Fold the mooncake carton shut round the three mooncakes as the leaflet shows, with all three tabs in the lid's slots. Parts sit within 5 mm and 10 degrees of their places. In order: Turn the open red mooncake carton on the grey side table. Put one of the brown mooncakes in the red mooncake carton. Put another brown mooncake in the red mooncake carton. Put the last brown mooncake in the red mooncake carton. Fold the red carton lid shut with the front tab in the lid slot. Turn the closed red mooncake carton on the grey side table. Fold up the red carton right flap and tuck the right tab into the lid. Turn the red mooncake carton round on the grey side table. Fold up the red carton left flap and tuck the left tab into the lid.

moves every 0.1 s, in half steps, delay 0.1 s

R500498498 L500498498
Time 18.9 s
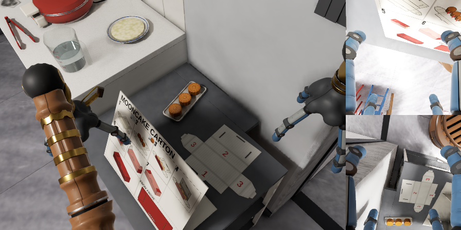C555 R585666349500600500401500486195t500390679i609500679m500609679r391500679e671579293 L424675348500600500599500513195t500610679i610500679m500390679r390500679e463638257

hold
L503494504502504500500
L506488511504508499500
L510480520506514499500
L516472530510520498500e487488515
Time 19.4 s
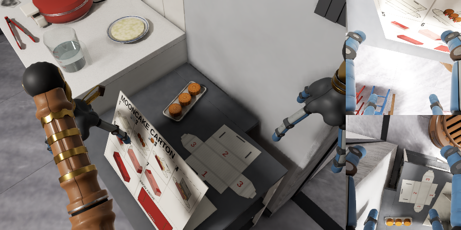C555 R585666349500600500401500487195t500390679i609500679m500609679r391500679e671579293 L425673350500600502600500509195t500610679i610500679m500390679r390500679e463637259

L523464536512524498500e483486516
L528456541514530497500e483482519
L534450548516536497500e482478524
L538444552518542497500e481476526
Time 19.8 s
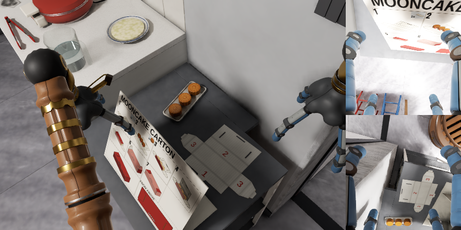C555 R585666349500600500401500487195t500390679i609500679m500609679r391500679e671579293 L431665359503599510599498488195t500610679i610500679m500390679r390500679e460634262

L545438552518546499500e477474527
L551432551520550498500e472472526
L554430549520552500500e470470526
L558428546521556502500e468468526
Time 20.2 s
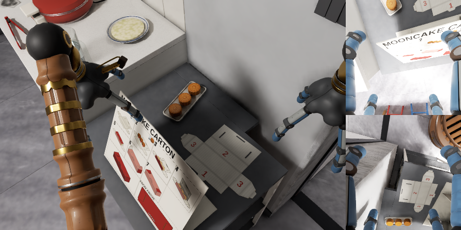C555 R585666349500600500401500487195t500390679i609500679m500609679r391500679e671579293 L441651372509597521589502454195t500610679i610500679m500390679r390500679e454629266

L563428541521558502500e466466527
L564428535519558502500e464462525
L560430525519558504500e460460524
L554436518518554507500e455458521
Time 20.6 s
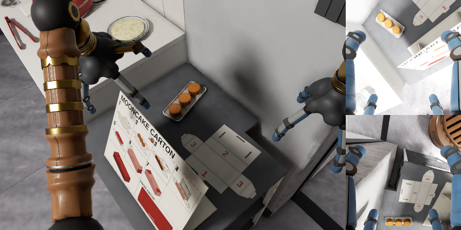C555 R585666349500600500401500487195t500390679i609500679m500609679r391500679e671579293 L454638381515595528565512425195t500610679i610500679m500390679r390500679e449624270

L547442511514550508500e453456519
L538448507512544508500e450454518
L529458501510538510500e447454512
L521468494506534511500e445450509
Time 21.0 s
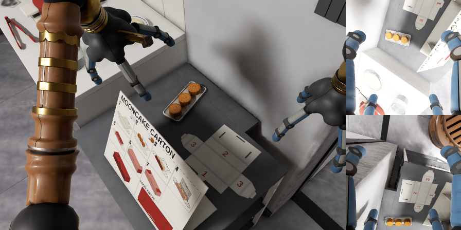C555 R585666349500600500401500487195t500390679i609500679m500609679r391500679e671579293 L466624385520593532527526407195t500610679i610500679m500390679r390500679e436613274

L512476488504530511500e444448507
L503486483500526512500e443450503
L496498478498524513500e445450500
L491508473496522513500e446450496
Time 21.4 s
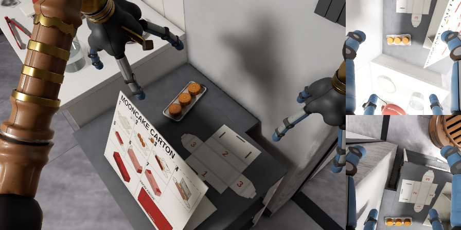C555 R585666349500600500401500487195t500390679i609500679m500609679r391500679e671579293 L468620382516594530504530405195t500610679i610500679m500390679r390500679e423602274

L486516468494520511500e448450494
L479522465490520510500e451452491
L474526462490518510500e455454490
L470530459488514511500e457454488
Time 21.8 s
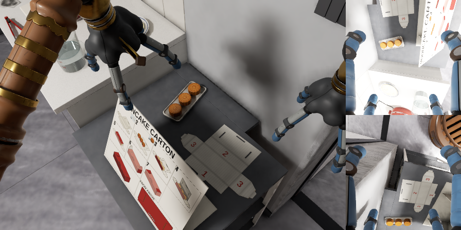C555 R585666349500600500401500487195t500390679i609500679m500609679r391500679e671579293 L465625376511597523486524404195t500610679i610500679m500390679r390500679e412593271

L467534457487512509500e461456489
L465534456487512507500e465460488
L463534456487510507500e467462486
L465532456487508507500e473466489
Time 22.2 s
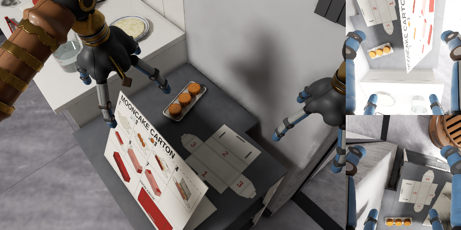C555 R585666349500600500401500487195t500390679i609500679m500609679r391500679e671579293 L458633366506599513476514404195t500610679i610500679m500390679r390500679e402584266

L465528458487506505500e478472490
L468524461489504504500e482476491
L471522467491502504500e487478494
L476518472491502504500e489480496
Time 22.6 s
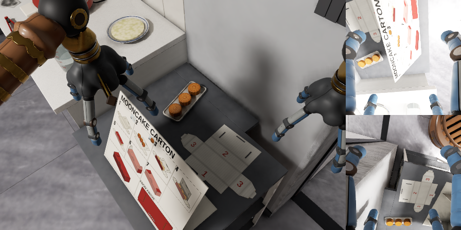C555 R584666349500600500401500487195t500390679i609500679m500609679r391500679e671579293 L451639358502600506471506404195t500610679i610500679m500390679r390500679e398580263

L481514475492502502500e494486499
L486510482494502501500e498492502
L492504489e501494504
hold
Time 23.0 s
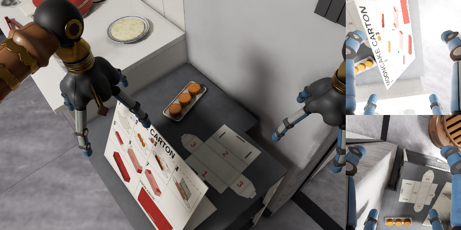C555 R584666349500600500401500487195t500390679i609500679m500609679r391500679e671579293 L446643353500600500470500405195t500610679i610500679m500390679r390500679e395576261

hold
hold
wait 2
L501496496
hold
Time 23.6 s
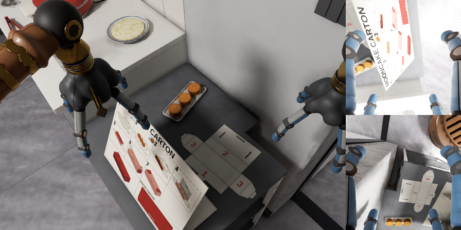C555 R584666349500600500401500487195t500390679i609500679m500609679r391500679e671579293 L446643353500600500470500405195t500610679i610500679m500390679r390500679e395576261

L501498496
hold
hold
R474498481500496500500
R444498464500490500500
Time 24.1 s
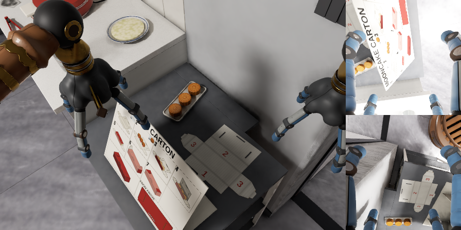C555 R584666349500600500401500486195t500390679i609500679m500609679r391500679e671580293 L446643353500600500470500405195t500610679i610500679m500390679r390500679e395576261

R423500458500482500500
R414502466500472500500e445502541
R406502488500450500500e425488557
R402502511500428500500
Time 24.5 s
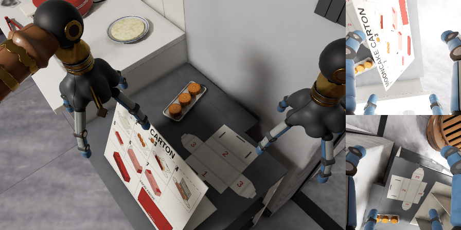C555 R567666341500600500405500468195t500390679i609500679m500609679r391500679e659580302 L446643353500600500470500405195t500610679i610500679m500390679r390500679e395576261

R406504530500418500500
R412506541500414502500
R417506545500412502500e407480546
R417506545502412502500e404478543
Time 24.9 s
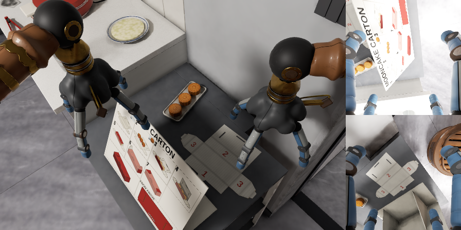C555 R546668349500600499442499418195t500390679i609500679m500609679r391500679e639575314 L446643353500600500470500405195t500610679i610500679m500390679r390500679e395576261

R417506545502412502500e403484535
R419504544502412502500e405492526
R425504543502418502500e408496520
R436504537502430502500e416496516
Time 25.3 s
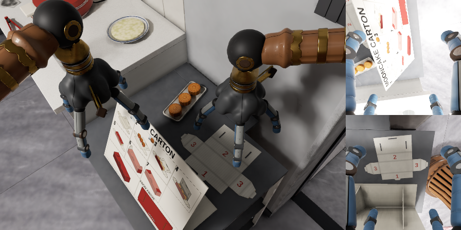C555 R528669359501600499506499400195t500390679i609500679m500609679r391500679e618572320 L446643353500600500470500405195t500610679i610500679m500390679r390500679e395576261

R463500521502458502500
R491498506 L504496497
hold
hold
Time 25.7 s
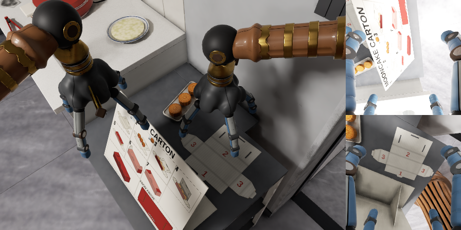C555 R520670363501600500532499405195t500390679i609500679m500609679r391500679e612572321 L446643353501600500470500405195t500610679i610500679m500390679r390500679e395576261

hold
hold
hold
R504498497
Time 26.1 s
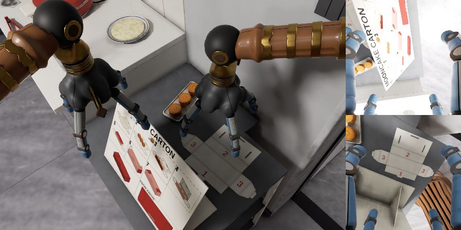C555 R521670363501600500531500405195t500390679i609500679m500609679r391500679e613572321 L446643353501600500470500405195t500610679i610500679m500390679r390500679e395576261

hold
hold
hold
R502498498
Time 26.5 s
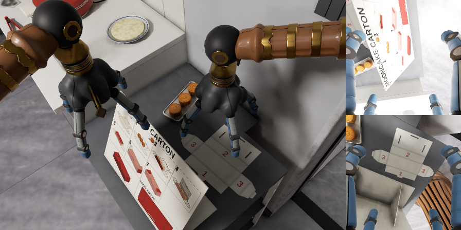C555 R521670363501600500531500405195t500390679i609500679m500609679r391500679e613572321 L446643353501600500470500405195t500610679i610500679m500390679r390500679e395576261

B500502498
B499507493
B498514486
B496521479
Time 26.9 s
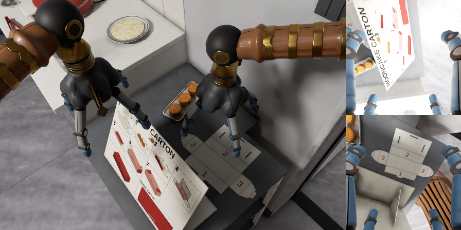C555 R522670363500600500529500404195t500390679i609500679m500609679r391500679e613572319 L447643354500600500468500405195t500610679i610500679m500390679r390500679e393576263

B495529472
B495536465
B494542459
B494546454
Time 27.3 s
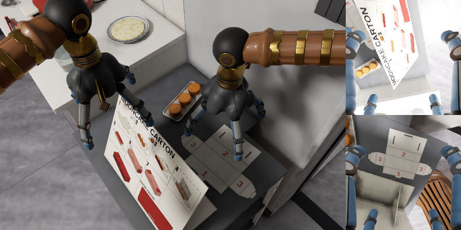C555 R526670360500600500519500402195t500390679i609500679m500609679r391500679e612572307 L450642359500600500458500409195t500610679i610500679m500390679r390500679e388576274

B494551450
B493555446
B492558443
B493560441
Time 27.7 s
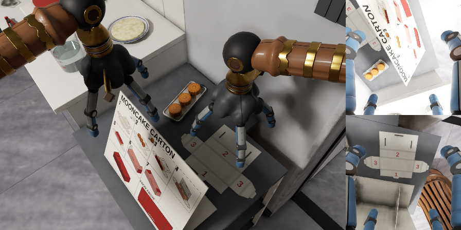C555 R531670355500600500503500400195t500390679i609500679m500609679r391500679e607572289 L456643366500600500444500417195t500610679i610500679m500390679r390500679e381576293

B493561440
B493561439
B493560440
B493558443
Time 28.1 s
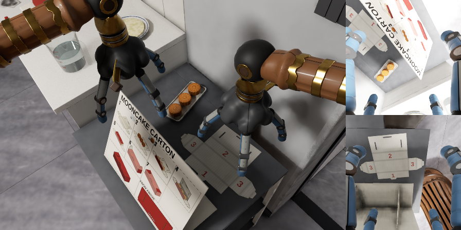C555 R536670349501600500485500401195t500390679i609500679m500609679r391500679e599572270 L465643374500600500430500429195t500610679i610500679m500390679r390500679e378576315

B493555446
B493551449
B493547453
B494542458
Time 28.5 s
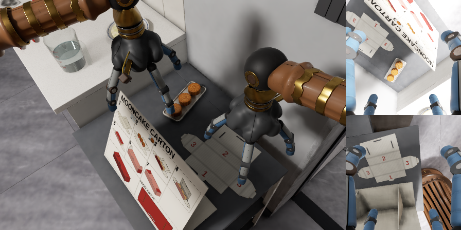C555 R539670342500600500470500405195t500390679i609500679m500609679r391500679e590572254 L473643378500600500420500441195t500610679i610500679m500390679r390500679e378576334

B495536464
B496529471
B497522478
B498515485
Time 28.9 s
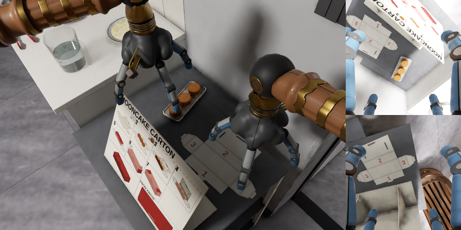C555 R541670339500600500461500408195t500390679i609500679m500609679r391500679e583572246 L478643381500600500414500448195t500610679i610500679m500390679r390500679e380576345

B499508492
B499504496
B500507495
B501515491
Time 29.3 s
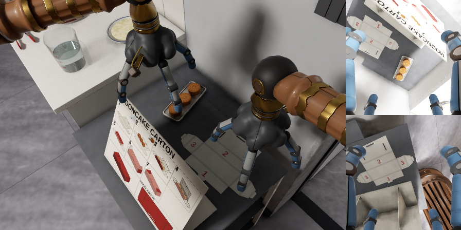C555 R542670338500600500459500409195t500390679i609500679m500609679r391500679e581572245 L480642381500600500413500450195t500610679i610500679m500390679r390500679e380576348

B503524486
B503532482
B504539478
B505544474
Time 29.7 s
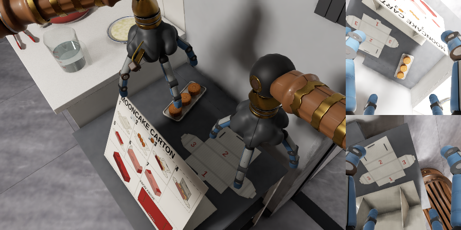C555 R539670341500600500454500411195t500390679i609500679m500609679r391500679e574572246 L480643387500600500411500455195t500610679i610500679m500390679r390500679e378576360

B506549470
B506553468
B506556466
B507557465
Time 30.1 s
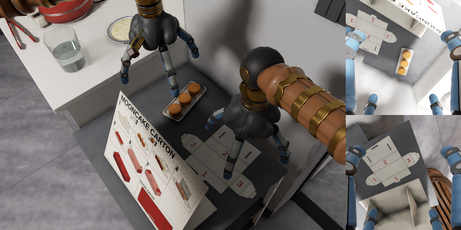C555 R536670346500600500446500416195t500390679i609500679m500609679r391500679e562572248 L481643398500600500407500463195t500610679i610500679m500390679r390500679e377576380

B507559464
B507559464
B507558465
B506556467
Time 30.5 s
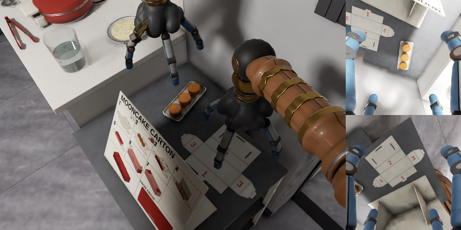C555 R533670352500600500437500422195t500390679i609500679m500609679r391500679e548572252 L484643409500600499403500474195t500610679i610500679m500390679r390500679e379576403

B506553468
B505548470
B505543474
B504537478
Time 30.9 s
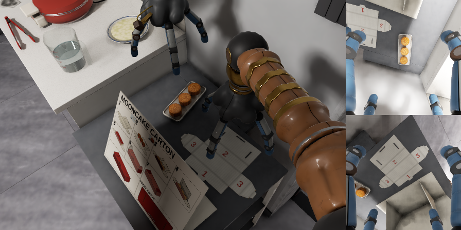C555 R531670357500600499431500428195t500390679i609500679m500609679r391500679e539572255 L487643418500600499402500482195t500610679i610500679m500390679r390500679e382576418

B503530482
B502523486
B502515491
B501507495
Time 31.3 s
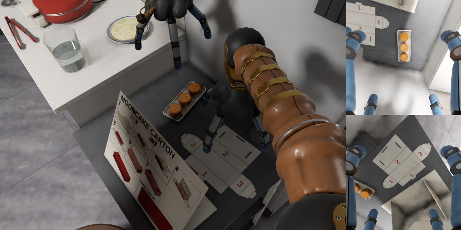C555 R531670360500600499427500431195t500390679i609500679m500609679r391500679e532572258 L490643423500600499401500487195t500610679i610500679m500390679r390500679e385576431

hold
hold
hold
hold
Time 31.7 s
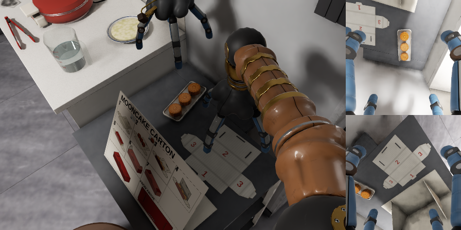C555 R531670359500600500427500432195t500390679i609500679m500609679r391500679e532572258 L490642423500600500401500487195t500610679i610500679m500390679r390500679e385576431

hold
R498500498 L498500498
R499510496e497514505 L499508496e510512498
R501524494e497530505 L501522494e510526498
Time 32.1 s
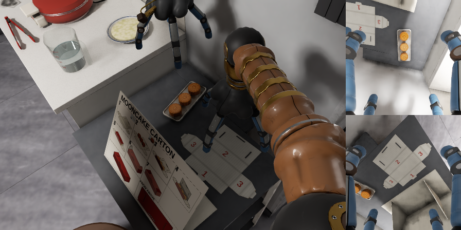C555 R531671360500600500427500432195t500390679i609500679m500609679r391500679e532572259 L490644423500600499401500487195t500610679i610500679m500390679r390500679e385577431

R501538496e497544507 L501538496e510540498
R500548498e495550507 L500548498e507548497
R498548498e495550507 L500548498e507548497
R498544498e497546507 L498542498e507544497
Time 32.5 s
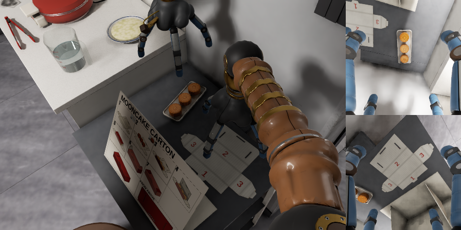C555 R531681360500600499427500432195t500390679i609500679m500609679r391500679e531582259 L490654423500600499401500487195t500610679i610500679m500390679r390500679e385587431

R499538496e497544505 L497536496e508540498
R499536496e497544505 L499536496e508540498
R499538496e497544507 L499538496e510540498
R499538496e497544507 L499538496e510540498
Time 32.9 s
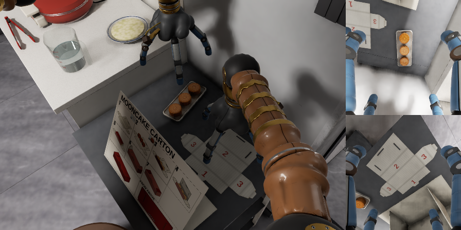C555 R531690359500600500427500432195t500390679i609500679m500609679r391500679e531591259 L490663423500600499401500487195t500610679i610500679m500390679r390500679e385596431

R500532498e499540506 L500530498e508538498
R500520498e499530504 L500518498e508530500
hold
hold
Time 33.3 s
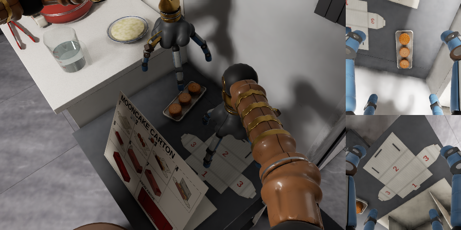C555 R531695360500600500427500432195t500390679i609500679m500609679r391500679e532597258 L490667423500600499401500487195t500610679i610500679m500390679r390500679e385602431

hold
hold
hold
R490530500 L511530512t500495500i495500500m500505500r505500500
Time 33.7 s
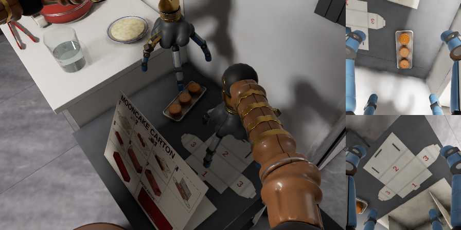C555 R531695359500600500427500432195t500390679i609500679m500609679r391500679e532597258 L490667423500600500401500487195t500610679i610500679m500390679r390500679e385601431

R480560502 L522562528t500490500i490500500m500510500r510500500
R476576503 L530582541t500488500i488500500m500512500r512500500e537528483
R478576504 L532588549t500491500i489500500m500511500r511500500e541526480
R474572505502498500500 L529594547t500493500i489500500m500511500r511500500e542534476
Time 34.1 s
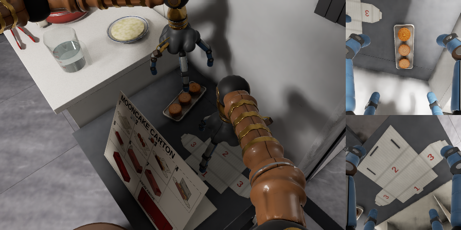C555 R526710361500600499427499432195t500390679i609500679m500609679r391500679e528605262 L496684432499600499401499487175t500597679i597500679m500403679r403500679e391607428

R476564501 L527594546t500495500i489500500m500511500r511500500e546534473
R485538499 L526590538t500495500i489500500m500511500r511500500e547534471
L524584528504498497500t500494500i489500500m500511500r511500500e547530471
L520576519t500492500i489500500m500511500r511500500
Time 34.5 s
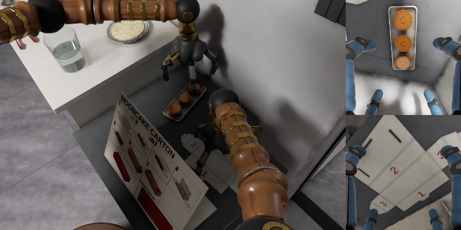C555 R523719361500600500428500431195t500390679i609500679m500609679r391500679e525610264 L502704440499600498401499487155t500590679i584500679m500416679r416500679e400614422

L515562515t500492500i489500500m500512500r511500500
L507536507t500491500i488500500m500512500r512500500
R498498498 L502510500t500491500i488500500m500512500r512500500
Lt500491500i495500500m500505500r505500500
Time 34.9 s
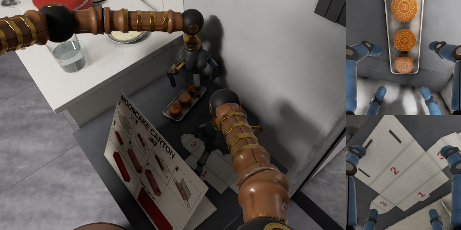C555 R523719361500600500428500431195t500390679i609500679m500609679r391500679e525610263 L504713443500600499401500487133t500581679i572500679m500428679r428500679e405617419

Lt500491500i495500500m500505500r505500500
Lt500491500i497500500m500503500r503500500
Lt500501500i499500500m500501500r501500500
L502498498t500492499i485500498m500514498r515500498
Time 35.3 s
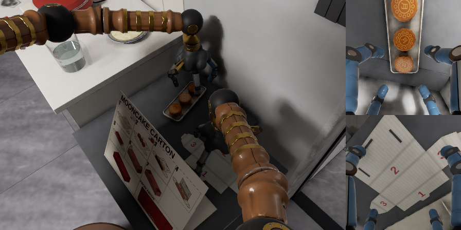C555 R523719361500600500428500431195t500390679i609500679m500609679r391500679e525610263 L504713443500600500401500487116t500570679i566500679m500434679r434500679e404617419

R501498496 Lt500498500i499500500m500501500r501500500
L501496496t500495500
L499496496t500498500
Li503500500r497500500
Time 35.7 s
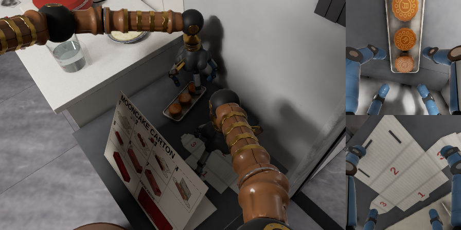C555 R524719361500600500428500431195t500390679i609500679m500609679r391500679e525610263 L505713443500600500401500487111t500566679i564500679m500436679r436500679e405617419

hold
R500506498 L498506498t500495500i494500500m500506500r506500500
R500524500 L497520496t500490500i488500500m500512500r512500500
R500536500 L497530496t500488500i488500500m500512500r512500500
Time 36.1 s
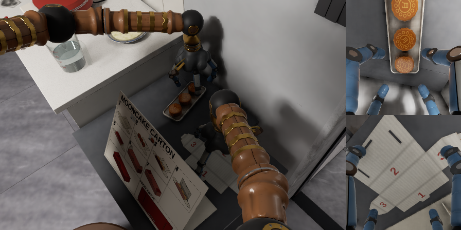C555 R524721362500600500428500431195t500390679i609500679m500609679r391500679e525612264 L504715443500600500401500487101t500561679i560500679m500440679r440500679e405618418

R500540498e483520518 L497532496t500488500i488500500m500513500r512500500
R502532498e487514517 L498532498t500488500i488500500m500513500r512500500
R500522498 L497532496t500488500i488500500m500513500r512500500
R502512500500510500500 L497524496t500488500i487500500m500513500r513500500
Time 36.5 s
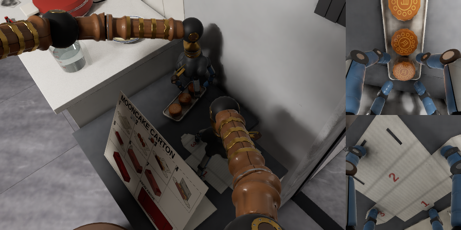C555 R524728362500600500428500431195t500390679i610500679m500610679r390500679e522615266 L504723443500600499401500487070t500546679i546500679m500455679r454500679e407622416

R507508505500530500500 Lt500488500i487500500m500513500r513500500
R514506511500548500500 L500500498t500488500i488500500m500511500r512500500
R521506514500560500500 Lt500497499i495500498m500506498r505500498
R523506514500566500500i498502501r501498501e483510526 Lt500497498i493500496m500508496r507500496
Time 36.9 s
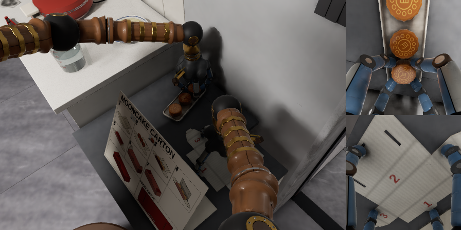C555 R527728365500600500410500456195t500390679i611498678m500611678r389501678e520617268 L504725443500600500401500486047t500534679i533500679m500467680r466500680e407622415

R521506514500568500500i498503501 Lt500494496i491500495m500511494r510500494
R521508514500568500500m499498501r502497501 Lm500509496r509500496
R521508514500568502500 Li493500497
R519506513500564500500i497503501 L500486498m499508497
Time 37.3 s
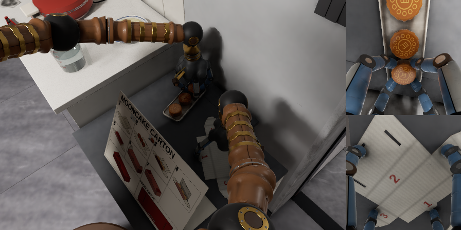C555 R532728369500600500400500504195t500389679i611498678m500611679r390501679e517618272 L504725443500600500401500487046t500534678i533500678m501468678r467500678e407622415

R516508511500556500500i497504501r502497500e479506530 L500464498e506482509
R514506508500540500500t500502501m499498501 L500450498e503474514
R506506501500520500500 L500446498
Ri496503502m499497501r503497501 L499458496
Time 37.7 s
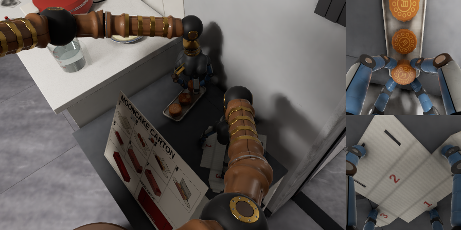C555 R535728371500600500405500531195t500390679i611500678m500611679r390500678e516618276 L504716443501600500401501487046t500534678i533500678m500468678r467500678e405618418

L499478496
hold
hold
Rr503498502
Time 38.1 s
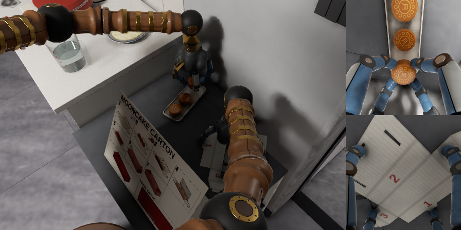C555 R535728371500600500405500531195t500390679i611500679m500610679r390499678e516618276 L504714442500600500401500486046t500534678i533500678m500468678r467500678e404617419

R499506494500510502500i496502502m500497501
R499506494500520502500 L498496498
R497508494500530500500t500502501i495502501m500497501
R495508495500540500500m500497501
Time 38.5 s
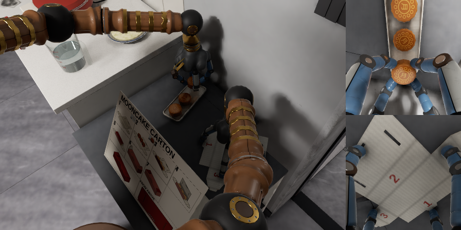C555 R535728371500600500409500542195t500390679i610500679m500610679r390499679e515619276 L504713443500600500401500486046t500534678i533500678m500468678r467500678e404617419

R495508493500548500500
R495508493500552502500t500502500r504499501
R493508495502550502500e493510505
R493508495500546500500
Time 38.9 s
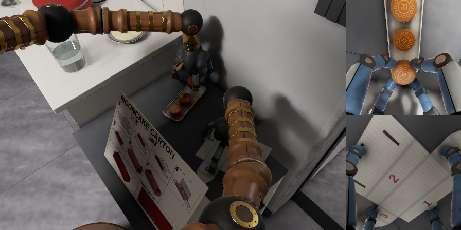C555 R534728371500600500429500570195t500390679i610500678m500609679r390500679e515620275 L504713443500600500401500487046t500534678i533500678m500468678r467500678e404617419

R493508495500538500500
R495508497502528500500t500502501r504499502
R497496496502518500500 Lm498508496r508501497
R497474496500510500500
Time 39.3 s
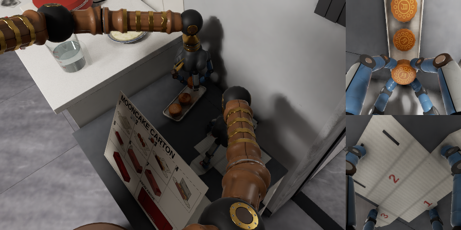C555 R533728371500600500444500583195t500391679i608501679m500609679r391500679e515620274 L504713443500600500401500487046t500534678i533500678m500468678r467500678e404617419

R498452492m499499500 L509496482500502502500
R497440486t500499500i502499500m500502500r499501500e523476481 L527496450500506502500
R499446462i503498499m500502499r497501498e532476463 L546498420502510500500
R503456430500496502500t500498499i503498499e538484434 L555500406502512500500
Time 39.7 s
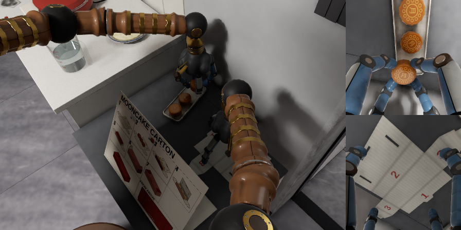C555 R533717368501600500446500584195t500391679i608501680m500609679r392500680e521616267 L510714434500600500400500491046t500534678i532500677m500468678r467501678e409618417

R504464404500494502500r498500499e541492405 L559500403500512500500
R503468389500494502500m500501500e537494395 L559500403500512500500
R500470386498494502500e530490392 L557500404500512500500
R500470386498492502500 L557502404500512498500i494501498m499508497r508500497
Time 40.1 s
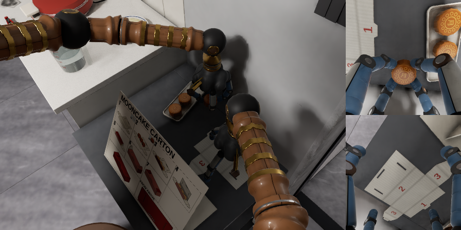C555 R533710345501600501442499581195t500390679i609500679m500610679r390500679e530613243 L523714413499600500400499500046t500534678i532500677m500468678r467501678e421618409

R500472394498492502500 L557502404500512498500e567500448
R502474406498494500500 L557500405500512500500e573494443
R501482433 L558500409500512500500e569494438
R500492467 L551502415500510498500e564498439
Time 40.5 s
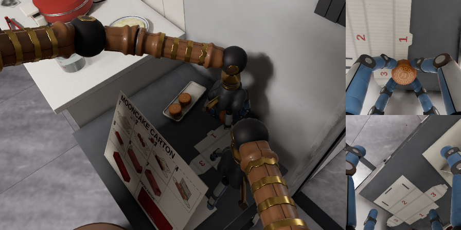C555 R534705326501600502438499579195t500390679i609500679m500610679r390500679e533611223 L536715392499600500400499509046t500534678i532500678m500468678r467501678e435617398

L535500440500508498500
L515498475
L501498496
hold
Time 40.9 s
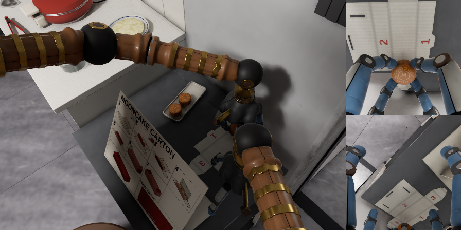C555 R534705325500600501438500579195t500390679i609500679m500610679r390500679e533611223 L541715384499600500401499512046t500534678i532500678m500468678r467501678e440617393

hold
hold
hold
L494498501
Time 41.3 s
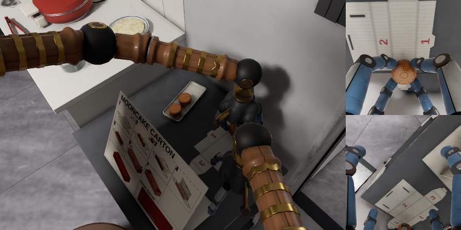C555 R534705325500600501438500579195t500390679i609500679m500610679r390500679e533611223 L541715384500600500401500512046t500534678i532500678m500468678r467501678e440617393

R496498503
hold
hold
Lt500493496i494502497
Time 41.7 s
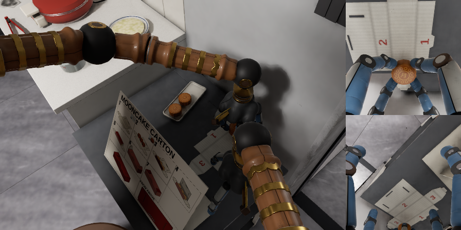C555 R534705325500600500438500579195t500390679i609500679m500610679r390500679e533611223 L540715385500600500401500512046t500534678i532500678m500468678r467501678e439617393

L498500498
L498516498500498500500
L498532500
L498538500
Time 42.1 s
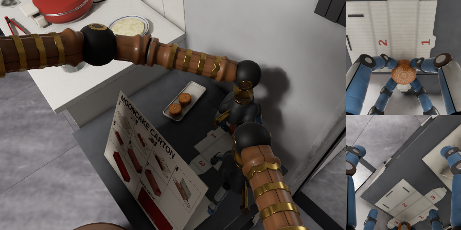C555 R534705325500600501438500579195t500390679i609500679m500610679r390500679e533611223 L541719384499600500401499512046t500534677i532501677m500468678r467501678e440619391

L496534503
L496526501
R498498498 L496516499
L496506499
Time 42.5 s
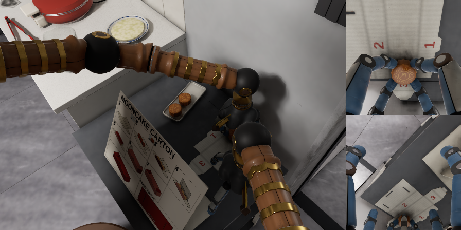C555 R534705325500600501438500579195t500390679i609500679m500610679r390500679e533611223 L541726384499600500401499512046t500534677i532501677m500468678r467501678e441622388

L496500501
hold
hold
L498498500500498500500t500497499i497501499m500504499r504500499
L498496500t500499500i499500500m500501500r501500500
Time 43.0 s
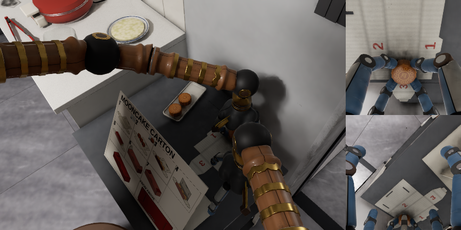C555 R534705325500600501438500579195t500390679i609500679m500610679r390500679e533611223 L541726385499600500401499511046t500534677i533501677m500468678r467501678e441622388

Lt500501500i501500500m500499500r499500500
L496494499t500502500i502500500m500498500r498500500
Li502500500m500498500r498500500
L496490501t500503500i503500500m500497500r497500500
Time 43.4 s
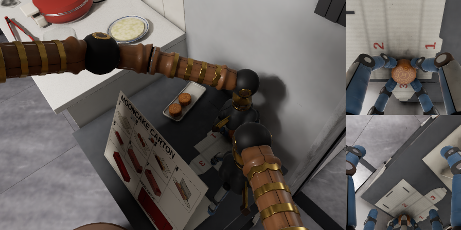C555 R534705325500600501438500579195t500390679i609500679m500610679r390500679e533611223 L541725385499600500401499511050t500536677i535501677m500466678r465501678e441622388

L498466500t500509500i510500500m500489500r490500500
L494440503t500515501i516499501m500483500r485500500e496474523
L474438521500496500500t500519501i520499501m500479500r481499500e476478543
L448452547500492500500t500520501i521499501m500479501r480499501e452488558
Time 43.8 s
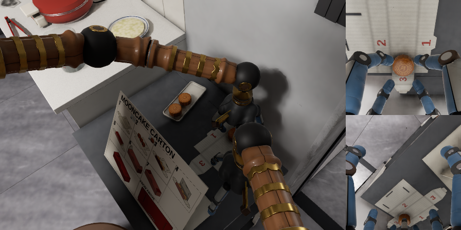C555 R534705325500600501438500579195t500390679i609500679m500610679r390500679e533611223 L539716386500600501400500510080t500550678i549500678m500451678r451501678e437618395

L422474572498490500500i516500501m500484501r484500501e429500567
L405492590498488500500t500508500i510500500e413508568
L399500597498484500500r495500500e408512561
L398500595498484502500e408512550
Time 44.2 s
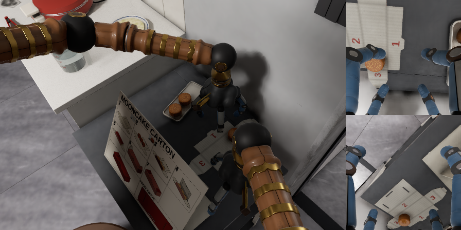C555 R534705325500600501438500579195t500390679i609500679m500610679r390500679e533611223 L520712404501600500400501500109t500564679i564500679m500436679r436500679e417619411

L398502595498486502500e413508543
L402502592500486502500e415506537
L412500584500486502500e426502529
L426500569500488502500e443502521
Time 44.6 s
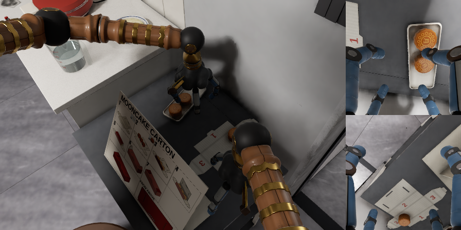C555 R534705325500600501438500579195t500390679i609500679m500610679r390500679e533611223 L500713424501600500401501489109t500565679i565500679m500436679r435500679e396621420

L455500541e471500510
hold
L500498498
hold
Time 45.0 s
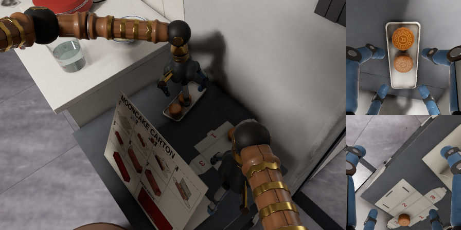C555 R534705325500600500438500579195t500390679i609500679m500610679r390500679e533611223 L494713430500600500401500487109t500565679i565500679m500436679r435500679e391621422

hold
hold
L500496498
hold
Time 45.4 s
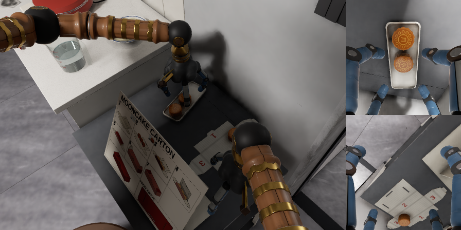C555 R534705325500600500438500579195t500390679i609500679m500610679r390500679e533611223 L494713430500600500401500487109t500565679i565500679m500436679r435500679e391620422

hold
hold
L500512498t500495500i495500500m500506500r506500500
L498528498t500489500i489500500m500512500r511500500
L498534498t500488500i488500500m500512500r512500500
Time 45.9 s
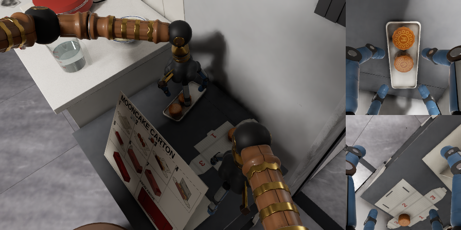C555 R534705325500600500438500579195t500390679i609500679m500610679r390500679e533611223 L494714430500600500401500487108t500564679i564500679m500436679r436500679e392621422

L498534498t500488500i488500500m500513500r512500500
L498534498t500488500i488500500m500513500r513500500
L498530498t500488500i488500500m500513500r513500500
L497516496t500488500i488500500m500513499r513500499
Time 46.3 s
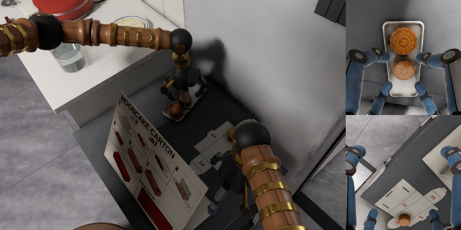C555 R534705325500600500438500579195t500390679i609500679m500610679r390500679e533611223 L494723430500600500401500487073t500546679i548500679m500453679r452500679e393625419

Lt500488500i488500500m500513499r513500499
L500498498t500489500i488500500m500511500r512500500
Lt500495500i495500500m500505500r504500500
Lt500499500i495500500m499500500r499500500
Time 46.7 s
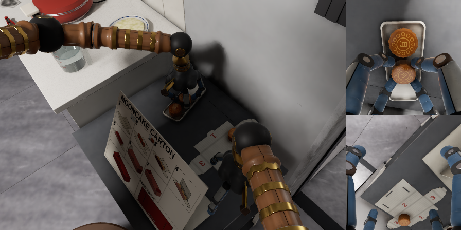C555 R534705325500600500438500579195t500390679i609500679m500610679r390500679e533611223 L494725430500600500401500487047t500533679i534500679m500466679r466500679e393626419

Lt500497499i497500499m500504498r504500498
Lt500494497i493500497m500509496r509500497
L498494500t500491496i489500495m500514495r514500495
L498476498t500491496m500513495e503486507
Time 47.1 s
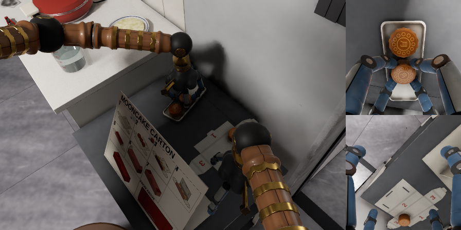C555 R534705325500600500438500579195t500390679i609500679m500610679r390500679e533611223 L494724430500600500401500487046t500532679i532500678m501467679r467500679e393626419

L499454496e502478512
L509446482498502500500e510478508
L521450463498504500500e525482501
L540472435500508500500e545492489
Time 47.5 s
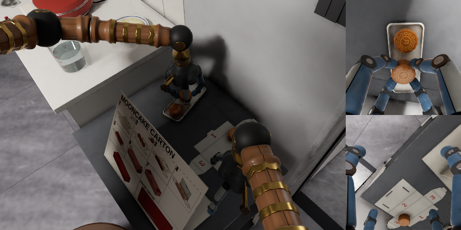C555 R533705325500600500438500579195t500390679i609500679m500610679r390500679e533611223 L496715426500600500401500488045t500532679i532500678m501467679r467500679e394621421

L555490414500510500500e561502476
L561500407500512500500e573504468
L561502407500512500500e575502465
L561502403500512500500e576504461
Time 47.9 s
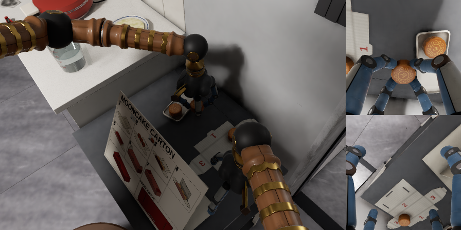C555 R534705325500600500438500579195t500390679i609500679m500610679r390500679e533611223 L509714407500600500400500497045t500532679i532500678m501467679r467500679e407621416

L558502401500512500500e575504457
L559502403500514498500e574500453
L559502407500514498500e574500449
L552502412500510498500e569502448
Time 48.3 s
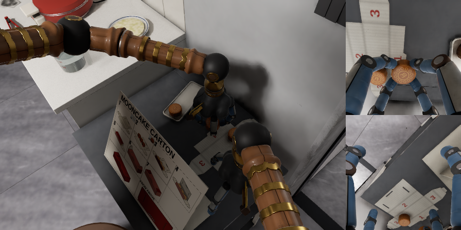C555 R534705325500600500438500579195t500390679i609500679m500610679r390500679e533611223 L523715386499600500400499507045t500532679i532500678m501467679r467500679e422621406

L544500422500508498500e560502452
L526498454500506498500m498513495e535498471
hold
hold
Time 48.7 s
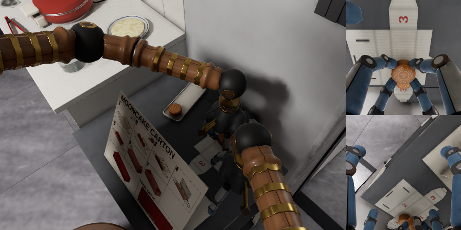C555 R534705325500600501438500579195t500390679i609500679m500610679r390500679e533611223 L529716376500600500401500511045t500532679i532500678m501468679r467500679e430621400

hold
hold
hold
hold
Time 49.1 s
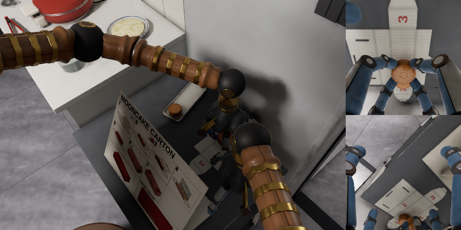C555 R534705325500600501438500579195t500390679i609500679m500610679r390500679e533611223 L529715376500600500401500511045t500532679i532500678m500468679r467500679e429621401

hold
L496500501
hold
L498498500
hold
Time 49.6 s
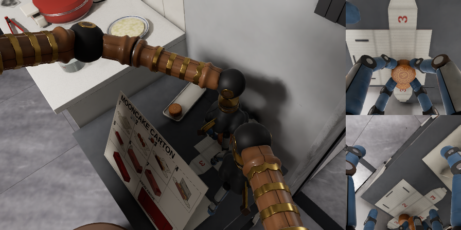C555 R534705325500600501438500579195t500390679i609500679m500610679r390500679e533611223 L529716376500600500401500511045t500532679i532500678m500468679r467500679e429621401

L498506498
L498522498
L498534498
L498536498
L498530500
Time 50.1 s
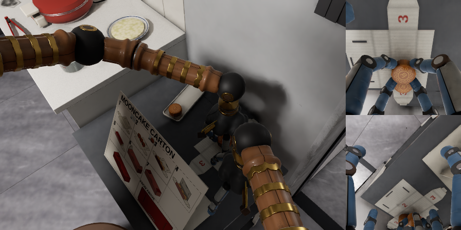C555 R534705325500600501438500579195t500390679i609500679m500610679r390500679e533611223 L529720376500600499401500511045t500532679i532500678m500468679r467500679e430624399

L498522500
L498512498
L498504498
hold
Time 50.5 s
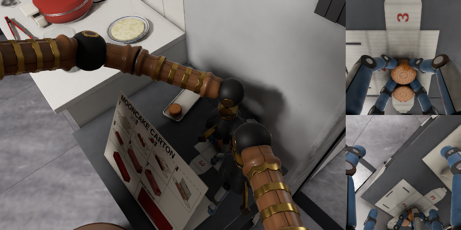C555 R534705325500600501438500579195t500390679i609500679m500610679r390500679e533611223 L529726376500600500401500511045t500532679i532500678m500468679r467500678e430626397

hold
Lt500496498i495499498m500506497r506501498
L496500499t500500501i499500500m500501500r501500500
L496498499t500501500i501500500m500499500r499500500
Lt500502500i502500500m500498500r498500500
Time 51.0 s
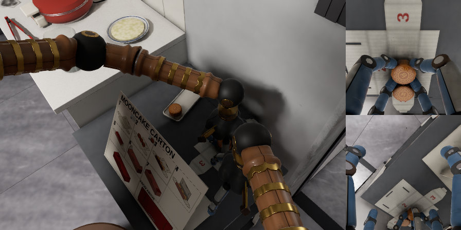C555 R534705325500600501438500579195t500390679i609500679m500610679r390500679e533611223 L529725376500600500401500511048t500534679i533500679m500466679r466500679e430626397

L498496498t500502500i502500500m500498500r498500500
L498490498t500503500i503500500m500497500r497500500
L498466498t500508500i508500500m500491500r492500500
L494442503t500513500i514500500m500487500r487500500e501474518
L475438519500496500500t500517500i518500500m500483500r483500500e484474534
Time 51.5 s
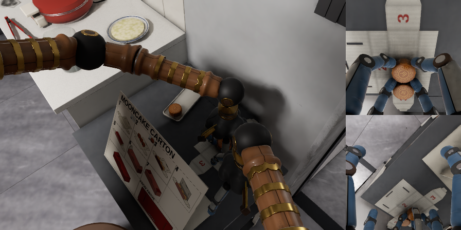C555 R534705325500600501438500579195t500390679i609500679m500610679r390500679e533611223 L529721376500600500401500511059t500539679i538500679m500461679r461500679e429623399

L453450542500494502500t500518500i519500500m500482500r481500500e460482544
L429472565500490500500t500517500i518500500m500482500r481500500e435498551
L412492582500486500500i513500500r488500500e415508553
L403502590498484502500e406512549
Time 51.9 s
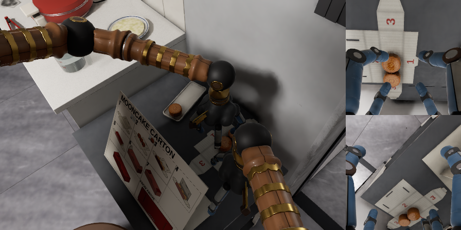C555 R534705325500600501438500579195t500390679i609500679m500610679r390500679e533611223 L518712386501600501400501505101t500561679i560500679m500440679r439500679e414622411

L401502590498484502500e406510542
L401500588498484502500r499500500e405506537
L404502584500486502500e408504530
L413502576500486502500e419502524
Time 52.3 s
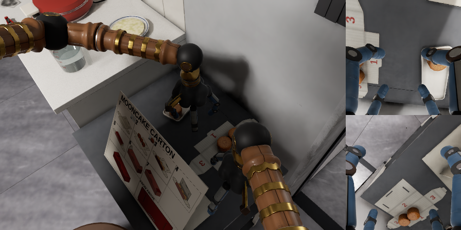C555 R534705325500600501438500579195t500390679i609500679m500610679r390500679e533611223 L499713403501600500400501494108t500564679i565500679m500436679r436500679e397623419

L427502565500488502500e436500516
L457500539
hold
hold
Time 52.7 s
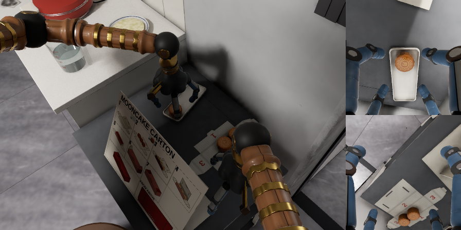C555 R533705325500600500438500579195t500390679i609500679m500610679r390500679e533611223 L484713417501600500401500487109t500564679i565500679m500436679r436500679e381624423

hold
hold
hold
hold
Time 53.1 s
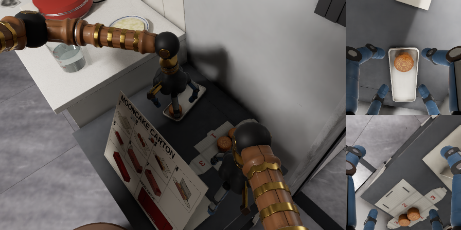C555 R534705325500600500438500579195t500390679i609500679m500610679r390500679e533611223 L484713417500600500401500487109t500564679i565500679m500436679r436500679e381624423

hold
hold
Rt500508504i497500502m500496502r504500502
Rt500540512i478501508m500481508r519501507
Rt500579510i451503512m500456512r545502512
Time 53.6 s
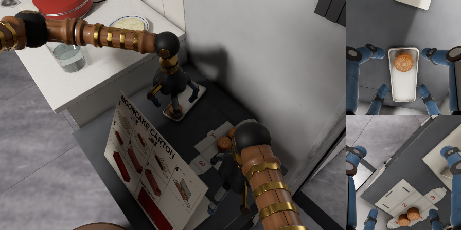C555 R534705325500600500438500579185t500401684i605500681m500606681r395500681e533611223 L484713417500600500401500487109t500564679i565500679m500436679r436500679e381624423

Rt500606491i436504509m499430509r567503510
Rt500599471i442504503m499445505r556503505
Rt500561472i467502500m500468500r533502500
Rr513501499
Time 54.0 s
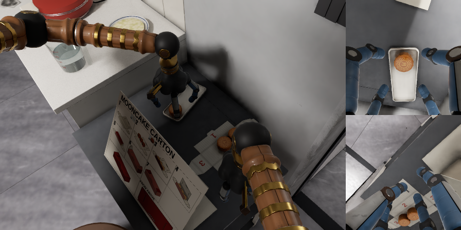C555 R534705325500600500438500579004t500519667i540505690m499543691r458503691e533611223 L484713417500600500401500487109t500564679i565500679m500436679r436500679e381624423

Rt500505496i495500499m500496499r505500499
Rt500494505i492499491m500484489r516499489
Rt500484511i491497471m500489470r511498470
Rt500479514i499496450m501492450r506497450
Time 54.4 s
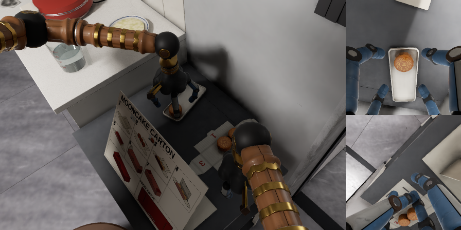C555 R534705325500600500438500579000t500519667i527504680m499528681r475503680e533611223 L484713417500600500401500487109t500564679i565500679m500436679r436500679e381624423

Rt500484510i506496456m501505451r491498452
Rm501503469r489499474
Rt500494503i505499488m500507488
Ri504500494m500504496r496499497
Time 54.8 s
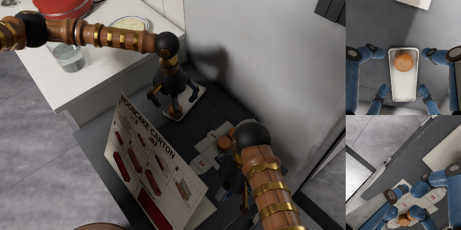C555 R534705325500600500438500579010t500503678i532500636m500532635r468501636e533611223 L484713417500600500401500487109t500564679i565500679m500436679r436500679e381624423

hold
R507504505505500505500 L499506496t500494500i494500500m500506500r506500500
R521516512514498511500m500501500 L497520496t500488500i489500500m500511500r511500500
R530524519519498517500 L497530496t500487500i488500500m500512500r512500500
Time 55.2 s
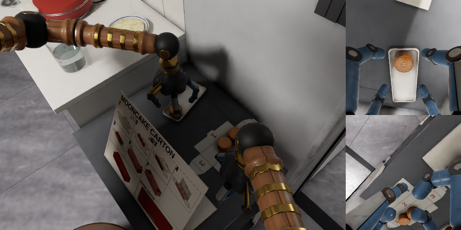C555 R535706327498600503438496578014t500500679i534500632m500534632r466500633e532612223 L484715417500600500401500487104t500561679i562500679m500438679r438500679e381624423

R534524520524500518500 L497532496t500487500i488500500m500513500r512500500
R537524521524500518500 L495534497t500487500i488500500m500513500r512500500
R536524519524500518500 L496534499t500487500i488500500m500513500r512500500
R534522520526500517500 L498524500t500487500i488500500m500513500r513500500
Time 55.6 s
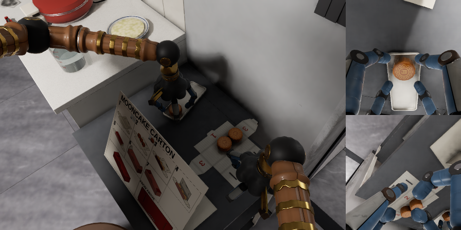C555 R543712333482596521440472575015t500500679i534500632m500534632r466500633e528621220 L484723417500600500401500487067t500542679i546500679m500455679r454500679e382628420

R534522520526502517500 L498510498t500488500i488500500m500513500r513500500
R535524522524500518500e482532522 Lt500494500i488500500m500508500r512500500
R533524522523500516500e484530534 Lt500495500i494500500m500507500r506500500e507496503
R535524522523500516500e481530540 Lt500499499i494500499m500502499r502500499
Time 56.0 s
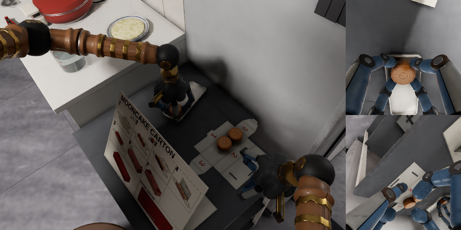C555 R550717338469587537445452568015t500500679i534500632m500534632r466500633e524629223 L484725417500600500401500487048t500533680i534500679m501465680r466500680e382629420

R535526522524500518500e478530553 L500498498t500495498i497500498m499506497r505500498
R527520515519502513500e485520548 Lt500492496i492500496m499510495r510500495
R509510506509502504500 Lt500490496i489500495m499515494r514500494
L498482498
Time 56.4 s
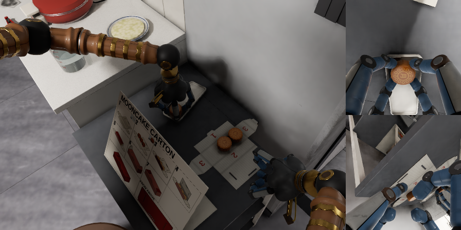C555 R556721343461579548451438561015t500500679i534500632m500534632r466500633e521633230 L484725417500600500401500487045t500531679i532500678m500466679r467500679e382628420

L499458496
L509444484
L525450463500504500500
L546468434500510500500e556488493
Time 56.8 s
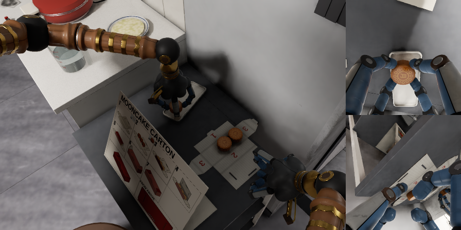C555 R555721342461579548450438561015t500500679i534500632m500534632r466500633e521633230 L486715413500600500401500488045t500531679i532500678m500467679r467500679e383626421

L560486411500514500500e578494483
L568498397500514500500e588502471
L569502393500514500500e593506464
L569502395500514500500e594504458
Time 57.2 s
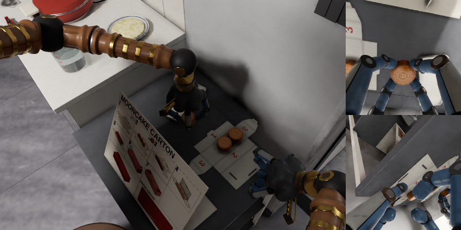C555 R556721342461579548451438561015t500500679i534500632m500534632r466500633e521633230 L501714392500600500400500498045t500531679i532500678m500467679r467500679e401625416

L567502395500516498500e591504452
L564502400500514498500e586502451
L560502409500512498500e580500450
L544500432500510498500
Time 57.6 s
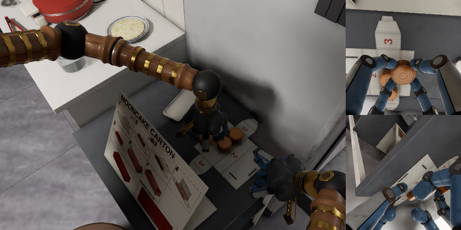C555 R556721342461579548451438561015t500500679i534500632m500534632r466500633e521633230 L516715371499600500400499509045t500531679i532500678m500467679r467500679e419625406

L518498468
hold
hold
hold
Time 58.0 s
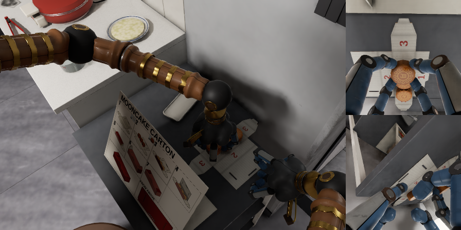C555 R556721342461579548451438561015t500500679i534500632m500534632r466500633e521633230 L518715367500600500401500511045t500531679i532500678m500467679r467500679e422625404

hold
hold
hold
L496498503
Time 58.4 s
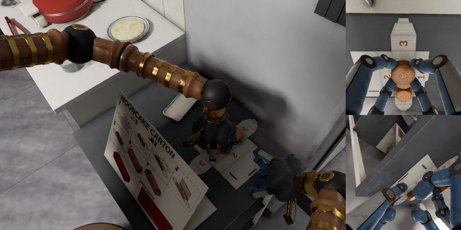C555 R556721342461579548451438561015t500500679i534500632m500534632r466500633e521633230 L518715367500600500401500511045t500531679i532500678m500467679r467500679e422625404

hold
hold
L498498498
L498502498
L498516498
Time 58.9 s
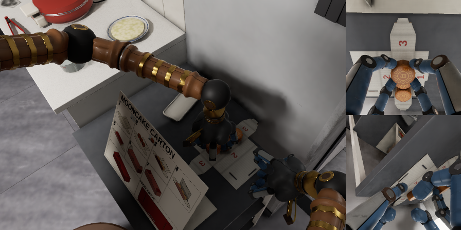C555 R556721342461579548451438561015t500500679i534500632m500534632r466500633e521633230 L518715367500600500401500511045t500531679i532500678m500467679r467500679e422626404

L498532500
L496536501
L496534501
L498526498
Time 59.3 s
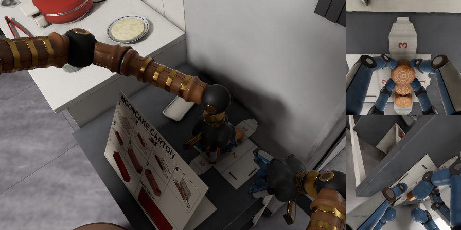C555 R556721342461579548451438561015t500500679i534500632m500534632r466500633e521633230 L518722367500600500401500511045t500531679i532500678m500467679r467500679e421629401

L498518498
hold
hold
L498498500
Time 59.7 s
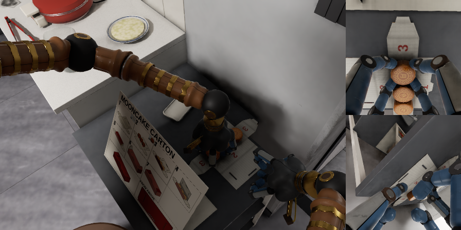C555 R556721342461579548451438561015t500500679i534500632m500534632r466500633e521633230 L518726367500600500401500511045t500531679i532500678m500467679r467500679e422630401

hold
Lt500493497i493500497m499510496r509500496
Lt500498499i497500499m500504499r503500499
Lt500501500i501500500m500499500r499500500
L496496499t500501500i501500500m500499500r499500500
Lt500502500i502500500m500498500r498500500
L498494500t500502500i502500500m500498500r498500500e508492500
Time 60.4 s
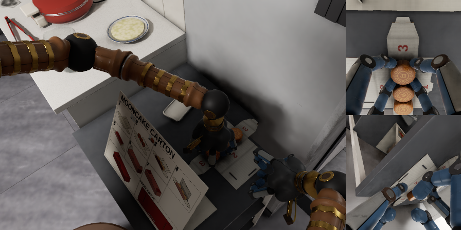C555 R556721342461579548451438561015t500500679i534500632m500534632r466500633e521633230 L518726367500600500401500511049t500533679i534500679m501464680r465500679e421630401

L498488500t500507500i506500500m500495500r495500500
L498462500t500511500i511500500m500490499r490500500
L496438503500502500500t500515499i516500500m500486499r485500499
L492436524499516494500t500517499i518500500m500483499r482500499
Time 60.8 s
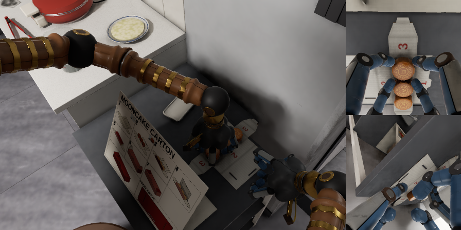C555 R556721342461579548451438561015t500500679i534500632m500534632r466500633e521633230 L518718367500600500401500511068t500544679i544500679m500456679r457500679e421627404

L487448547496532489500t500517500i519500500m500482500r481500500e460474544
L481470569495546483500t500515500i516500500m500484500r484500500e439478553
L477492582492556479500i510500500e426490549
L478502586488558480500t500505500r495500500e426494541
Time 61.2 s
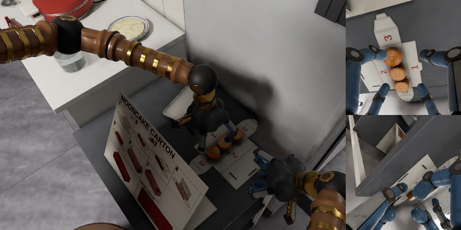C555 R556721342461579548451438561015t500500679i534500632m500534632r466500633e521633230 L515711380512599495410513543106t500563679i563500679m501437679r437500679e408623415

L479502583486558480500e440476540
L481500579486554482500e454488525
L483500570487546486500e465504511
L490500541490528492500e486506501
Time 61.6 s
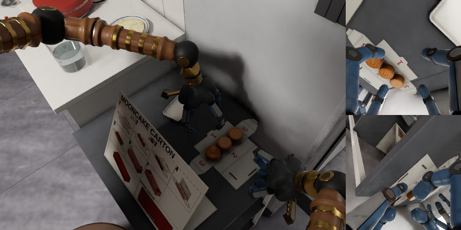C555 R556721342462579548451438561015t500500679i534500632m500534632r466500633e521633230 L511712397519596478437529572109t500565679i564500679m500435679r436500679e396621421

L497498515
hold
hold
hold
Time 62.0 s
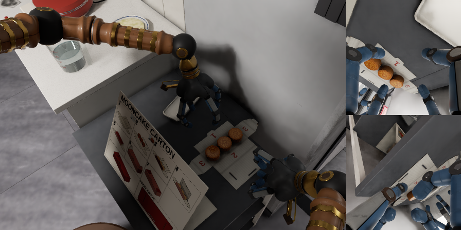C555 R556721342461579548451438561015t500500679i534500632m500534632r466500633e521633230 L511712398519595476440531574109t500565679i564500679m500435679r436500679e395621421

L498498498
Lt500496501i499500501m499501501r501500501
Lt500479504i500499505m499506505r506499505
Lt500452502i483497509m499520510r520498510
Lt500430491i474495509m499528510r528497510
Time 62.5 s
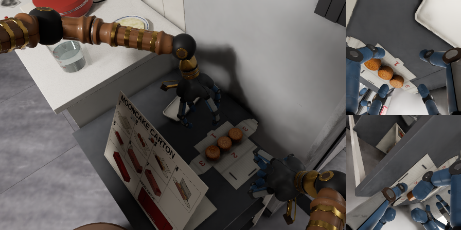C555 R556721342461579548451438561015t500500679i534500632m500534632r466500633e521633230 L511712398519595476440531574085t500544683i564499684m500440684r440499684e395621421

Lt500430479i471496506m499521507r521497507
Lt500452478m500519501r519498501
Li490499500m500511499
Lt500495497i492500499m500506499r505500499
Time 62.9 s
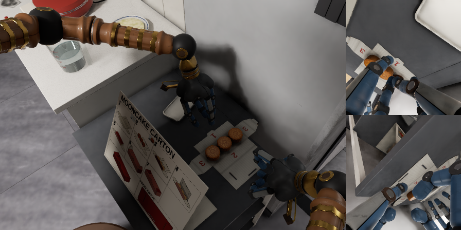C555 R556721342461579548451438561015t500500679i534500632m500534632r466500633e521633230 L511712398519595476440531574000t500474662i537495690m499464690r464497690e395621421

Lt500504504i488501491m500512491r513501490
Lt500515511i491503473m501508473r507502473
Lt500520513i498504453m501503452r500503452
Lt500524515i511504453m501494450r490502456
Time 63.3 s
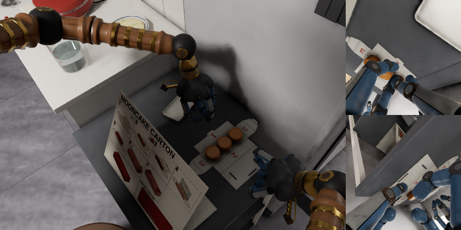C555 R556721342461579548451438561015t500500679i534500632m500534632r466500633e521633230 L511712398519595476440531574000t500477664i521498664m499467673r478499664e395621421

Lt500521514m501504459
Lt500509505m500495487r494501490
Li504500496m500496496r495501496
Lr497500496
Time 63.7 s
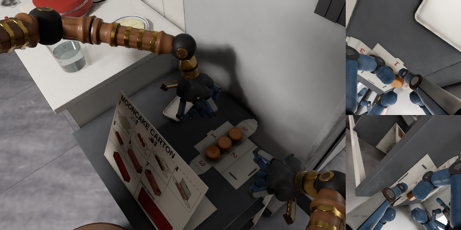C555 R556721342461579548451438561015t500500679i534500632m500534632r466500633e521633230 L511712398519595476440531574012t500499679i534500633m500468635r468500636e395621421

R498504498502500502500 L498510498493500495500t500501500
R496516501507500507500 L498534498481500483500
R494528501510500508500 L498556498471500475500r500500499
R494530503 L498566498464500470500
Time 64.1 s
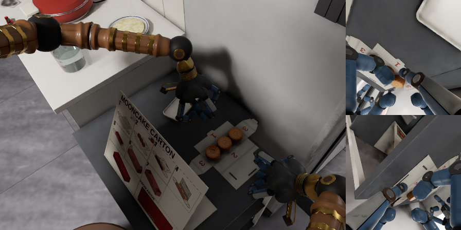C555 R555724343458575551453434558015t500500679i534500632m500534632r466500633e519636233 L511718398528589464444546569014t500500679i534500632m500466632r466500632e389630417

R496524503502500502500 L499560496466500470500
R496516503 L503544493475498478500e496554460
R494510501 L506526489488498488500
R493504503 L508512486495500495500
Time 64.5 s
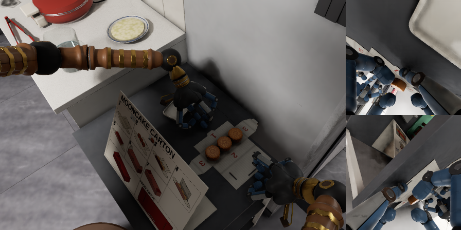C555 R555729344458574552454433558014t500501678i534500632m500534632r466500633e518637236 L513728396541575448453566558015t500500679i534500632m500466632r466500632e386642409

R491500504 L507506484
L508502486
L508500488
Rt500498501 L508498488
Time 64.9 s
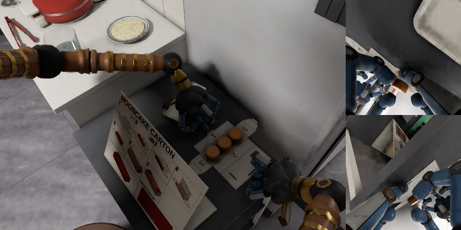C555 R554729345458574552454433558013t500501678i534500632m500534632r466500633e517638236 L515729394542574448453567558013t500498678i534500632m500466632r466500632e388643408

Rt500497501 L504496491t500502502
L502494491502500500500t500503502
L502494491502500502500
L502496491502500502500t500499499
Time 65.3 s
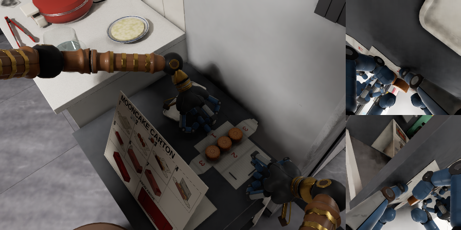C555 R554729345458574552454433558014t500501678i534500632m500534632r466500633e517638236 L515728393541575449453566558016t500501680i534500632m500466632r466500632e388643408

Rt500498501 L501496494503500504500t500500499
L501494494505500503500t500500499
Rt500499501 L501492494t500499499
L501494494
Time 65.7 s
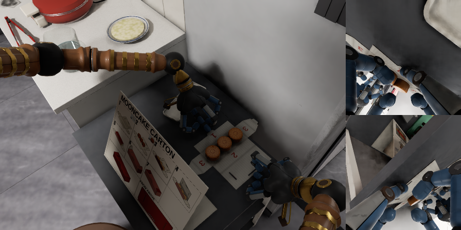C555 R554729344458574552454433558014t500501678i534500632m500534632r466500633e517638236 L515727393540577451452563560018t500504680i534500632m500466632r466500632e388642409

Lt500499500
Rt500497502 Lt500498499
Lt500497499
Rt500496502 Lt500495498
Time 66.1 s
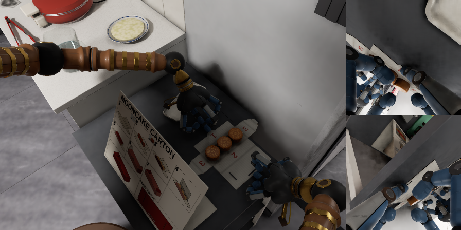C555 R554729344458574552454433558014t500501678i534500632m500534632r466500633e517638236 L515727393540577451452563560019t500504681i534500632m500466632r466500632e388641409

Rt500496502 L499496496500500502500t500494497
L499494496503500504500t500493497
L499490496505500503500
Rt500496503 L501488494505500503500
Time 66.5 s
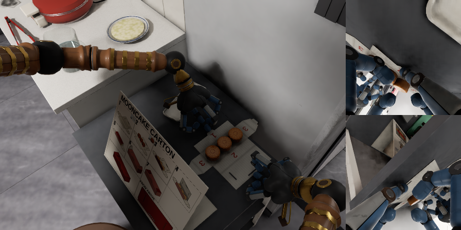C555 R554729344458574552454433558014t500501678i534500632m500534632r466500633e517638236 L515726393538579452450561561015t500501680i534500632m500466632r466500632e389640410

L503488493505500505500t500492495
L503488493507500505500t500497498
Rt500497502 L503490493505500503500t500493495e518482509
Rt500498501 L503494493t500498498e517488503
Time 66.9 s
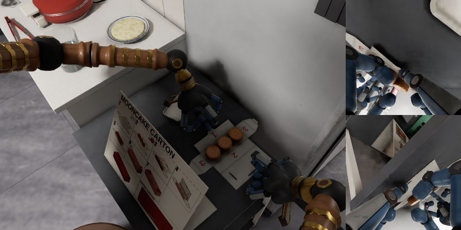C555 R554729344458574552454433558014t500501679i534500632m500534632r466500633e518638236 L516725393536582456448557564014t500499678i534500632m500466632r466500632e390637412

Lt500498498e514498497
Rt500499500
Rt500498501 L501498494500500500500t500498499
Rt500495502 Lt500497498
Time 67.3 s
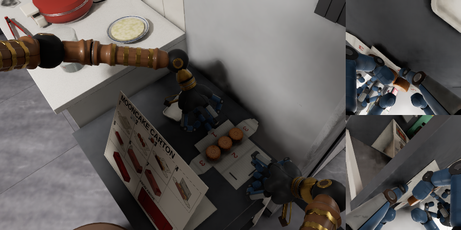C555 R554729344458574552454433558013t500501678i534500632m500534632r466500633e517637236 L516724393535583456448556564015t500501679i534500632m500466632r466500632e390636412

hold
Rt500494502
L501496494502502502500t500495498
L502494491505500503500t500495498
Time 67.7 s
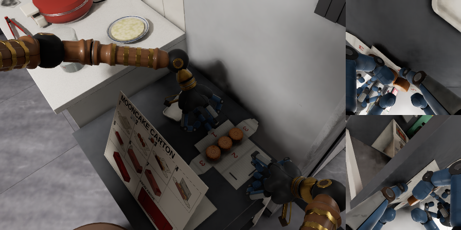C555 R554729344458574552454433558015t500500678i534500632m500534632r466500633e517637236 L516724392535583457448556565015t500501679i534500632m500466632r466500632e391636413

Rt500497502 L504490489507500505500
Rt500495503 L506486489507500507500
L506488491505500505500
Rt500497502 Lt500495497
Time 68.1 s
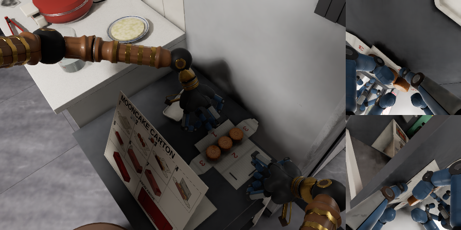C555 R554729344458574552454433558015t500500678i534500632m500534632r466500633e518637236 L516722392531587461445550567016t500501679i534500632m500466632r466500632e393633414

hold
hold
Rt500496503 Lt500495497
Lt500496497
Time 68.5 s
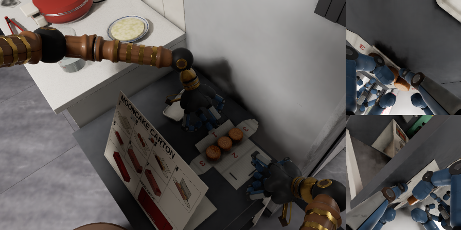C555 R554729344458574552454433558014t500500679i534500632m500534632r466500633e517637236 L517722392531587461445550567014t500499678i534500632m500466632r466500632e393633414

L502496491502500502500
Rt500496502 L504492489507500505500t500497498
Rt500498501 L508488486509500506500
L509486484510500508500t500497498
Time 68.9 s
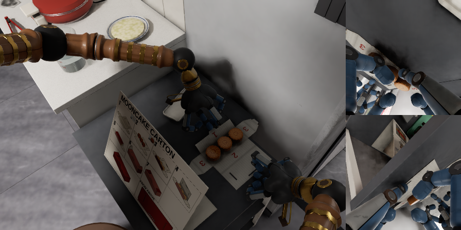C555 R554729344458574552454433558014t500501679i534500632m500534632r466500633e517637236 L517721391529589464444546569013t500498677i534500632m500466632r466500632e395631415

Rt500497501 L509488484510500508500t500497499
hold
Rt500494502
Lt500501500
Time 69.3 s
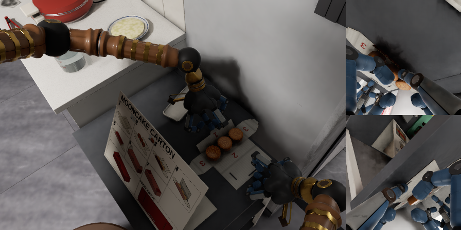C555 R554729344458574552454433558014t500500678i534500632m500534632r466500633e517637236 L518720390525592469442540571011t500496677i534500632m500466632r466500632e399627416

hold
Rt500497502 L504498491503500504500t500502501
L509492484510500508500t500502501
L514488477516500511500
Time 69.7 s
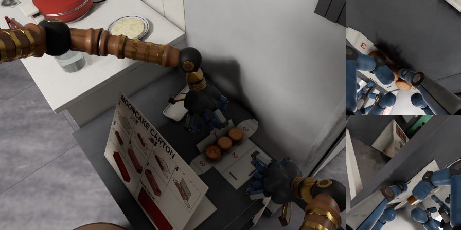C555 R554729344458574552454433558015t500500678i534500632m500534632r466500633e518637236 L519719389522593472441536572014t500500678i534500632m500466632r466500632e402626416

Rt500496502 L517488472519502515500
L519492472519502515500e574464484
L519496472517500515500
L517498472519500515500
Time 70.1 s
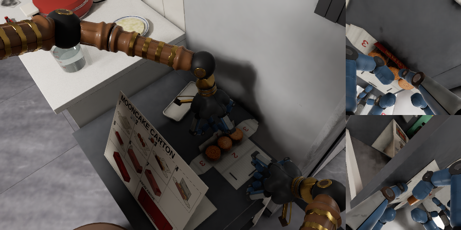C555 R554729344458574552454433558015t500500678i534500632m500534632r466500633e518637236 L522717385513598484439521576012t500498677i534500632m500466632r466500632e411620414

L515500475519500515500t500502502
L506500487514500511500t500503502
Rt500496503 L491494506t500505503
L477486521500498502500
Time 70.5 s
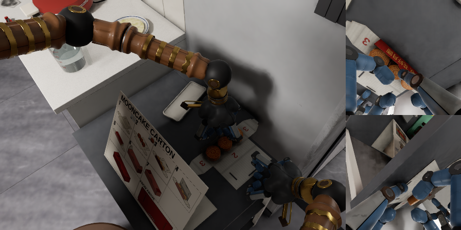C555 R554729344458574552454433558014t500500678i534500632m500534632r466500633e518638236 L524716382504600495438507578012t500497677i534500632m500466632r466500632e423615410

Rt500495503 L472476524500496502500t500503502
L465478511505486503500t500501500
Rt500493503 L455496486508470509500t500499499e495494505
Rt500494503 L445512468511458512500
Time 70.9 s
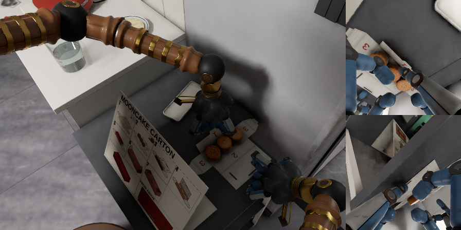C555 R554729344458574552454433558014t500500679i534500632m500534632r466500633e517637236 L516713384502600498428503570016t500501679i534500632m500466632r466500632e418613414

L443518460511452514500
L446520462509454517500
Rt500494503 L451518467507460517500
Rt500493503 L465512476506470511500e512510488
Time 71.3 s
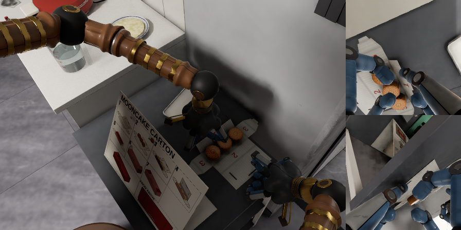C555 R554729344458574552454433558014t500500679i534500632m500534632r466500633e517637236 L504717377490599504410490541015t500500679i534500632m500466632r466500632e418617412

L482504489503486506500
hold
Rt500494503
hold
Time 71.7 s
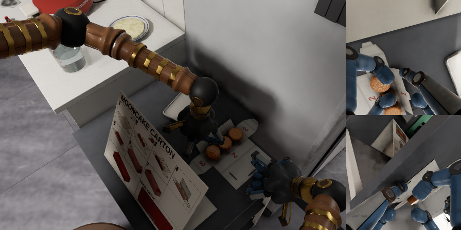C555 R554729344458574552454433558015t500500679i534500632m500534632r466500633e517637236 L502718376488599505407487536015t500500679i534500632m500466632r466500632e418617412

Lt500507503i502500505m500498505r498500505
Lt500541512i519500526m500481526r481500526
Lt500582508i559500540m500441540r441500540
Lt500610487i586500528m500415528r415500528
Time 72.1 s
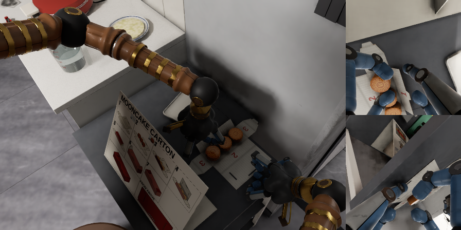C555 R554729344458574552454433558015t500500679i534500632m500534632r466500633e517637236 L502718376488599505408487536071t500539690i552500658m500448658r448500658e418617412

Lt500596470i585500504m500415504r415500504
Li554500489m500446489
Lt500526483i524500490m500475490r475500490
Lt500507494
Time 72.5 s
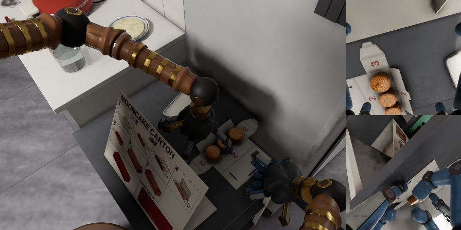C555 R554729344458574552454433558015t500500679i534500632m500534632r466500633e517637236 L502718376488599505408487536195t500634661i636500663m500364663r364500663e418617412

hold
L498510498t500500499
L500528500
R498502498 L500540500
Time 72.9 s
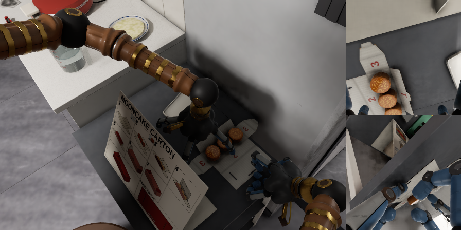C555 R554729344458574552454433558015t500500679i534500632m500534632r466500633e517637236 L502721376488599505408487536195t500636659i637500662m500362662r362500662e419618411

L500540500
R497500496 L500534500
R497500496 L498528498500500500500
R496500499 L498518500
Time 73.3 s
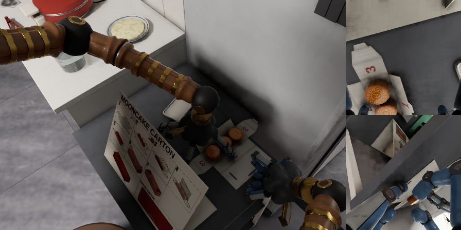C555 R554729344458574552454433558015t500500679i534500632m500534632r466500633e517638236 L502728376487599504408487536195t500636659i637500662m500361661r362500662e419622408

R493500505 L496510501
R491498508t500494503
Lm499502501
R493498503500500498500
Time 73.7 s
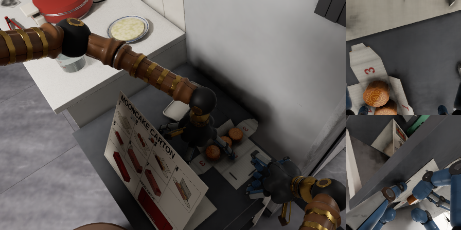C555 R554728345458574552454433558017t500498680i534500632m500534632r466500633e517637236 L502729376490599504407489536195t500636659i637500662m500361661r362500662e417623408

R493498503498500498500t500497501 L498504498m500502501
R494496503498500498500t500498501
R493494503498500498500t500499501
R494492503
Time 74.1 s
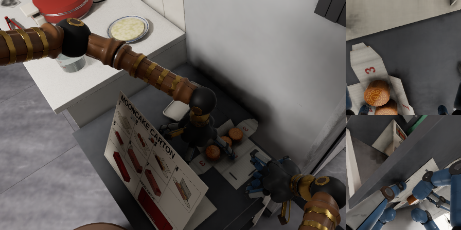C555 R553727345459576551453435559019t500495681i534500632m500534632r466500633e518637234 L503729376490599503407490536195t500637659i637500662m500362662r362500662e417623409

R494492503498500498500t500502499
R494492503
hold
hold
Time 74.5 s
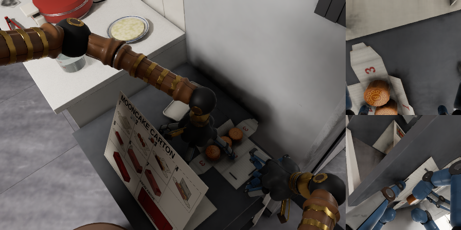C555 R553726345460577550452436560020t500494682i534500632m500534632r466500633e518637234 L503729376490599503407490536195t500637659i637500662m500362662r362500662e417623409

Rt500505497
Rt500507496 Lm501500500
R496496501500500498500t500508496 Lm500499500
R496492501498500498500t500507496
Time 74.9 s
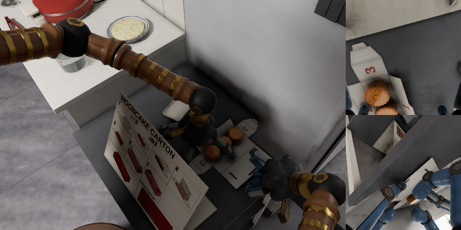C555 R553726345461577550452436560018t500497680i534500632m500534632r466500633e518636233 L503729376490599504407490536195t500637659i637500662m500362662r362500662e417623409

R494488503498500498500t500507496e510486508
R493488505498498498500e508486511 Lm500501500
R491488506497498496500
R491488506497500496500
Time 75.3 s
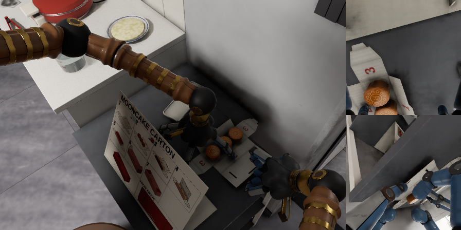C555 R553724345462579548450439562015t500500679i534500632m500534632r466500633e520634232 L503729376490599504407490536195t500637659i637500662m500362662r362500662e417623409

R491488506498500498500
L496504499503502507500
Rt500504498
hold
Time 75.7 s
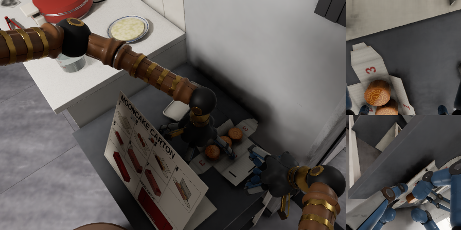C555 R553723345463580547450440563014t500501678i534500632m500534632r466500633e521634232 L503729376490599504407489536195t500637659i637500662m499363662r362500662e417623408

hold
R491494508498500498500 Lm501499499
R488490511t500502499 Lm502499499
R488488511497500496500 Lm502498499
R488488511495500497500
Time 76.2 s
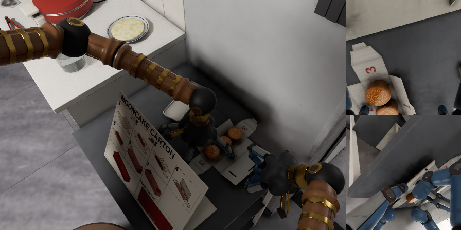C555 R552722346464581545449442564014t500500679i534500632m500534632r466500633e521632231 L503729376490599504407489536195t500637659i637500662m499363662r362500662e417623409

R488488511495500497500
R488488511495500497500
R487492509
R491498506500498500500
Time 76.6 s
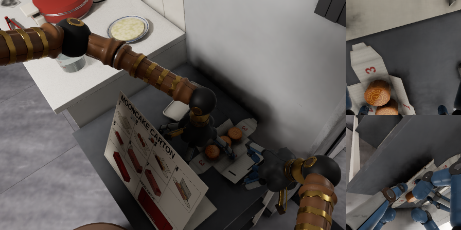C555 R552719347467584542448446566015t500500679i534500632m500534632r466500633e523630231 L502729376490599504407489536195t500637659i637500662m500361661r362500662e417623409

R491500506 Lm502499500
hold
Lm502500500
L498504498
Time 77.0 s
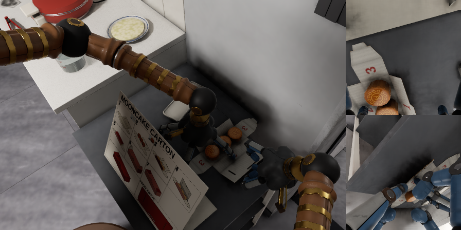C555 R552719347466584542447446566014t500501679i534500632m500534632r466500633e523630232 L502729376490599504407489536195t500637659i637500662m500359660r362500662e418623408

R491500506500500500500t500502499 Lm501502501
R487494509498500498500 Lm501502501
R486488513495500497500 Lm501502501
R485486515495500495500 Lm501502501
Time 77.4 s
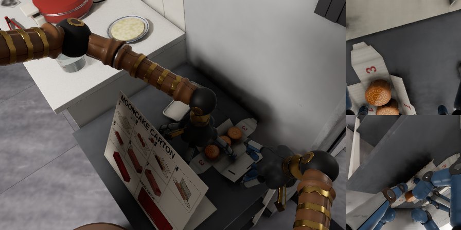C555 R551717348468586540447448567014t500500679i534500632m500534632r466500633e523629232 L503729376490599504407489536195t500637659i637500662m500361661r362500662e418623408

R486490513495500497500 Lm501502501
Rt500501499
R491500506
hold
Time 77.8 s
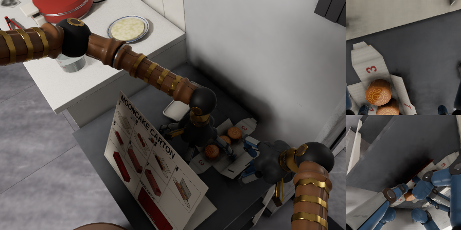C555 R550716349469587538446451568013t500502678i534500632m500534632r466500633e524628233 L503729376490599504407489536195t500637659i637500662m500362661r362500662e418623408

Rt500499500
hold
R491500506498500498500
R486494511495500495500
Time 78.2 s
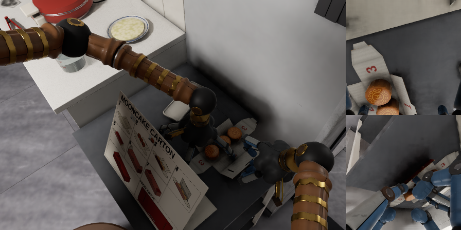C555 R550716350470587538446451569013t500501677i534500632m500534632r466500633e524627233 L503729376490599504407489536195t500637659i637500662m500362662r362500662e417623408

R481488518493500493500t500501500e508480523
R479486520493498493500e510478529
R478488523491498494500e506480533 Lm500501501
R476488525491500494500t500497502e505482538
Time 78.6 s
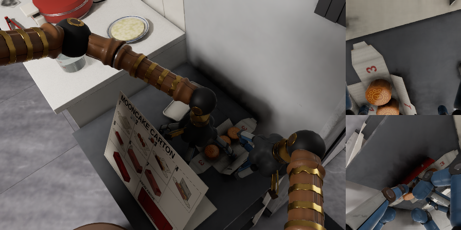C555 R547713352474590533443457570011t500504676i534500632m500534632r466500633e526624235 L503729376490599504407489536195t500637659i637500662m500362662r362500662e418623408

R475490527488500492500t500495503
R475492527488500490500t500493504
R473494528488500490500t500492504
R471496530488500490500t500492505 Lm501503502
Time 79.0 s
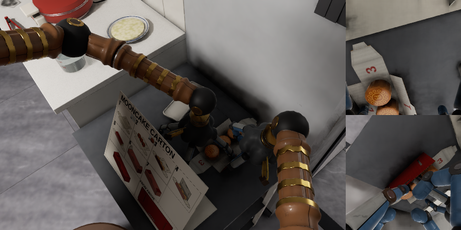C555 R542710359480595525441468574011t500504676i534500632m500534632r466500633e528618243 L503729376490599504407489536195t500637659i637500662m500361661r362500662e418623408

R473500530486500490500t500491505
R474504525488500490500
R478508523488500490500t500492504
R480510522488500490500t500491504e491484557
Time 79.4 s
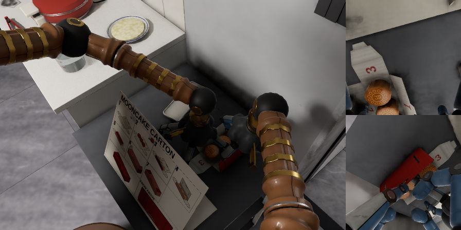C555 R538710364487598517439479577012t500503677i534500632m500534632r466500633e527615253 L503729376490599504407489536195t500637659i637500662m500361661r362500662e418623408

R493504505495500497500t500490505 Lm501504502
R516494477507500505500
R532490455516500511500t500499500 Lm500504502
R539494448519500515500t500505497
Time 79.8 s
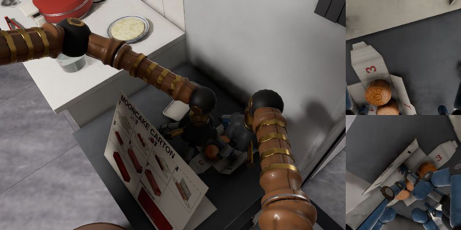C555 R540709361485597519440475576021t500494682i534500632m500534632r466500633e528615248 L503729376490599504407490536195t500637659i637500662m500362662r362500662e417623409

R541504447519500517500t500506497 L495490497e522490490
R541510447519500517500 L496468499e522478498
R538522446524500520500 L495452505e517472505
R536536444531500525500 L492446512m500498499e503472514
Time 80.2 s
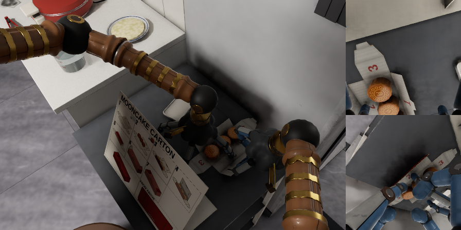C555 R549712351472590534444456570015t500500679i534500632m500534632r466500633e527624233 L502723376488599505408487536195t500636659i637500662m500365663r362500662e418620410

R529548448534500526500 L485462525500500500500m500497498e485482519
R521556459534500528500 L476486543498500498500e470492522
R510544476527500521500 L471502552498500498500m500498499
R500520492 L471506552498500498500
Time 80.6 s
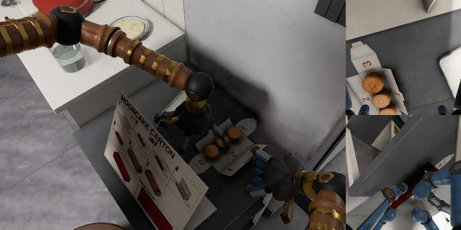C555 R553722343456572554455431556015t500500679i534500632m500534632r466500633e519636230 L498719384489599504408488537195t500636659i637500662m500363662r362500662e412617416

L478504535
R498496498 L489500514500498498500
hold
hold
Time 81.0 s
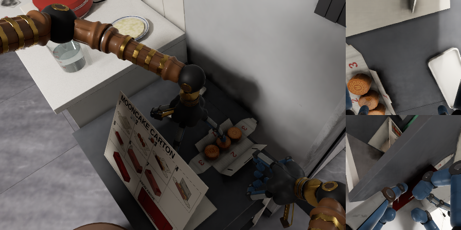C555 R553722342456572554455430556015t500500679i534500632m500534632r466500633e518637230 L496720389490599503407490536195t500636659i637500662m500362662r362500662e407617418

hold
hold
R485512517504500501500 L494510501
R470524536507498505500 L491522504
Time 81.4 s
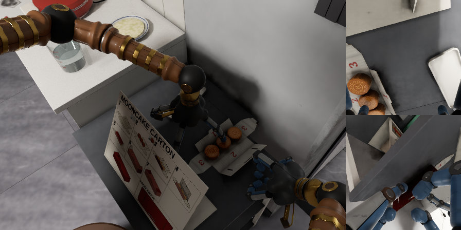C555 R553723344456571555455430555015t500500679i534500632m500534632r466500633e518637231 L495720389490599503407490536195t500636659i637500662m500362662r362500662e407618417

R460514546505498505500 L491524504500498500500
R460496546505500503500e494502532 L494520501
R465486539 L496514501
R471484530
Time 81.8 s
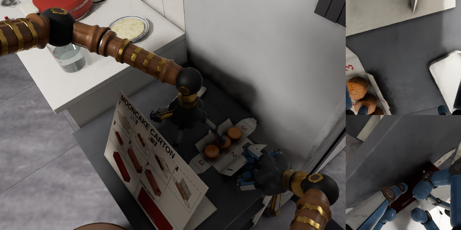C555 R545724354454568557457427553015t500500679i534500632m500534632r466500633e516639237 L495724389493600502407493535195t500636659i637500662m501360661r362500662e405620417

R476490525 L498508498m498502501
R482496522500500500500
R487504515
R491510508 Lm498502501
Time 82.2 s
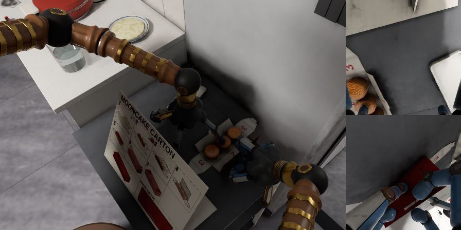C555 R541723358454568557457427553015t500500679i534500632m500534632r466500633e515640239 L495724389494600502407493536195t500636659i637500662m500361661r362500662e404620417

R496516501497500496500
R498518498495500495500
R498518498493500493500
R498516498490500492500
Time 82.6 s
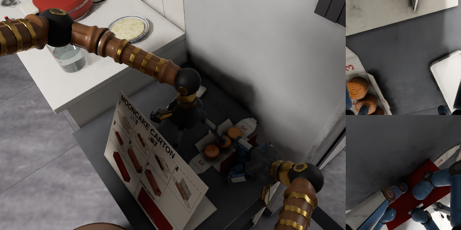C555 R541727358456571554455430555015t500500679i534500632m500535632r466500633e515640240 L495724389494600502407493536195t500636659i637500662m500361661r362500662e404620417

R498510502 Lm499502501
R497500507m500499500
R497496505
R498492502500500502500
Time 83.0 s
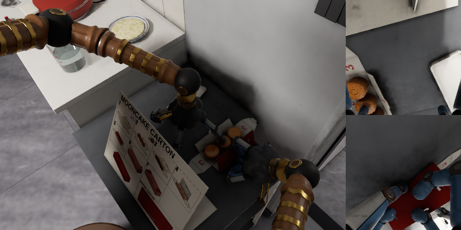C555 R541728359457574552453432557014t500500679i534500632m500534632r466500633e515639242 L495724389494600502407494536195t500636659i637500662m500361661r362500662e404620417

R498490502503500504500 Lm499503501
R496488503505500503500
R494486501507500503500
R494484501507500505500 Lm499502501
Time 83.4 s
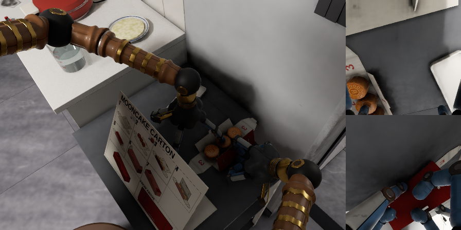C555 R541726360455571554455430555016t500498679i534500632m500534632r466500633e515640241 L495724389494600502407494536195t500636659i637500662m500363662r362500662e404620417

R493484503t500502499e505494505 Lm499501501
R491482506
R489480508
R488482511t500503498 Lm499502501
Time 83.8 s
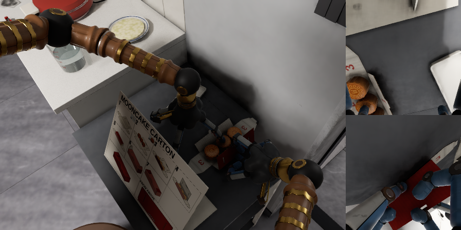C555 R540723361455570556456428554016t500498680i534500632m500534632r466500633e516639240 L495724389494600502407494535195t500636659i637500662m500361661r362500662e404620417

R486484513t500503498
R486486513
R486486513t500502499
R488490511
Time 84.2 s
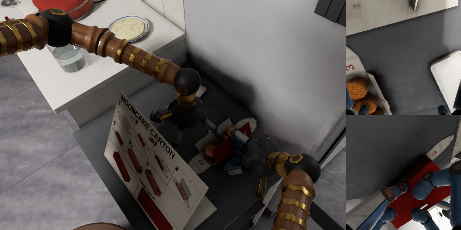C555 R537720363454570556456428554014t500500678i534500632m500534632r466500633e516638240 L495724389494600502407494535195t500636659i637500662m500362661r362500662e404620417

R498498498 Lm500502501
R510506486
R514512479
R514516477 L496502499
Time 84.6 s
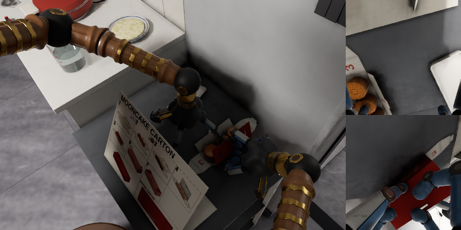C555 R539721362454569556456428554013t500501678i534500632m500534632r466500633e516639239 L495724389494600502407494535195t500636659i637500662m500362661r362500662e404620417

R512524477 L496484501e527484495
R510530480t500499501 L500466500503502507500e525474501
R504526487500500498500 L515454495500514500500e523472504
R497518496497500496500 L530454488497526494500m500498499
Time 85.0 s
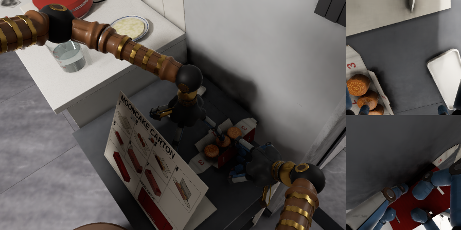C555 R541727358454569556456428553014t500501679i534500632m500534632r466500633e515640240 L496718389493600503408492539195t500636659i637500662m500364663r362500662e406616419

R496508499 L537466489496534491500
R498502498 L537480489494534489500
L523490493495520493500
Rt500499500
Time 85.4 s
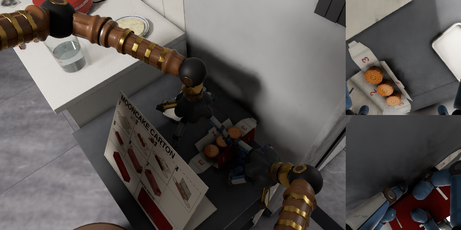C555 R541729358455570555455429554014t500501679i534500632m500534632r466500633e514640241 L504713387499600500419500558195t500636659i637500662m500362661r362500662e408613419

hold
hold
hold
Lt500499501m500501501r501500500
Lt500478516i488500509m500513510r514500510
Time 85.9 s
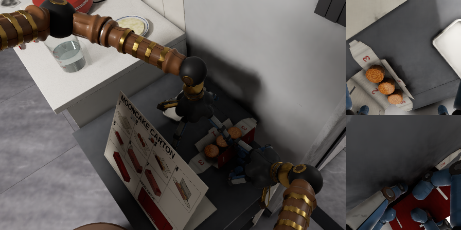C555 R541729358455570555455429554014t500500678i534500632m500534632r466500633e515640241 L504713387500600500419500558195t500636659i637500662m500362662r362500662e408614419

Lt500440530i454498525m500547525r547499525
Lt500403527i423496528m500577528r577497528
Rt500499501 Lt500381502i415495520m499587519r585497520
Lt500390472i430497506m499570506r571498506
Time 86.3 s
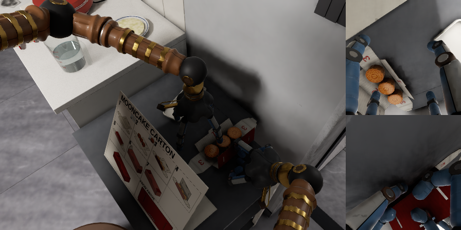C555 R541729358455570555455429554014t500500678i534500632m500534632r466500633e515640241 L504713387500600500419500558095t500542690i573496690m500428690r427497691e408614419

Lt500429469i459498499m500540499r541499499
Lt500471482i489500499m500509500r514500499
Li495501496m500505496r505500496
Lt500510507i493503483m500508482r506502482
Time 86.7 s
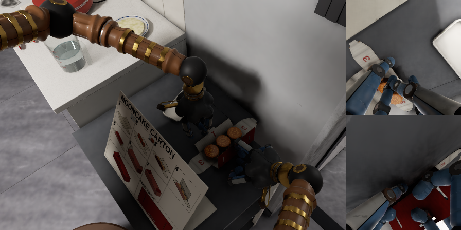C555 R541729358455570555455429554014t500500679i534500632m500534632r466500633e515640241 L504713387500600500419500558000t500474662i536495690m499462691r465497690e408614419

Lt500515510i493504460m501508459r505503459
Rt500498501 Lt500520513i503504448m501501449r499503449
Lt500516510i508503463m501497457r491502460
Lt500514509i509501480m500497478r490501480
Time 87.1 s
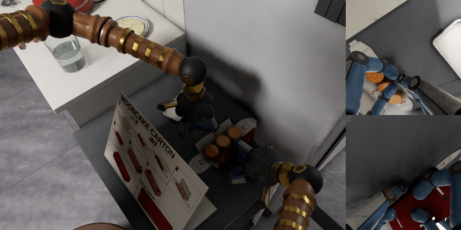C555 R541729358455570555455429554014t500500679i534500632m500534632r466500633e515640241 L504713387500600500419500558002t500493675i529500639m500472640r472500639e408614419

Li505500494m500494497r494500494
Li503500496m500497497r497500498
L500500500499500496500
L506506509487496484500
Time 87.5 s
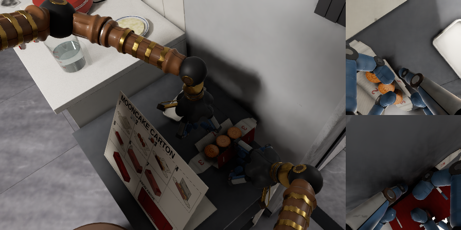C555 R541729358455570555455429554014t500500679i534500632m500534632r466500633e515640241 L504713387501600499419501558014t500500679i534500632m500466633r466500632e407614419

L512512520474490472500
L516516530465488466500e413556504
L518518531458488463500e415566492
L521518533454488464500e428576477
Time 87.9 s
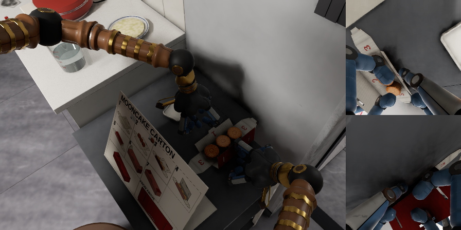C555 R541728358455571555455429554014t500500679i534500632m500534632r466500633e515640241 L508717392523594476418532548014t500500679i535500632m500466632r466500632e390625420

Rt500498500 L520522531451488469500e454580462
L523530524450490473500e486578450
L523536514453494477500e518568444
Rt500499500 L522538496468496482500
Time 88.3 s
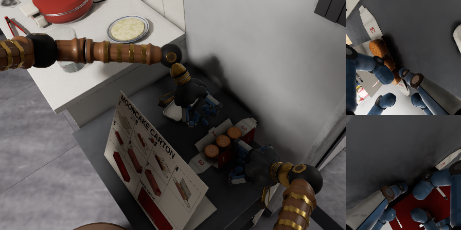C555 R541729358455571555455429554015t500500678i534500632m500534632r466500633e515640241 L514722396542574447425561525014t500500679i535500632m500466632r466500632e386640411

Rt500497502 L518536478484498489500
R493498505498502498500 L514522469490498492500
R488496512m500501500 L514506469493498493500
R485498515497500496500t500499501 L510494478
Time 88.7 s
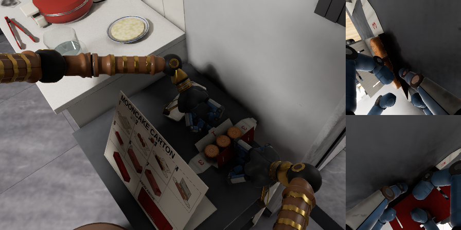C555 R540728359456571554455430556015t500499679i534500632m500534632r466500633e515640241 L518727391547565440429568518014t500500679i535500632m500466632r466500632e389647404

R485498515495500497500 L508486486500500498500
R489496514493500495500 L504486491t500501500
R494492513490500492500e512478520 L504488491t500501500
R494488511488500490500e516472519 L503490493
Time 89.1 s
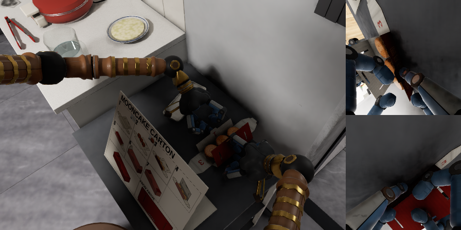C555 R538728362458575551453434558016t500499679i534500632m500535632r466500633e515639242 L519725389548564440429569518015t500501679i535500632m500466632r466500632e389647404

R493486507488500488500t500501500e517472515 L503492493t500499499
R491484506486500489500e516474517 L503494493t500498499
R493484505486500489500 L502494491
R491486508488500488500 L502494491t500497499
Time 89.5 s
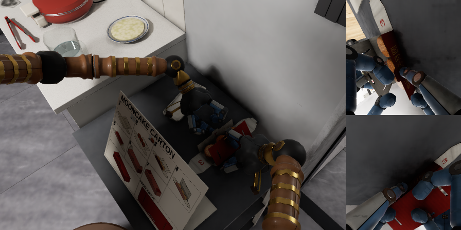C555 R537726364466584542447446565016t500499679i534500632m500535632r466500633e520632244 L521724387548564440429569518016t500502680i535500632m500466632r466500632e389646404

R489486508490500490500t500500499 L504494491t500497498
R488486511491500494500t500500499 L504494491t500497498
R488486512493500495500t500501499 L504494491t500497498
R486488513495500497500t500503499 L504494489
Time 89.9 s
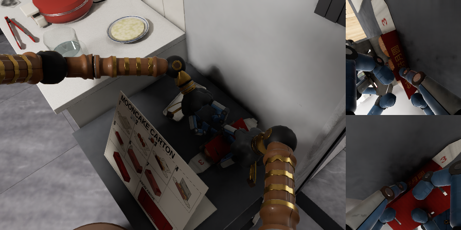C555 R536723367471589536445453569018t500497680i534500632m500535632r466500633e521628247 L522723386548565440429569518015t500501679i535500632m500466632r466500632e390646404

R486492511t500502499 L504494489
R487494509t500505498 L504496491
R491496506t500505497
R498500498t500506497 L498498500t500498499
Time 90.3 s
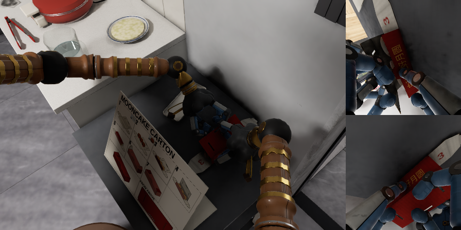C555 R534722369471589535444455570018t500497680i534500632m500535632r466500633e521628249 L523723385548564440429569518014t500500678i535500632m500466632r466500632e391646404

R502506489t500506497 L493500507e507494503
R505512485500498498500t500504498 L490506512498500498500e508496500
R505516485497498496500 L492508514497500496500
R500516490493500493500 L497508507497500496500t500500501
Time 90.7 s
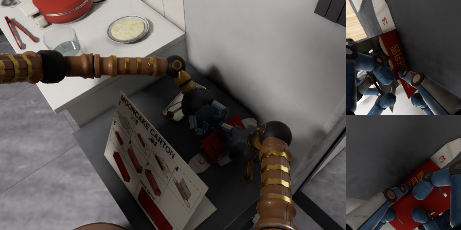C555 R535725366472590534443456569012t500503677i534500632m500535632r466500633e521629248 L521724388549563439430570517012t500498677i535500632m500466632r466500632e390646404

R493512497488500490500e502482532 L500506502498500498500t500501501
R493506503483500485500t500498501 L502502498498500498500
R493500505479500484500m500499500 Lt500501500
R493498505481500485500t500498501 L501498496
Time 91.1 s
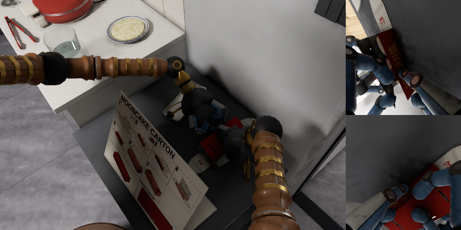C555 R534727367481595523440470574014t500501678i534500632m500535632r466500633e522624255 L522725388549561438431571516013t500499678i535500632m500466632r466500632e391647403

R494496503485500487500t500498500 L503498493
R496496501488500488500t500499500 Lt500501501
R498496500490500492500
L501498496
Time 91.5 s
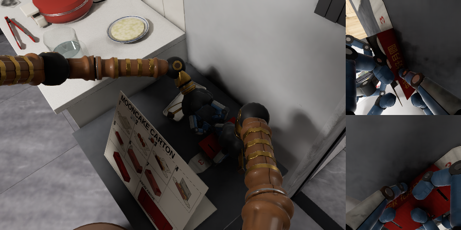C555 R534727367489598514438482576015t500499679i534500632m500534632r466500633e522620261 L522725388549561438431571516014t500500679i535500632m500466632r466500632e392647403

R500500498498500498500t500501500m500501501 Lt500502501
Lt500501500
L499498496
R497498496 Lt500502500
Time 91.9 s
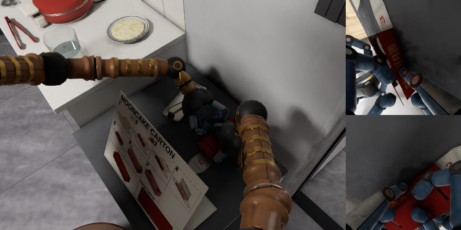C555 R534727367489599513438483576015t500500679i534500632m500534632r466500633e521620262 L522725388549561438431571516015t500501679i535500632m500466632r466500632e392647403

Rm499500500 Lt500500499
hold
R499498496 Lt500499499
L499498494
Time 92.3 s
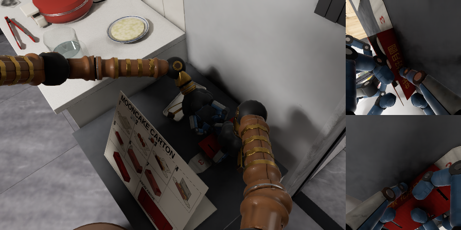C555 R534727367489599513438483576015t500500679i534500632m499534632r466500633e522620262 L522725387549561438431571516016t500502679i535500632m500466632r466500632e392647403

R501498496 L501498494t500498499
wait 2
Rm501500500
Rt500501499
Lt500498499
L498496498t500497499
Rt500502499 L494496503
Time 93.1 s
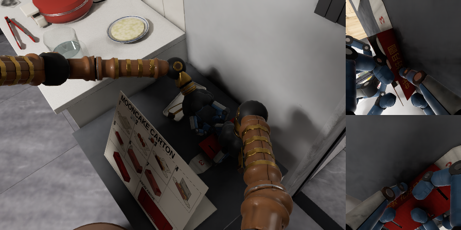C555 R534727367489599513438483576015t500499679i534500632m500534632r466500633e522620262 L523725387549561438431571516015t500501679i535500632m500466632r466500632e392647403

R497498496498500498500 L493496505t500497499
R498496498495500497500 L491498506t500499500
R498492500495500495500 L493498503
R498490500493500493500t500501500
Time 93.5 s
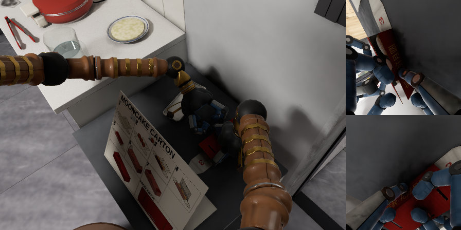C555 R534727367491599511438486577015t500500678i534500632m500534632r466500633e521619263 L521725389549561438431571516013t500499678i535500632m500466632r466500632e391647403

hold
R500496498497500496500 L503498493
L504498491t500501500
L506498489
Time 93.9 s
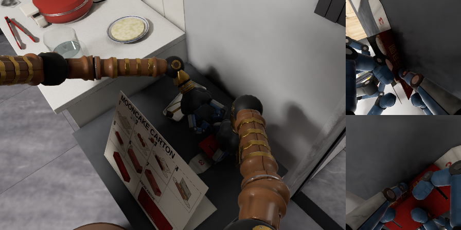C555 R534726367494600508437490577014t500500679i534500632m500534632r466500633e521618265 L521725388549561438431571516013t500499678i535500632m500466632r466500632e391647403

Rm499500499 L504496491
L504498491t500501501
L502498491
L502498491
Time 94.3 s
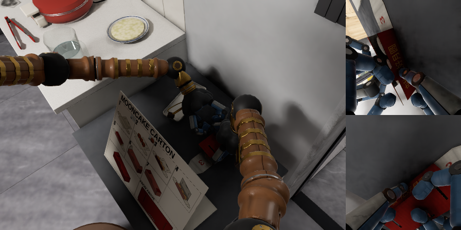C555 R534726367494600508437490577014t500500679i534500632m500534631r466500633e521618265 L522725387549561438431571516014t500500679i535500632m500466632r466500632e392647402

hold
Rm500501501 Lt500502501
Rt500500499
hold
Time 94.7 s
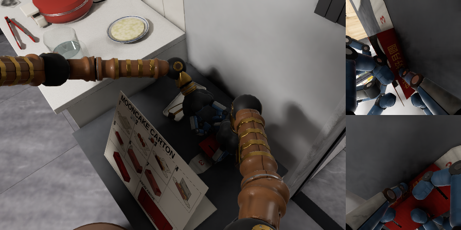C555 R534726367494600508437490577015t500500679i534500632m500534631r466500633e521618265 L523725387549561438431571516014t500500679i535500632m500466632r466500632e392647402

Lt500502501
hold
Rt500502499m501500501
R499498496 Lt500501500
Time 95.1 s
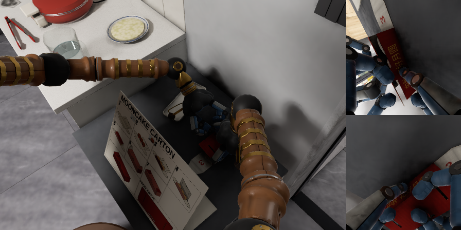C555 R534726367494600508437490577016t500500678i534500632m500535632r466500633e521618265 L523725387549561438431571516016t500501680i535500632m500466632r466500632e392647402

Lt500501500
R497498496t500502499 Lt500500499
Lt500499499
Rt500502500m500499500
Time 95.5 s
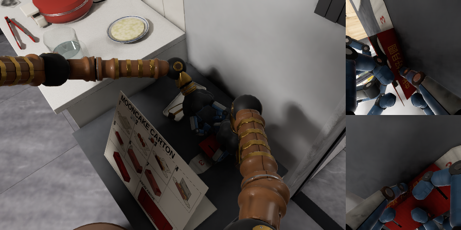C555 R534726367494600508437490577015t500500678i534500632m500535633r466500633e521618265 L523725387549561438431571516017t500502680i535500632m500466632r466500632e392647402

hold
Rt500501500
R500502498m500500499 Lt500498499
R500504498t500503498
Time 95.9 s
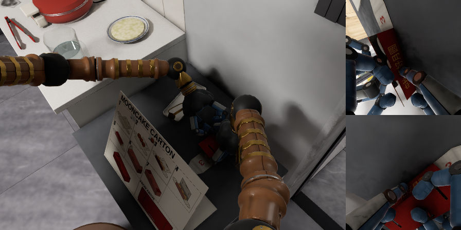C555 R534726367494600508437490577014t500501679i534500632m500534632r466500633e521618265 L523725387549561438431571516017t500502679i535500632m500466632r466500632e392647402

R497504496t500500499
R497502496 Lt500497499
R498502498m499500500
Lt500496498
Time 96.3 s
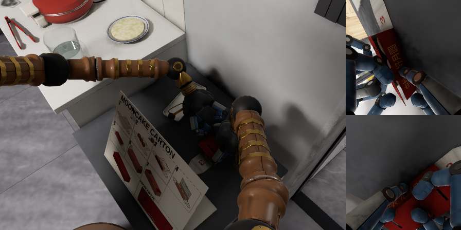C555 R534727367494600508437490577014t500500678i534500632m500534632r466500633e521618265 L523725387549561438431571516016t500502679i535500632m500466632r466500632e392647402

R500500498t500501500
hold
Rm500500501
Rt500501500
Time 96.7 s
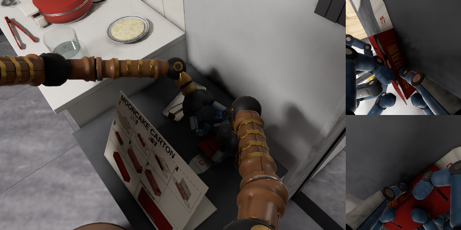C555 R534727367494600508437490577014t500500679i534500632m500534632r466500633e521618265 L523725387549561438431571516014t500500679i535500632m500466632r466500632e392647402

hold
L499492496
Rt500499500 L501490496
L501492496
L503496493
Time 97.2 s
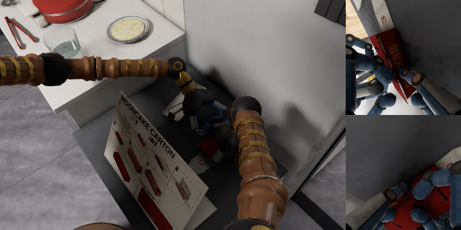C555 R534727367494600508437490577015t500499679i534500632m500534632r466500633e521618265 L523724386549561438431571516014t500500679i535500632m500466632r466500632e392647403

Rt500501499m501500500 L502496491
Rt500502499 L502496491
R498500498 L502498491
Rt500503499 L502498491
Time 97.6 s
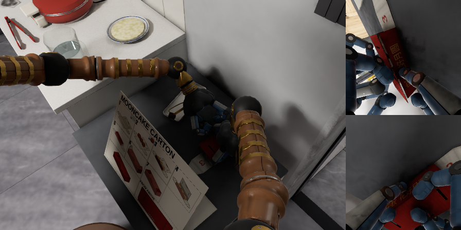C555 R534727367494600508437490577017t500498680i534500632m500534632r466500633e521618265 L524724386549562439431571516015t500500679i535500632m500466632r466500632e392647403

Rt500504498
Lt500497499
Rt500505497m500501501
hold
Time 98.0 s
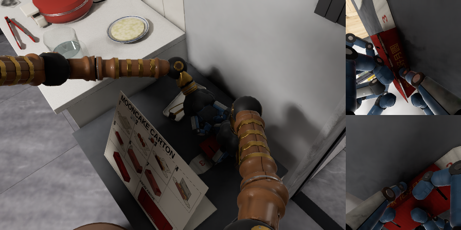C555 R534727366494600508437490577016t500498680i534500632m500534632r466500633e521618265 L524724386549562439431571516014t500500679i535500632m500466632r466500632e392647403

Rt500505497 L499500496t500498499
Rt500505497 L494498501t500499499
Rt500506497 L489496508
L486494513
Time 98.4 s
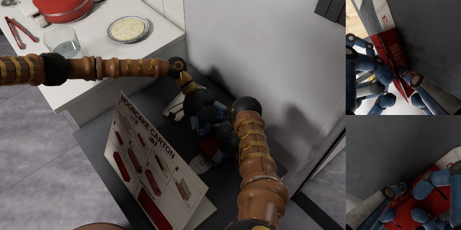C555 R534727367494600508437490577015t500500678i534500632m500535633r466500633e521618265 L523723387549561438431571516013t500499678i535500632m500466632r466500632e392647403

L486490513e498490511
L489482508t500501500
Rt500502499m500499499 L494476503
L497478496
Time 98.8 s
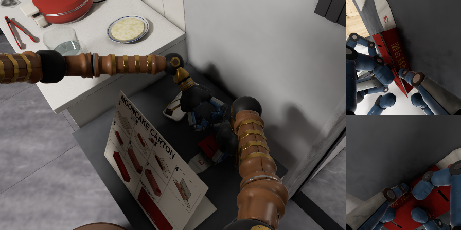C555 R534727367494600508437490577014t500502678i534500632m500535633r466500633e521618265 L521720389549561438431571516014t500500678i535500632m500466632r466500632e389646405

Rt500501499m499499499 L501484496
L504492491
L506496489
Rt500501500 L506498489t500499500
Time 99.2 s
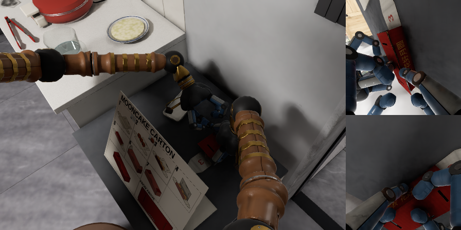C555 R534727367494600508437490577013t500501678i534500632m500534631r466500633e521618265 L522718388549561439431571516014t500500678i535500632m500466632r466500632e389645405

Rt500501500 L504498489
Rm500501501
Rt500501499 Lt500500501
Rt500501499m501501502 Lt500501501
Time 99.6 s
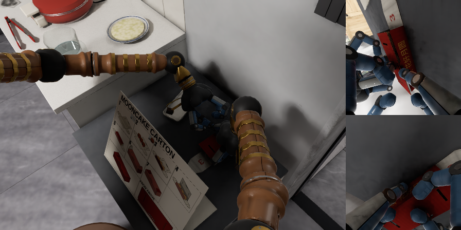C555 R534727366494600508437490577014t500500679i534500632m499534631r466500633e521618265 L522718387549561438431571516013t500499678i535500632m500466632r466500632e389645405

hold
Rt500502499 L499500496
Lt500501501
R498500498
R498502498t500502498 L499500496t500501500
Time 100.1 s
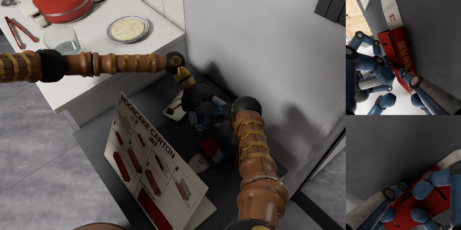C555 R534727366494600508437490577015t500499679i534500632m500534632r466500633e521618265 L522719387549561438431571516014t500499679i535500632m500466632r466500632e389646405

L499502496
R498502498 L499504496t500504501
R498502498498500498500t500503498 Lt500502500
Rm500501500 L501502496
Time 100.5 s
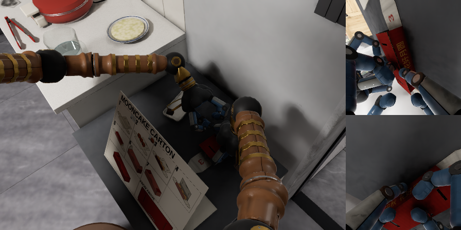C555 R534728366494600507437491577015t500500678i534500632m500534632r466500633e521619266 L522719387549561438431571516015t500501679i535500632m500466632r466500632e390646405

R496500499497500496500t500502500
R496502499495500497500 L500500498t500499500
R496502501495500497500t500503499
R496502501495500497500t500502499 L499500496
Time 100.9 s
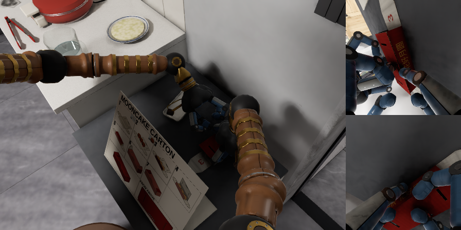C555 R534728366496600505437494578015t500500679i534500632m500534632r466500633e520618267 L522720387549561438431571516014t500500678i535500632m500466632r466500632e390646405

Re492496520
Lt500501501
Rm500501502
hold
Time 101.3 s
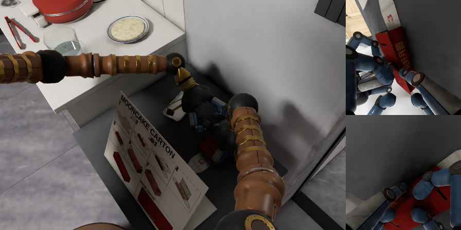C555 R534728366497600504437495578015t500500679i534500632m500534632r466500633e520617268 L522720387549561438431571516014t500500679i535500632m500466632r466500632e390646404

hold
R499496496 L494496503
R502488491 L486490513
R507476484m500500501 L483478519
R510464478t500500499m500499499 L481464520
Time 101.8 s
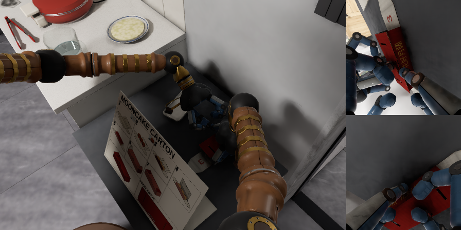C555 R535725365497600503437495578014t500502678i534500632m500535633r466500633e522616266 L520718390549561438431571516015t500501679i535500632m500466632r466500632e388646406

R518450464502500502500t500499501 L485446517502502502500e493472526
R523438449507502505500t500498501e537472436 L488430512507508503500e499458537
R519448431514506510500e541476405 L496440503515518503500t500499500
R509472419522508518500e529502378 L506466491522528506500
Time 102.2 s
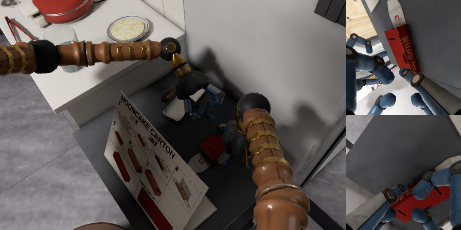C555 R539714355495599509439489578014t500500679i534500632m500534632r466500633e530610250 L518706393545566439432569524015t500501679i535500632m500466632r466500632e386638412

R503488412527508523500e514526361 L513480483526534507500
R520496413531510525500 L516490479532540506500t500501500
R541504415538512527500 L517496474536544505500t500500499
R561510427540512529500 L519500470538548507500t500501500
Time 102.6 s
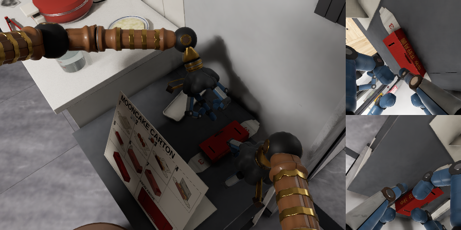C555 R543713338479592533449461577015t500500679i534500632m500534632r466500633e529619218 L520705389525580446441557557014t500500679i535500632m500466632r466500632e400627416

R581516444537512525500 L518502468540550505500e595442488
R586518459532510520500 L520504468541552502500e592444480
R577514469527510515500 L519506470541554500500t500499500e587450475
R551510480520508510500 L518506468539554501500e580456470
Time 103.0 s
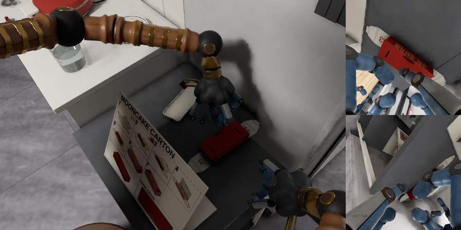C555 R560715329469577556463436567015t500500679i534500632m500534632r466500633e521631210 L524706383505594467470533589015t500501679i535500632m500466632r466500632e418615413

R520504490 L516504468538554499500e573462468
L516504468538552497500e565466467
L515504471538550495500
L510504478528538497500
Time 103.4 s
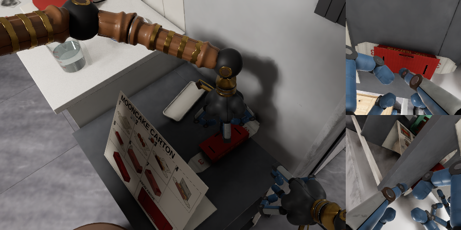C555 R563716328468574559465432565015t500500679i534500632m500534632r466500633e520633210 L528708377499600494509506599014t500500679i535500632m500466632r466500632e431607407

L504500489514518497500
hold
hold
hold
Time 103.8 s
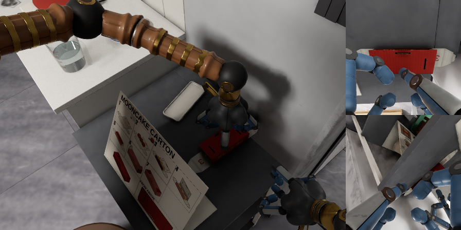C555 R563716328468574559465433565015t500500679i534500632m500534632r466500633e520633210 L529709376500600501517499599014t500500679i535500632m500466632r466500632e433606406

hold
hold
R498496502 L496498499
hold
hold
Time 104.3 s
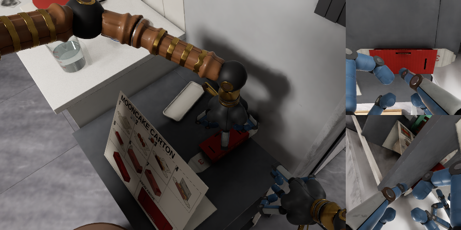C555 R563716328468574559465433565015t500500679i534500632m500534632r466500633e520633210 L529709376500600500516500599014t500500679i535500632m500466632r466500632e433606406

hold
Lt500501500i500500501m500500501r500500501
Lt500517506i504500513m500495513r496500513
Lt500553512i524500537m500476537r476500537
Lt500581508i555500546m500444546r444500546
Lt500588495i569500532m500431532r431500532
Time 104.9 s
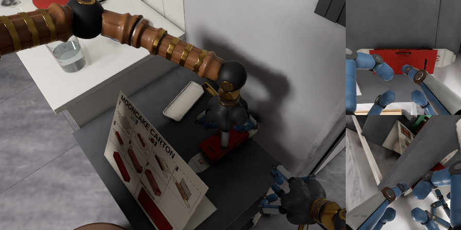C555 R563716328468574559465433565015t500500679i534500632m500534632r466500633e520633210 L529709376500600500516500599058t500532689i546500657m500454657r455500657e433606406

Lt500558490
Lt500533489i527500499m500473499r473500499
Lt500512495
hold
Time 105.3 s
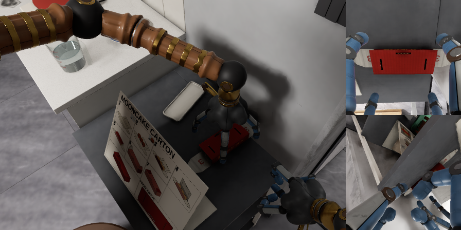C555 R563716328468574559465433565015t500500679i534500632m500534632r466500633e520633210 L529709376500600500516500599195t500607680i608500679m500392679r392500679e433606406

Lt500503499
Lt500501500
L498506498t500489500i495500500m500504500r504500500
L496522499t500486500i490500500m500510500r510500500
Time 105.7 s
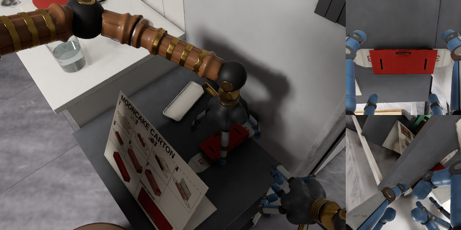C555 R563716328468574559465433565015t500500679i534500632m500534632r466500633e520633210 L529709376500600500516500599195t500611679i609500679m500390679r391500679e433606406

L494536499i488500500m500512500r512500500
L494542501t500493500i489500500m500511500r511500500
L494542501t500495500i489500500m500511500r511500500e509520482
L496540501500500500500t500495500i489500500m500511500r511500500
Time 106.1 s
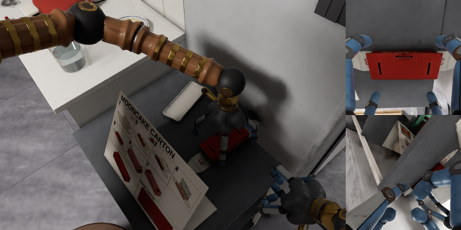C555 R563716328468574559465433565015t500500679i534500632m500534632r466500633e520633210 L528717376500600500516500599172t500595679i595500679m500404679r404500679e433611403

L496534499t500495500i489500500m500511500r511500500
L496518499t500494500i489500500m500511500r511500500
L498502500t500493500i489500500m500511500r511500500
Lt500492500i495500500m500509500r509500500
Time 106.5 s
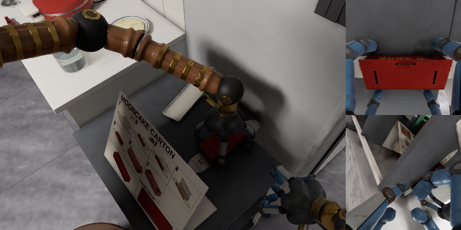C555 R563716328468574559465433565015t500500679i534500632m500534632r466500633e520633210 L528723376499600500516500599151t500588679i582500679m500417679r418500679e434613402

Lt500491500i495500500m500504500r504500500
Lt500491500i497500500m500503500r503500500
Lt500502500m500503500r503500500
Lt500501500i493500500m500508500r508500500
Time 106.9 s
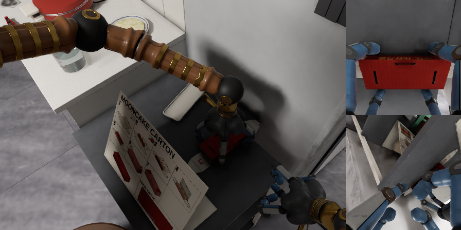C555 R563716328468574559465433565015t500500679i534500632m500534632r466500633e520633210 L528723376499600500516500599134t500578679i576500679m500424679r424500679e434613402

L496500501t500499500i496500500m500503500r503500500
Lt500490500i492500500m500507500r507500500
L498500500t500487500i489500500m500510500r510500500
L498500500t500488500m500510500
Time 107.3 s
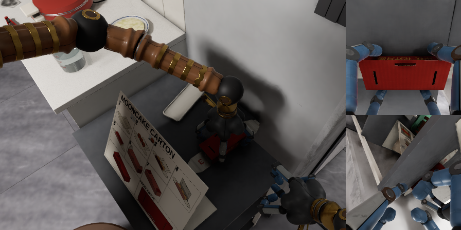C555 R563716328468574559465433565015t500500679i534500632m500534632r466500633e520633210 L528723376500600500516500599129t500577679i571500679m500429679r429500679e434613402

L498502500t500488500i495500500m500505500r505500500
L496502501500492500500t500495500i497500500m500499500r499500500
L496500501500478500500t500500499m500502500r502500500
L496498501500464500500t500499499i494500499m500507499r508501499
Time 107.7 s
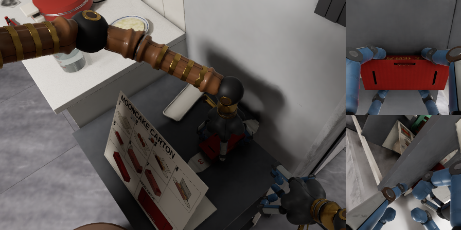C555 R563716328468574559465433565015t500500679i534500632m500534632r466500633e520633210 L528724376499600500512500599108t500563679i562500679m500436679r436499679e434614401

L498498500500452500500t500497500i493500499m500508499
L500498500500442498500t500496500m500507499r508500499e505506493
L503498504500438500500i494499499
L505496505500436500500m501504499r507502499
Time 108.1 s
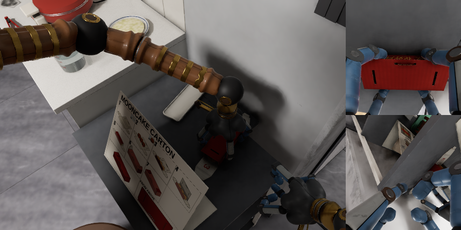C555 R563716328468574559465433565015t500500679i534500632m500534632r466500633e520633210 L529724376500600500473500596102t500563679i560501679m499441679r439499679e433615401

L505498503500434500500
L507498505500434500500e511508484
L509498506500434500500r506502499
L512496510500436500500
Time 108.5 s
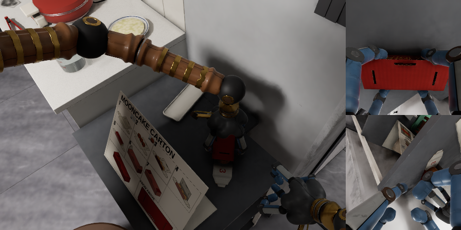C555 R563716328468574559465433565015t500500679i534500632m500534632r466500633e520633210 L531724377500600500430500572101t500562679i559501678m499441678r439499679e434617399

L512498510500440500500
L512498510502446500500
L509498506500456500500i496497500m502503500r505503499e515500483
L505498505500470500500
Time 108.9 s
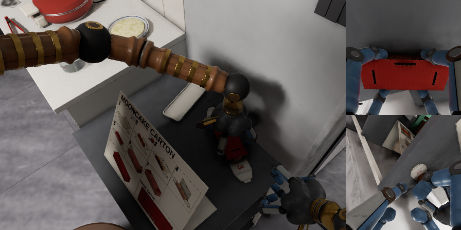C555 R563716328468574559465433565015t500500679i534500632m500534632r466500633e520633210 L534724379500600500406500535101t500562679i559501678m499442678r439499679e436619396

L501498504500486500500
hold
Lr505504499
Lm502503499
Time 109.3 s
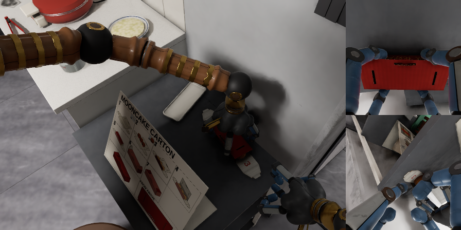C555 R563716328468574559465433565015t500500679i534500632m500534632r466500633e520633210 L535724380500600500403500526102t500562679i559501679m499441679r439499679e436619396

Lt500499500i498499500m501501500r503502500
L496496501t500499500i499500500m500501500r501500500
Lt500501500i501500500m500499500r499500500
L498494500t500502500i502500500m500498500r498500500
L498484498t500503500i503500500m501497500r498501500
L495460497500498500500t500503500i503500500m501497500r497501500
L490448481500492500500t500508500i511499500m501490500r491501500
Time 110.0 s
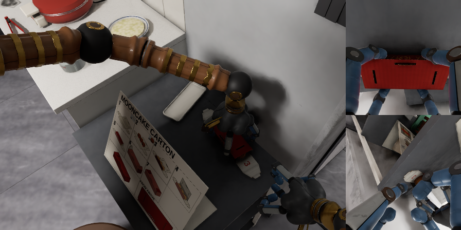C555 R563716328468574559465433565015t500500679i534500632m500534632r466500633e520633210 L535722380499600500403500526107t500565679i562501679m499438679r437498679e436617397

L479450453501482504500t500514500i517498500m501483500r485501500
L467468423501472506500t500517500i520499500m501481500r483501500e507496497
L461486406502464508500t500517500i518500500m500482500r483501500e511506486
L459502402500462510500t500517500i516500500m500483500r483501500e514518475
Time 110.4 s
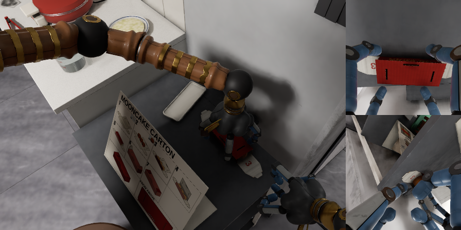C555 R563716328468574559465433565015t500500679i534500632m500534632r466500633e520633210 L530713368497600501400497509140t500581679i580500679m500421679r422500679e435616399

L461516406498464511500t500516500i516500499m500482499r482500499e514528467
L466524419498468509500t500517500i517500500m500482500r482500500e512530467
L470528430497474507500t500513500i518500499m500482499r482500499e508530468
L478524447499482504500t500509501i513500500m500488500
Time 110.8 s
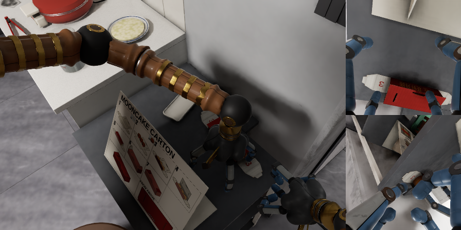C555 R563716328468574559465433565015t500500679i534500632m500534632r466500633e520633210 L522717349491600499402491483183t500602679i600500679m500399679r399500679e436622393

L487512476t500507500
hold
Lt500501499
hold
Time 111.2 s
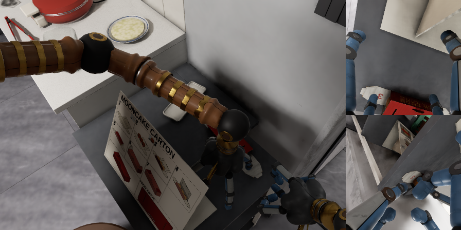C555 R563716328468574559465433565015t500500679i534500632m500534632r466500633e520633210 L520719344490599498403490478195t500611679i610500679m500390679r390500678e436624392

L498498500
R496500503 L498500500
R493516516500496500500 L500516498
R488538533500494500500 L504534497
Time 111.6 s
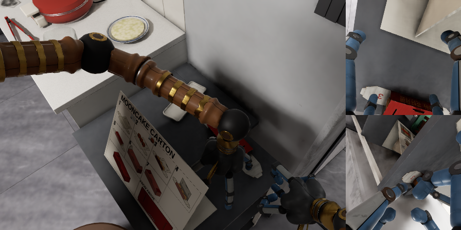C555 R563717330468574559464433565015t500500679i534500632m500534632r466500633e520633212 L520721344490599498403489478195t500610679i610500679m500390679r390500678e437625391

R484550546500494500500 L504534497500502500500
R485550548500494498500 L500524500
R485534538500496498500e498502564 L496516501
R485518525500498498500 L494516501
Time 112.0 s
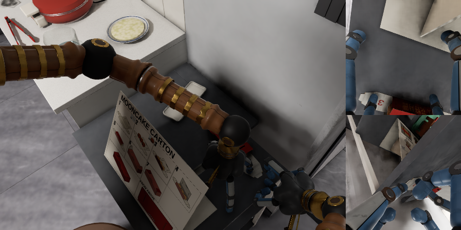C555 R560728339464574558462432563015t500500679i534500632m500534632r466500633e519636227 L521726343491600498403491478195t500610679i610500679m500390679r390500678e437627389

R490504514 L496514503
R492500512
R492500510
R492498510 L496510501498500509500
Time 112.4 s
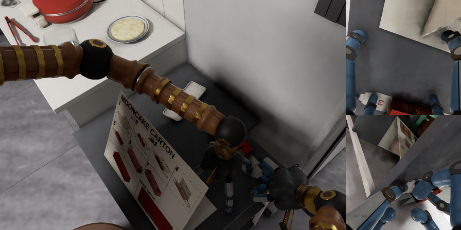C555 R559729342465574557461433563014t500501678i534500632m500534632r466500633e519636229 L521726343494600499403494479195t500610679i610500679m500391679r390500678e436627389

R493498507 L496510501
R493496507 Lm501499500
R493496507
R493494507
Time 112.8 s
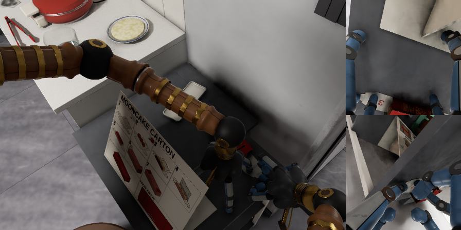C555 R558728342465574557461433563016t500499679i534500632m500534632r466500633e519636229 L521726343494600498403494478195t500610679i610500679m499391679r390500678e435628389

R493494507
R493494507 Lm502498500
R493494507t500504498
R491494508
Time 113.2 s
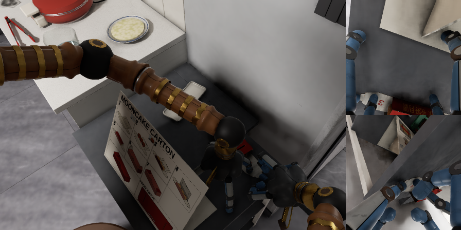C555 R558727343465574557461433563018t500496681i534500632m500534632r466500633e519636229 L521726343494600498403494478195t500610679i610500679m499390679r390500678e435628390

R494496503t500506497 Lm503499499
R497496496t500507496
R500500490t500507496
R506504487t500502499
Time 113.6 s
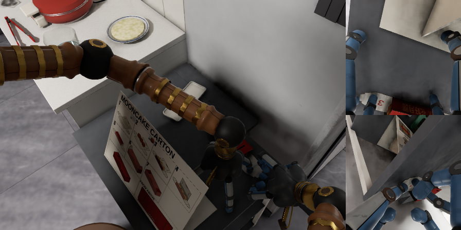C555 R558727342465574557461433563013t500502678i534500632m500534632r466500633e519636228 L521727343494600498403494478195t500610679i610500679m500389678r390500678e435628390

R504506491t500498501
R501506496t500497502 Lm501501501
R498504498
hold
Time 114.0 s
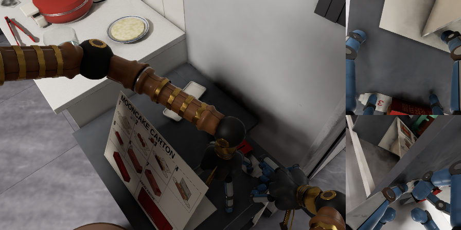C555 R559728341465574557461433563014t500500679i534500632m500534632r466500633e519636228 L521727343494600498403494478195t500610679i610500679m500389678r390500678e435628389

R498500500 Lm502501501
Lm502502501
R498498500
R497498505
R498498509500498500500t500499500 Lm501502501
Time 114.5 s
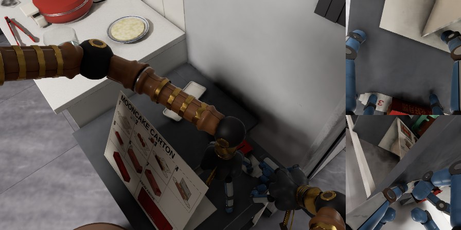C555 R559729341465574557461433563014t500501679i534500632m500534632r466500633e519637228 L521727343494600498403494478195t500610679i610500679m500389678r390500678e435628389

R496498509
R496500509 Lm501502502
R495500505
R495498505 Lm502503502
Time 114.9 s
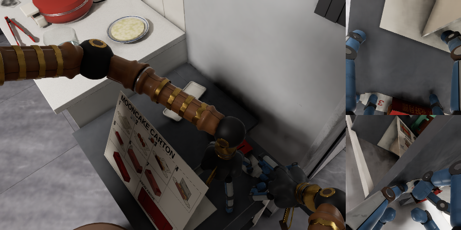C555 R559728342464574557461433563015t500500678i534500632m500534632r466500633e519636230 L521726343494600498403494478195t500610679i610500679m500390679r390500678e435628389

R495496505 Lm502503501
R495494505
R496494503t500501500
R496494503
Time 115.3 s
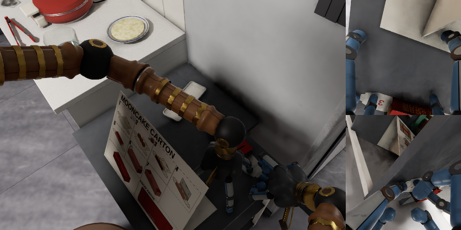C555 R559728343464574557461433563017t500498680i534500632m500534632r466500633e519636230 L521726343494600498403494478195t500610679i610500679m500390679r390500678e435628390

Rt500503499
R496496503 Lm503503501
hold
Rt500502499
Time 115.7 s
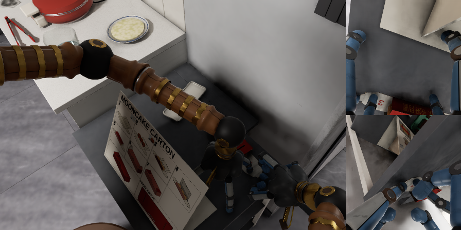C555 R559727343464574557461433563016t500498680i534500632m500534632r466500633e519636230 L521726343494600498403494478195t500610679i610500679m500390679r390500678e435628390

Lm502503501
Rt500503498
hold
R494496503t500502498
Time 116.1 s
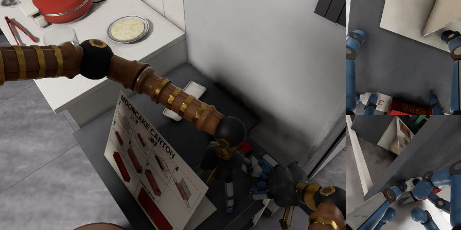C555 R559727343464574557461433563016t500498680i534500632m500534632r466500633e519636230 L521727343494600498403494478195t500610679i610500679m500390679r390500678e435628390

R495494505t500503498
R495494505t500503498 Lm502504501
R495496505
R496496503t500499501e506492509 Lm502504501
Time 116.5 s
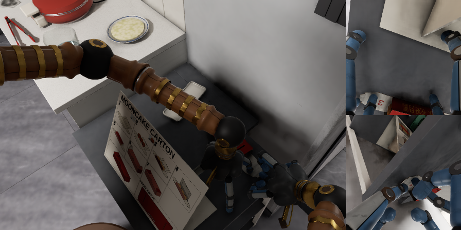C555 R558727344464574557461433563013t500502677i534500632m500534632r466500633e519636230 L521727343494600498403494478195t500610679i610500679m500390678r390500678e435628389

R496496501
hold
hold
Lm502505502
hold
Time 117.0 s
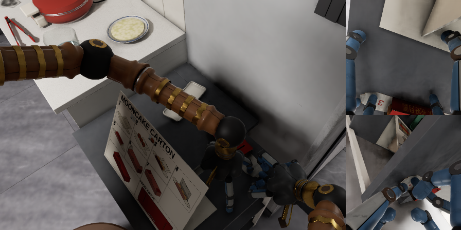C555 R558726344464574557461433563014t500500679i534500632m500534632r466500633e520635229 L521727343494600498403494478195t500610679i610500679m500390678r390500678e435628389

hold
R501498494 Lm502505503
R506500489
R508504486
R504508489 Lm501505502
R499508496
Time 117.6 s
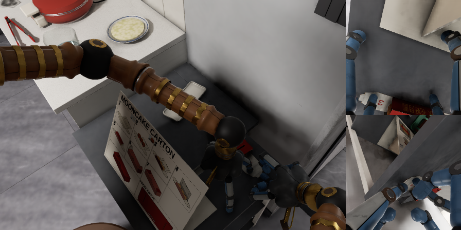C555 R559727342464574557461433563014t500500679i534500632m500534632r466500633e520635229 L521726343494600498403494478195t500610679i610500679m500390679r390500678e435628390

R496504503
R495502505
R495500507 Lm502505502
R493498507
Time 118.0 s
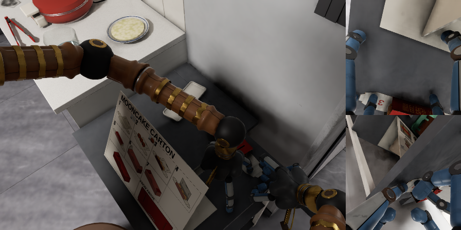C555 R559728342464574557461433563014t500500679i534500632m500534632r466500633e519636230 L522726343494600498403494478195t500610679i610500679m500390679r390500678e435628390

R493496505
R494496503
R495496505
R493494505
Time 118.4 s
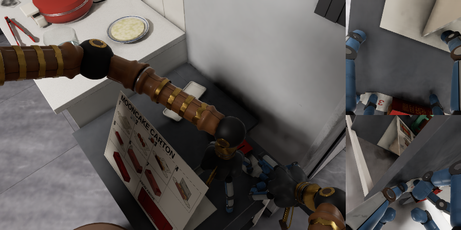C555 R559728343465574557461433563015t500500679i534500632m500534632r466500633e519636230 L522726343494600498403494478195t500610679i610500679m500390679r390500678e435628390

R493494507
R491496508
R491496508t500501499 Lm502506502
hold
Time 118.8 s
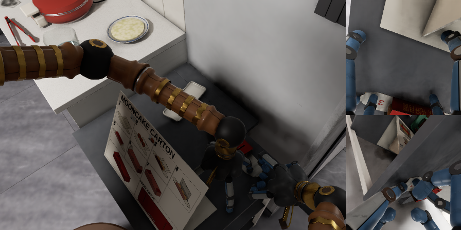C555 R558727343465574557461433563015t500500679i534500632m500534632r466500633e520635230 L522726343494600499403494478195t500610679i610500679m500390679r390500678e435628389

hold
hold
hold
hold
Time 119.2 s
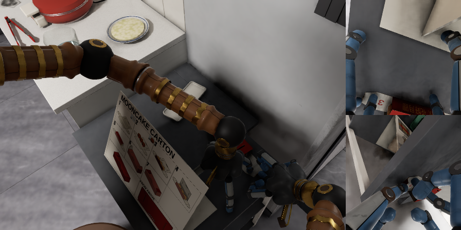C555 R558727344464574557461433563014t500501678i534500632m500534632r466500633e519636230 L522727343494600498403494478195t500610679i610500679m500390679r390500678e435628390

Rt500499501
hold
Rt500498501
hold
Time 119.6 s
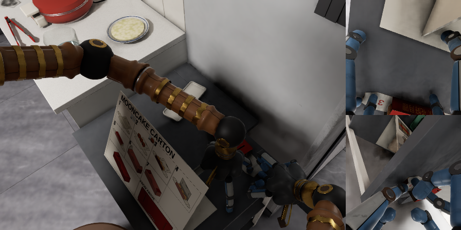C555 R558727344464574557461433563013t500501678i534500632m500534632r466500633e519636230 L522727343494600498403494478195t500610679i610500679m500390679r390500678e435628390

Rt500498501
R496498503
R495496505
R495496507t500498501
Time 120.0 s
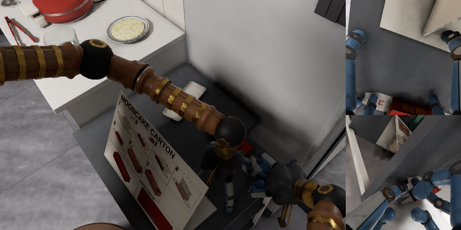C555 R557727344464574557461433563014t500500678i534500632m500534632r466500633e519636230 L522726343494600498403494478195t500610679i610500679m500390679r390500678e435628390

R495498507t500498501
R493500507t500499501
R491502508
R492504510
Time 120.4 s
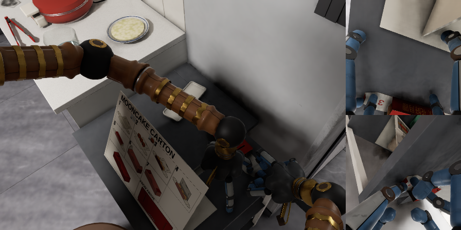C555 R557727346464574557461433563016t500499680i534500632m500534632r466500633e519636231 L522726343494600498403494478195t500610679i610500679m500390679r390500678e435628390

R492504510
R492506510t500499501
R493506505
R496506503t500500499
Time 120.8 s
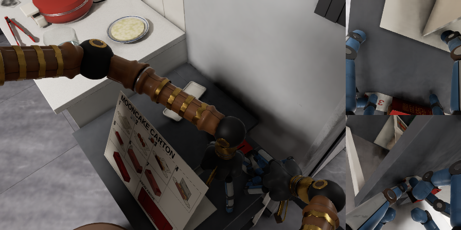C555 R556728348464574557461433563014t500501679i534500632m500534632r466500633e519636233 L522726343494600498403494478195t500610679i610500679m500390679r390500678e436628389

R496504501t500503498
R496500501t500499500
R501492496t500495502 L494496501498500511500
R504482489t500494503 L491482504498498511500e513486495
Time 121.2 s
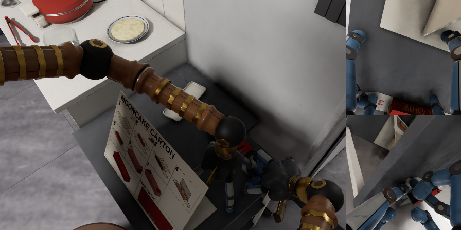C555 R555728348464574557461433563012t500503677i534500632m500534632r466500633e519636233 L521726343494600498403494478195t500610679i610500679m500390679r390500678e436628390

R507480482 L480478514m500506502e502486510
R508486478 L471484528m499501500e484494521
R510496478t500501500 L474500525m499496499e484502513
R510504480t500502499 L486514513m499495498
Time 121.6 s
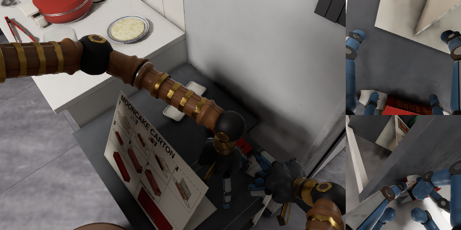C555 R558726344465574557461433563017t500497680i534500632m500534632r466500633e520636229 L518723347491600498403490477194t500610679i610500679m501396681r390500678e434626393

R507510484 L494520503
R504510491t500502499 L498518500m499498499
R501508496 L496516503m500498499
hold
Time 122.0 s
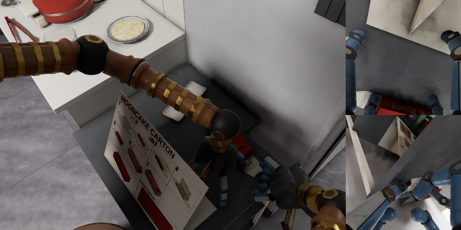C555 R560728341464574557461433562015t500500679i534500632m500534632r466500633e519636229 L517726348492600498403492477195t500610679i610500679m500392679r390500678e431628394

Lm500497500
Lm499497500
R498498500 Lm499496500
R493500507 Lm499496499
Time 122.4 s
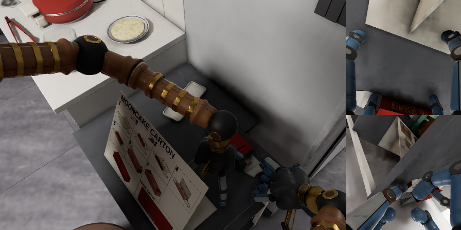C555 R560728341464574557461433563014t500500679i534500632m500534632r466500633e519636230 L517726348494600498403493477195t500610679i610500679m500392680r390500678e431628394

R487502517e504496522
R485502519 Lm499496499
R490498514
R492498510t500499500 Lm499496498
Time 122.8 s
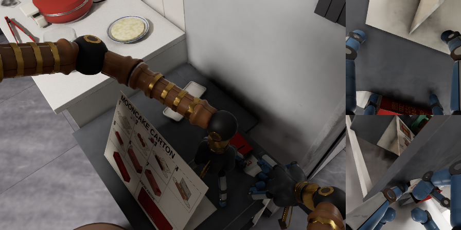C555 R558729344464574557461433563014t500501679i534500632m500534632r466500633e519636231 L517726348494600498403493478195t500610679i610500679m500391680r390500678e431628394

R493498507
R493496505
R493492507 Lm500498499
R493490507
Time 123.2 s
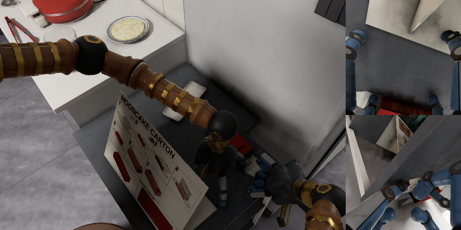C555 R557728345465574557461433563016t500499679i534500632m500534632r466500633e519636231 L517726348493600498403493478195t500610679i610500679m499390678r390500678e431628394

R493488507
R491488508t500503499
R491488508 Lm501499500
Rt500505497
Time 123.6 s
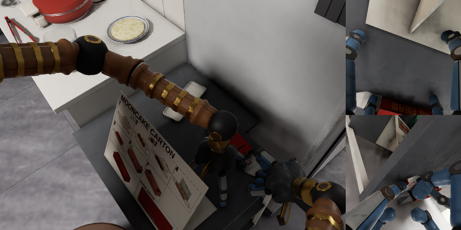C555 R557726346465574557460433563019t500496681i534500632m500534632r466500633e520635230 L517726348493600498403493477195t500610679i610500679m499389678r390500678e431628394

Rt500506497
Rt500506497
Rt500505497
R491500506 Lm501500500
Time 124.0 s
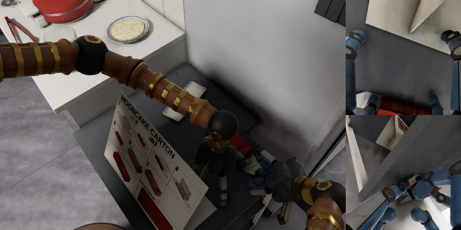C555 R557725346465574557460433563014t500500679i534500632m500534632r466500633e520635230 L517726348493600498403493477195t500610679i610500679m499389678r390500678e431628394

hold
Rt500499501
hold
Rt500496502 Lm501501501
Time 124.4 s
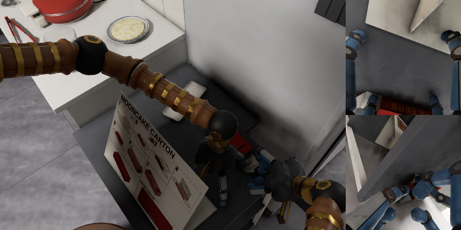C555 R557725346465574557461433563009t500506675i534500632m500534632r466500633e520635230 L517726348493600498403493477195t500610679i610500679m500389678r390500678e431628394

Rt500495503
Rt500494503
Rt500494504
Rt500493504 Lm501501501
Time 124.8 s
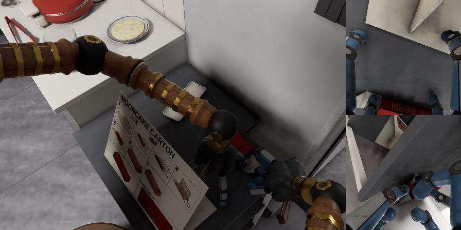C555 R557725346465574557461433563011t500504677i534500632m500534632r466500633e520635230 L517726348493600498403493477195t500610679i610500679m500389679r390500678e431628394

R491498508t500493504
R486492513
R483488518 Lm502502501
R483490518
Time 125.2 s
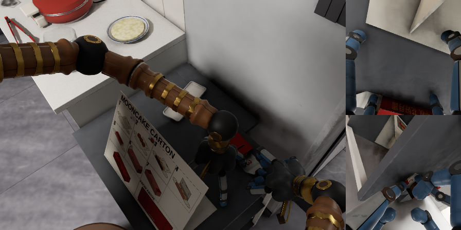C555 R557724347465574557461433563019t500496681i534500632m500534632r466500633e520634230 L517726348493600498403493477195t500610679i610500679m499390679r390500678e431628394

R481496520
R482500522t500499500
R483504519t500497501 Lm502502500
R485506515
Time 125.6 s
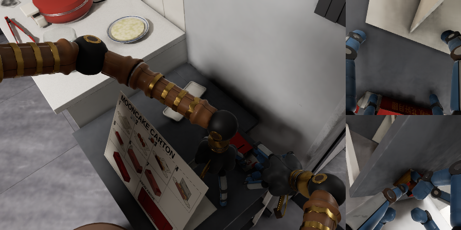C555 R554722350464574557460433563012t500503677i534500632m500534632r466500633e520634232 L517726349494600498403493477195t500610679i610500679m500390679r390500678e431628394

R486504513t500494503
R490504510
R496500501 L496500499
R504496489e507490503 L496488499
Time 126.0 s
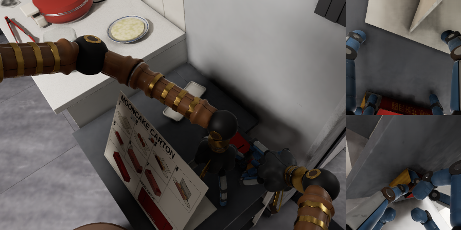C555 R552723353464574557461433562012t500503677i534500632m500534632r466500633e520635233 L517726349493600498403493477195t500610679i610500679m500389678r390500678e431628394

R512492477t500496503e507492497 L498466498m501503502
R515490471502500502500e503498495 L500444500
R512496469505500503500t500502499 L497436507m499500500
R514502469t500503498 L493438518
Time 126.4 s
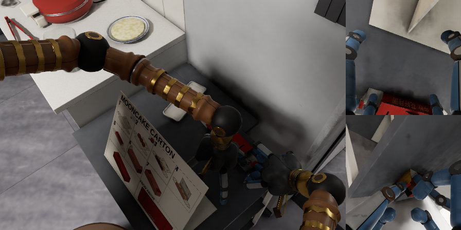C555 R555722348464573558461432562018t500496681i534500632m500534632r466500633e520634229 L517718349490600498403490477195t500610679i610500679m501391680r390500678e432624397

R513510473505498503500t500503498 L486454543m499499499e487476529
R510512480507498505500 L477478570e472482536
R506514489507500503500 L476506568e471496528
R501514496505500503500 L482524546
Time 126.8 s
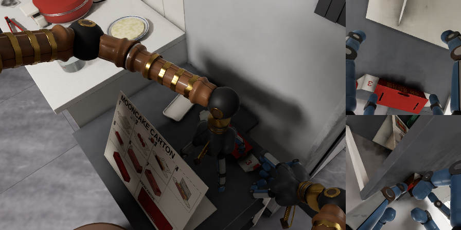C555 R559724343461569561463428558015t500500679i534500632m500534632r466500633e519637229 L514711359490599498403490477195t500610679i610500679m500391679r390500678e426620404

R499510496 L490532522
R498502498 L496528509
L498518500
L496514499
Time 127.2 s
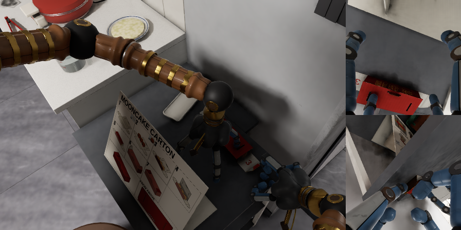C555 R559726343460568562464426557015t500500679i534500632m500534632r466500633e518637230 L512716364491600498403491477195t500610679i610500679m500391679r390500678e424622404

hold
Lm499499500
hold
hold
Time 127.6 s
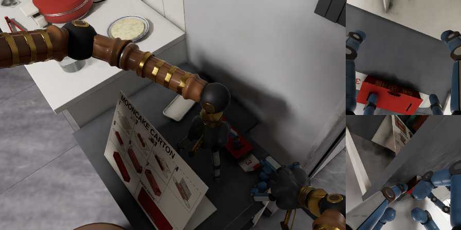C555 R559726343461568562464427557015t500500679i534500632m500534632r466500633e518637231 L512716364493600498403493477195t500610679i610500679m500391679r390500678e423623405

R494504511502498502500 Lm499498500
R488510523507498503500
R481512530507498503500
R481508528505500503500
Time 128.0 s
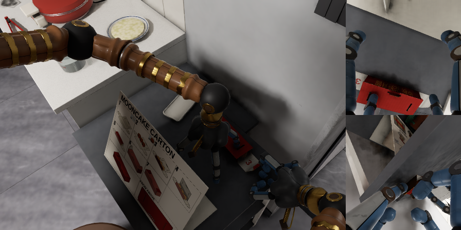C555 R557728346459565563464424555015t500500679i534500632m500534632r466500633e517639237 L512716364493600498403493477195t500610679i610500679m500391679r390500678e423623405

R482502524
R483498519 L498508500m499497500
R488498512
R492498510
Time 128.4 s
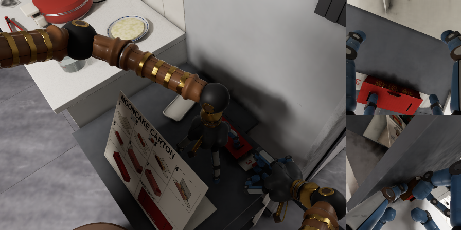C555 R554728351458564564465423554014t500500678i534500632m500534632r466500633e516639239 L512716364493600498403493478195t500610679i610500679m500391680r390500678e423623405

R493494507
R493488505
R493486505 Lm500497499
R493488505e506490509 Lm501498498
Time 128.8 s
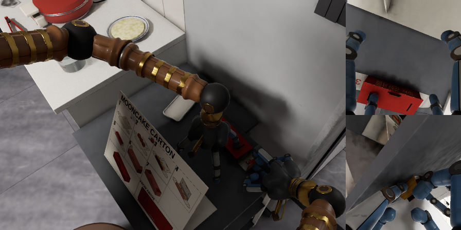C555 R554727352458564564465423554015t500499679i534500632m500534632r466500633e516639238 L512716364493600498403493477195t500610679i610500679m499390680r390500678e423623405

R493488505e506490509
R493488505
Rt500501500 Lm501499499
hold
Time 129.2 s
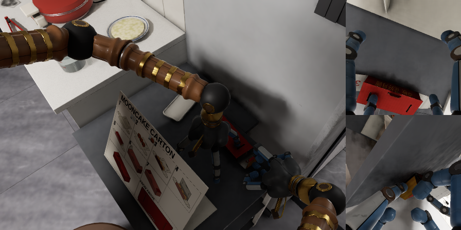C555 R553725352458564564465423554015t500500679i534500632m500534632r466500633e517638237 L512716364493600498403493477195t500610679i610500679m499389678r390500678e423623405

Lm502500500
hold
Lm502500501
R494496503t500499501
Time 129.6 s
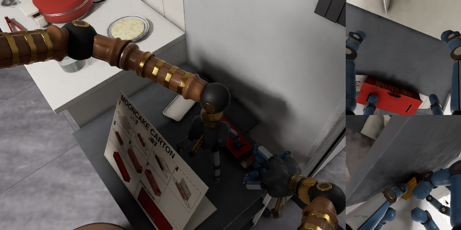C555 R553725352458564564465423554014t500501678i534500632m500534632r466500633e517638237 L512716364493600498403492477195t500610679i610500679m500389678r390500678e423623405

R491490508 Lm501501501
R488484511t500498501
R487482515t500503498
R485482517 Lm502501501
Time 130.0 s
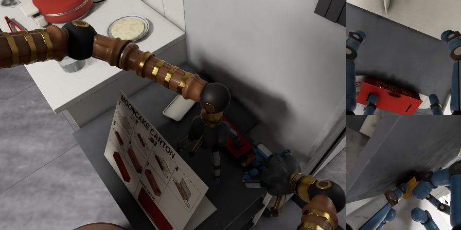C555 R552722354458564564465423554013t500501679i534500632m500534632r466500633e517638236 L512716364493600498403493477195t500610679i610500679m500389678r390500678e423623405

R483482518t500500499
R485484515t500497501
R489488514t500495502 Lm501502501
Rt500496502 Lm501502501
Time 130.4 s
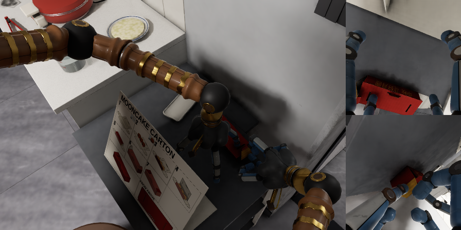C555 R549719358458564564465423554014t500501678i534500632m500534632r466500633e517637236 L512716364493600498403493477195t500610679i610500679m500389679r390500678e423623405

R504500491
R515506473
R521516463 Lm501503501
R521526463t500501500e501498514
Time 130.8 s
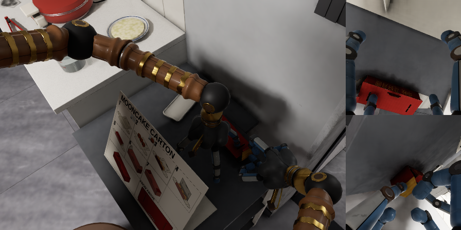C555 R552720355458564564465423554017t500498679i534500632m500534632r466500633e517638235 L512716364493600498403493477195t500610679i610500679m500389679r390500678e423623405

R515534473t500502499e499498525
R507530484e495502529
R500518492e496502523
Re499500515
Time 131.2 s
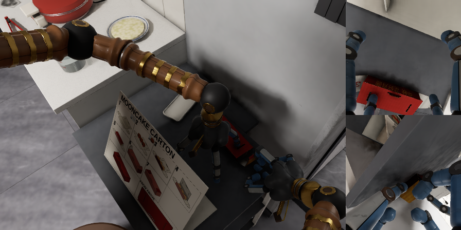C555 R555726350458564564465423553015t500500679i534500632m500534632r466500633e517638237 L512716364493600498403493477195t500610679i610500679m500390679r390500678e423623405

Lm501503501
hold
R496500503
R494502513
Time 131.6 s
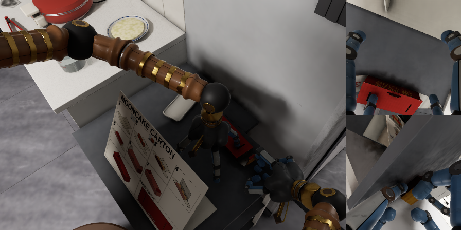C555 R555727349458564564465423554014t500500678i534500632m500534632r466500633e516638237 L512716364493600498403493477195t500610679i610500679m500389678r390500678e423623405

R490504522500502500500 Lm501504502
R486500525502502502500
R486492521504502501500
R485484519505500503500
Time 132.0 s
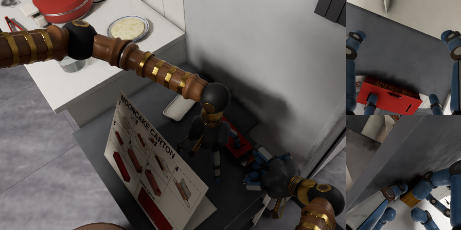C555 R553728353458563565466423553014t500500678i534500632m500534632r466500633e516639240 L512716364493600498403493477195t500610679i610500679m500389679r390500678e423623405

R487480517507500505500
R489480516509500504500 Lm502505501
R490484512507500505500 L496504499
R491486508507500503500 L496492503
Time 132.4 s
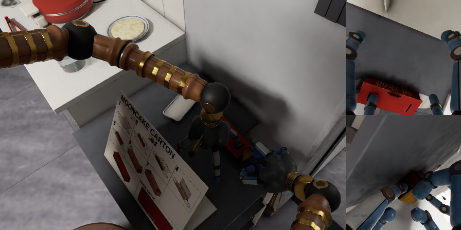C555 R551724358456558568469419549015t500500679i534500632m500534632r466500633e515640242 L512716364493600498403493477195t500610679i610500679m500389678r390500678e423623405

R491490506504500501500 L499476504
R493494503502500502500 L502464498499500504500m500503502
L506460489m499498500
L512472477m498497499e528484488
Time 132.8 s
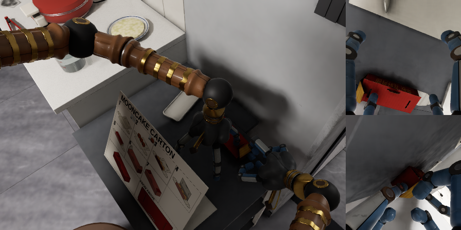C555 R550723360455556570470417547015t500500679i534500632m500534632r466500633e514640242 L513711364491600497403490477195t500610679i610500679m502394680r390500678e425620405

L515486473
L509494482m499498499
hold
hold
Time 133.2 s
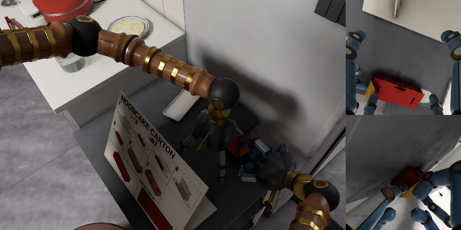C555 R550723359455556570470417547015t500500679i534500632m500534632r466500633e514641242 L515708360490599498403490477195t500610679i610500679m500391679r390500678e428619403

hold
hold
hold
R496498499t500500501
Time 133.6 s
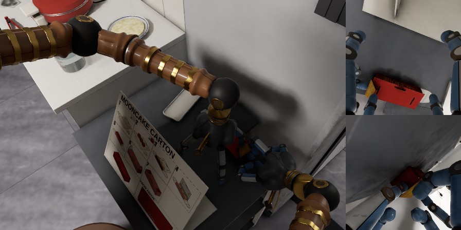C555 R550723360455556570470417547015t500500679i534500632m500534632r466500633e514641242 L515708360490599497403490477195t500610679i610500679m500391679r390500678e428619403

hold
hold
Rt500504498
Rt500505497 L498500498
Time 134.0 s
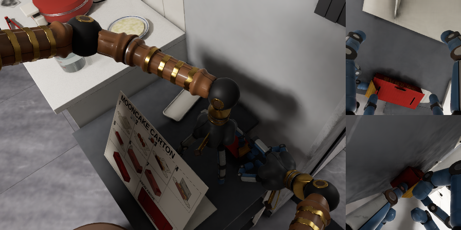C555 R550723360455556570470417547015t500500679i534500632m500534632r466500633e514641241 L515708360490599497403490477195t500610679i610500679m500391679r390500678e428619403

L503504493
Rt500503498 L508508488500498500500
Rt500498501 L506510491
L502512498
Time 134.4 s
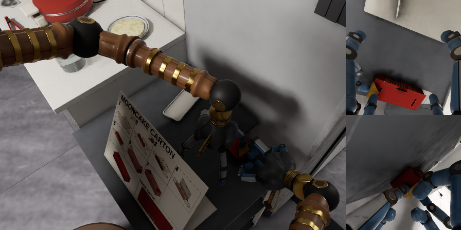C555 R550723360455556570470417547010t500505676i534500632m500534632r466500633e514641241 L517710359490599497403489476195t500610679i610500679m500391679r390500678e430620402

Rt500495502 L496510503
Rt500496502 L494506503
hold
Rt500499500
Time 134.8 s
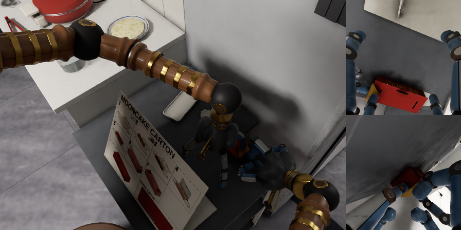C555 R550723360455556570470417547015t500500679i534500632m500534632r466500633e514641241 L516712359490599497403489476195t500610679i610500679m500390679r390500678e429620401

hold
L498500500
hold
hold
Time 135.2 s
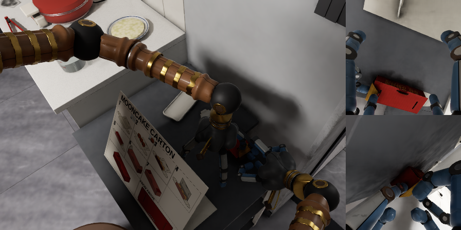C555 R550723360455556570470417547015t500500678i534500632m500534632r466500633e514641242 L517712359490599497403490476195t500610679i610500679m500390679r390500678e429621401

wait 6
R496498501
L496498501
hold
hold
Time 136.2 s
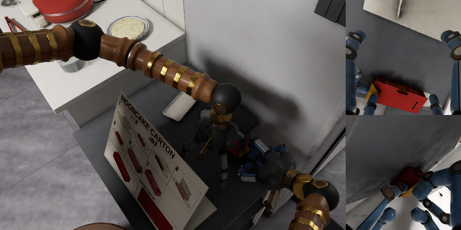C555 R550723360455556570470417547015t500500678i534500632m500534632r466500633e514641242 L516712359490599497403490476195t500610679i610500679m500390679r390500678e429621401

L498498500
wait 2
L498500500
L496504501
L496506503
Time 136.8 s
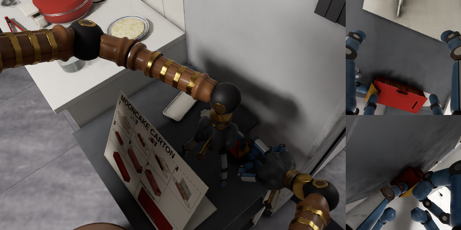C555 R550723360455556570470417547015t500500678i534500632m500534632r466500633e514641242 L516712359490599497403490476195t500610679i610500679m500390679r390500678e429621401

R494496501 L496506503
L496506503
R496498501t500501500 L494508503
R496498501 L494510503
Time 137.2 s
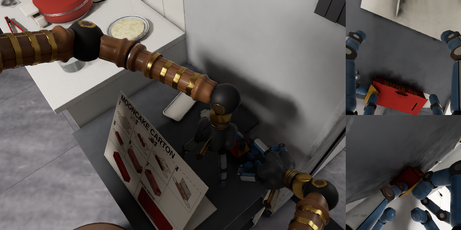C555 R549723360455556570470417547015t500500678i534500632m500534632r466500633e514641242 L516714360490599497403490476195t500610679i610500679m500390679r390500678e428622401

L496510503
R496498501 L496512503
R496498501 L496514503
L496514501
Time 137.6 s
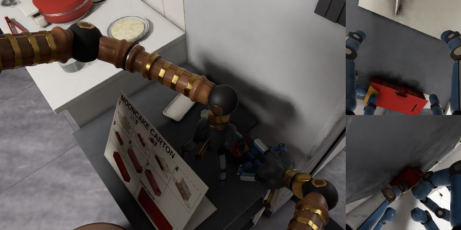C555 R549723360455556570470417547014t500500679i534500632m500534632r466500633e514641242 L516715360492600498403492476195t500610679i610500679m500390679r390500678e427623402

hold
hold
hold
R507496484t500499500 L498486500m499500501e517484495
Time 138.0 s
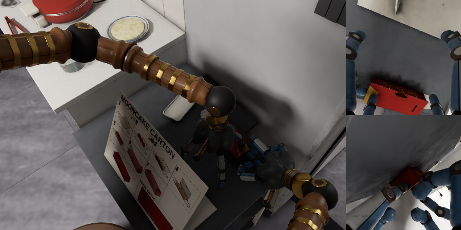C555 R549723360455556570470417547014t500500679i534500632m500534632r466500633e514641242 L516716360493600498403493476195t500610679i610500679m500390678r390500678e426623402

R518492464 L498464502500504508500
R524486446495504497500e516490456 L505450505499518506500
R524482432489506494500t500501500 L508452511498536502500m500501500
R526474415484506489500t500501500 L516470517500558498500
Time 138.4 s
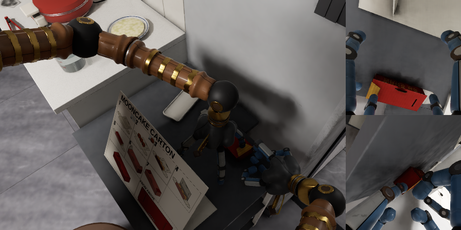C555 R554721352457558569470419550015t500499679i534500632m500534632r466500633e516640231 L517709362491600498401491486195t500610679i610500679m499390679r390500678e429617404

R529472407479508486500 L521490524500574498500e526470495
R526474412477510488500 L522500528500582498500e524472495
R521478427480508492500e519464441 L524502530499584496500e516476499
R512486459487502496500 L522504530497582494500e514484497
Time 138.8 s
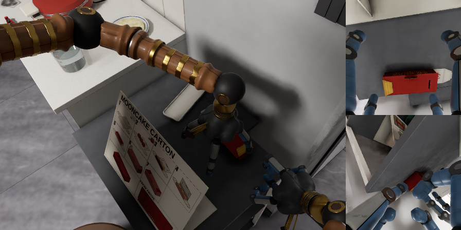C555 R560717333468571562467430563014t500500679i534500632m500534632r466500633e519634210 L522707367493600503409492541195t500610679i610500679m500391679r390500678e432611404

R504494487496500499500 L523502532497582494500e510482500
L523504532497582496500
L524500530497582496500
L522500528495582497500
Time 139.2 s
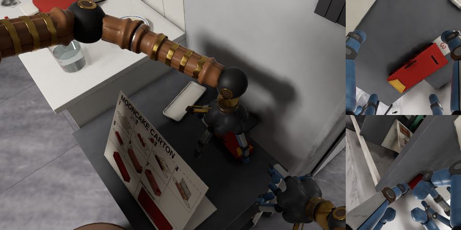C555 R561716329469574560466433566014t500500679i534500632m500534632r466500633e520633209 L528708373497600503451496587195t500610679i610500679m500391679r390500678e434608404

L519502527495580497500e513490493
L519502527498576498500
L519500525498568498500
L511498516498542498500
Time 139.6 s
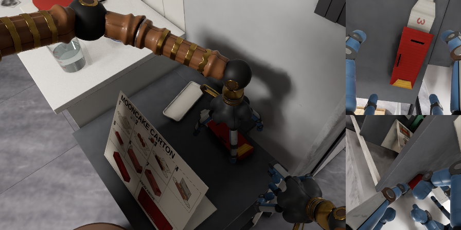C555 R561716329469574560466433566014t500500679i534500632m500534632r466500633e520633209 L533709379499600501509499600195t500610679i610500679m500391679r390500678e436606403

L501498506500514498500
hold
hold
L498498500500500500500
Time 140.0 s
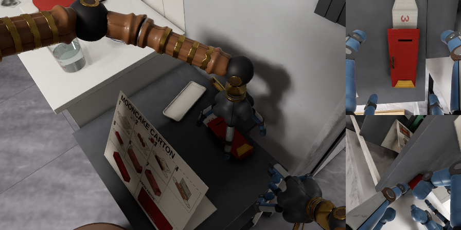C555 R561716329469574560466433566014t500500679i534500632m500534632r466500633e520633209 L534709380500600500521500598195t500610679i610500679m500391679r390500678e436606403

hold
R498498502
hold
L496498501
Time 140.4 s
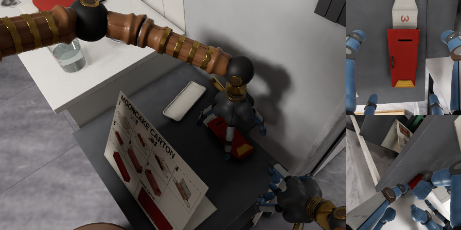C555 R562716330469574560466433566014t500500679i534500632m500534632r466500633e520633209 L534709380500600500522500598195t500610679i610500679m500391679r390500678e436606403

hold
hold
hold
L496516501t500494501i495500500m500505500r506500501
L496534501t500489501i489500500m500510500r512500501
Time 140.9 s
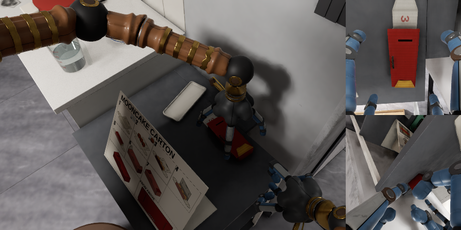C555 R562716330469574560466433566014t500500679i534500632m500534632r466500633e520633209 L534710380500600500521500598195t500609679i609500679m500392679r391500679e436606403

L496544499t500488500i489500500m500511500r513500500e508520480
L496542499t500491499i490500499m500511499r511500499
L498540500t500494499i490500499m500511499r510500499
R498496500 L496538501t500495500i489500500m500511500r512500500
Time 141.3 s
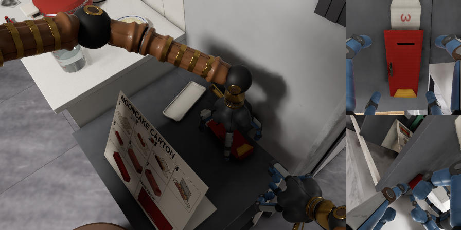C555 R562716330469574560466433566014t500500679i534500632m500534632r466500633e520633209 L534720380499600500522500598169t500595679i594500679m500407679r407500679e437611399

L496524501t500495500i488500500m500512500r513500500
Lt500493500i488500500m500513500r513500500
Lt500492500i488500500m500512500r510500500
Lt500491500i495500500m500505500
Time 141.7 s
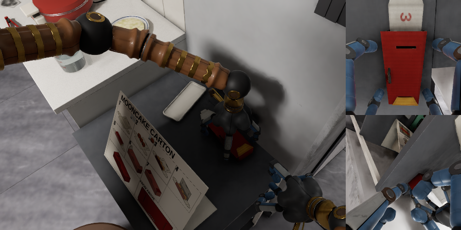C555 R562716330469574560466433566014t500500679i534500632m500534632r466500633e520633209 L534723381499600500521500598146t500587679i580500679m500421679r422500679e437613398

Lt500491500i495500500m500504500
Lt500491500i497500500
Lt500501500i495500500m500505500r505500500
Lt500502500i499500500m500501500r501500500
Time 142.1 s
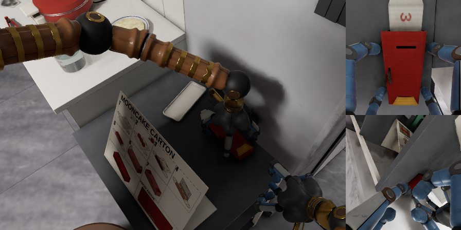C555 R562716330469574560466433566014t500500679i534500632m500534632r466500633e520633209 L534723381500600500522500598134t500579679i575500679m500426679r426500679e437613398

L498500498t500497500i494500500m500506500r506500500
Lt500489500i490500500m500510500r510500500
Lt500487500i488500500m500512500r512500500
Lt500488500i490500500m500505500r505500500
Lt500490500i495500500m500505500r499500500
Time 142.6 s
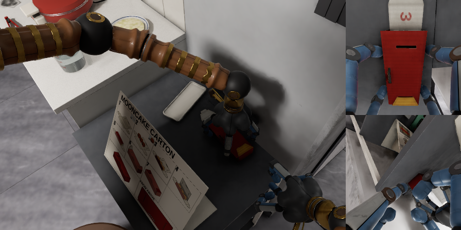C555 R562716330469574560466433566014t500500679i534500632m500534632r466500633e520633209 L534723380500600500521500598114t500569679i565500679m500436679r435500679e438613398

Lt500495500i497500500
Lt500499500i498500500r504500500
Lt500498499i493500499m500506499r509500499
Li494500499
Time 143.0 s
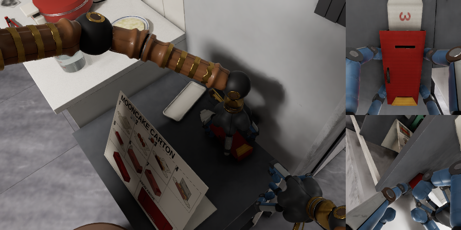C555 R562716330469574560466433566014t500500679i534500632m500534632r466500633e520633209 L534723380500600500522500598107t500564679i562500679m500438679r435500679e438613398

Lt500495499i493500499m500506499r507500499
L496498501i496501500
L496500501
Li497502500r505499500
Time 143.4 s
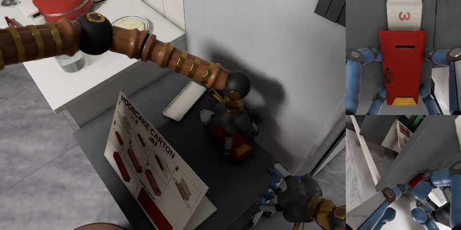C555 R562716330469574560466433566014t500500679i534500632m500534632r466500633e520633209 L534723380500600500522500598102t500563678i558499679m501441678r439501678e437613398

L498500498500484500500
L498500498500466500500i497503499m498503500
L496498499500452500500e504506491
L495498497498442500500
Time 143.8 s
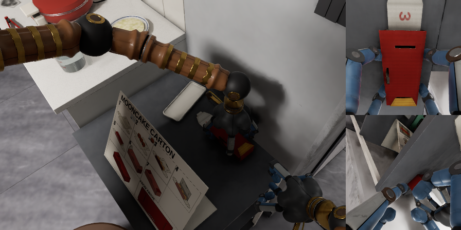C555 R562716330469574560466433566014t500500679i534500632m500534632r466500633e520633209 L534723380500600501499499600102t500562678i558500678m501441678r440501679e437614398

L493500495498438500500r502498500
L491500494500436500500e501508494
L489498494500436500500e499506496
L489498494500434500500t500498500i498503500m497503500e497510496
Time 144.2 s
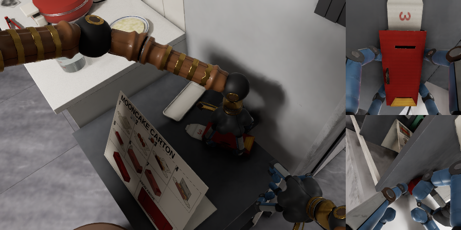C555 R562716330469574560466433566014t500500679i534500632m500534632r466500633e520633209 L533723379500600500453500588102t500562678i558500678m501441678r440501679e436615398

L488500492500434500500e495512497
L488500490500436500500e495514495
L488498490498436500500e495514495
L488498492498434498500e495514497
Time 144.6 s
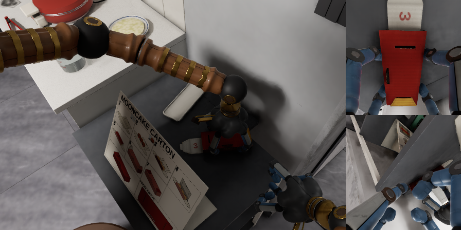C555 R562716330469574560466433566014t500500679i534500632m500534632r466500633e520633209 L531724377500600500417500555102t500563679i558500679m501441679r440501679e434618399

L491500498500434500500e497516493
L494500501500436500500t500498500r502499499e498514492
L498498500500436498500i498502500m497502499
L501498504500434498500
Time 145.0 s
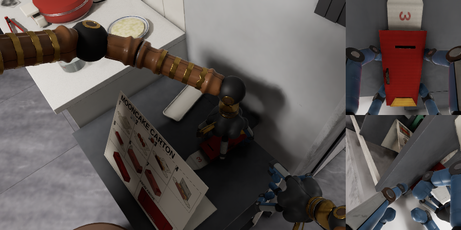C555 R562716330469574560466433566014t500500679i534500632m500534632r466500633e520633209 L530724377500600500401500515102t500563679i558501679m500441679r440501679e433620399

L505498505500434500500e507508484
L508498511500436500500t500497499i497502499m497503499
L511498512500436498500r503498499
L511498512500436498500m498504500e510506486
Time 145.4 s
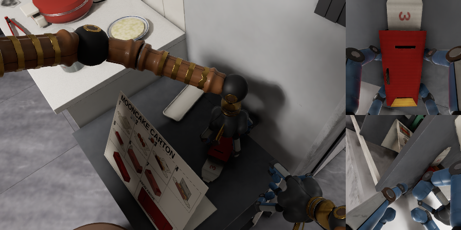C555 R562716330469574560466433566014t500500679i534500632m500534632r466500633e520633209 L531724379499600500406499465102t500563679i558501678m500441678r440501678e433622397

L511498512500436498500t500497500e513504483
L511496514502434498500r503498500e513506483
L509498513502436500500i497503500e513506481
L507498513500440500500e511506484
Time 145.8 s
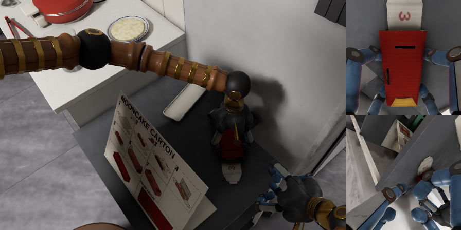C555 R562716330469574560466433566014t500500679i534500632m500534632r466500633e520633209 L534724382500600500439500421102t500562679i558500678m500441679r440501678e435623394

L503498507500446498500e508506488
L499498504502452498500e504506491
L496498503502470500500t500498500m498503500
Li498502500r502498500
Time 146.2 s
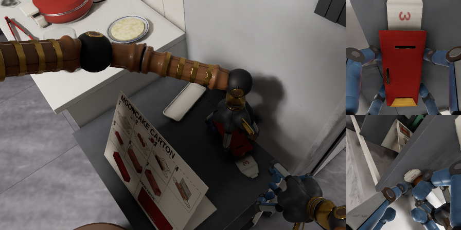C555 R562716330469574560466433566014t500500679i534500632m500534632r466500633e520633209 L535724383500600500468500405102t500563679i558501679m500441679r440501678e435624393

Lm498502500
Lm498502499
Lt500499500i499501500r502498500
L498496498m499501500r501499500
Lt500501500i501500500m500500501r499500500
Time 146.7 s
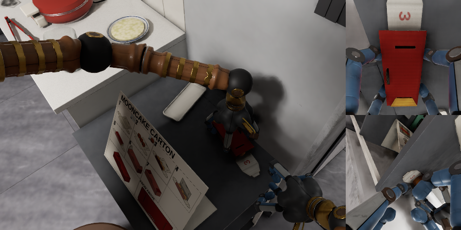C555 R562716330469574560466433566014t500500679i534500632m500534632r466500633e520633209 L535724383500600500469500405103t500563679i558500679m500441679r440501679e435624393

L498496500m500499500
L498494500t500502500i502501500m500498500r498500500
L496474499500502498500t500503500i503501500m500497500r497500500
L493452495500504498500t500505500i506501500m500494500r494499500
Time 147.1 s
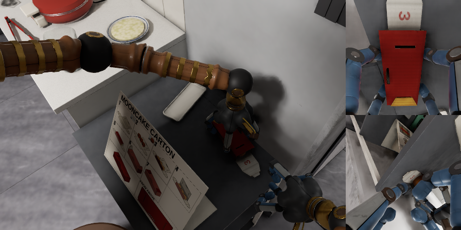C555 R562716330469574560466433566014t500500679i534500632m500534632r466500633e520633209 L535723383500600500469500405106t500564679i560500679m500439679r438502679e434624394

L483448473498526500500t500511500i515500500m500487500r489499500
L469458443494552503500t500515500i522500499m500484500r485499500e497486515
L458476419493574505500t500517500i523500499m500482500r483499500e500488508
L451490406493586507500t500517500i518500500m500482500r482499500e506494499
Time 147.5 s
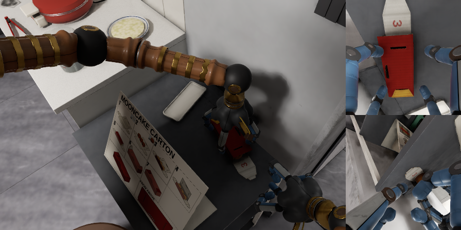C555 R562716330469574560466433566014t500500679i534500632m500534632r466500633e520633209 L531713375499600498445498417133t500578679i577501679m500425679r426501679e431621399

L451508404495586507500t500517500i515500500m500482499r482499500e514502487
L456520411495578507500t500516500i515499500m500482499r481500500e519504480
L462528422496568509500t500517500i516499500m500482500r482500500
L467528435498558509500t500512500i515500500m500484500r484500500
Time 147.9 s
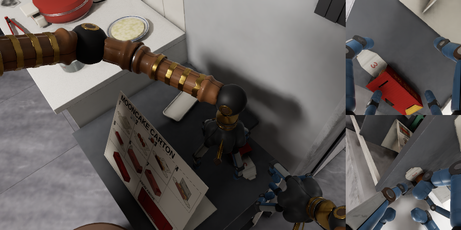C555 R562716330469574560466433566014t500500679i534500632m500534632r466500633e520633209 L523715357494600497409493459171t500597679i595500679m500406679r406500679e432621398

L476522458497536505500t500508500m503490500
Lt500504500i504500500m501496500
Lt500501500r499500500
L498498502500500502500
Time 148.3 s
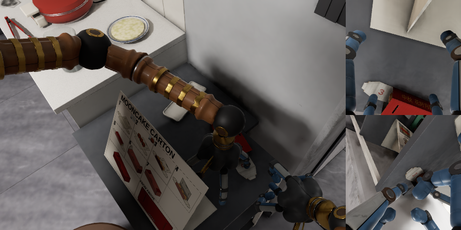C555 R562716330469574560466433566014t500500679i534500632m500534632r466500633e520633209 L518719347490600498402490486195t500610679i610500679m500389679r390500679e434623395

Lm500501500
hold
L496496501
R495502515506492497500 L491482504500492498500
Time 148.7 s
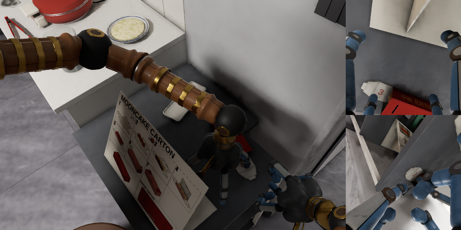C555 R562716330469574560466433566014t500500679i534500632m500534632r466500633e520633209 L518719348489599499402489486195t500610679i610500679m500391679r390500679e435623394

R493508536515484493500 L485466509500482498500
R489512551519480490500 L479468530500484500500e481490526
R488514553520478490500 L473482550498490500500e474490532
R490512553522478488500 L471492561
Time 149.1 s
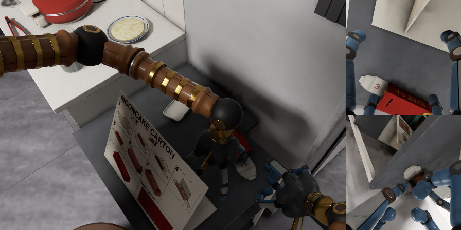C555 R561718338465569563455428553014t500500679i534500632m500534632r466500633e519637220 L515714352490600498403490477195t500610679i610500679m500391679r390500679e429621401

R488514553522480488500 L471498561
R487512549522482490500 L473500560500500502500
R489510547520484490500 L474500556
R492506530513490493500 L482500536e487494515
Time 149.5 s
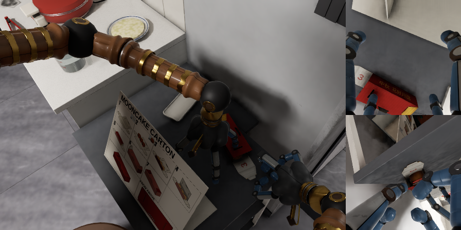C555 R559720348460561568444425535014t500500679i534500632m500534632r466500633e517639231 L510713364490599497404490475195t500610679i610500679m500391679r390500679e423621406

L492500514
R498498498502502498500
hold
hold
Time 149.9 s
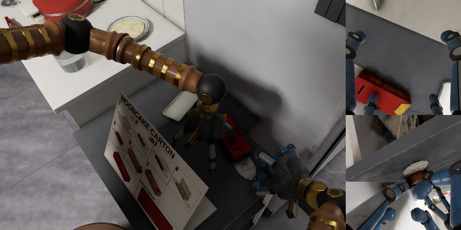C555 R558722352459559570440425528014t500500679i534500632m500534632r466500633e516640236 L508714368490599497404489475195t500610679i610500679m500391679r390500679e420620408

hold
L498498500
hold
L498498500
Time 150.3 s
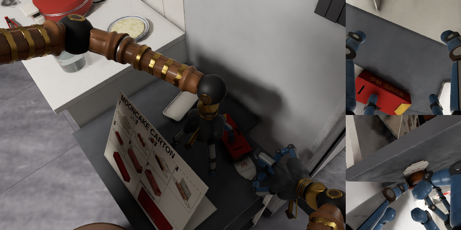C555 R558722352459559570440425528014t500500679i534500632m500534632r466500633e516640236 L508714369490599497404489475195t500610679i610500679m500391679r390500679e420620408

R498496498
L498498500
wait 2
L532496516501520496500
L565494532501540494500
L583494541500550492500e559470470
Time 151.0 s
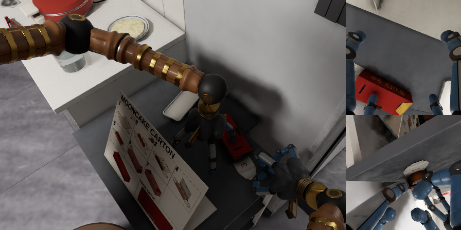C555 R558721352459559570440425528014t500500679i534500632m500534632r466500633e516640236 L513713371491600498401491485195t500610679i610500679m500391679r390500679e425618406

L586496543500552490500e559470468
L588492544500552490500
L584496543500550490500
L561514533500538492500
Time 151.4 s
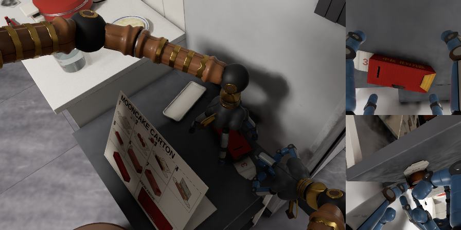C555 R558721352459559570440425528014t500500679i534500632m500534632r466500633e516640236 L533712380496600500403497524195t500610679i610500679m500391679r390500679e437613399

L532536518501522494500
L511550506501510494500
L502550502
L498532500502500498500
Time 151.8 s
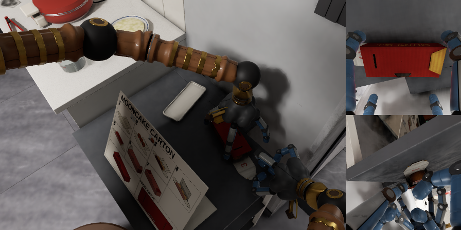C555 R558721352459559570440425528014t500500679i534500632m500534632r466500633e516640236 L540721384499600499408500539195t500610679i610500679m500391679r390500679e441617392

Le511500486
hold
hold
hold
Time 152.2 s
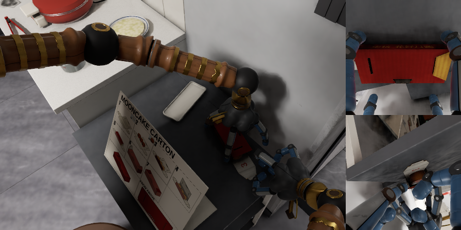C555 R558721352459559570440425528014t500500679i534500632m500534632r466500633e516640236 L540724384500600500408500539195t500610679i610500679m500391679r390500679e441617392

hold
L460498485
L423498470
L406498465e432514558
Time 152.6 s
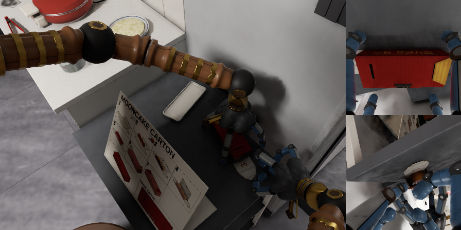C555 R558722352459559570440425528014t500500679i534500632m500534632r466500633e516640236 L532724381500600500408500539195t500610679i610500679m500391679r390500679e434618398

L410498464e442510546
L441498477
L478500490
hold
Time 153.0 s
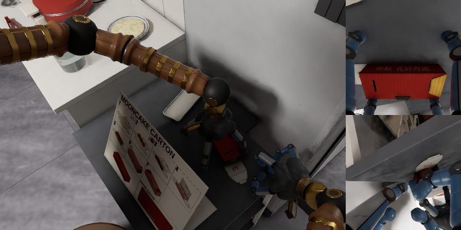C555 R558721352459559570440425528014t500500679i534500632m500534632r466500633e516640236 L520723376501600500408501539195t500610679i610500679m500390679r390500679e424620406

hold
L518498507
L540496517500498500500
L549498521
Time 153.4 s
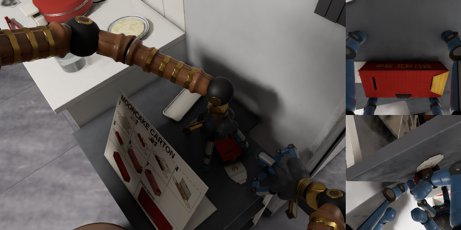C555 R558721352459559570440425528014t500500679i534500632m500534632r466500633e516640236 L525724378500600500408500538195t500610679i610500679m500390679r390500679e428619403

L549498519
L547498520
L547496520e547488458
L538496517500494498500
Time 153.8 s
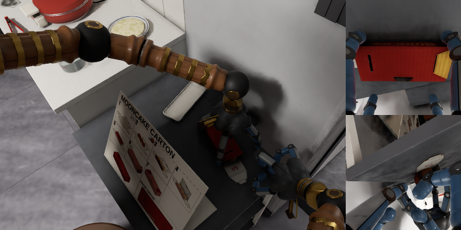C555 R558721352459559570440425528014t500500679i534500632m500534632r466500633e516640236 L536724382499600499407500538195t500610679i610500679m500390679r390500679e437618395

L530496517502490498500
L521498514502488498500
L515498513502488498500
L508498511502490500500
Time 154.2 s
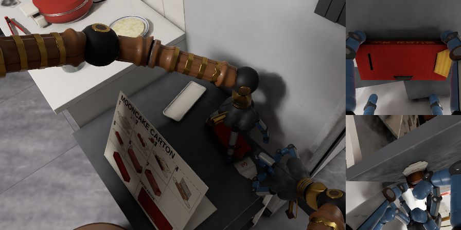C555 R558721352459559570440425528014t500500679i534500632m500534632r466500633e516640236 L541724385500600499405500530195t500610679i610500679m500390679r390500679e442617390

L503498506500494500500
L500498502
hold
hold
hold
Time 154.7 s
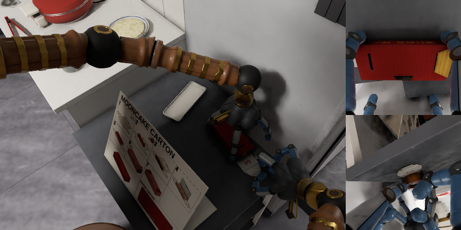C555 R558721352459559570440425528014t500500679i534500632m500534632r466500633e516640236 L542724386500600499404500527195t500610679i610500679m500390679r390500679e443617389

R499500482491508508500 L496472499
R501502463480518514500e511492471 L493448495502498500500
R503502451475522517500 L484440481502494500500
R504500448475524517500 L472452459500488502500e492482522
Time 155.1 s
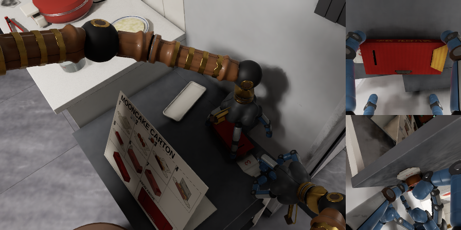C555 R559722345462563567451424543014t500500679i534500632m500534632r466500633e517639228 L541715384500600500403500525195t500610679i610500679m500390679r390500679e440614395

R501504455476524515500 L459470437499480506500e494492511
R499508465478520510500 L450488418500472508500e494508501
R497514482483512505500 L445498405500470508500e497518494
R495514497488506500500 L447500406500470508500e500520490
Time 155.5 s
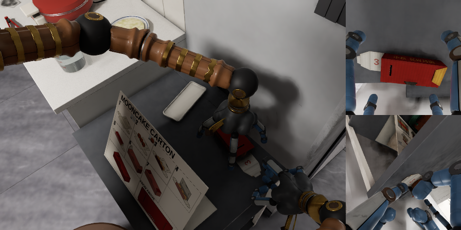C555 R560724338466570563464429560014t500500679i534500632m500534632r466500633e518638221 L533711370497600501400497509195t500610679i610500679m500390679r390500679e437613398

R491512508491502498500 L451512416498472509500e503524483
R490508512493500497500 L457526427498476509500
R490504512 L466542439497482507500
R490502512 L472550450499486504500
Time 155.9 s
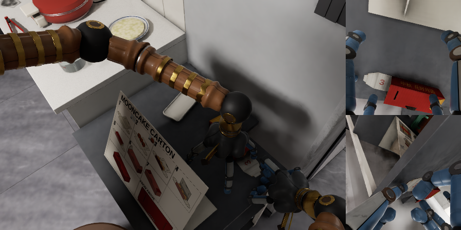C555 R558728340467574559465433565014t500500679i534500632m500534632r466500633e519637223 L522717351491600499401491488195t500610679i610500679m500390679r390500679e436620395

R493500507500500498500 L479544463498490502500
L485534476498494502500
L492526491
L498518498e506504489
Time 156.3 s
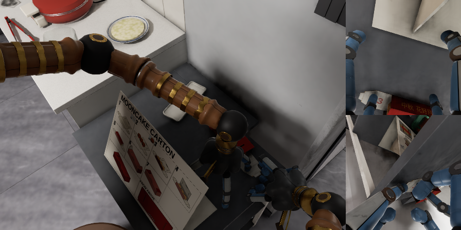C555 R558728341468574559464433565014t500500679i534500632m500534632r466500633e519637224 L520725346489599498402489483195t500610679i610500679m500390679r390500679e436625391

L498512500e507500493
L496516501
hold
L496512503499500506500m500499500
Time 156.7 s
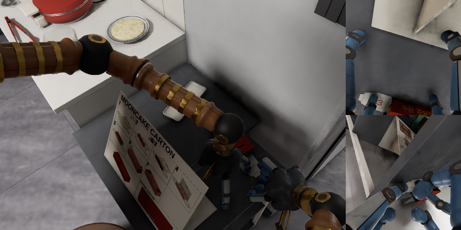C555 R558728341468574559464433565014t500500679i534500632m500534632r466500633e519637224 L520726346493600498402493483195t500610679i610500679m500391679r390500679e435626392

hold
R498498500
Lm500498500
R499502504500498500500
R497504507
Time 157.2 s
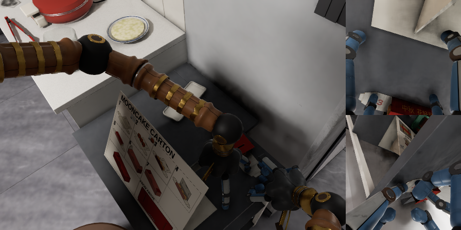C555 R558728341468574559464433565014t500500679i534500632m500534632r466500633e519637225 L520726346494600499402494483195t500610679i610500679m500391679r390500679e435626392

R496504509
R493500507 Lm500497500
R493500507
R495500507t500499501 Lm500497499
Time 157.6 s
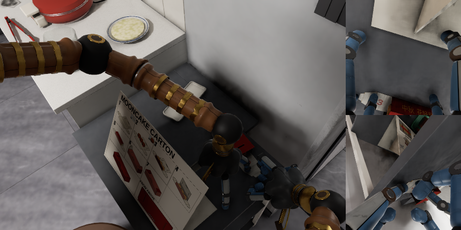C555 R557729342467574558464433565014t500501678i534500632m500534632r466500633e518637226 L520726346494600499402494483195t500610679i610500679m500391679r390500679e435626392

R495498505 Lm500497499
R495498505t500498501
R495498505t500498501
R495494505
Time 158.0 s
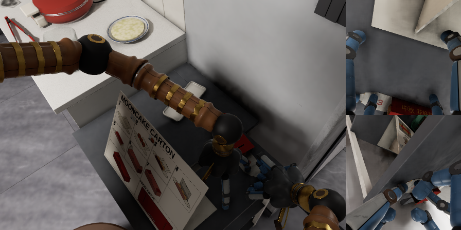C555 R557728343467574558464433565014t500500679i534500632m500534632r466500633e519637227 L520726346494600499402494483195t500610679i610500679m500390679r390500679e435626392

R495494505t500499500 Lm501497499
R495496505t500499500
R495496505
Rt500502498 Lm501498498
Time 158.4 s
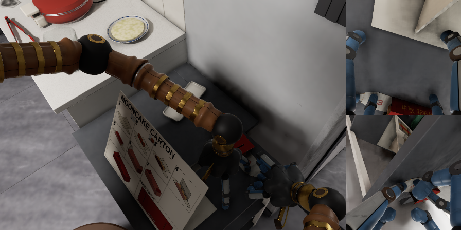C555 R557728343467574558464433565018t500496680i534500632m500534632r466500633e519637226 L520726346494600499402494483195t500610679i610500679m500390679r390500679e435626392

Rt500504498
hold
Rt500503499
Rt500505497
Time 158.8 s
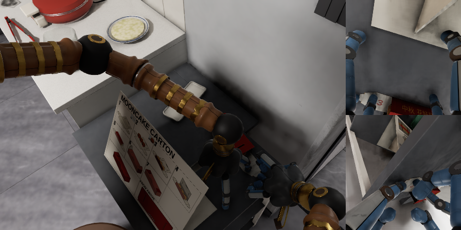C555 R557727343467574558464433565018t500496680i534500632m500534632r466500633e519637226 L520727346494600499402493483195t500610679i610500679m500390678r390500679e435626392

Rt500506497
R494496503t500507496 Lm500499501
hold
Rt500506496
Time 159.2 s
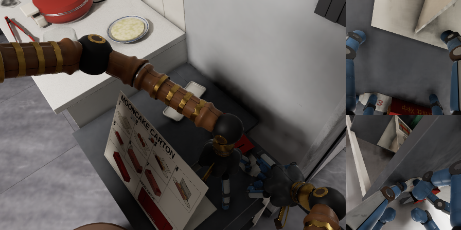C555 R557727343467574558464433565015t500500679i534500632m500534632r466500633e519637226 L520726346494600499402493483195t500610679i610500679m500389678r390500679e435626392

R494498503t500502499
Rt500498502
R500498500t500496502 L498508500m501500500
Rt500497502 Lm500501500
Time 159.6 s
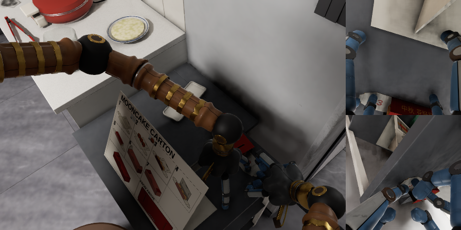C555 R556727344467574558464433565013t500502678i534500632m500534632r466500633e519637226 L520726346494600499402494483195t500610679i610500679m500389679r390500679e435626392

hold
hold
R499498494
R502498489
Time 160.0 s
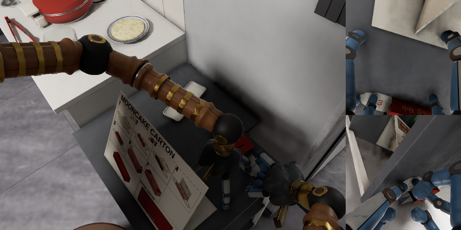C555 R557727343467574558464433565015t500500679i534500632m500534632r466500633e519637226 L520726346494600499402493483195t500610679i610500679m500390678r390500679e435626392

R504502491
R503506493
R499506496 Lm501501501
R498504498
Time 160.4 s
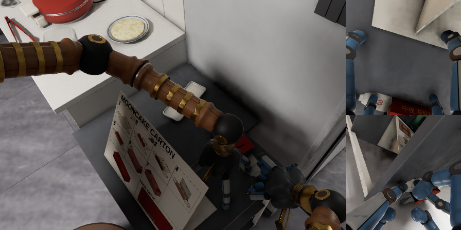C555 R557728342467574558464433565015t500500679i534500632m500534632r466500633e518637226 L520726346494600499402493483195t500610679i610500679m500390678r390500679e435626392

R496500503
R495498507
R493498507
R495498507
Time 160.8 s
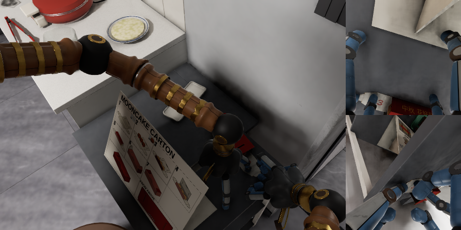C555 R557728343467574558464433565015t500500679i534500632m500534632r466500633e518638226 L520726346494600499402494483195t500610679i610500679m500390679r390500679e435626392

R495496505e504494511
R495494505e504492509
R495494507 Lm502501501
R493496507t500500499
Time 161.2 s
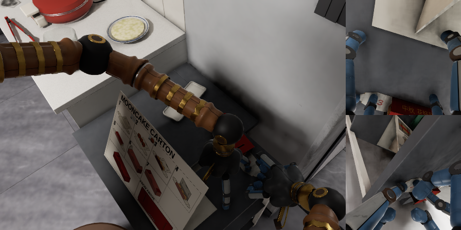C555 R557728343467574558464433565016t500498680i534500632m500534632r466500633e519637226 L520726346494600499402493483195t500610679i610500679m499390679r390500679e435626392

R493496507t500501499
R493498507t500503498
R493498507
Rt500505497
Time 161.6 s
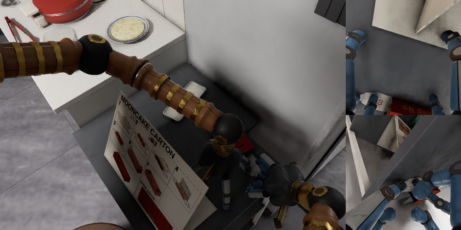C555 R557727344467575558463433565018t500496680i534500632m500534632r466500633e519636226 L520726346494600499402494482195t500610679i610500679m499390679r390500679e435626392

Rt500506497
Rt500506497
Lm503501500
Rt500502499
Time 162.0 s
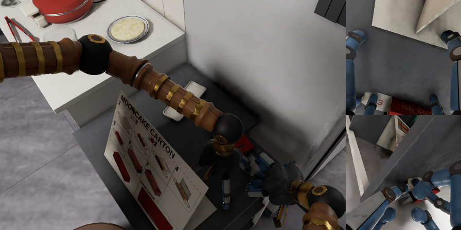C555 R556727345467574558463433565012t500502677i534500632m500534632r466500633e519636227 L520726346494600499402494482195t500610679i610500679m500390679r390500679e435626392

hold
Rt500499500
hold
Rt500499501
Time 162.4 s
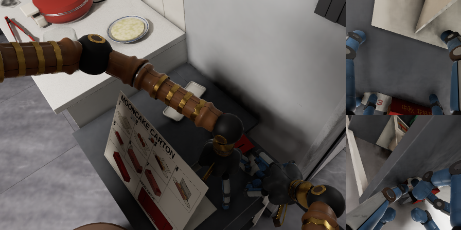C555 R556727345467574558464433565013t500502677i534500632m500534632r466500633e519637227 L520726346494600499402494482195t500610679i610500679m500390679r390500679e435626392

Lm501502501
Rt500499501
R498498502t500498501
R499498504500498500500
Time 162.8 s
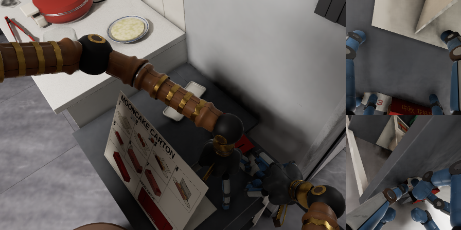C555 R556727345467574558464433565013t500502678i534500632m500534632r466500633e519636227 L520726346494600499402493482195t500610679i610500679m500390679r390500679e435626392

R499498504t500497501
R497498505 Lm502503501
Rt500498501
R495496505
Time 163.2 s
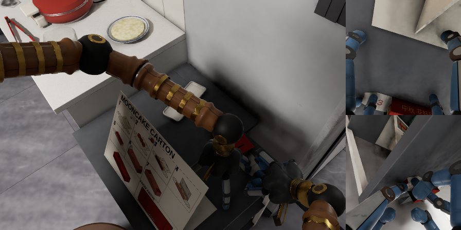C555 R556727345466574558463433564015t500500678i534500632m500534632r466500633e519636228 L520726346494600499402494482195t500610679i610500679m500390679r390500679e435626392

R493498505
R491498508
R492502510
R494504509
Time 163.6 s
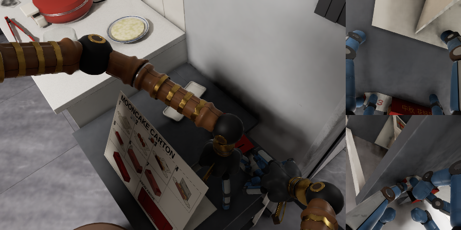C555 R555727347466574558463433564016t500499679i534500632m500534632r466500633e519636229 L520726346494600499402494482195t500610679i610500679m500390678r390500679e435626392

R493506507t500501500
R493506507
R495506507
R496504503
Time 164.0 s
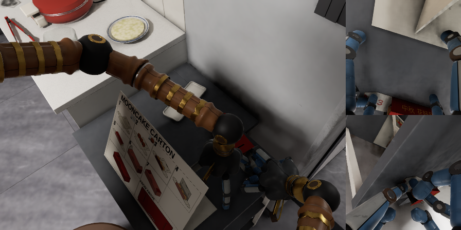C555 R554728349466574558463433564013t500502678i534500632m500534632r466500633e518637231 L520726346494600499402493482195t500610679i610500679m500390678r390500679e435626392

hold
Rt500498501
R499494496 L494498501498500509500
R502484491t500497501 L490484502498498509500m501504502
R507480484t500497501 L484478511
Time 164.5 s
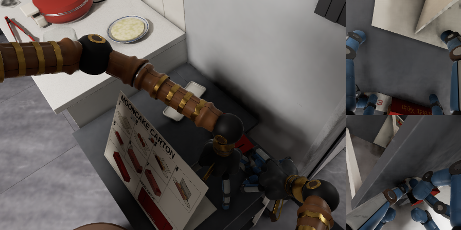C555 R554728348466574558463433564013t500502678i534500632m500534632r466500633e519637229 L520726346492600498402492482195t500610679i610500679m501390679r390500679e435625392

R510484478 L472482526m499501501
R510494476t500499500e504494499 L473498528m499498499
R508504478e503496504 L485512517
R507510484t500501500 L495518505m499498499
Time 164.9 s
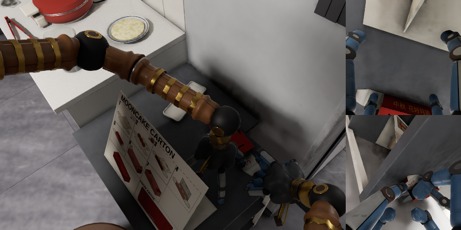C555 R557726344467574558463433564015t500499679i534500632m500534632r466500633e519636226 L515724350490600498402490482195t500610679i610500679m501392680r390500679e431626396

R504510489 L498518500
R501506494 L496514501
hold
Lm500498500
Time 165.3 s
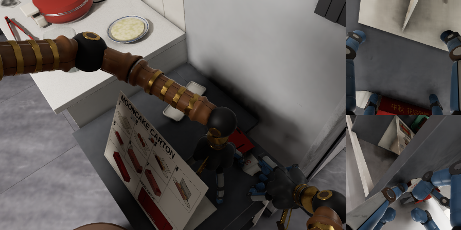C555 R558728341466574558463433564014t500500679i534500632m500534632r466500633e519636226 L515726351493600498402492481195t500610679i610500679m500391679r390500679e430627396

hold
hold
Lm500497499
R496500503
R492500512
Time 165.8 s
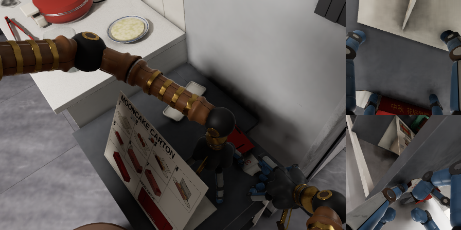C555 R558728342467574558463433564014t500500679i534500632m500534632r466500633e519636227 L515726351493600498402493482195t500610679i610500679m500391680r390500679e430627396

R487502519500498500500
R487502519 Lm500497498
R489500514
R492498510t500499500 L498508500m500496498
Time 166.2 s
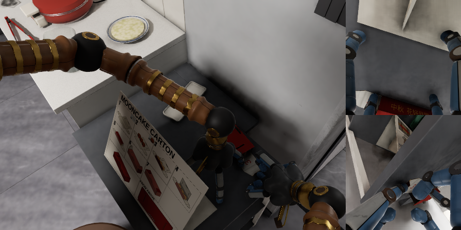C555 R556729345466574558463433564014t500501679i534500632m500534632r466500633e519637229 L515726351493600498402493482195t500610679i610500679m500391679r390500679e430627396

R493496505
R493494505 Lm500496499
R493494505
R491492508t500502499
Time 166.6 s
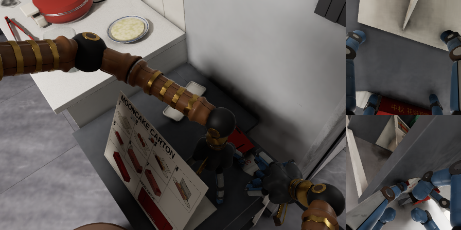C555 R556728346466574558463433564017t500498680i534500632m500534632r466500633e519637229 L515726351493600498402493481195t500610679i610500679m500390678r390500679e430627396

R491490508 Lm501498500
R489488508t500504498
R489490508t500505497
R489494508t500506497 Lm502499500
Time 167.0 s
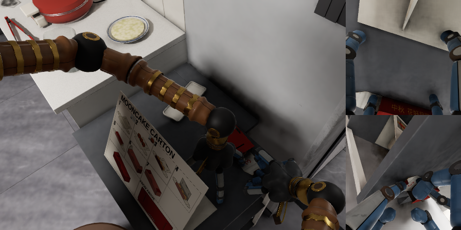C555 R556726346467574558463433564018t500496680i534500632m500534632r466500633e519636228 L515726351493600498402493481195t500610679i610500679m499388678r390500679e430627396

R491498506t500506497 Lm502500501
Rt500505498 Lm502501501
hold
Lm502502501
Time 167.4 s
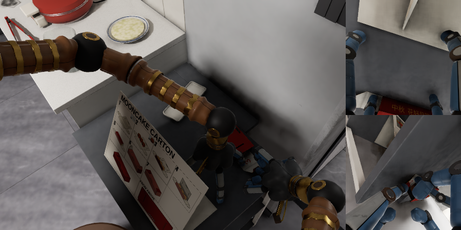C555 R556725347466574558463433564011t500503677i534500632m500534632r466500633e519636228 L515726351493600498402493481195t500610679i610500679m499388678r390500679e430627396

hold
Rt500500499 Lm502503501
Lm503503501
Rt500498501 Lm503504501
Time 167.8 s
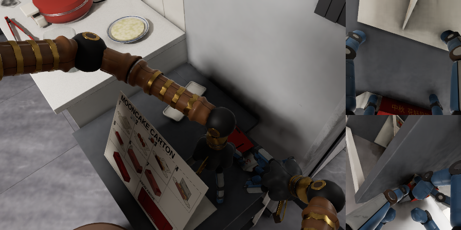C555 R555725347466574558463433564009t500506676i534500632m500534632r466500633e519636229 L515726351493600498402493481195t500610679i610500679m499388678r390500679e430627396

Rt500496503
Rt500495503
R493498505t500493504 Lm502505501
R490494512t500493504
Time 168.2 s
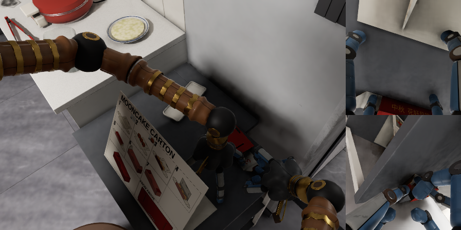C555 R555725347466574558463433564010t500505676i534500632m500534632r466500633e519636228 L515726351493600498402493481195t500610679i610500679m500388678r390500679e430627396

R487490519500498500500t500493504 Lm502506502
R485490519t500493504e506490519
R485494519t500492504 Lm503506503
R485498519 Lm503507503
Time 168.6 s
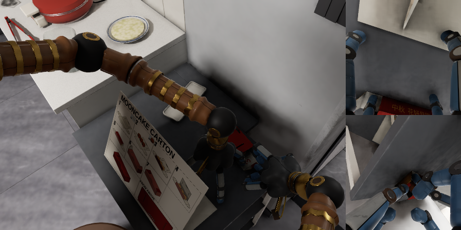C555 R554723349466574558462433564012t500503677i534500632m500534632r466500633e520634230 L516726351493600498402493481195t500610679i610500679m500388677r390500679e430627396

R485502519t500491504
R487504517t500490505 Lm503508503
R490506514
R492506510
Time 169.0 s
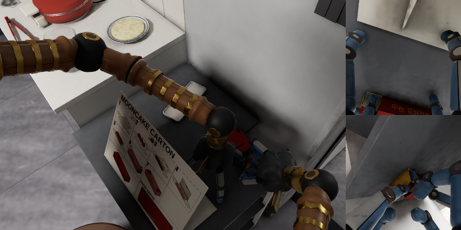C555 R552723354465574558462433563012t500502677i534500632m500534632r466500633e520635232 L515726351493600498402493481195t500610679i610500679m501388678r390500679e430627396

L496502499499500506500m502509504
R502498491t500490506 L496492499499498506500
R509490482t500497502 L494474499m501509504e516482499
R513490473502500500500 L496452499499500506500
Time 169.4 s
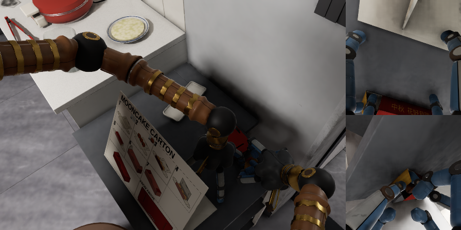C555 R552723353466574558462433564022t500493682i534500632m500534632r466500633e520635231 L515725351492600498402492480195t500610679i610500679m502394680r390500679e430625397

R514494469504500501500t500505497 L497438505m499498499
R514500469505500503500 L497438515m498494497
R513506473505500503500t500506497 L490450534
R510512480505500503500 L482470563m499496498e478480533
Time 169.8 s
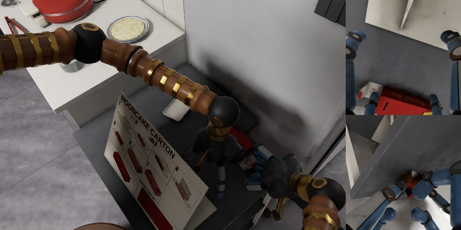C555 R555723347464572560463430562017t500497680i534500632m500534632r466500633e519636227 L515713353490600498402490480195t500610679i610500679m501393680r390500679e429620401

R507516484507500503500 L479494571e473488530
R502514491505500503500 L482518554e480504514
R499510496503500504500 L490530531e492512500
R498504498502500502500 L496530511
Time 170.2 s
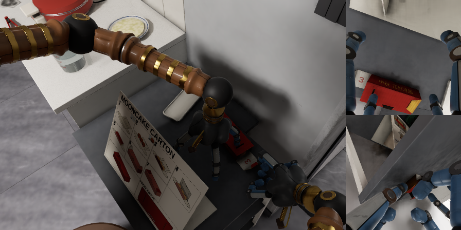C555 R557726344463569562465427559015t500500679i534500632m500534632r466500633e517639229 L511713366490599497403490480195t500610679i610500679m500391679r390500679e424620406

L498522502
L496514499
Lm500499500
hold
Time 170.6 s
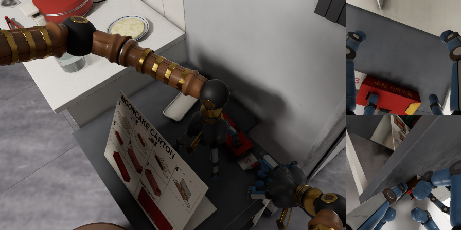C555 R557726344462568563465426558015t500500679i534500632m500534632r466500633e517639229 L511716366492600498402492480195t500610679i610500679m500390678r390500679e423621406

hold
hold
hold
R500498498 Lm500498500
hold
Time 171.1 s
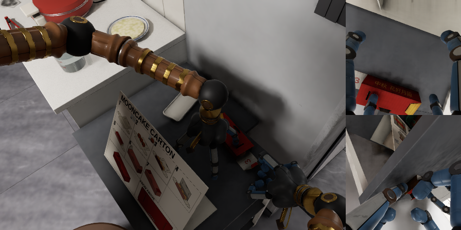C555 R557726344462568563465426558015t500500679i534500632m500534632r466500633e517639229 L511716367493600498402493480195t500610679i610500679m500391679r390500679e422621407

hold
hold
R494506509502500502500
R488512521507500503500
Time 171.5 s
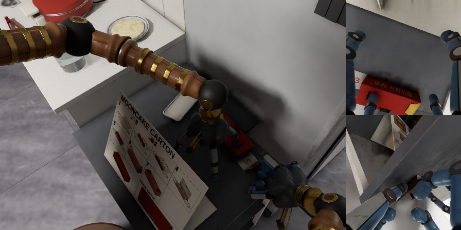C555 R557727345462567564466426558015t500500679i534500632m500534632r466500633e517639230 L511716367493600498402493480195t500610679i610500679m500391679r390500679e422621407

R483510528507500503500
R483504528e496500531
R484502523502500502500e497496527 Lm501498499
R485500519e498496521
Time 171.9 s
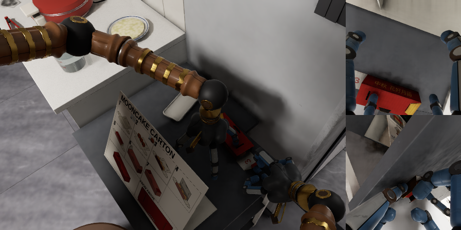C555 R554729351460564566467423555014t500500679i534500632m500534632r466500633e515640235 L511716367493600498402493480195t500610679i610500679m500391679r390500679e422621407

R488498512t500499500
R492496510 Lm500498500
R493494505
R494490503 Lm501498500
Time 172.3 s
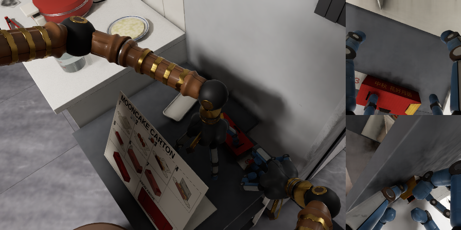C555 R553728353460564566467423555016t500499679i534500632m500534632r466500633e515640236 L511716367493600498402493480195t500610679i610500679m499390679r390500679e422621407

R493488503t500501499
R493488505t500502499
R493488505500500500500
R493488505t500503499 Lm502498499
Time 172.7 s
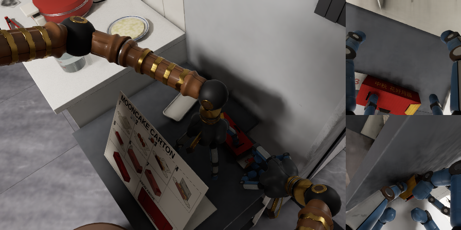C555 R552726353461564566467423555016t500499679i534500632m500534632r466500633e516640234 L511716367493600498402493480195t500610679i610500679m499390679r390500679e422621407

hold
Lm502499499
hold
hold
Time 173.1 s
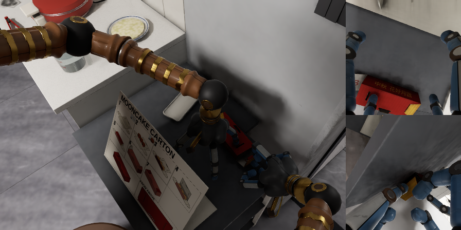C555 R552725353461564566467423555013t500502678i534500632m500534632r466500633e516640234 L511716367493600498402493480195t500610679i610500679m500390678r390500679e422621407

Rt500499500
hold
R491494506t500498501 Lm502500500
R490484510
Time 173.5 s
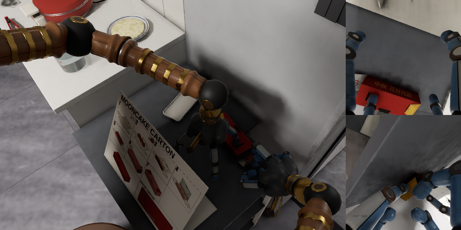C555 R552725354461564566467423555013t500502678i534500632m500534632r466500633e516640234 L511716367493600498402493480195t500610679i610500679m500389678r390500679e422621407

R489480514
R487482515t500498501 Lm502500501
R485484517t500497501
R485486519
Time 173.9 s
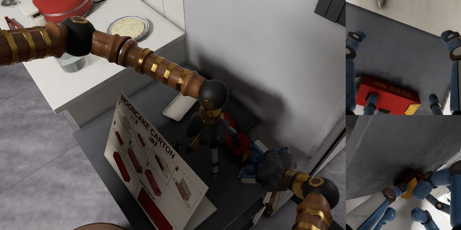C555 R550721357461564566467423555013t500501678i534500632m500534632r466500633e517639233 L511716367493600498402493479195t500610679i610500679m500389679r390500679e422621407

R487488517t500497502
R489490514t500498501 Lm502501500
R498496498t500499501
R508502480
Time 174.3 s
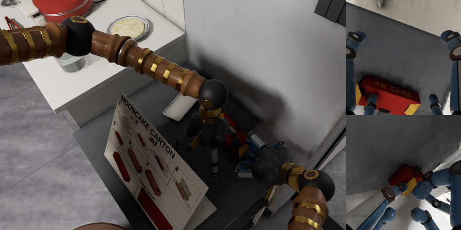C555 R548719359461564566467423555016t500499679i534500632m500534632r466500633e517639234 L511716367493600498402493480195t500610679i610500679m500389679r390500679e422621407

R518512466e502498498
R521522461e500500502
R518530466t500501499e496504511 Lm502502501
R510536478
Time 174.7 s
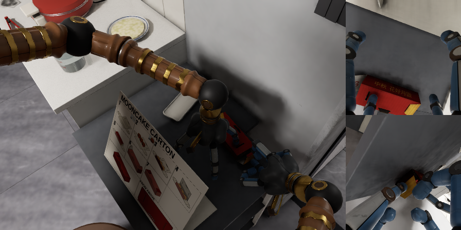C555 R552723353461564566467423555016t500499679i534500632m500534632r466500633e517639232 L511716367493600498402493479195t500610679i610500679m500389678r390500679e422621407

R506524489
R501508496
hold
hold
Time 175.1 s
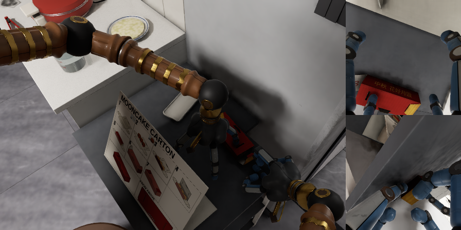C555 R554727350460564566467423555015t500500678i534500632m500534632r466500633e516640234 L512716367493600498402493479195t500610679i610500679m500390678r390500679e422621407

R498502509
R494506520500502500500
R488502525 Lm502503502
R486492523502502502500
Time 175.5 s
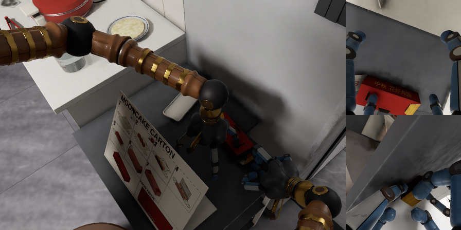C555 R553728354461564566468423555015t500500678i534500632m500534632r466500633e515640237 L512716367493600498402493479195t500610679i610500679m500390679r390500679e422621407

R486484523507500503500
R487480519509500504500
R489482514509500504500
R490484512507500505500 L498504498
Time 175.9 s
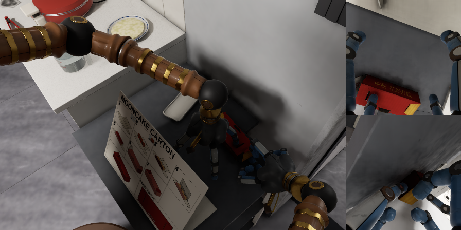C555 R551725358459560569470420552015t500499679i534500632m500534632r466500633e514641238 L512716367493600498402493479195t500610679i610500679m500390679r390500679e422621407

R492488510507500503500t500501500 L498494502m501503501
R493490507504500501500 L501480504
R494492503502500502500 L504466499m500503500
R496494501 L506460489m499500499
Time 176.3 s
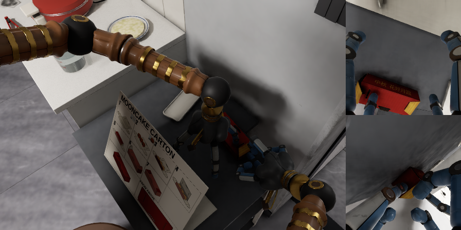C555 R549723360458556571472417548015t500500679i534500632m500534632r466500633e514642239 L512713367491600498403490480195t500610679i610500679m501393680r390500679e424619407

L510470478m499498499
L515482471m499497499e529488482
L510492478
L502496491500502500500
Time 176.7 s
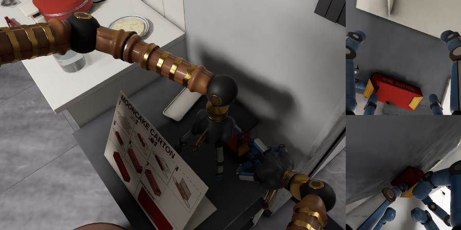C555 R549723360458556571472417548015t500500679i534500632m500534632r466500633e513642239 L515708362490599498403490480195t500610679i610500679m500391679r390500679e428617405

R496498501
hold
hold
hold
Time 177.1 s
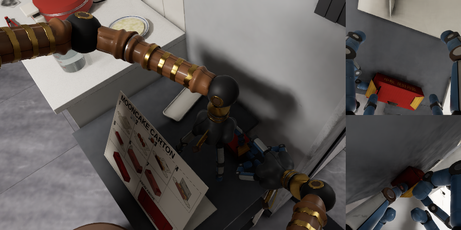C555 R549723361458556571472417548014t500500679i534500632m500534632r466500633e513642239 L515708362490599498402490481195t500610679i610500679m500391679r390500679e428617405

hold
R496498499
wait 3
L499504494
L502510489
L501512494
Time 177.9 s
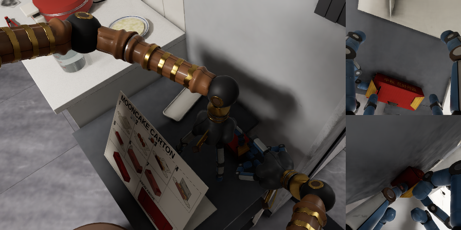C555 R549723361458556571472417548014t500500679i534500632m500534632r466500633e513642239 L515709362490599498402489481195t500610679i610500679m500391679r390500679e428617404

L500510500
L496508503
L496506501
L496502501
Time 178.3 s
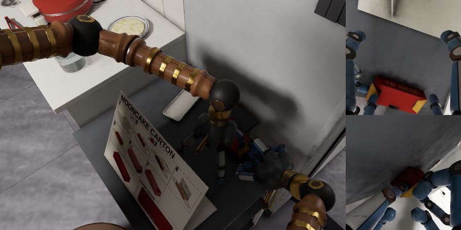C555 R549723360458556571472417548014t500500679i534500632m500534632r466500633e513642239 L515711361490599498402489481195t500610679i610500679m500391679r390500679e428618403

hold
hold
hold
L498502500
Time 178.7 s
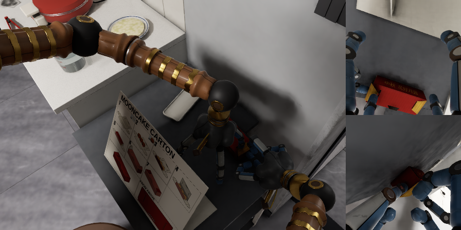C555 R549723361458556571472417548014t500500679i534500632m500534632r466500633e513642239 L515712361490599498402490481195t500610679i610500679m500391679r390500679e428619403

L496504503
L496506503
R496496501 L496506503
L494508503
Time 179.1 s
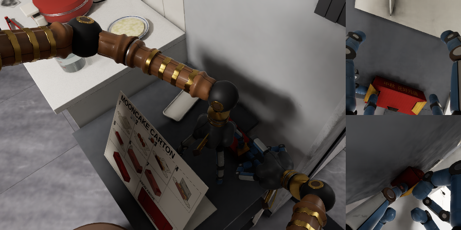C555 R549723361458556571472417548014t500500679i534500632m500534632r466500633e513642239 L515713362490599498402490481195t500610679i610500679m500391679r390500679e428619403

R494498501 L494508503
L496508503
R496498501 L496510503
L496512503
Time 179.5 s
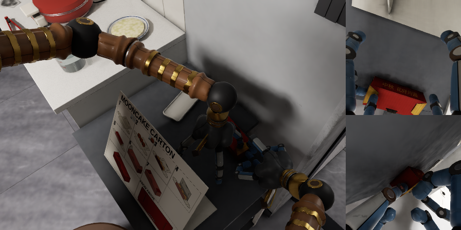C555 R549723361458556571472417548014t500500679i534500632m500534632r466500633e513642239 L515715363491600498402490481195t500610679i610500679m500390679r390500679e427620403

L496514501
R498498500
hold
L498508500
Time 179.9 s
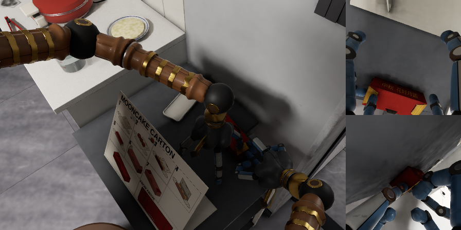C555 R549723361458556571472417548014t500500679i534500632m500534632r466500633e513642240 L515716363493600498402493481195t500610679i610500679m500390679r390500679e426621404

hold
R499498496 L498504500
R507496484 L498484500e519486494
R514492469e510492486 L498462500e520476500
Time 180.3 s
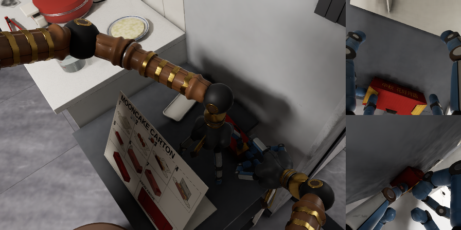C555 R549723360458556571472417548014t500500679i534500632m500534632r466500633e513642239 L514715363492600498402492481195t500610679i610500679m500390679r390500679e426620404

R518484458498502498500 L502444500e517472503
R519476451495502497500 L504436501e515470503
R519466441491502494500 L512424508e517464505
R521456431484502491500 L521414516e523458504
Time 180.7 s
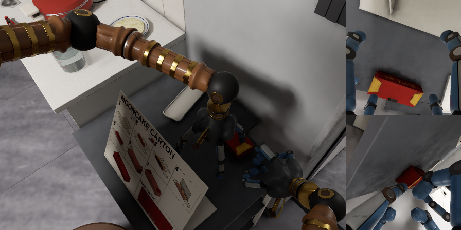C555 R554718350461560570470420552014t500500679i534500632m500534632r466500633e516640226 L516701364490600498402490481195t500610679i610500679m500390679r390500679e428613406

R524450424482504491500 L526416517e525456501
R524450424482504491500 L521430514e522464498
R522454433482502491500 L509460506e515482495
R518460446484502493500 L502486502e507492497
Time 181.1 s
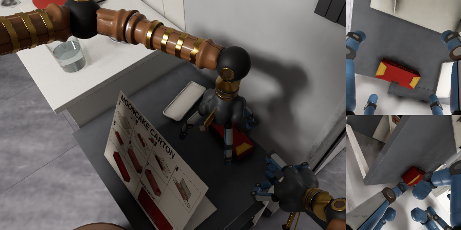C555 R560710335467570564467429562014t500500679i534500632m500534632r466500633e520634212 L521687367490599498402490481195t500610679i610500679m500390679r390500679e431606407

R508476470 Le507500495
hold
hold
hold
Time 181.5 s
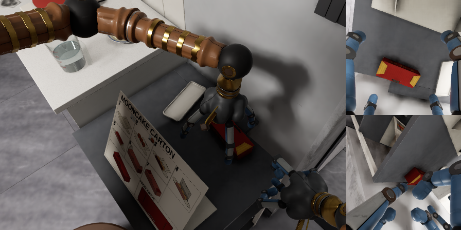C555 R562706329469574560466433566014t500500679i534500632m500534632r466500633e522629205 L521687367490599498402489481195t500610679i610500679m500390679r390500679e431605407

hold
hold
hold
L496498501
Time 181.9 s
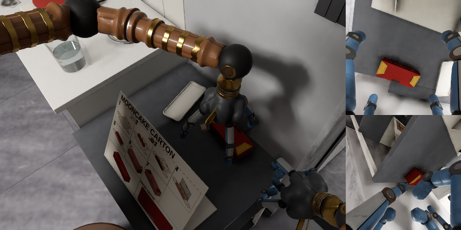C555 R562706329469574560466432566014t500500679i534500632m500534632r466500633e522629205 L521687367490599498402490481195t500610679i610500679m500390679r390500679e431605407

hold
hold
hold
hold
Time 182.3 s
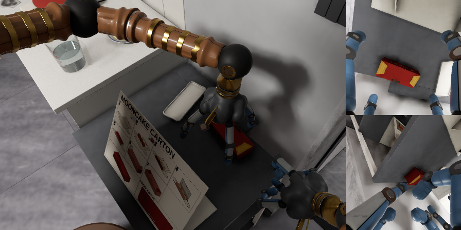C555 R562706329469574560466432566014t500500679i534500632m500534632r466500633e522629205 L521687367490599498402490481195t500610679i610500679m500390679r390500679e431605407

done
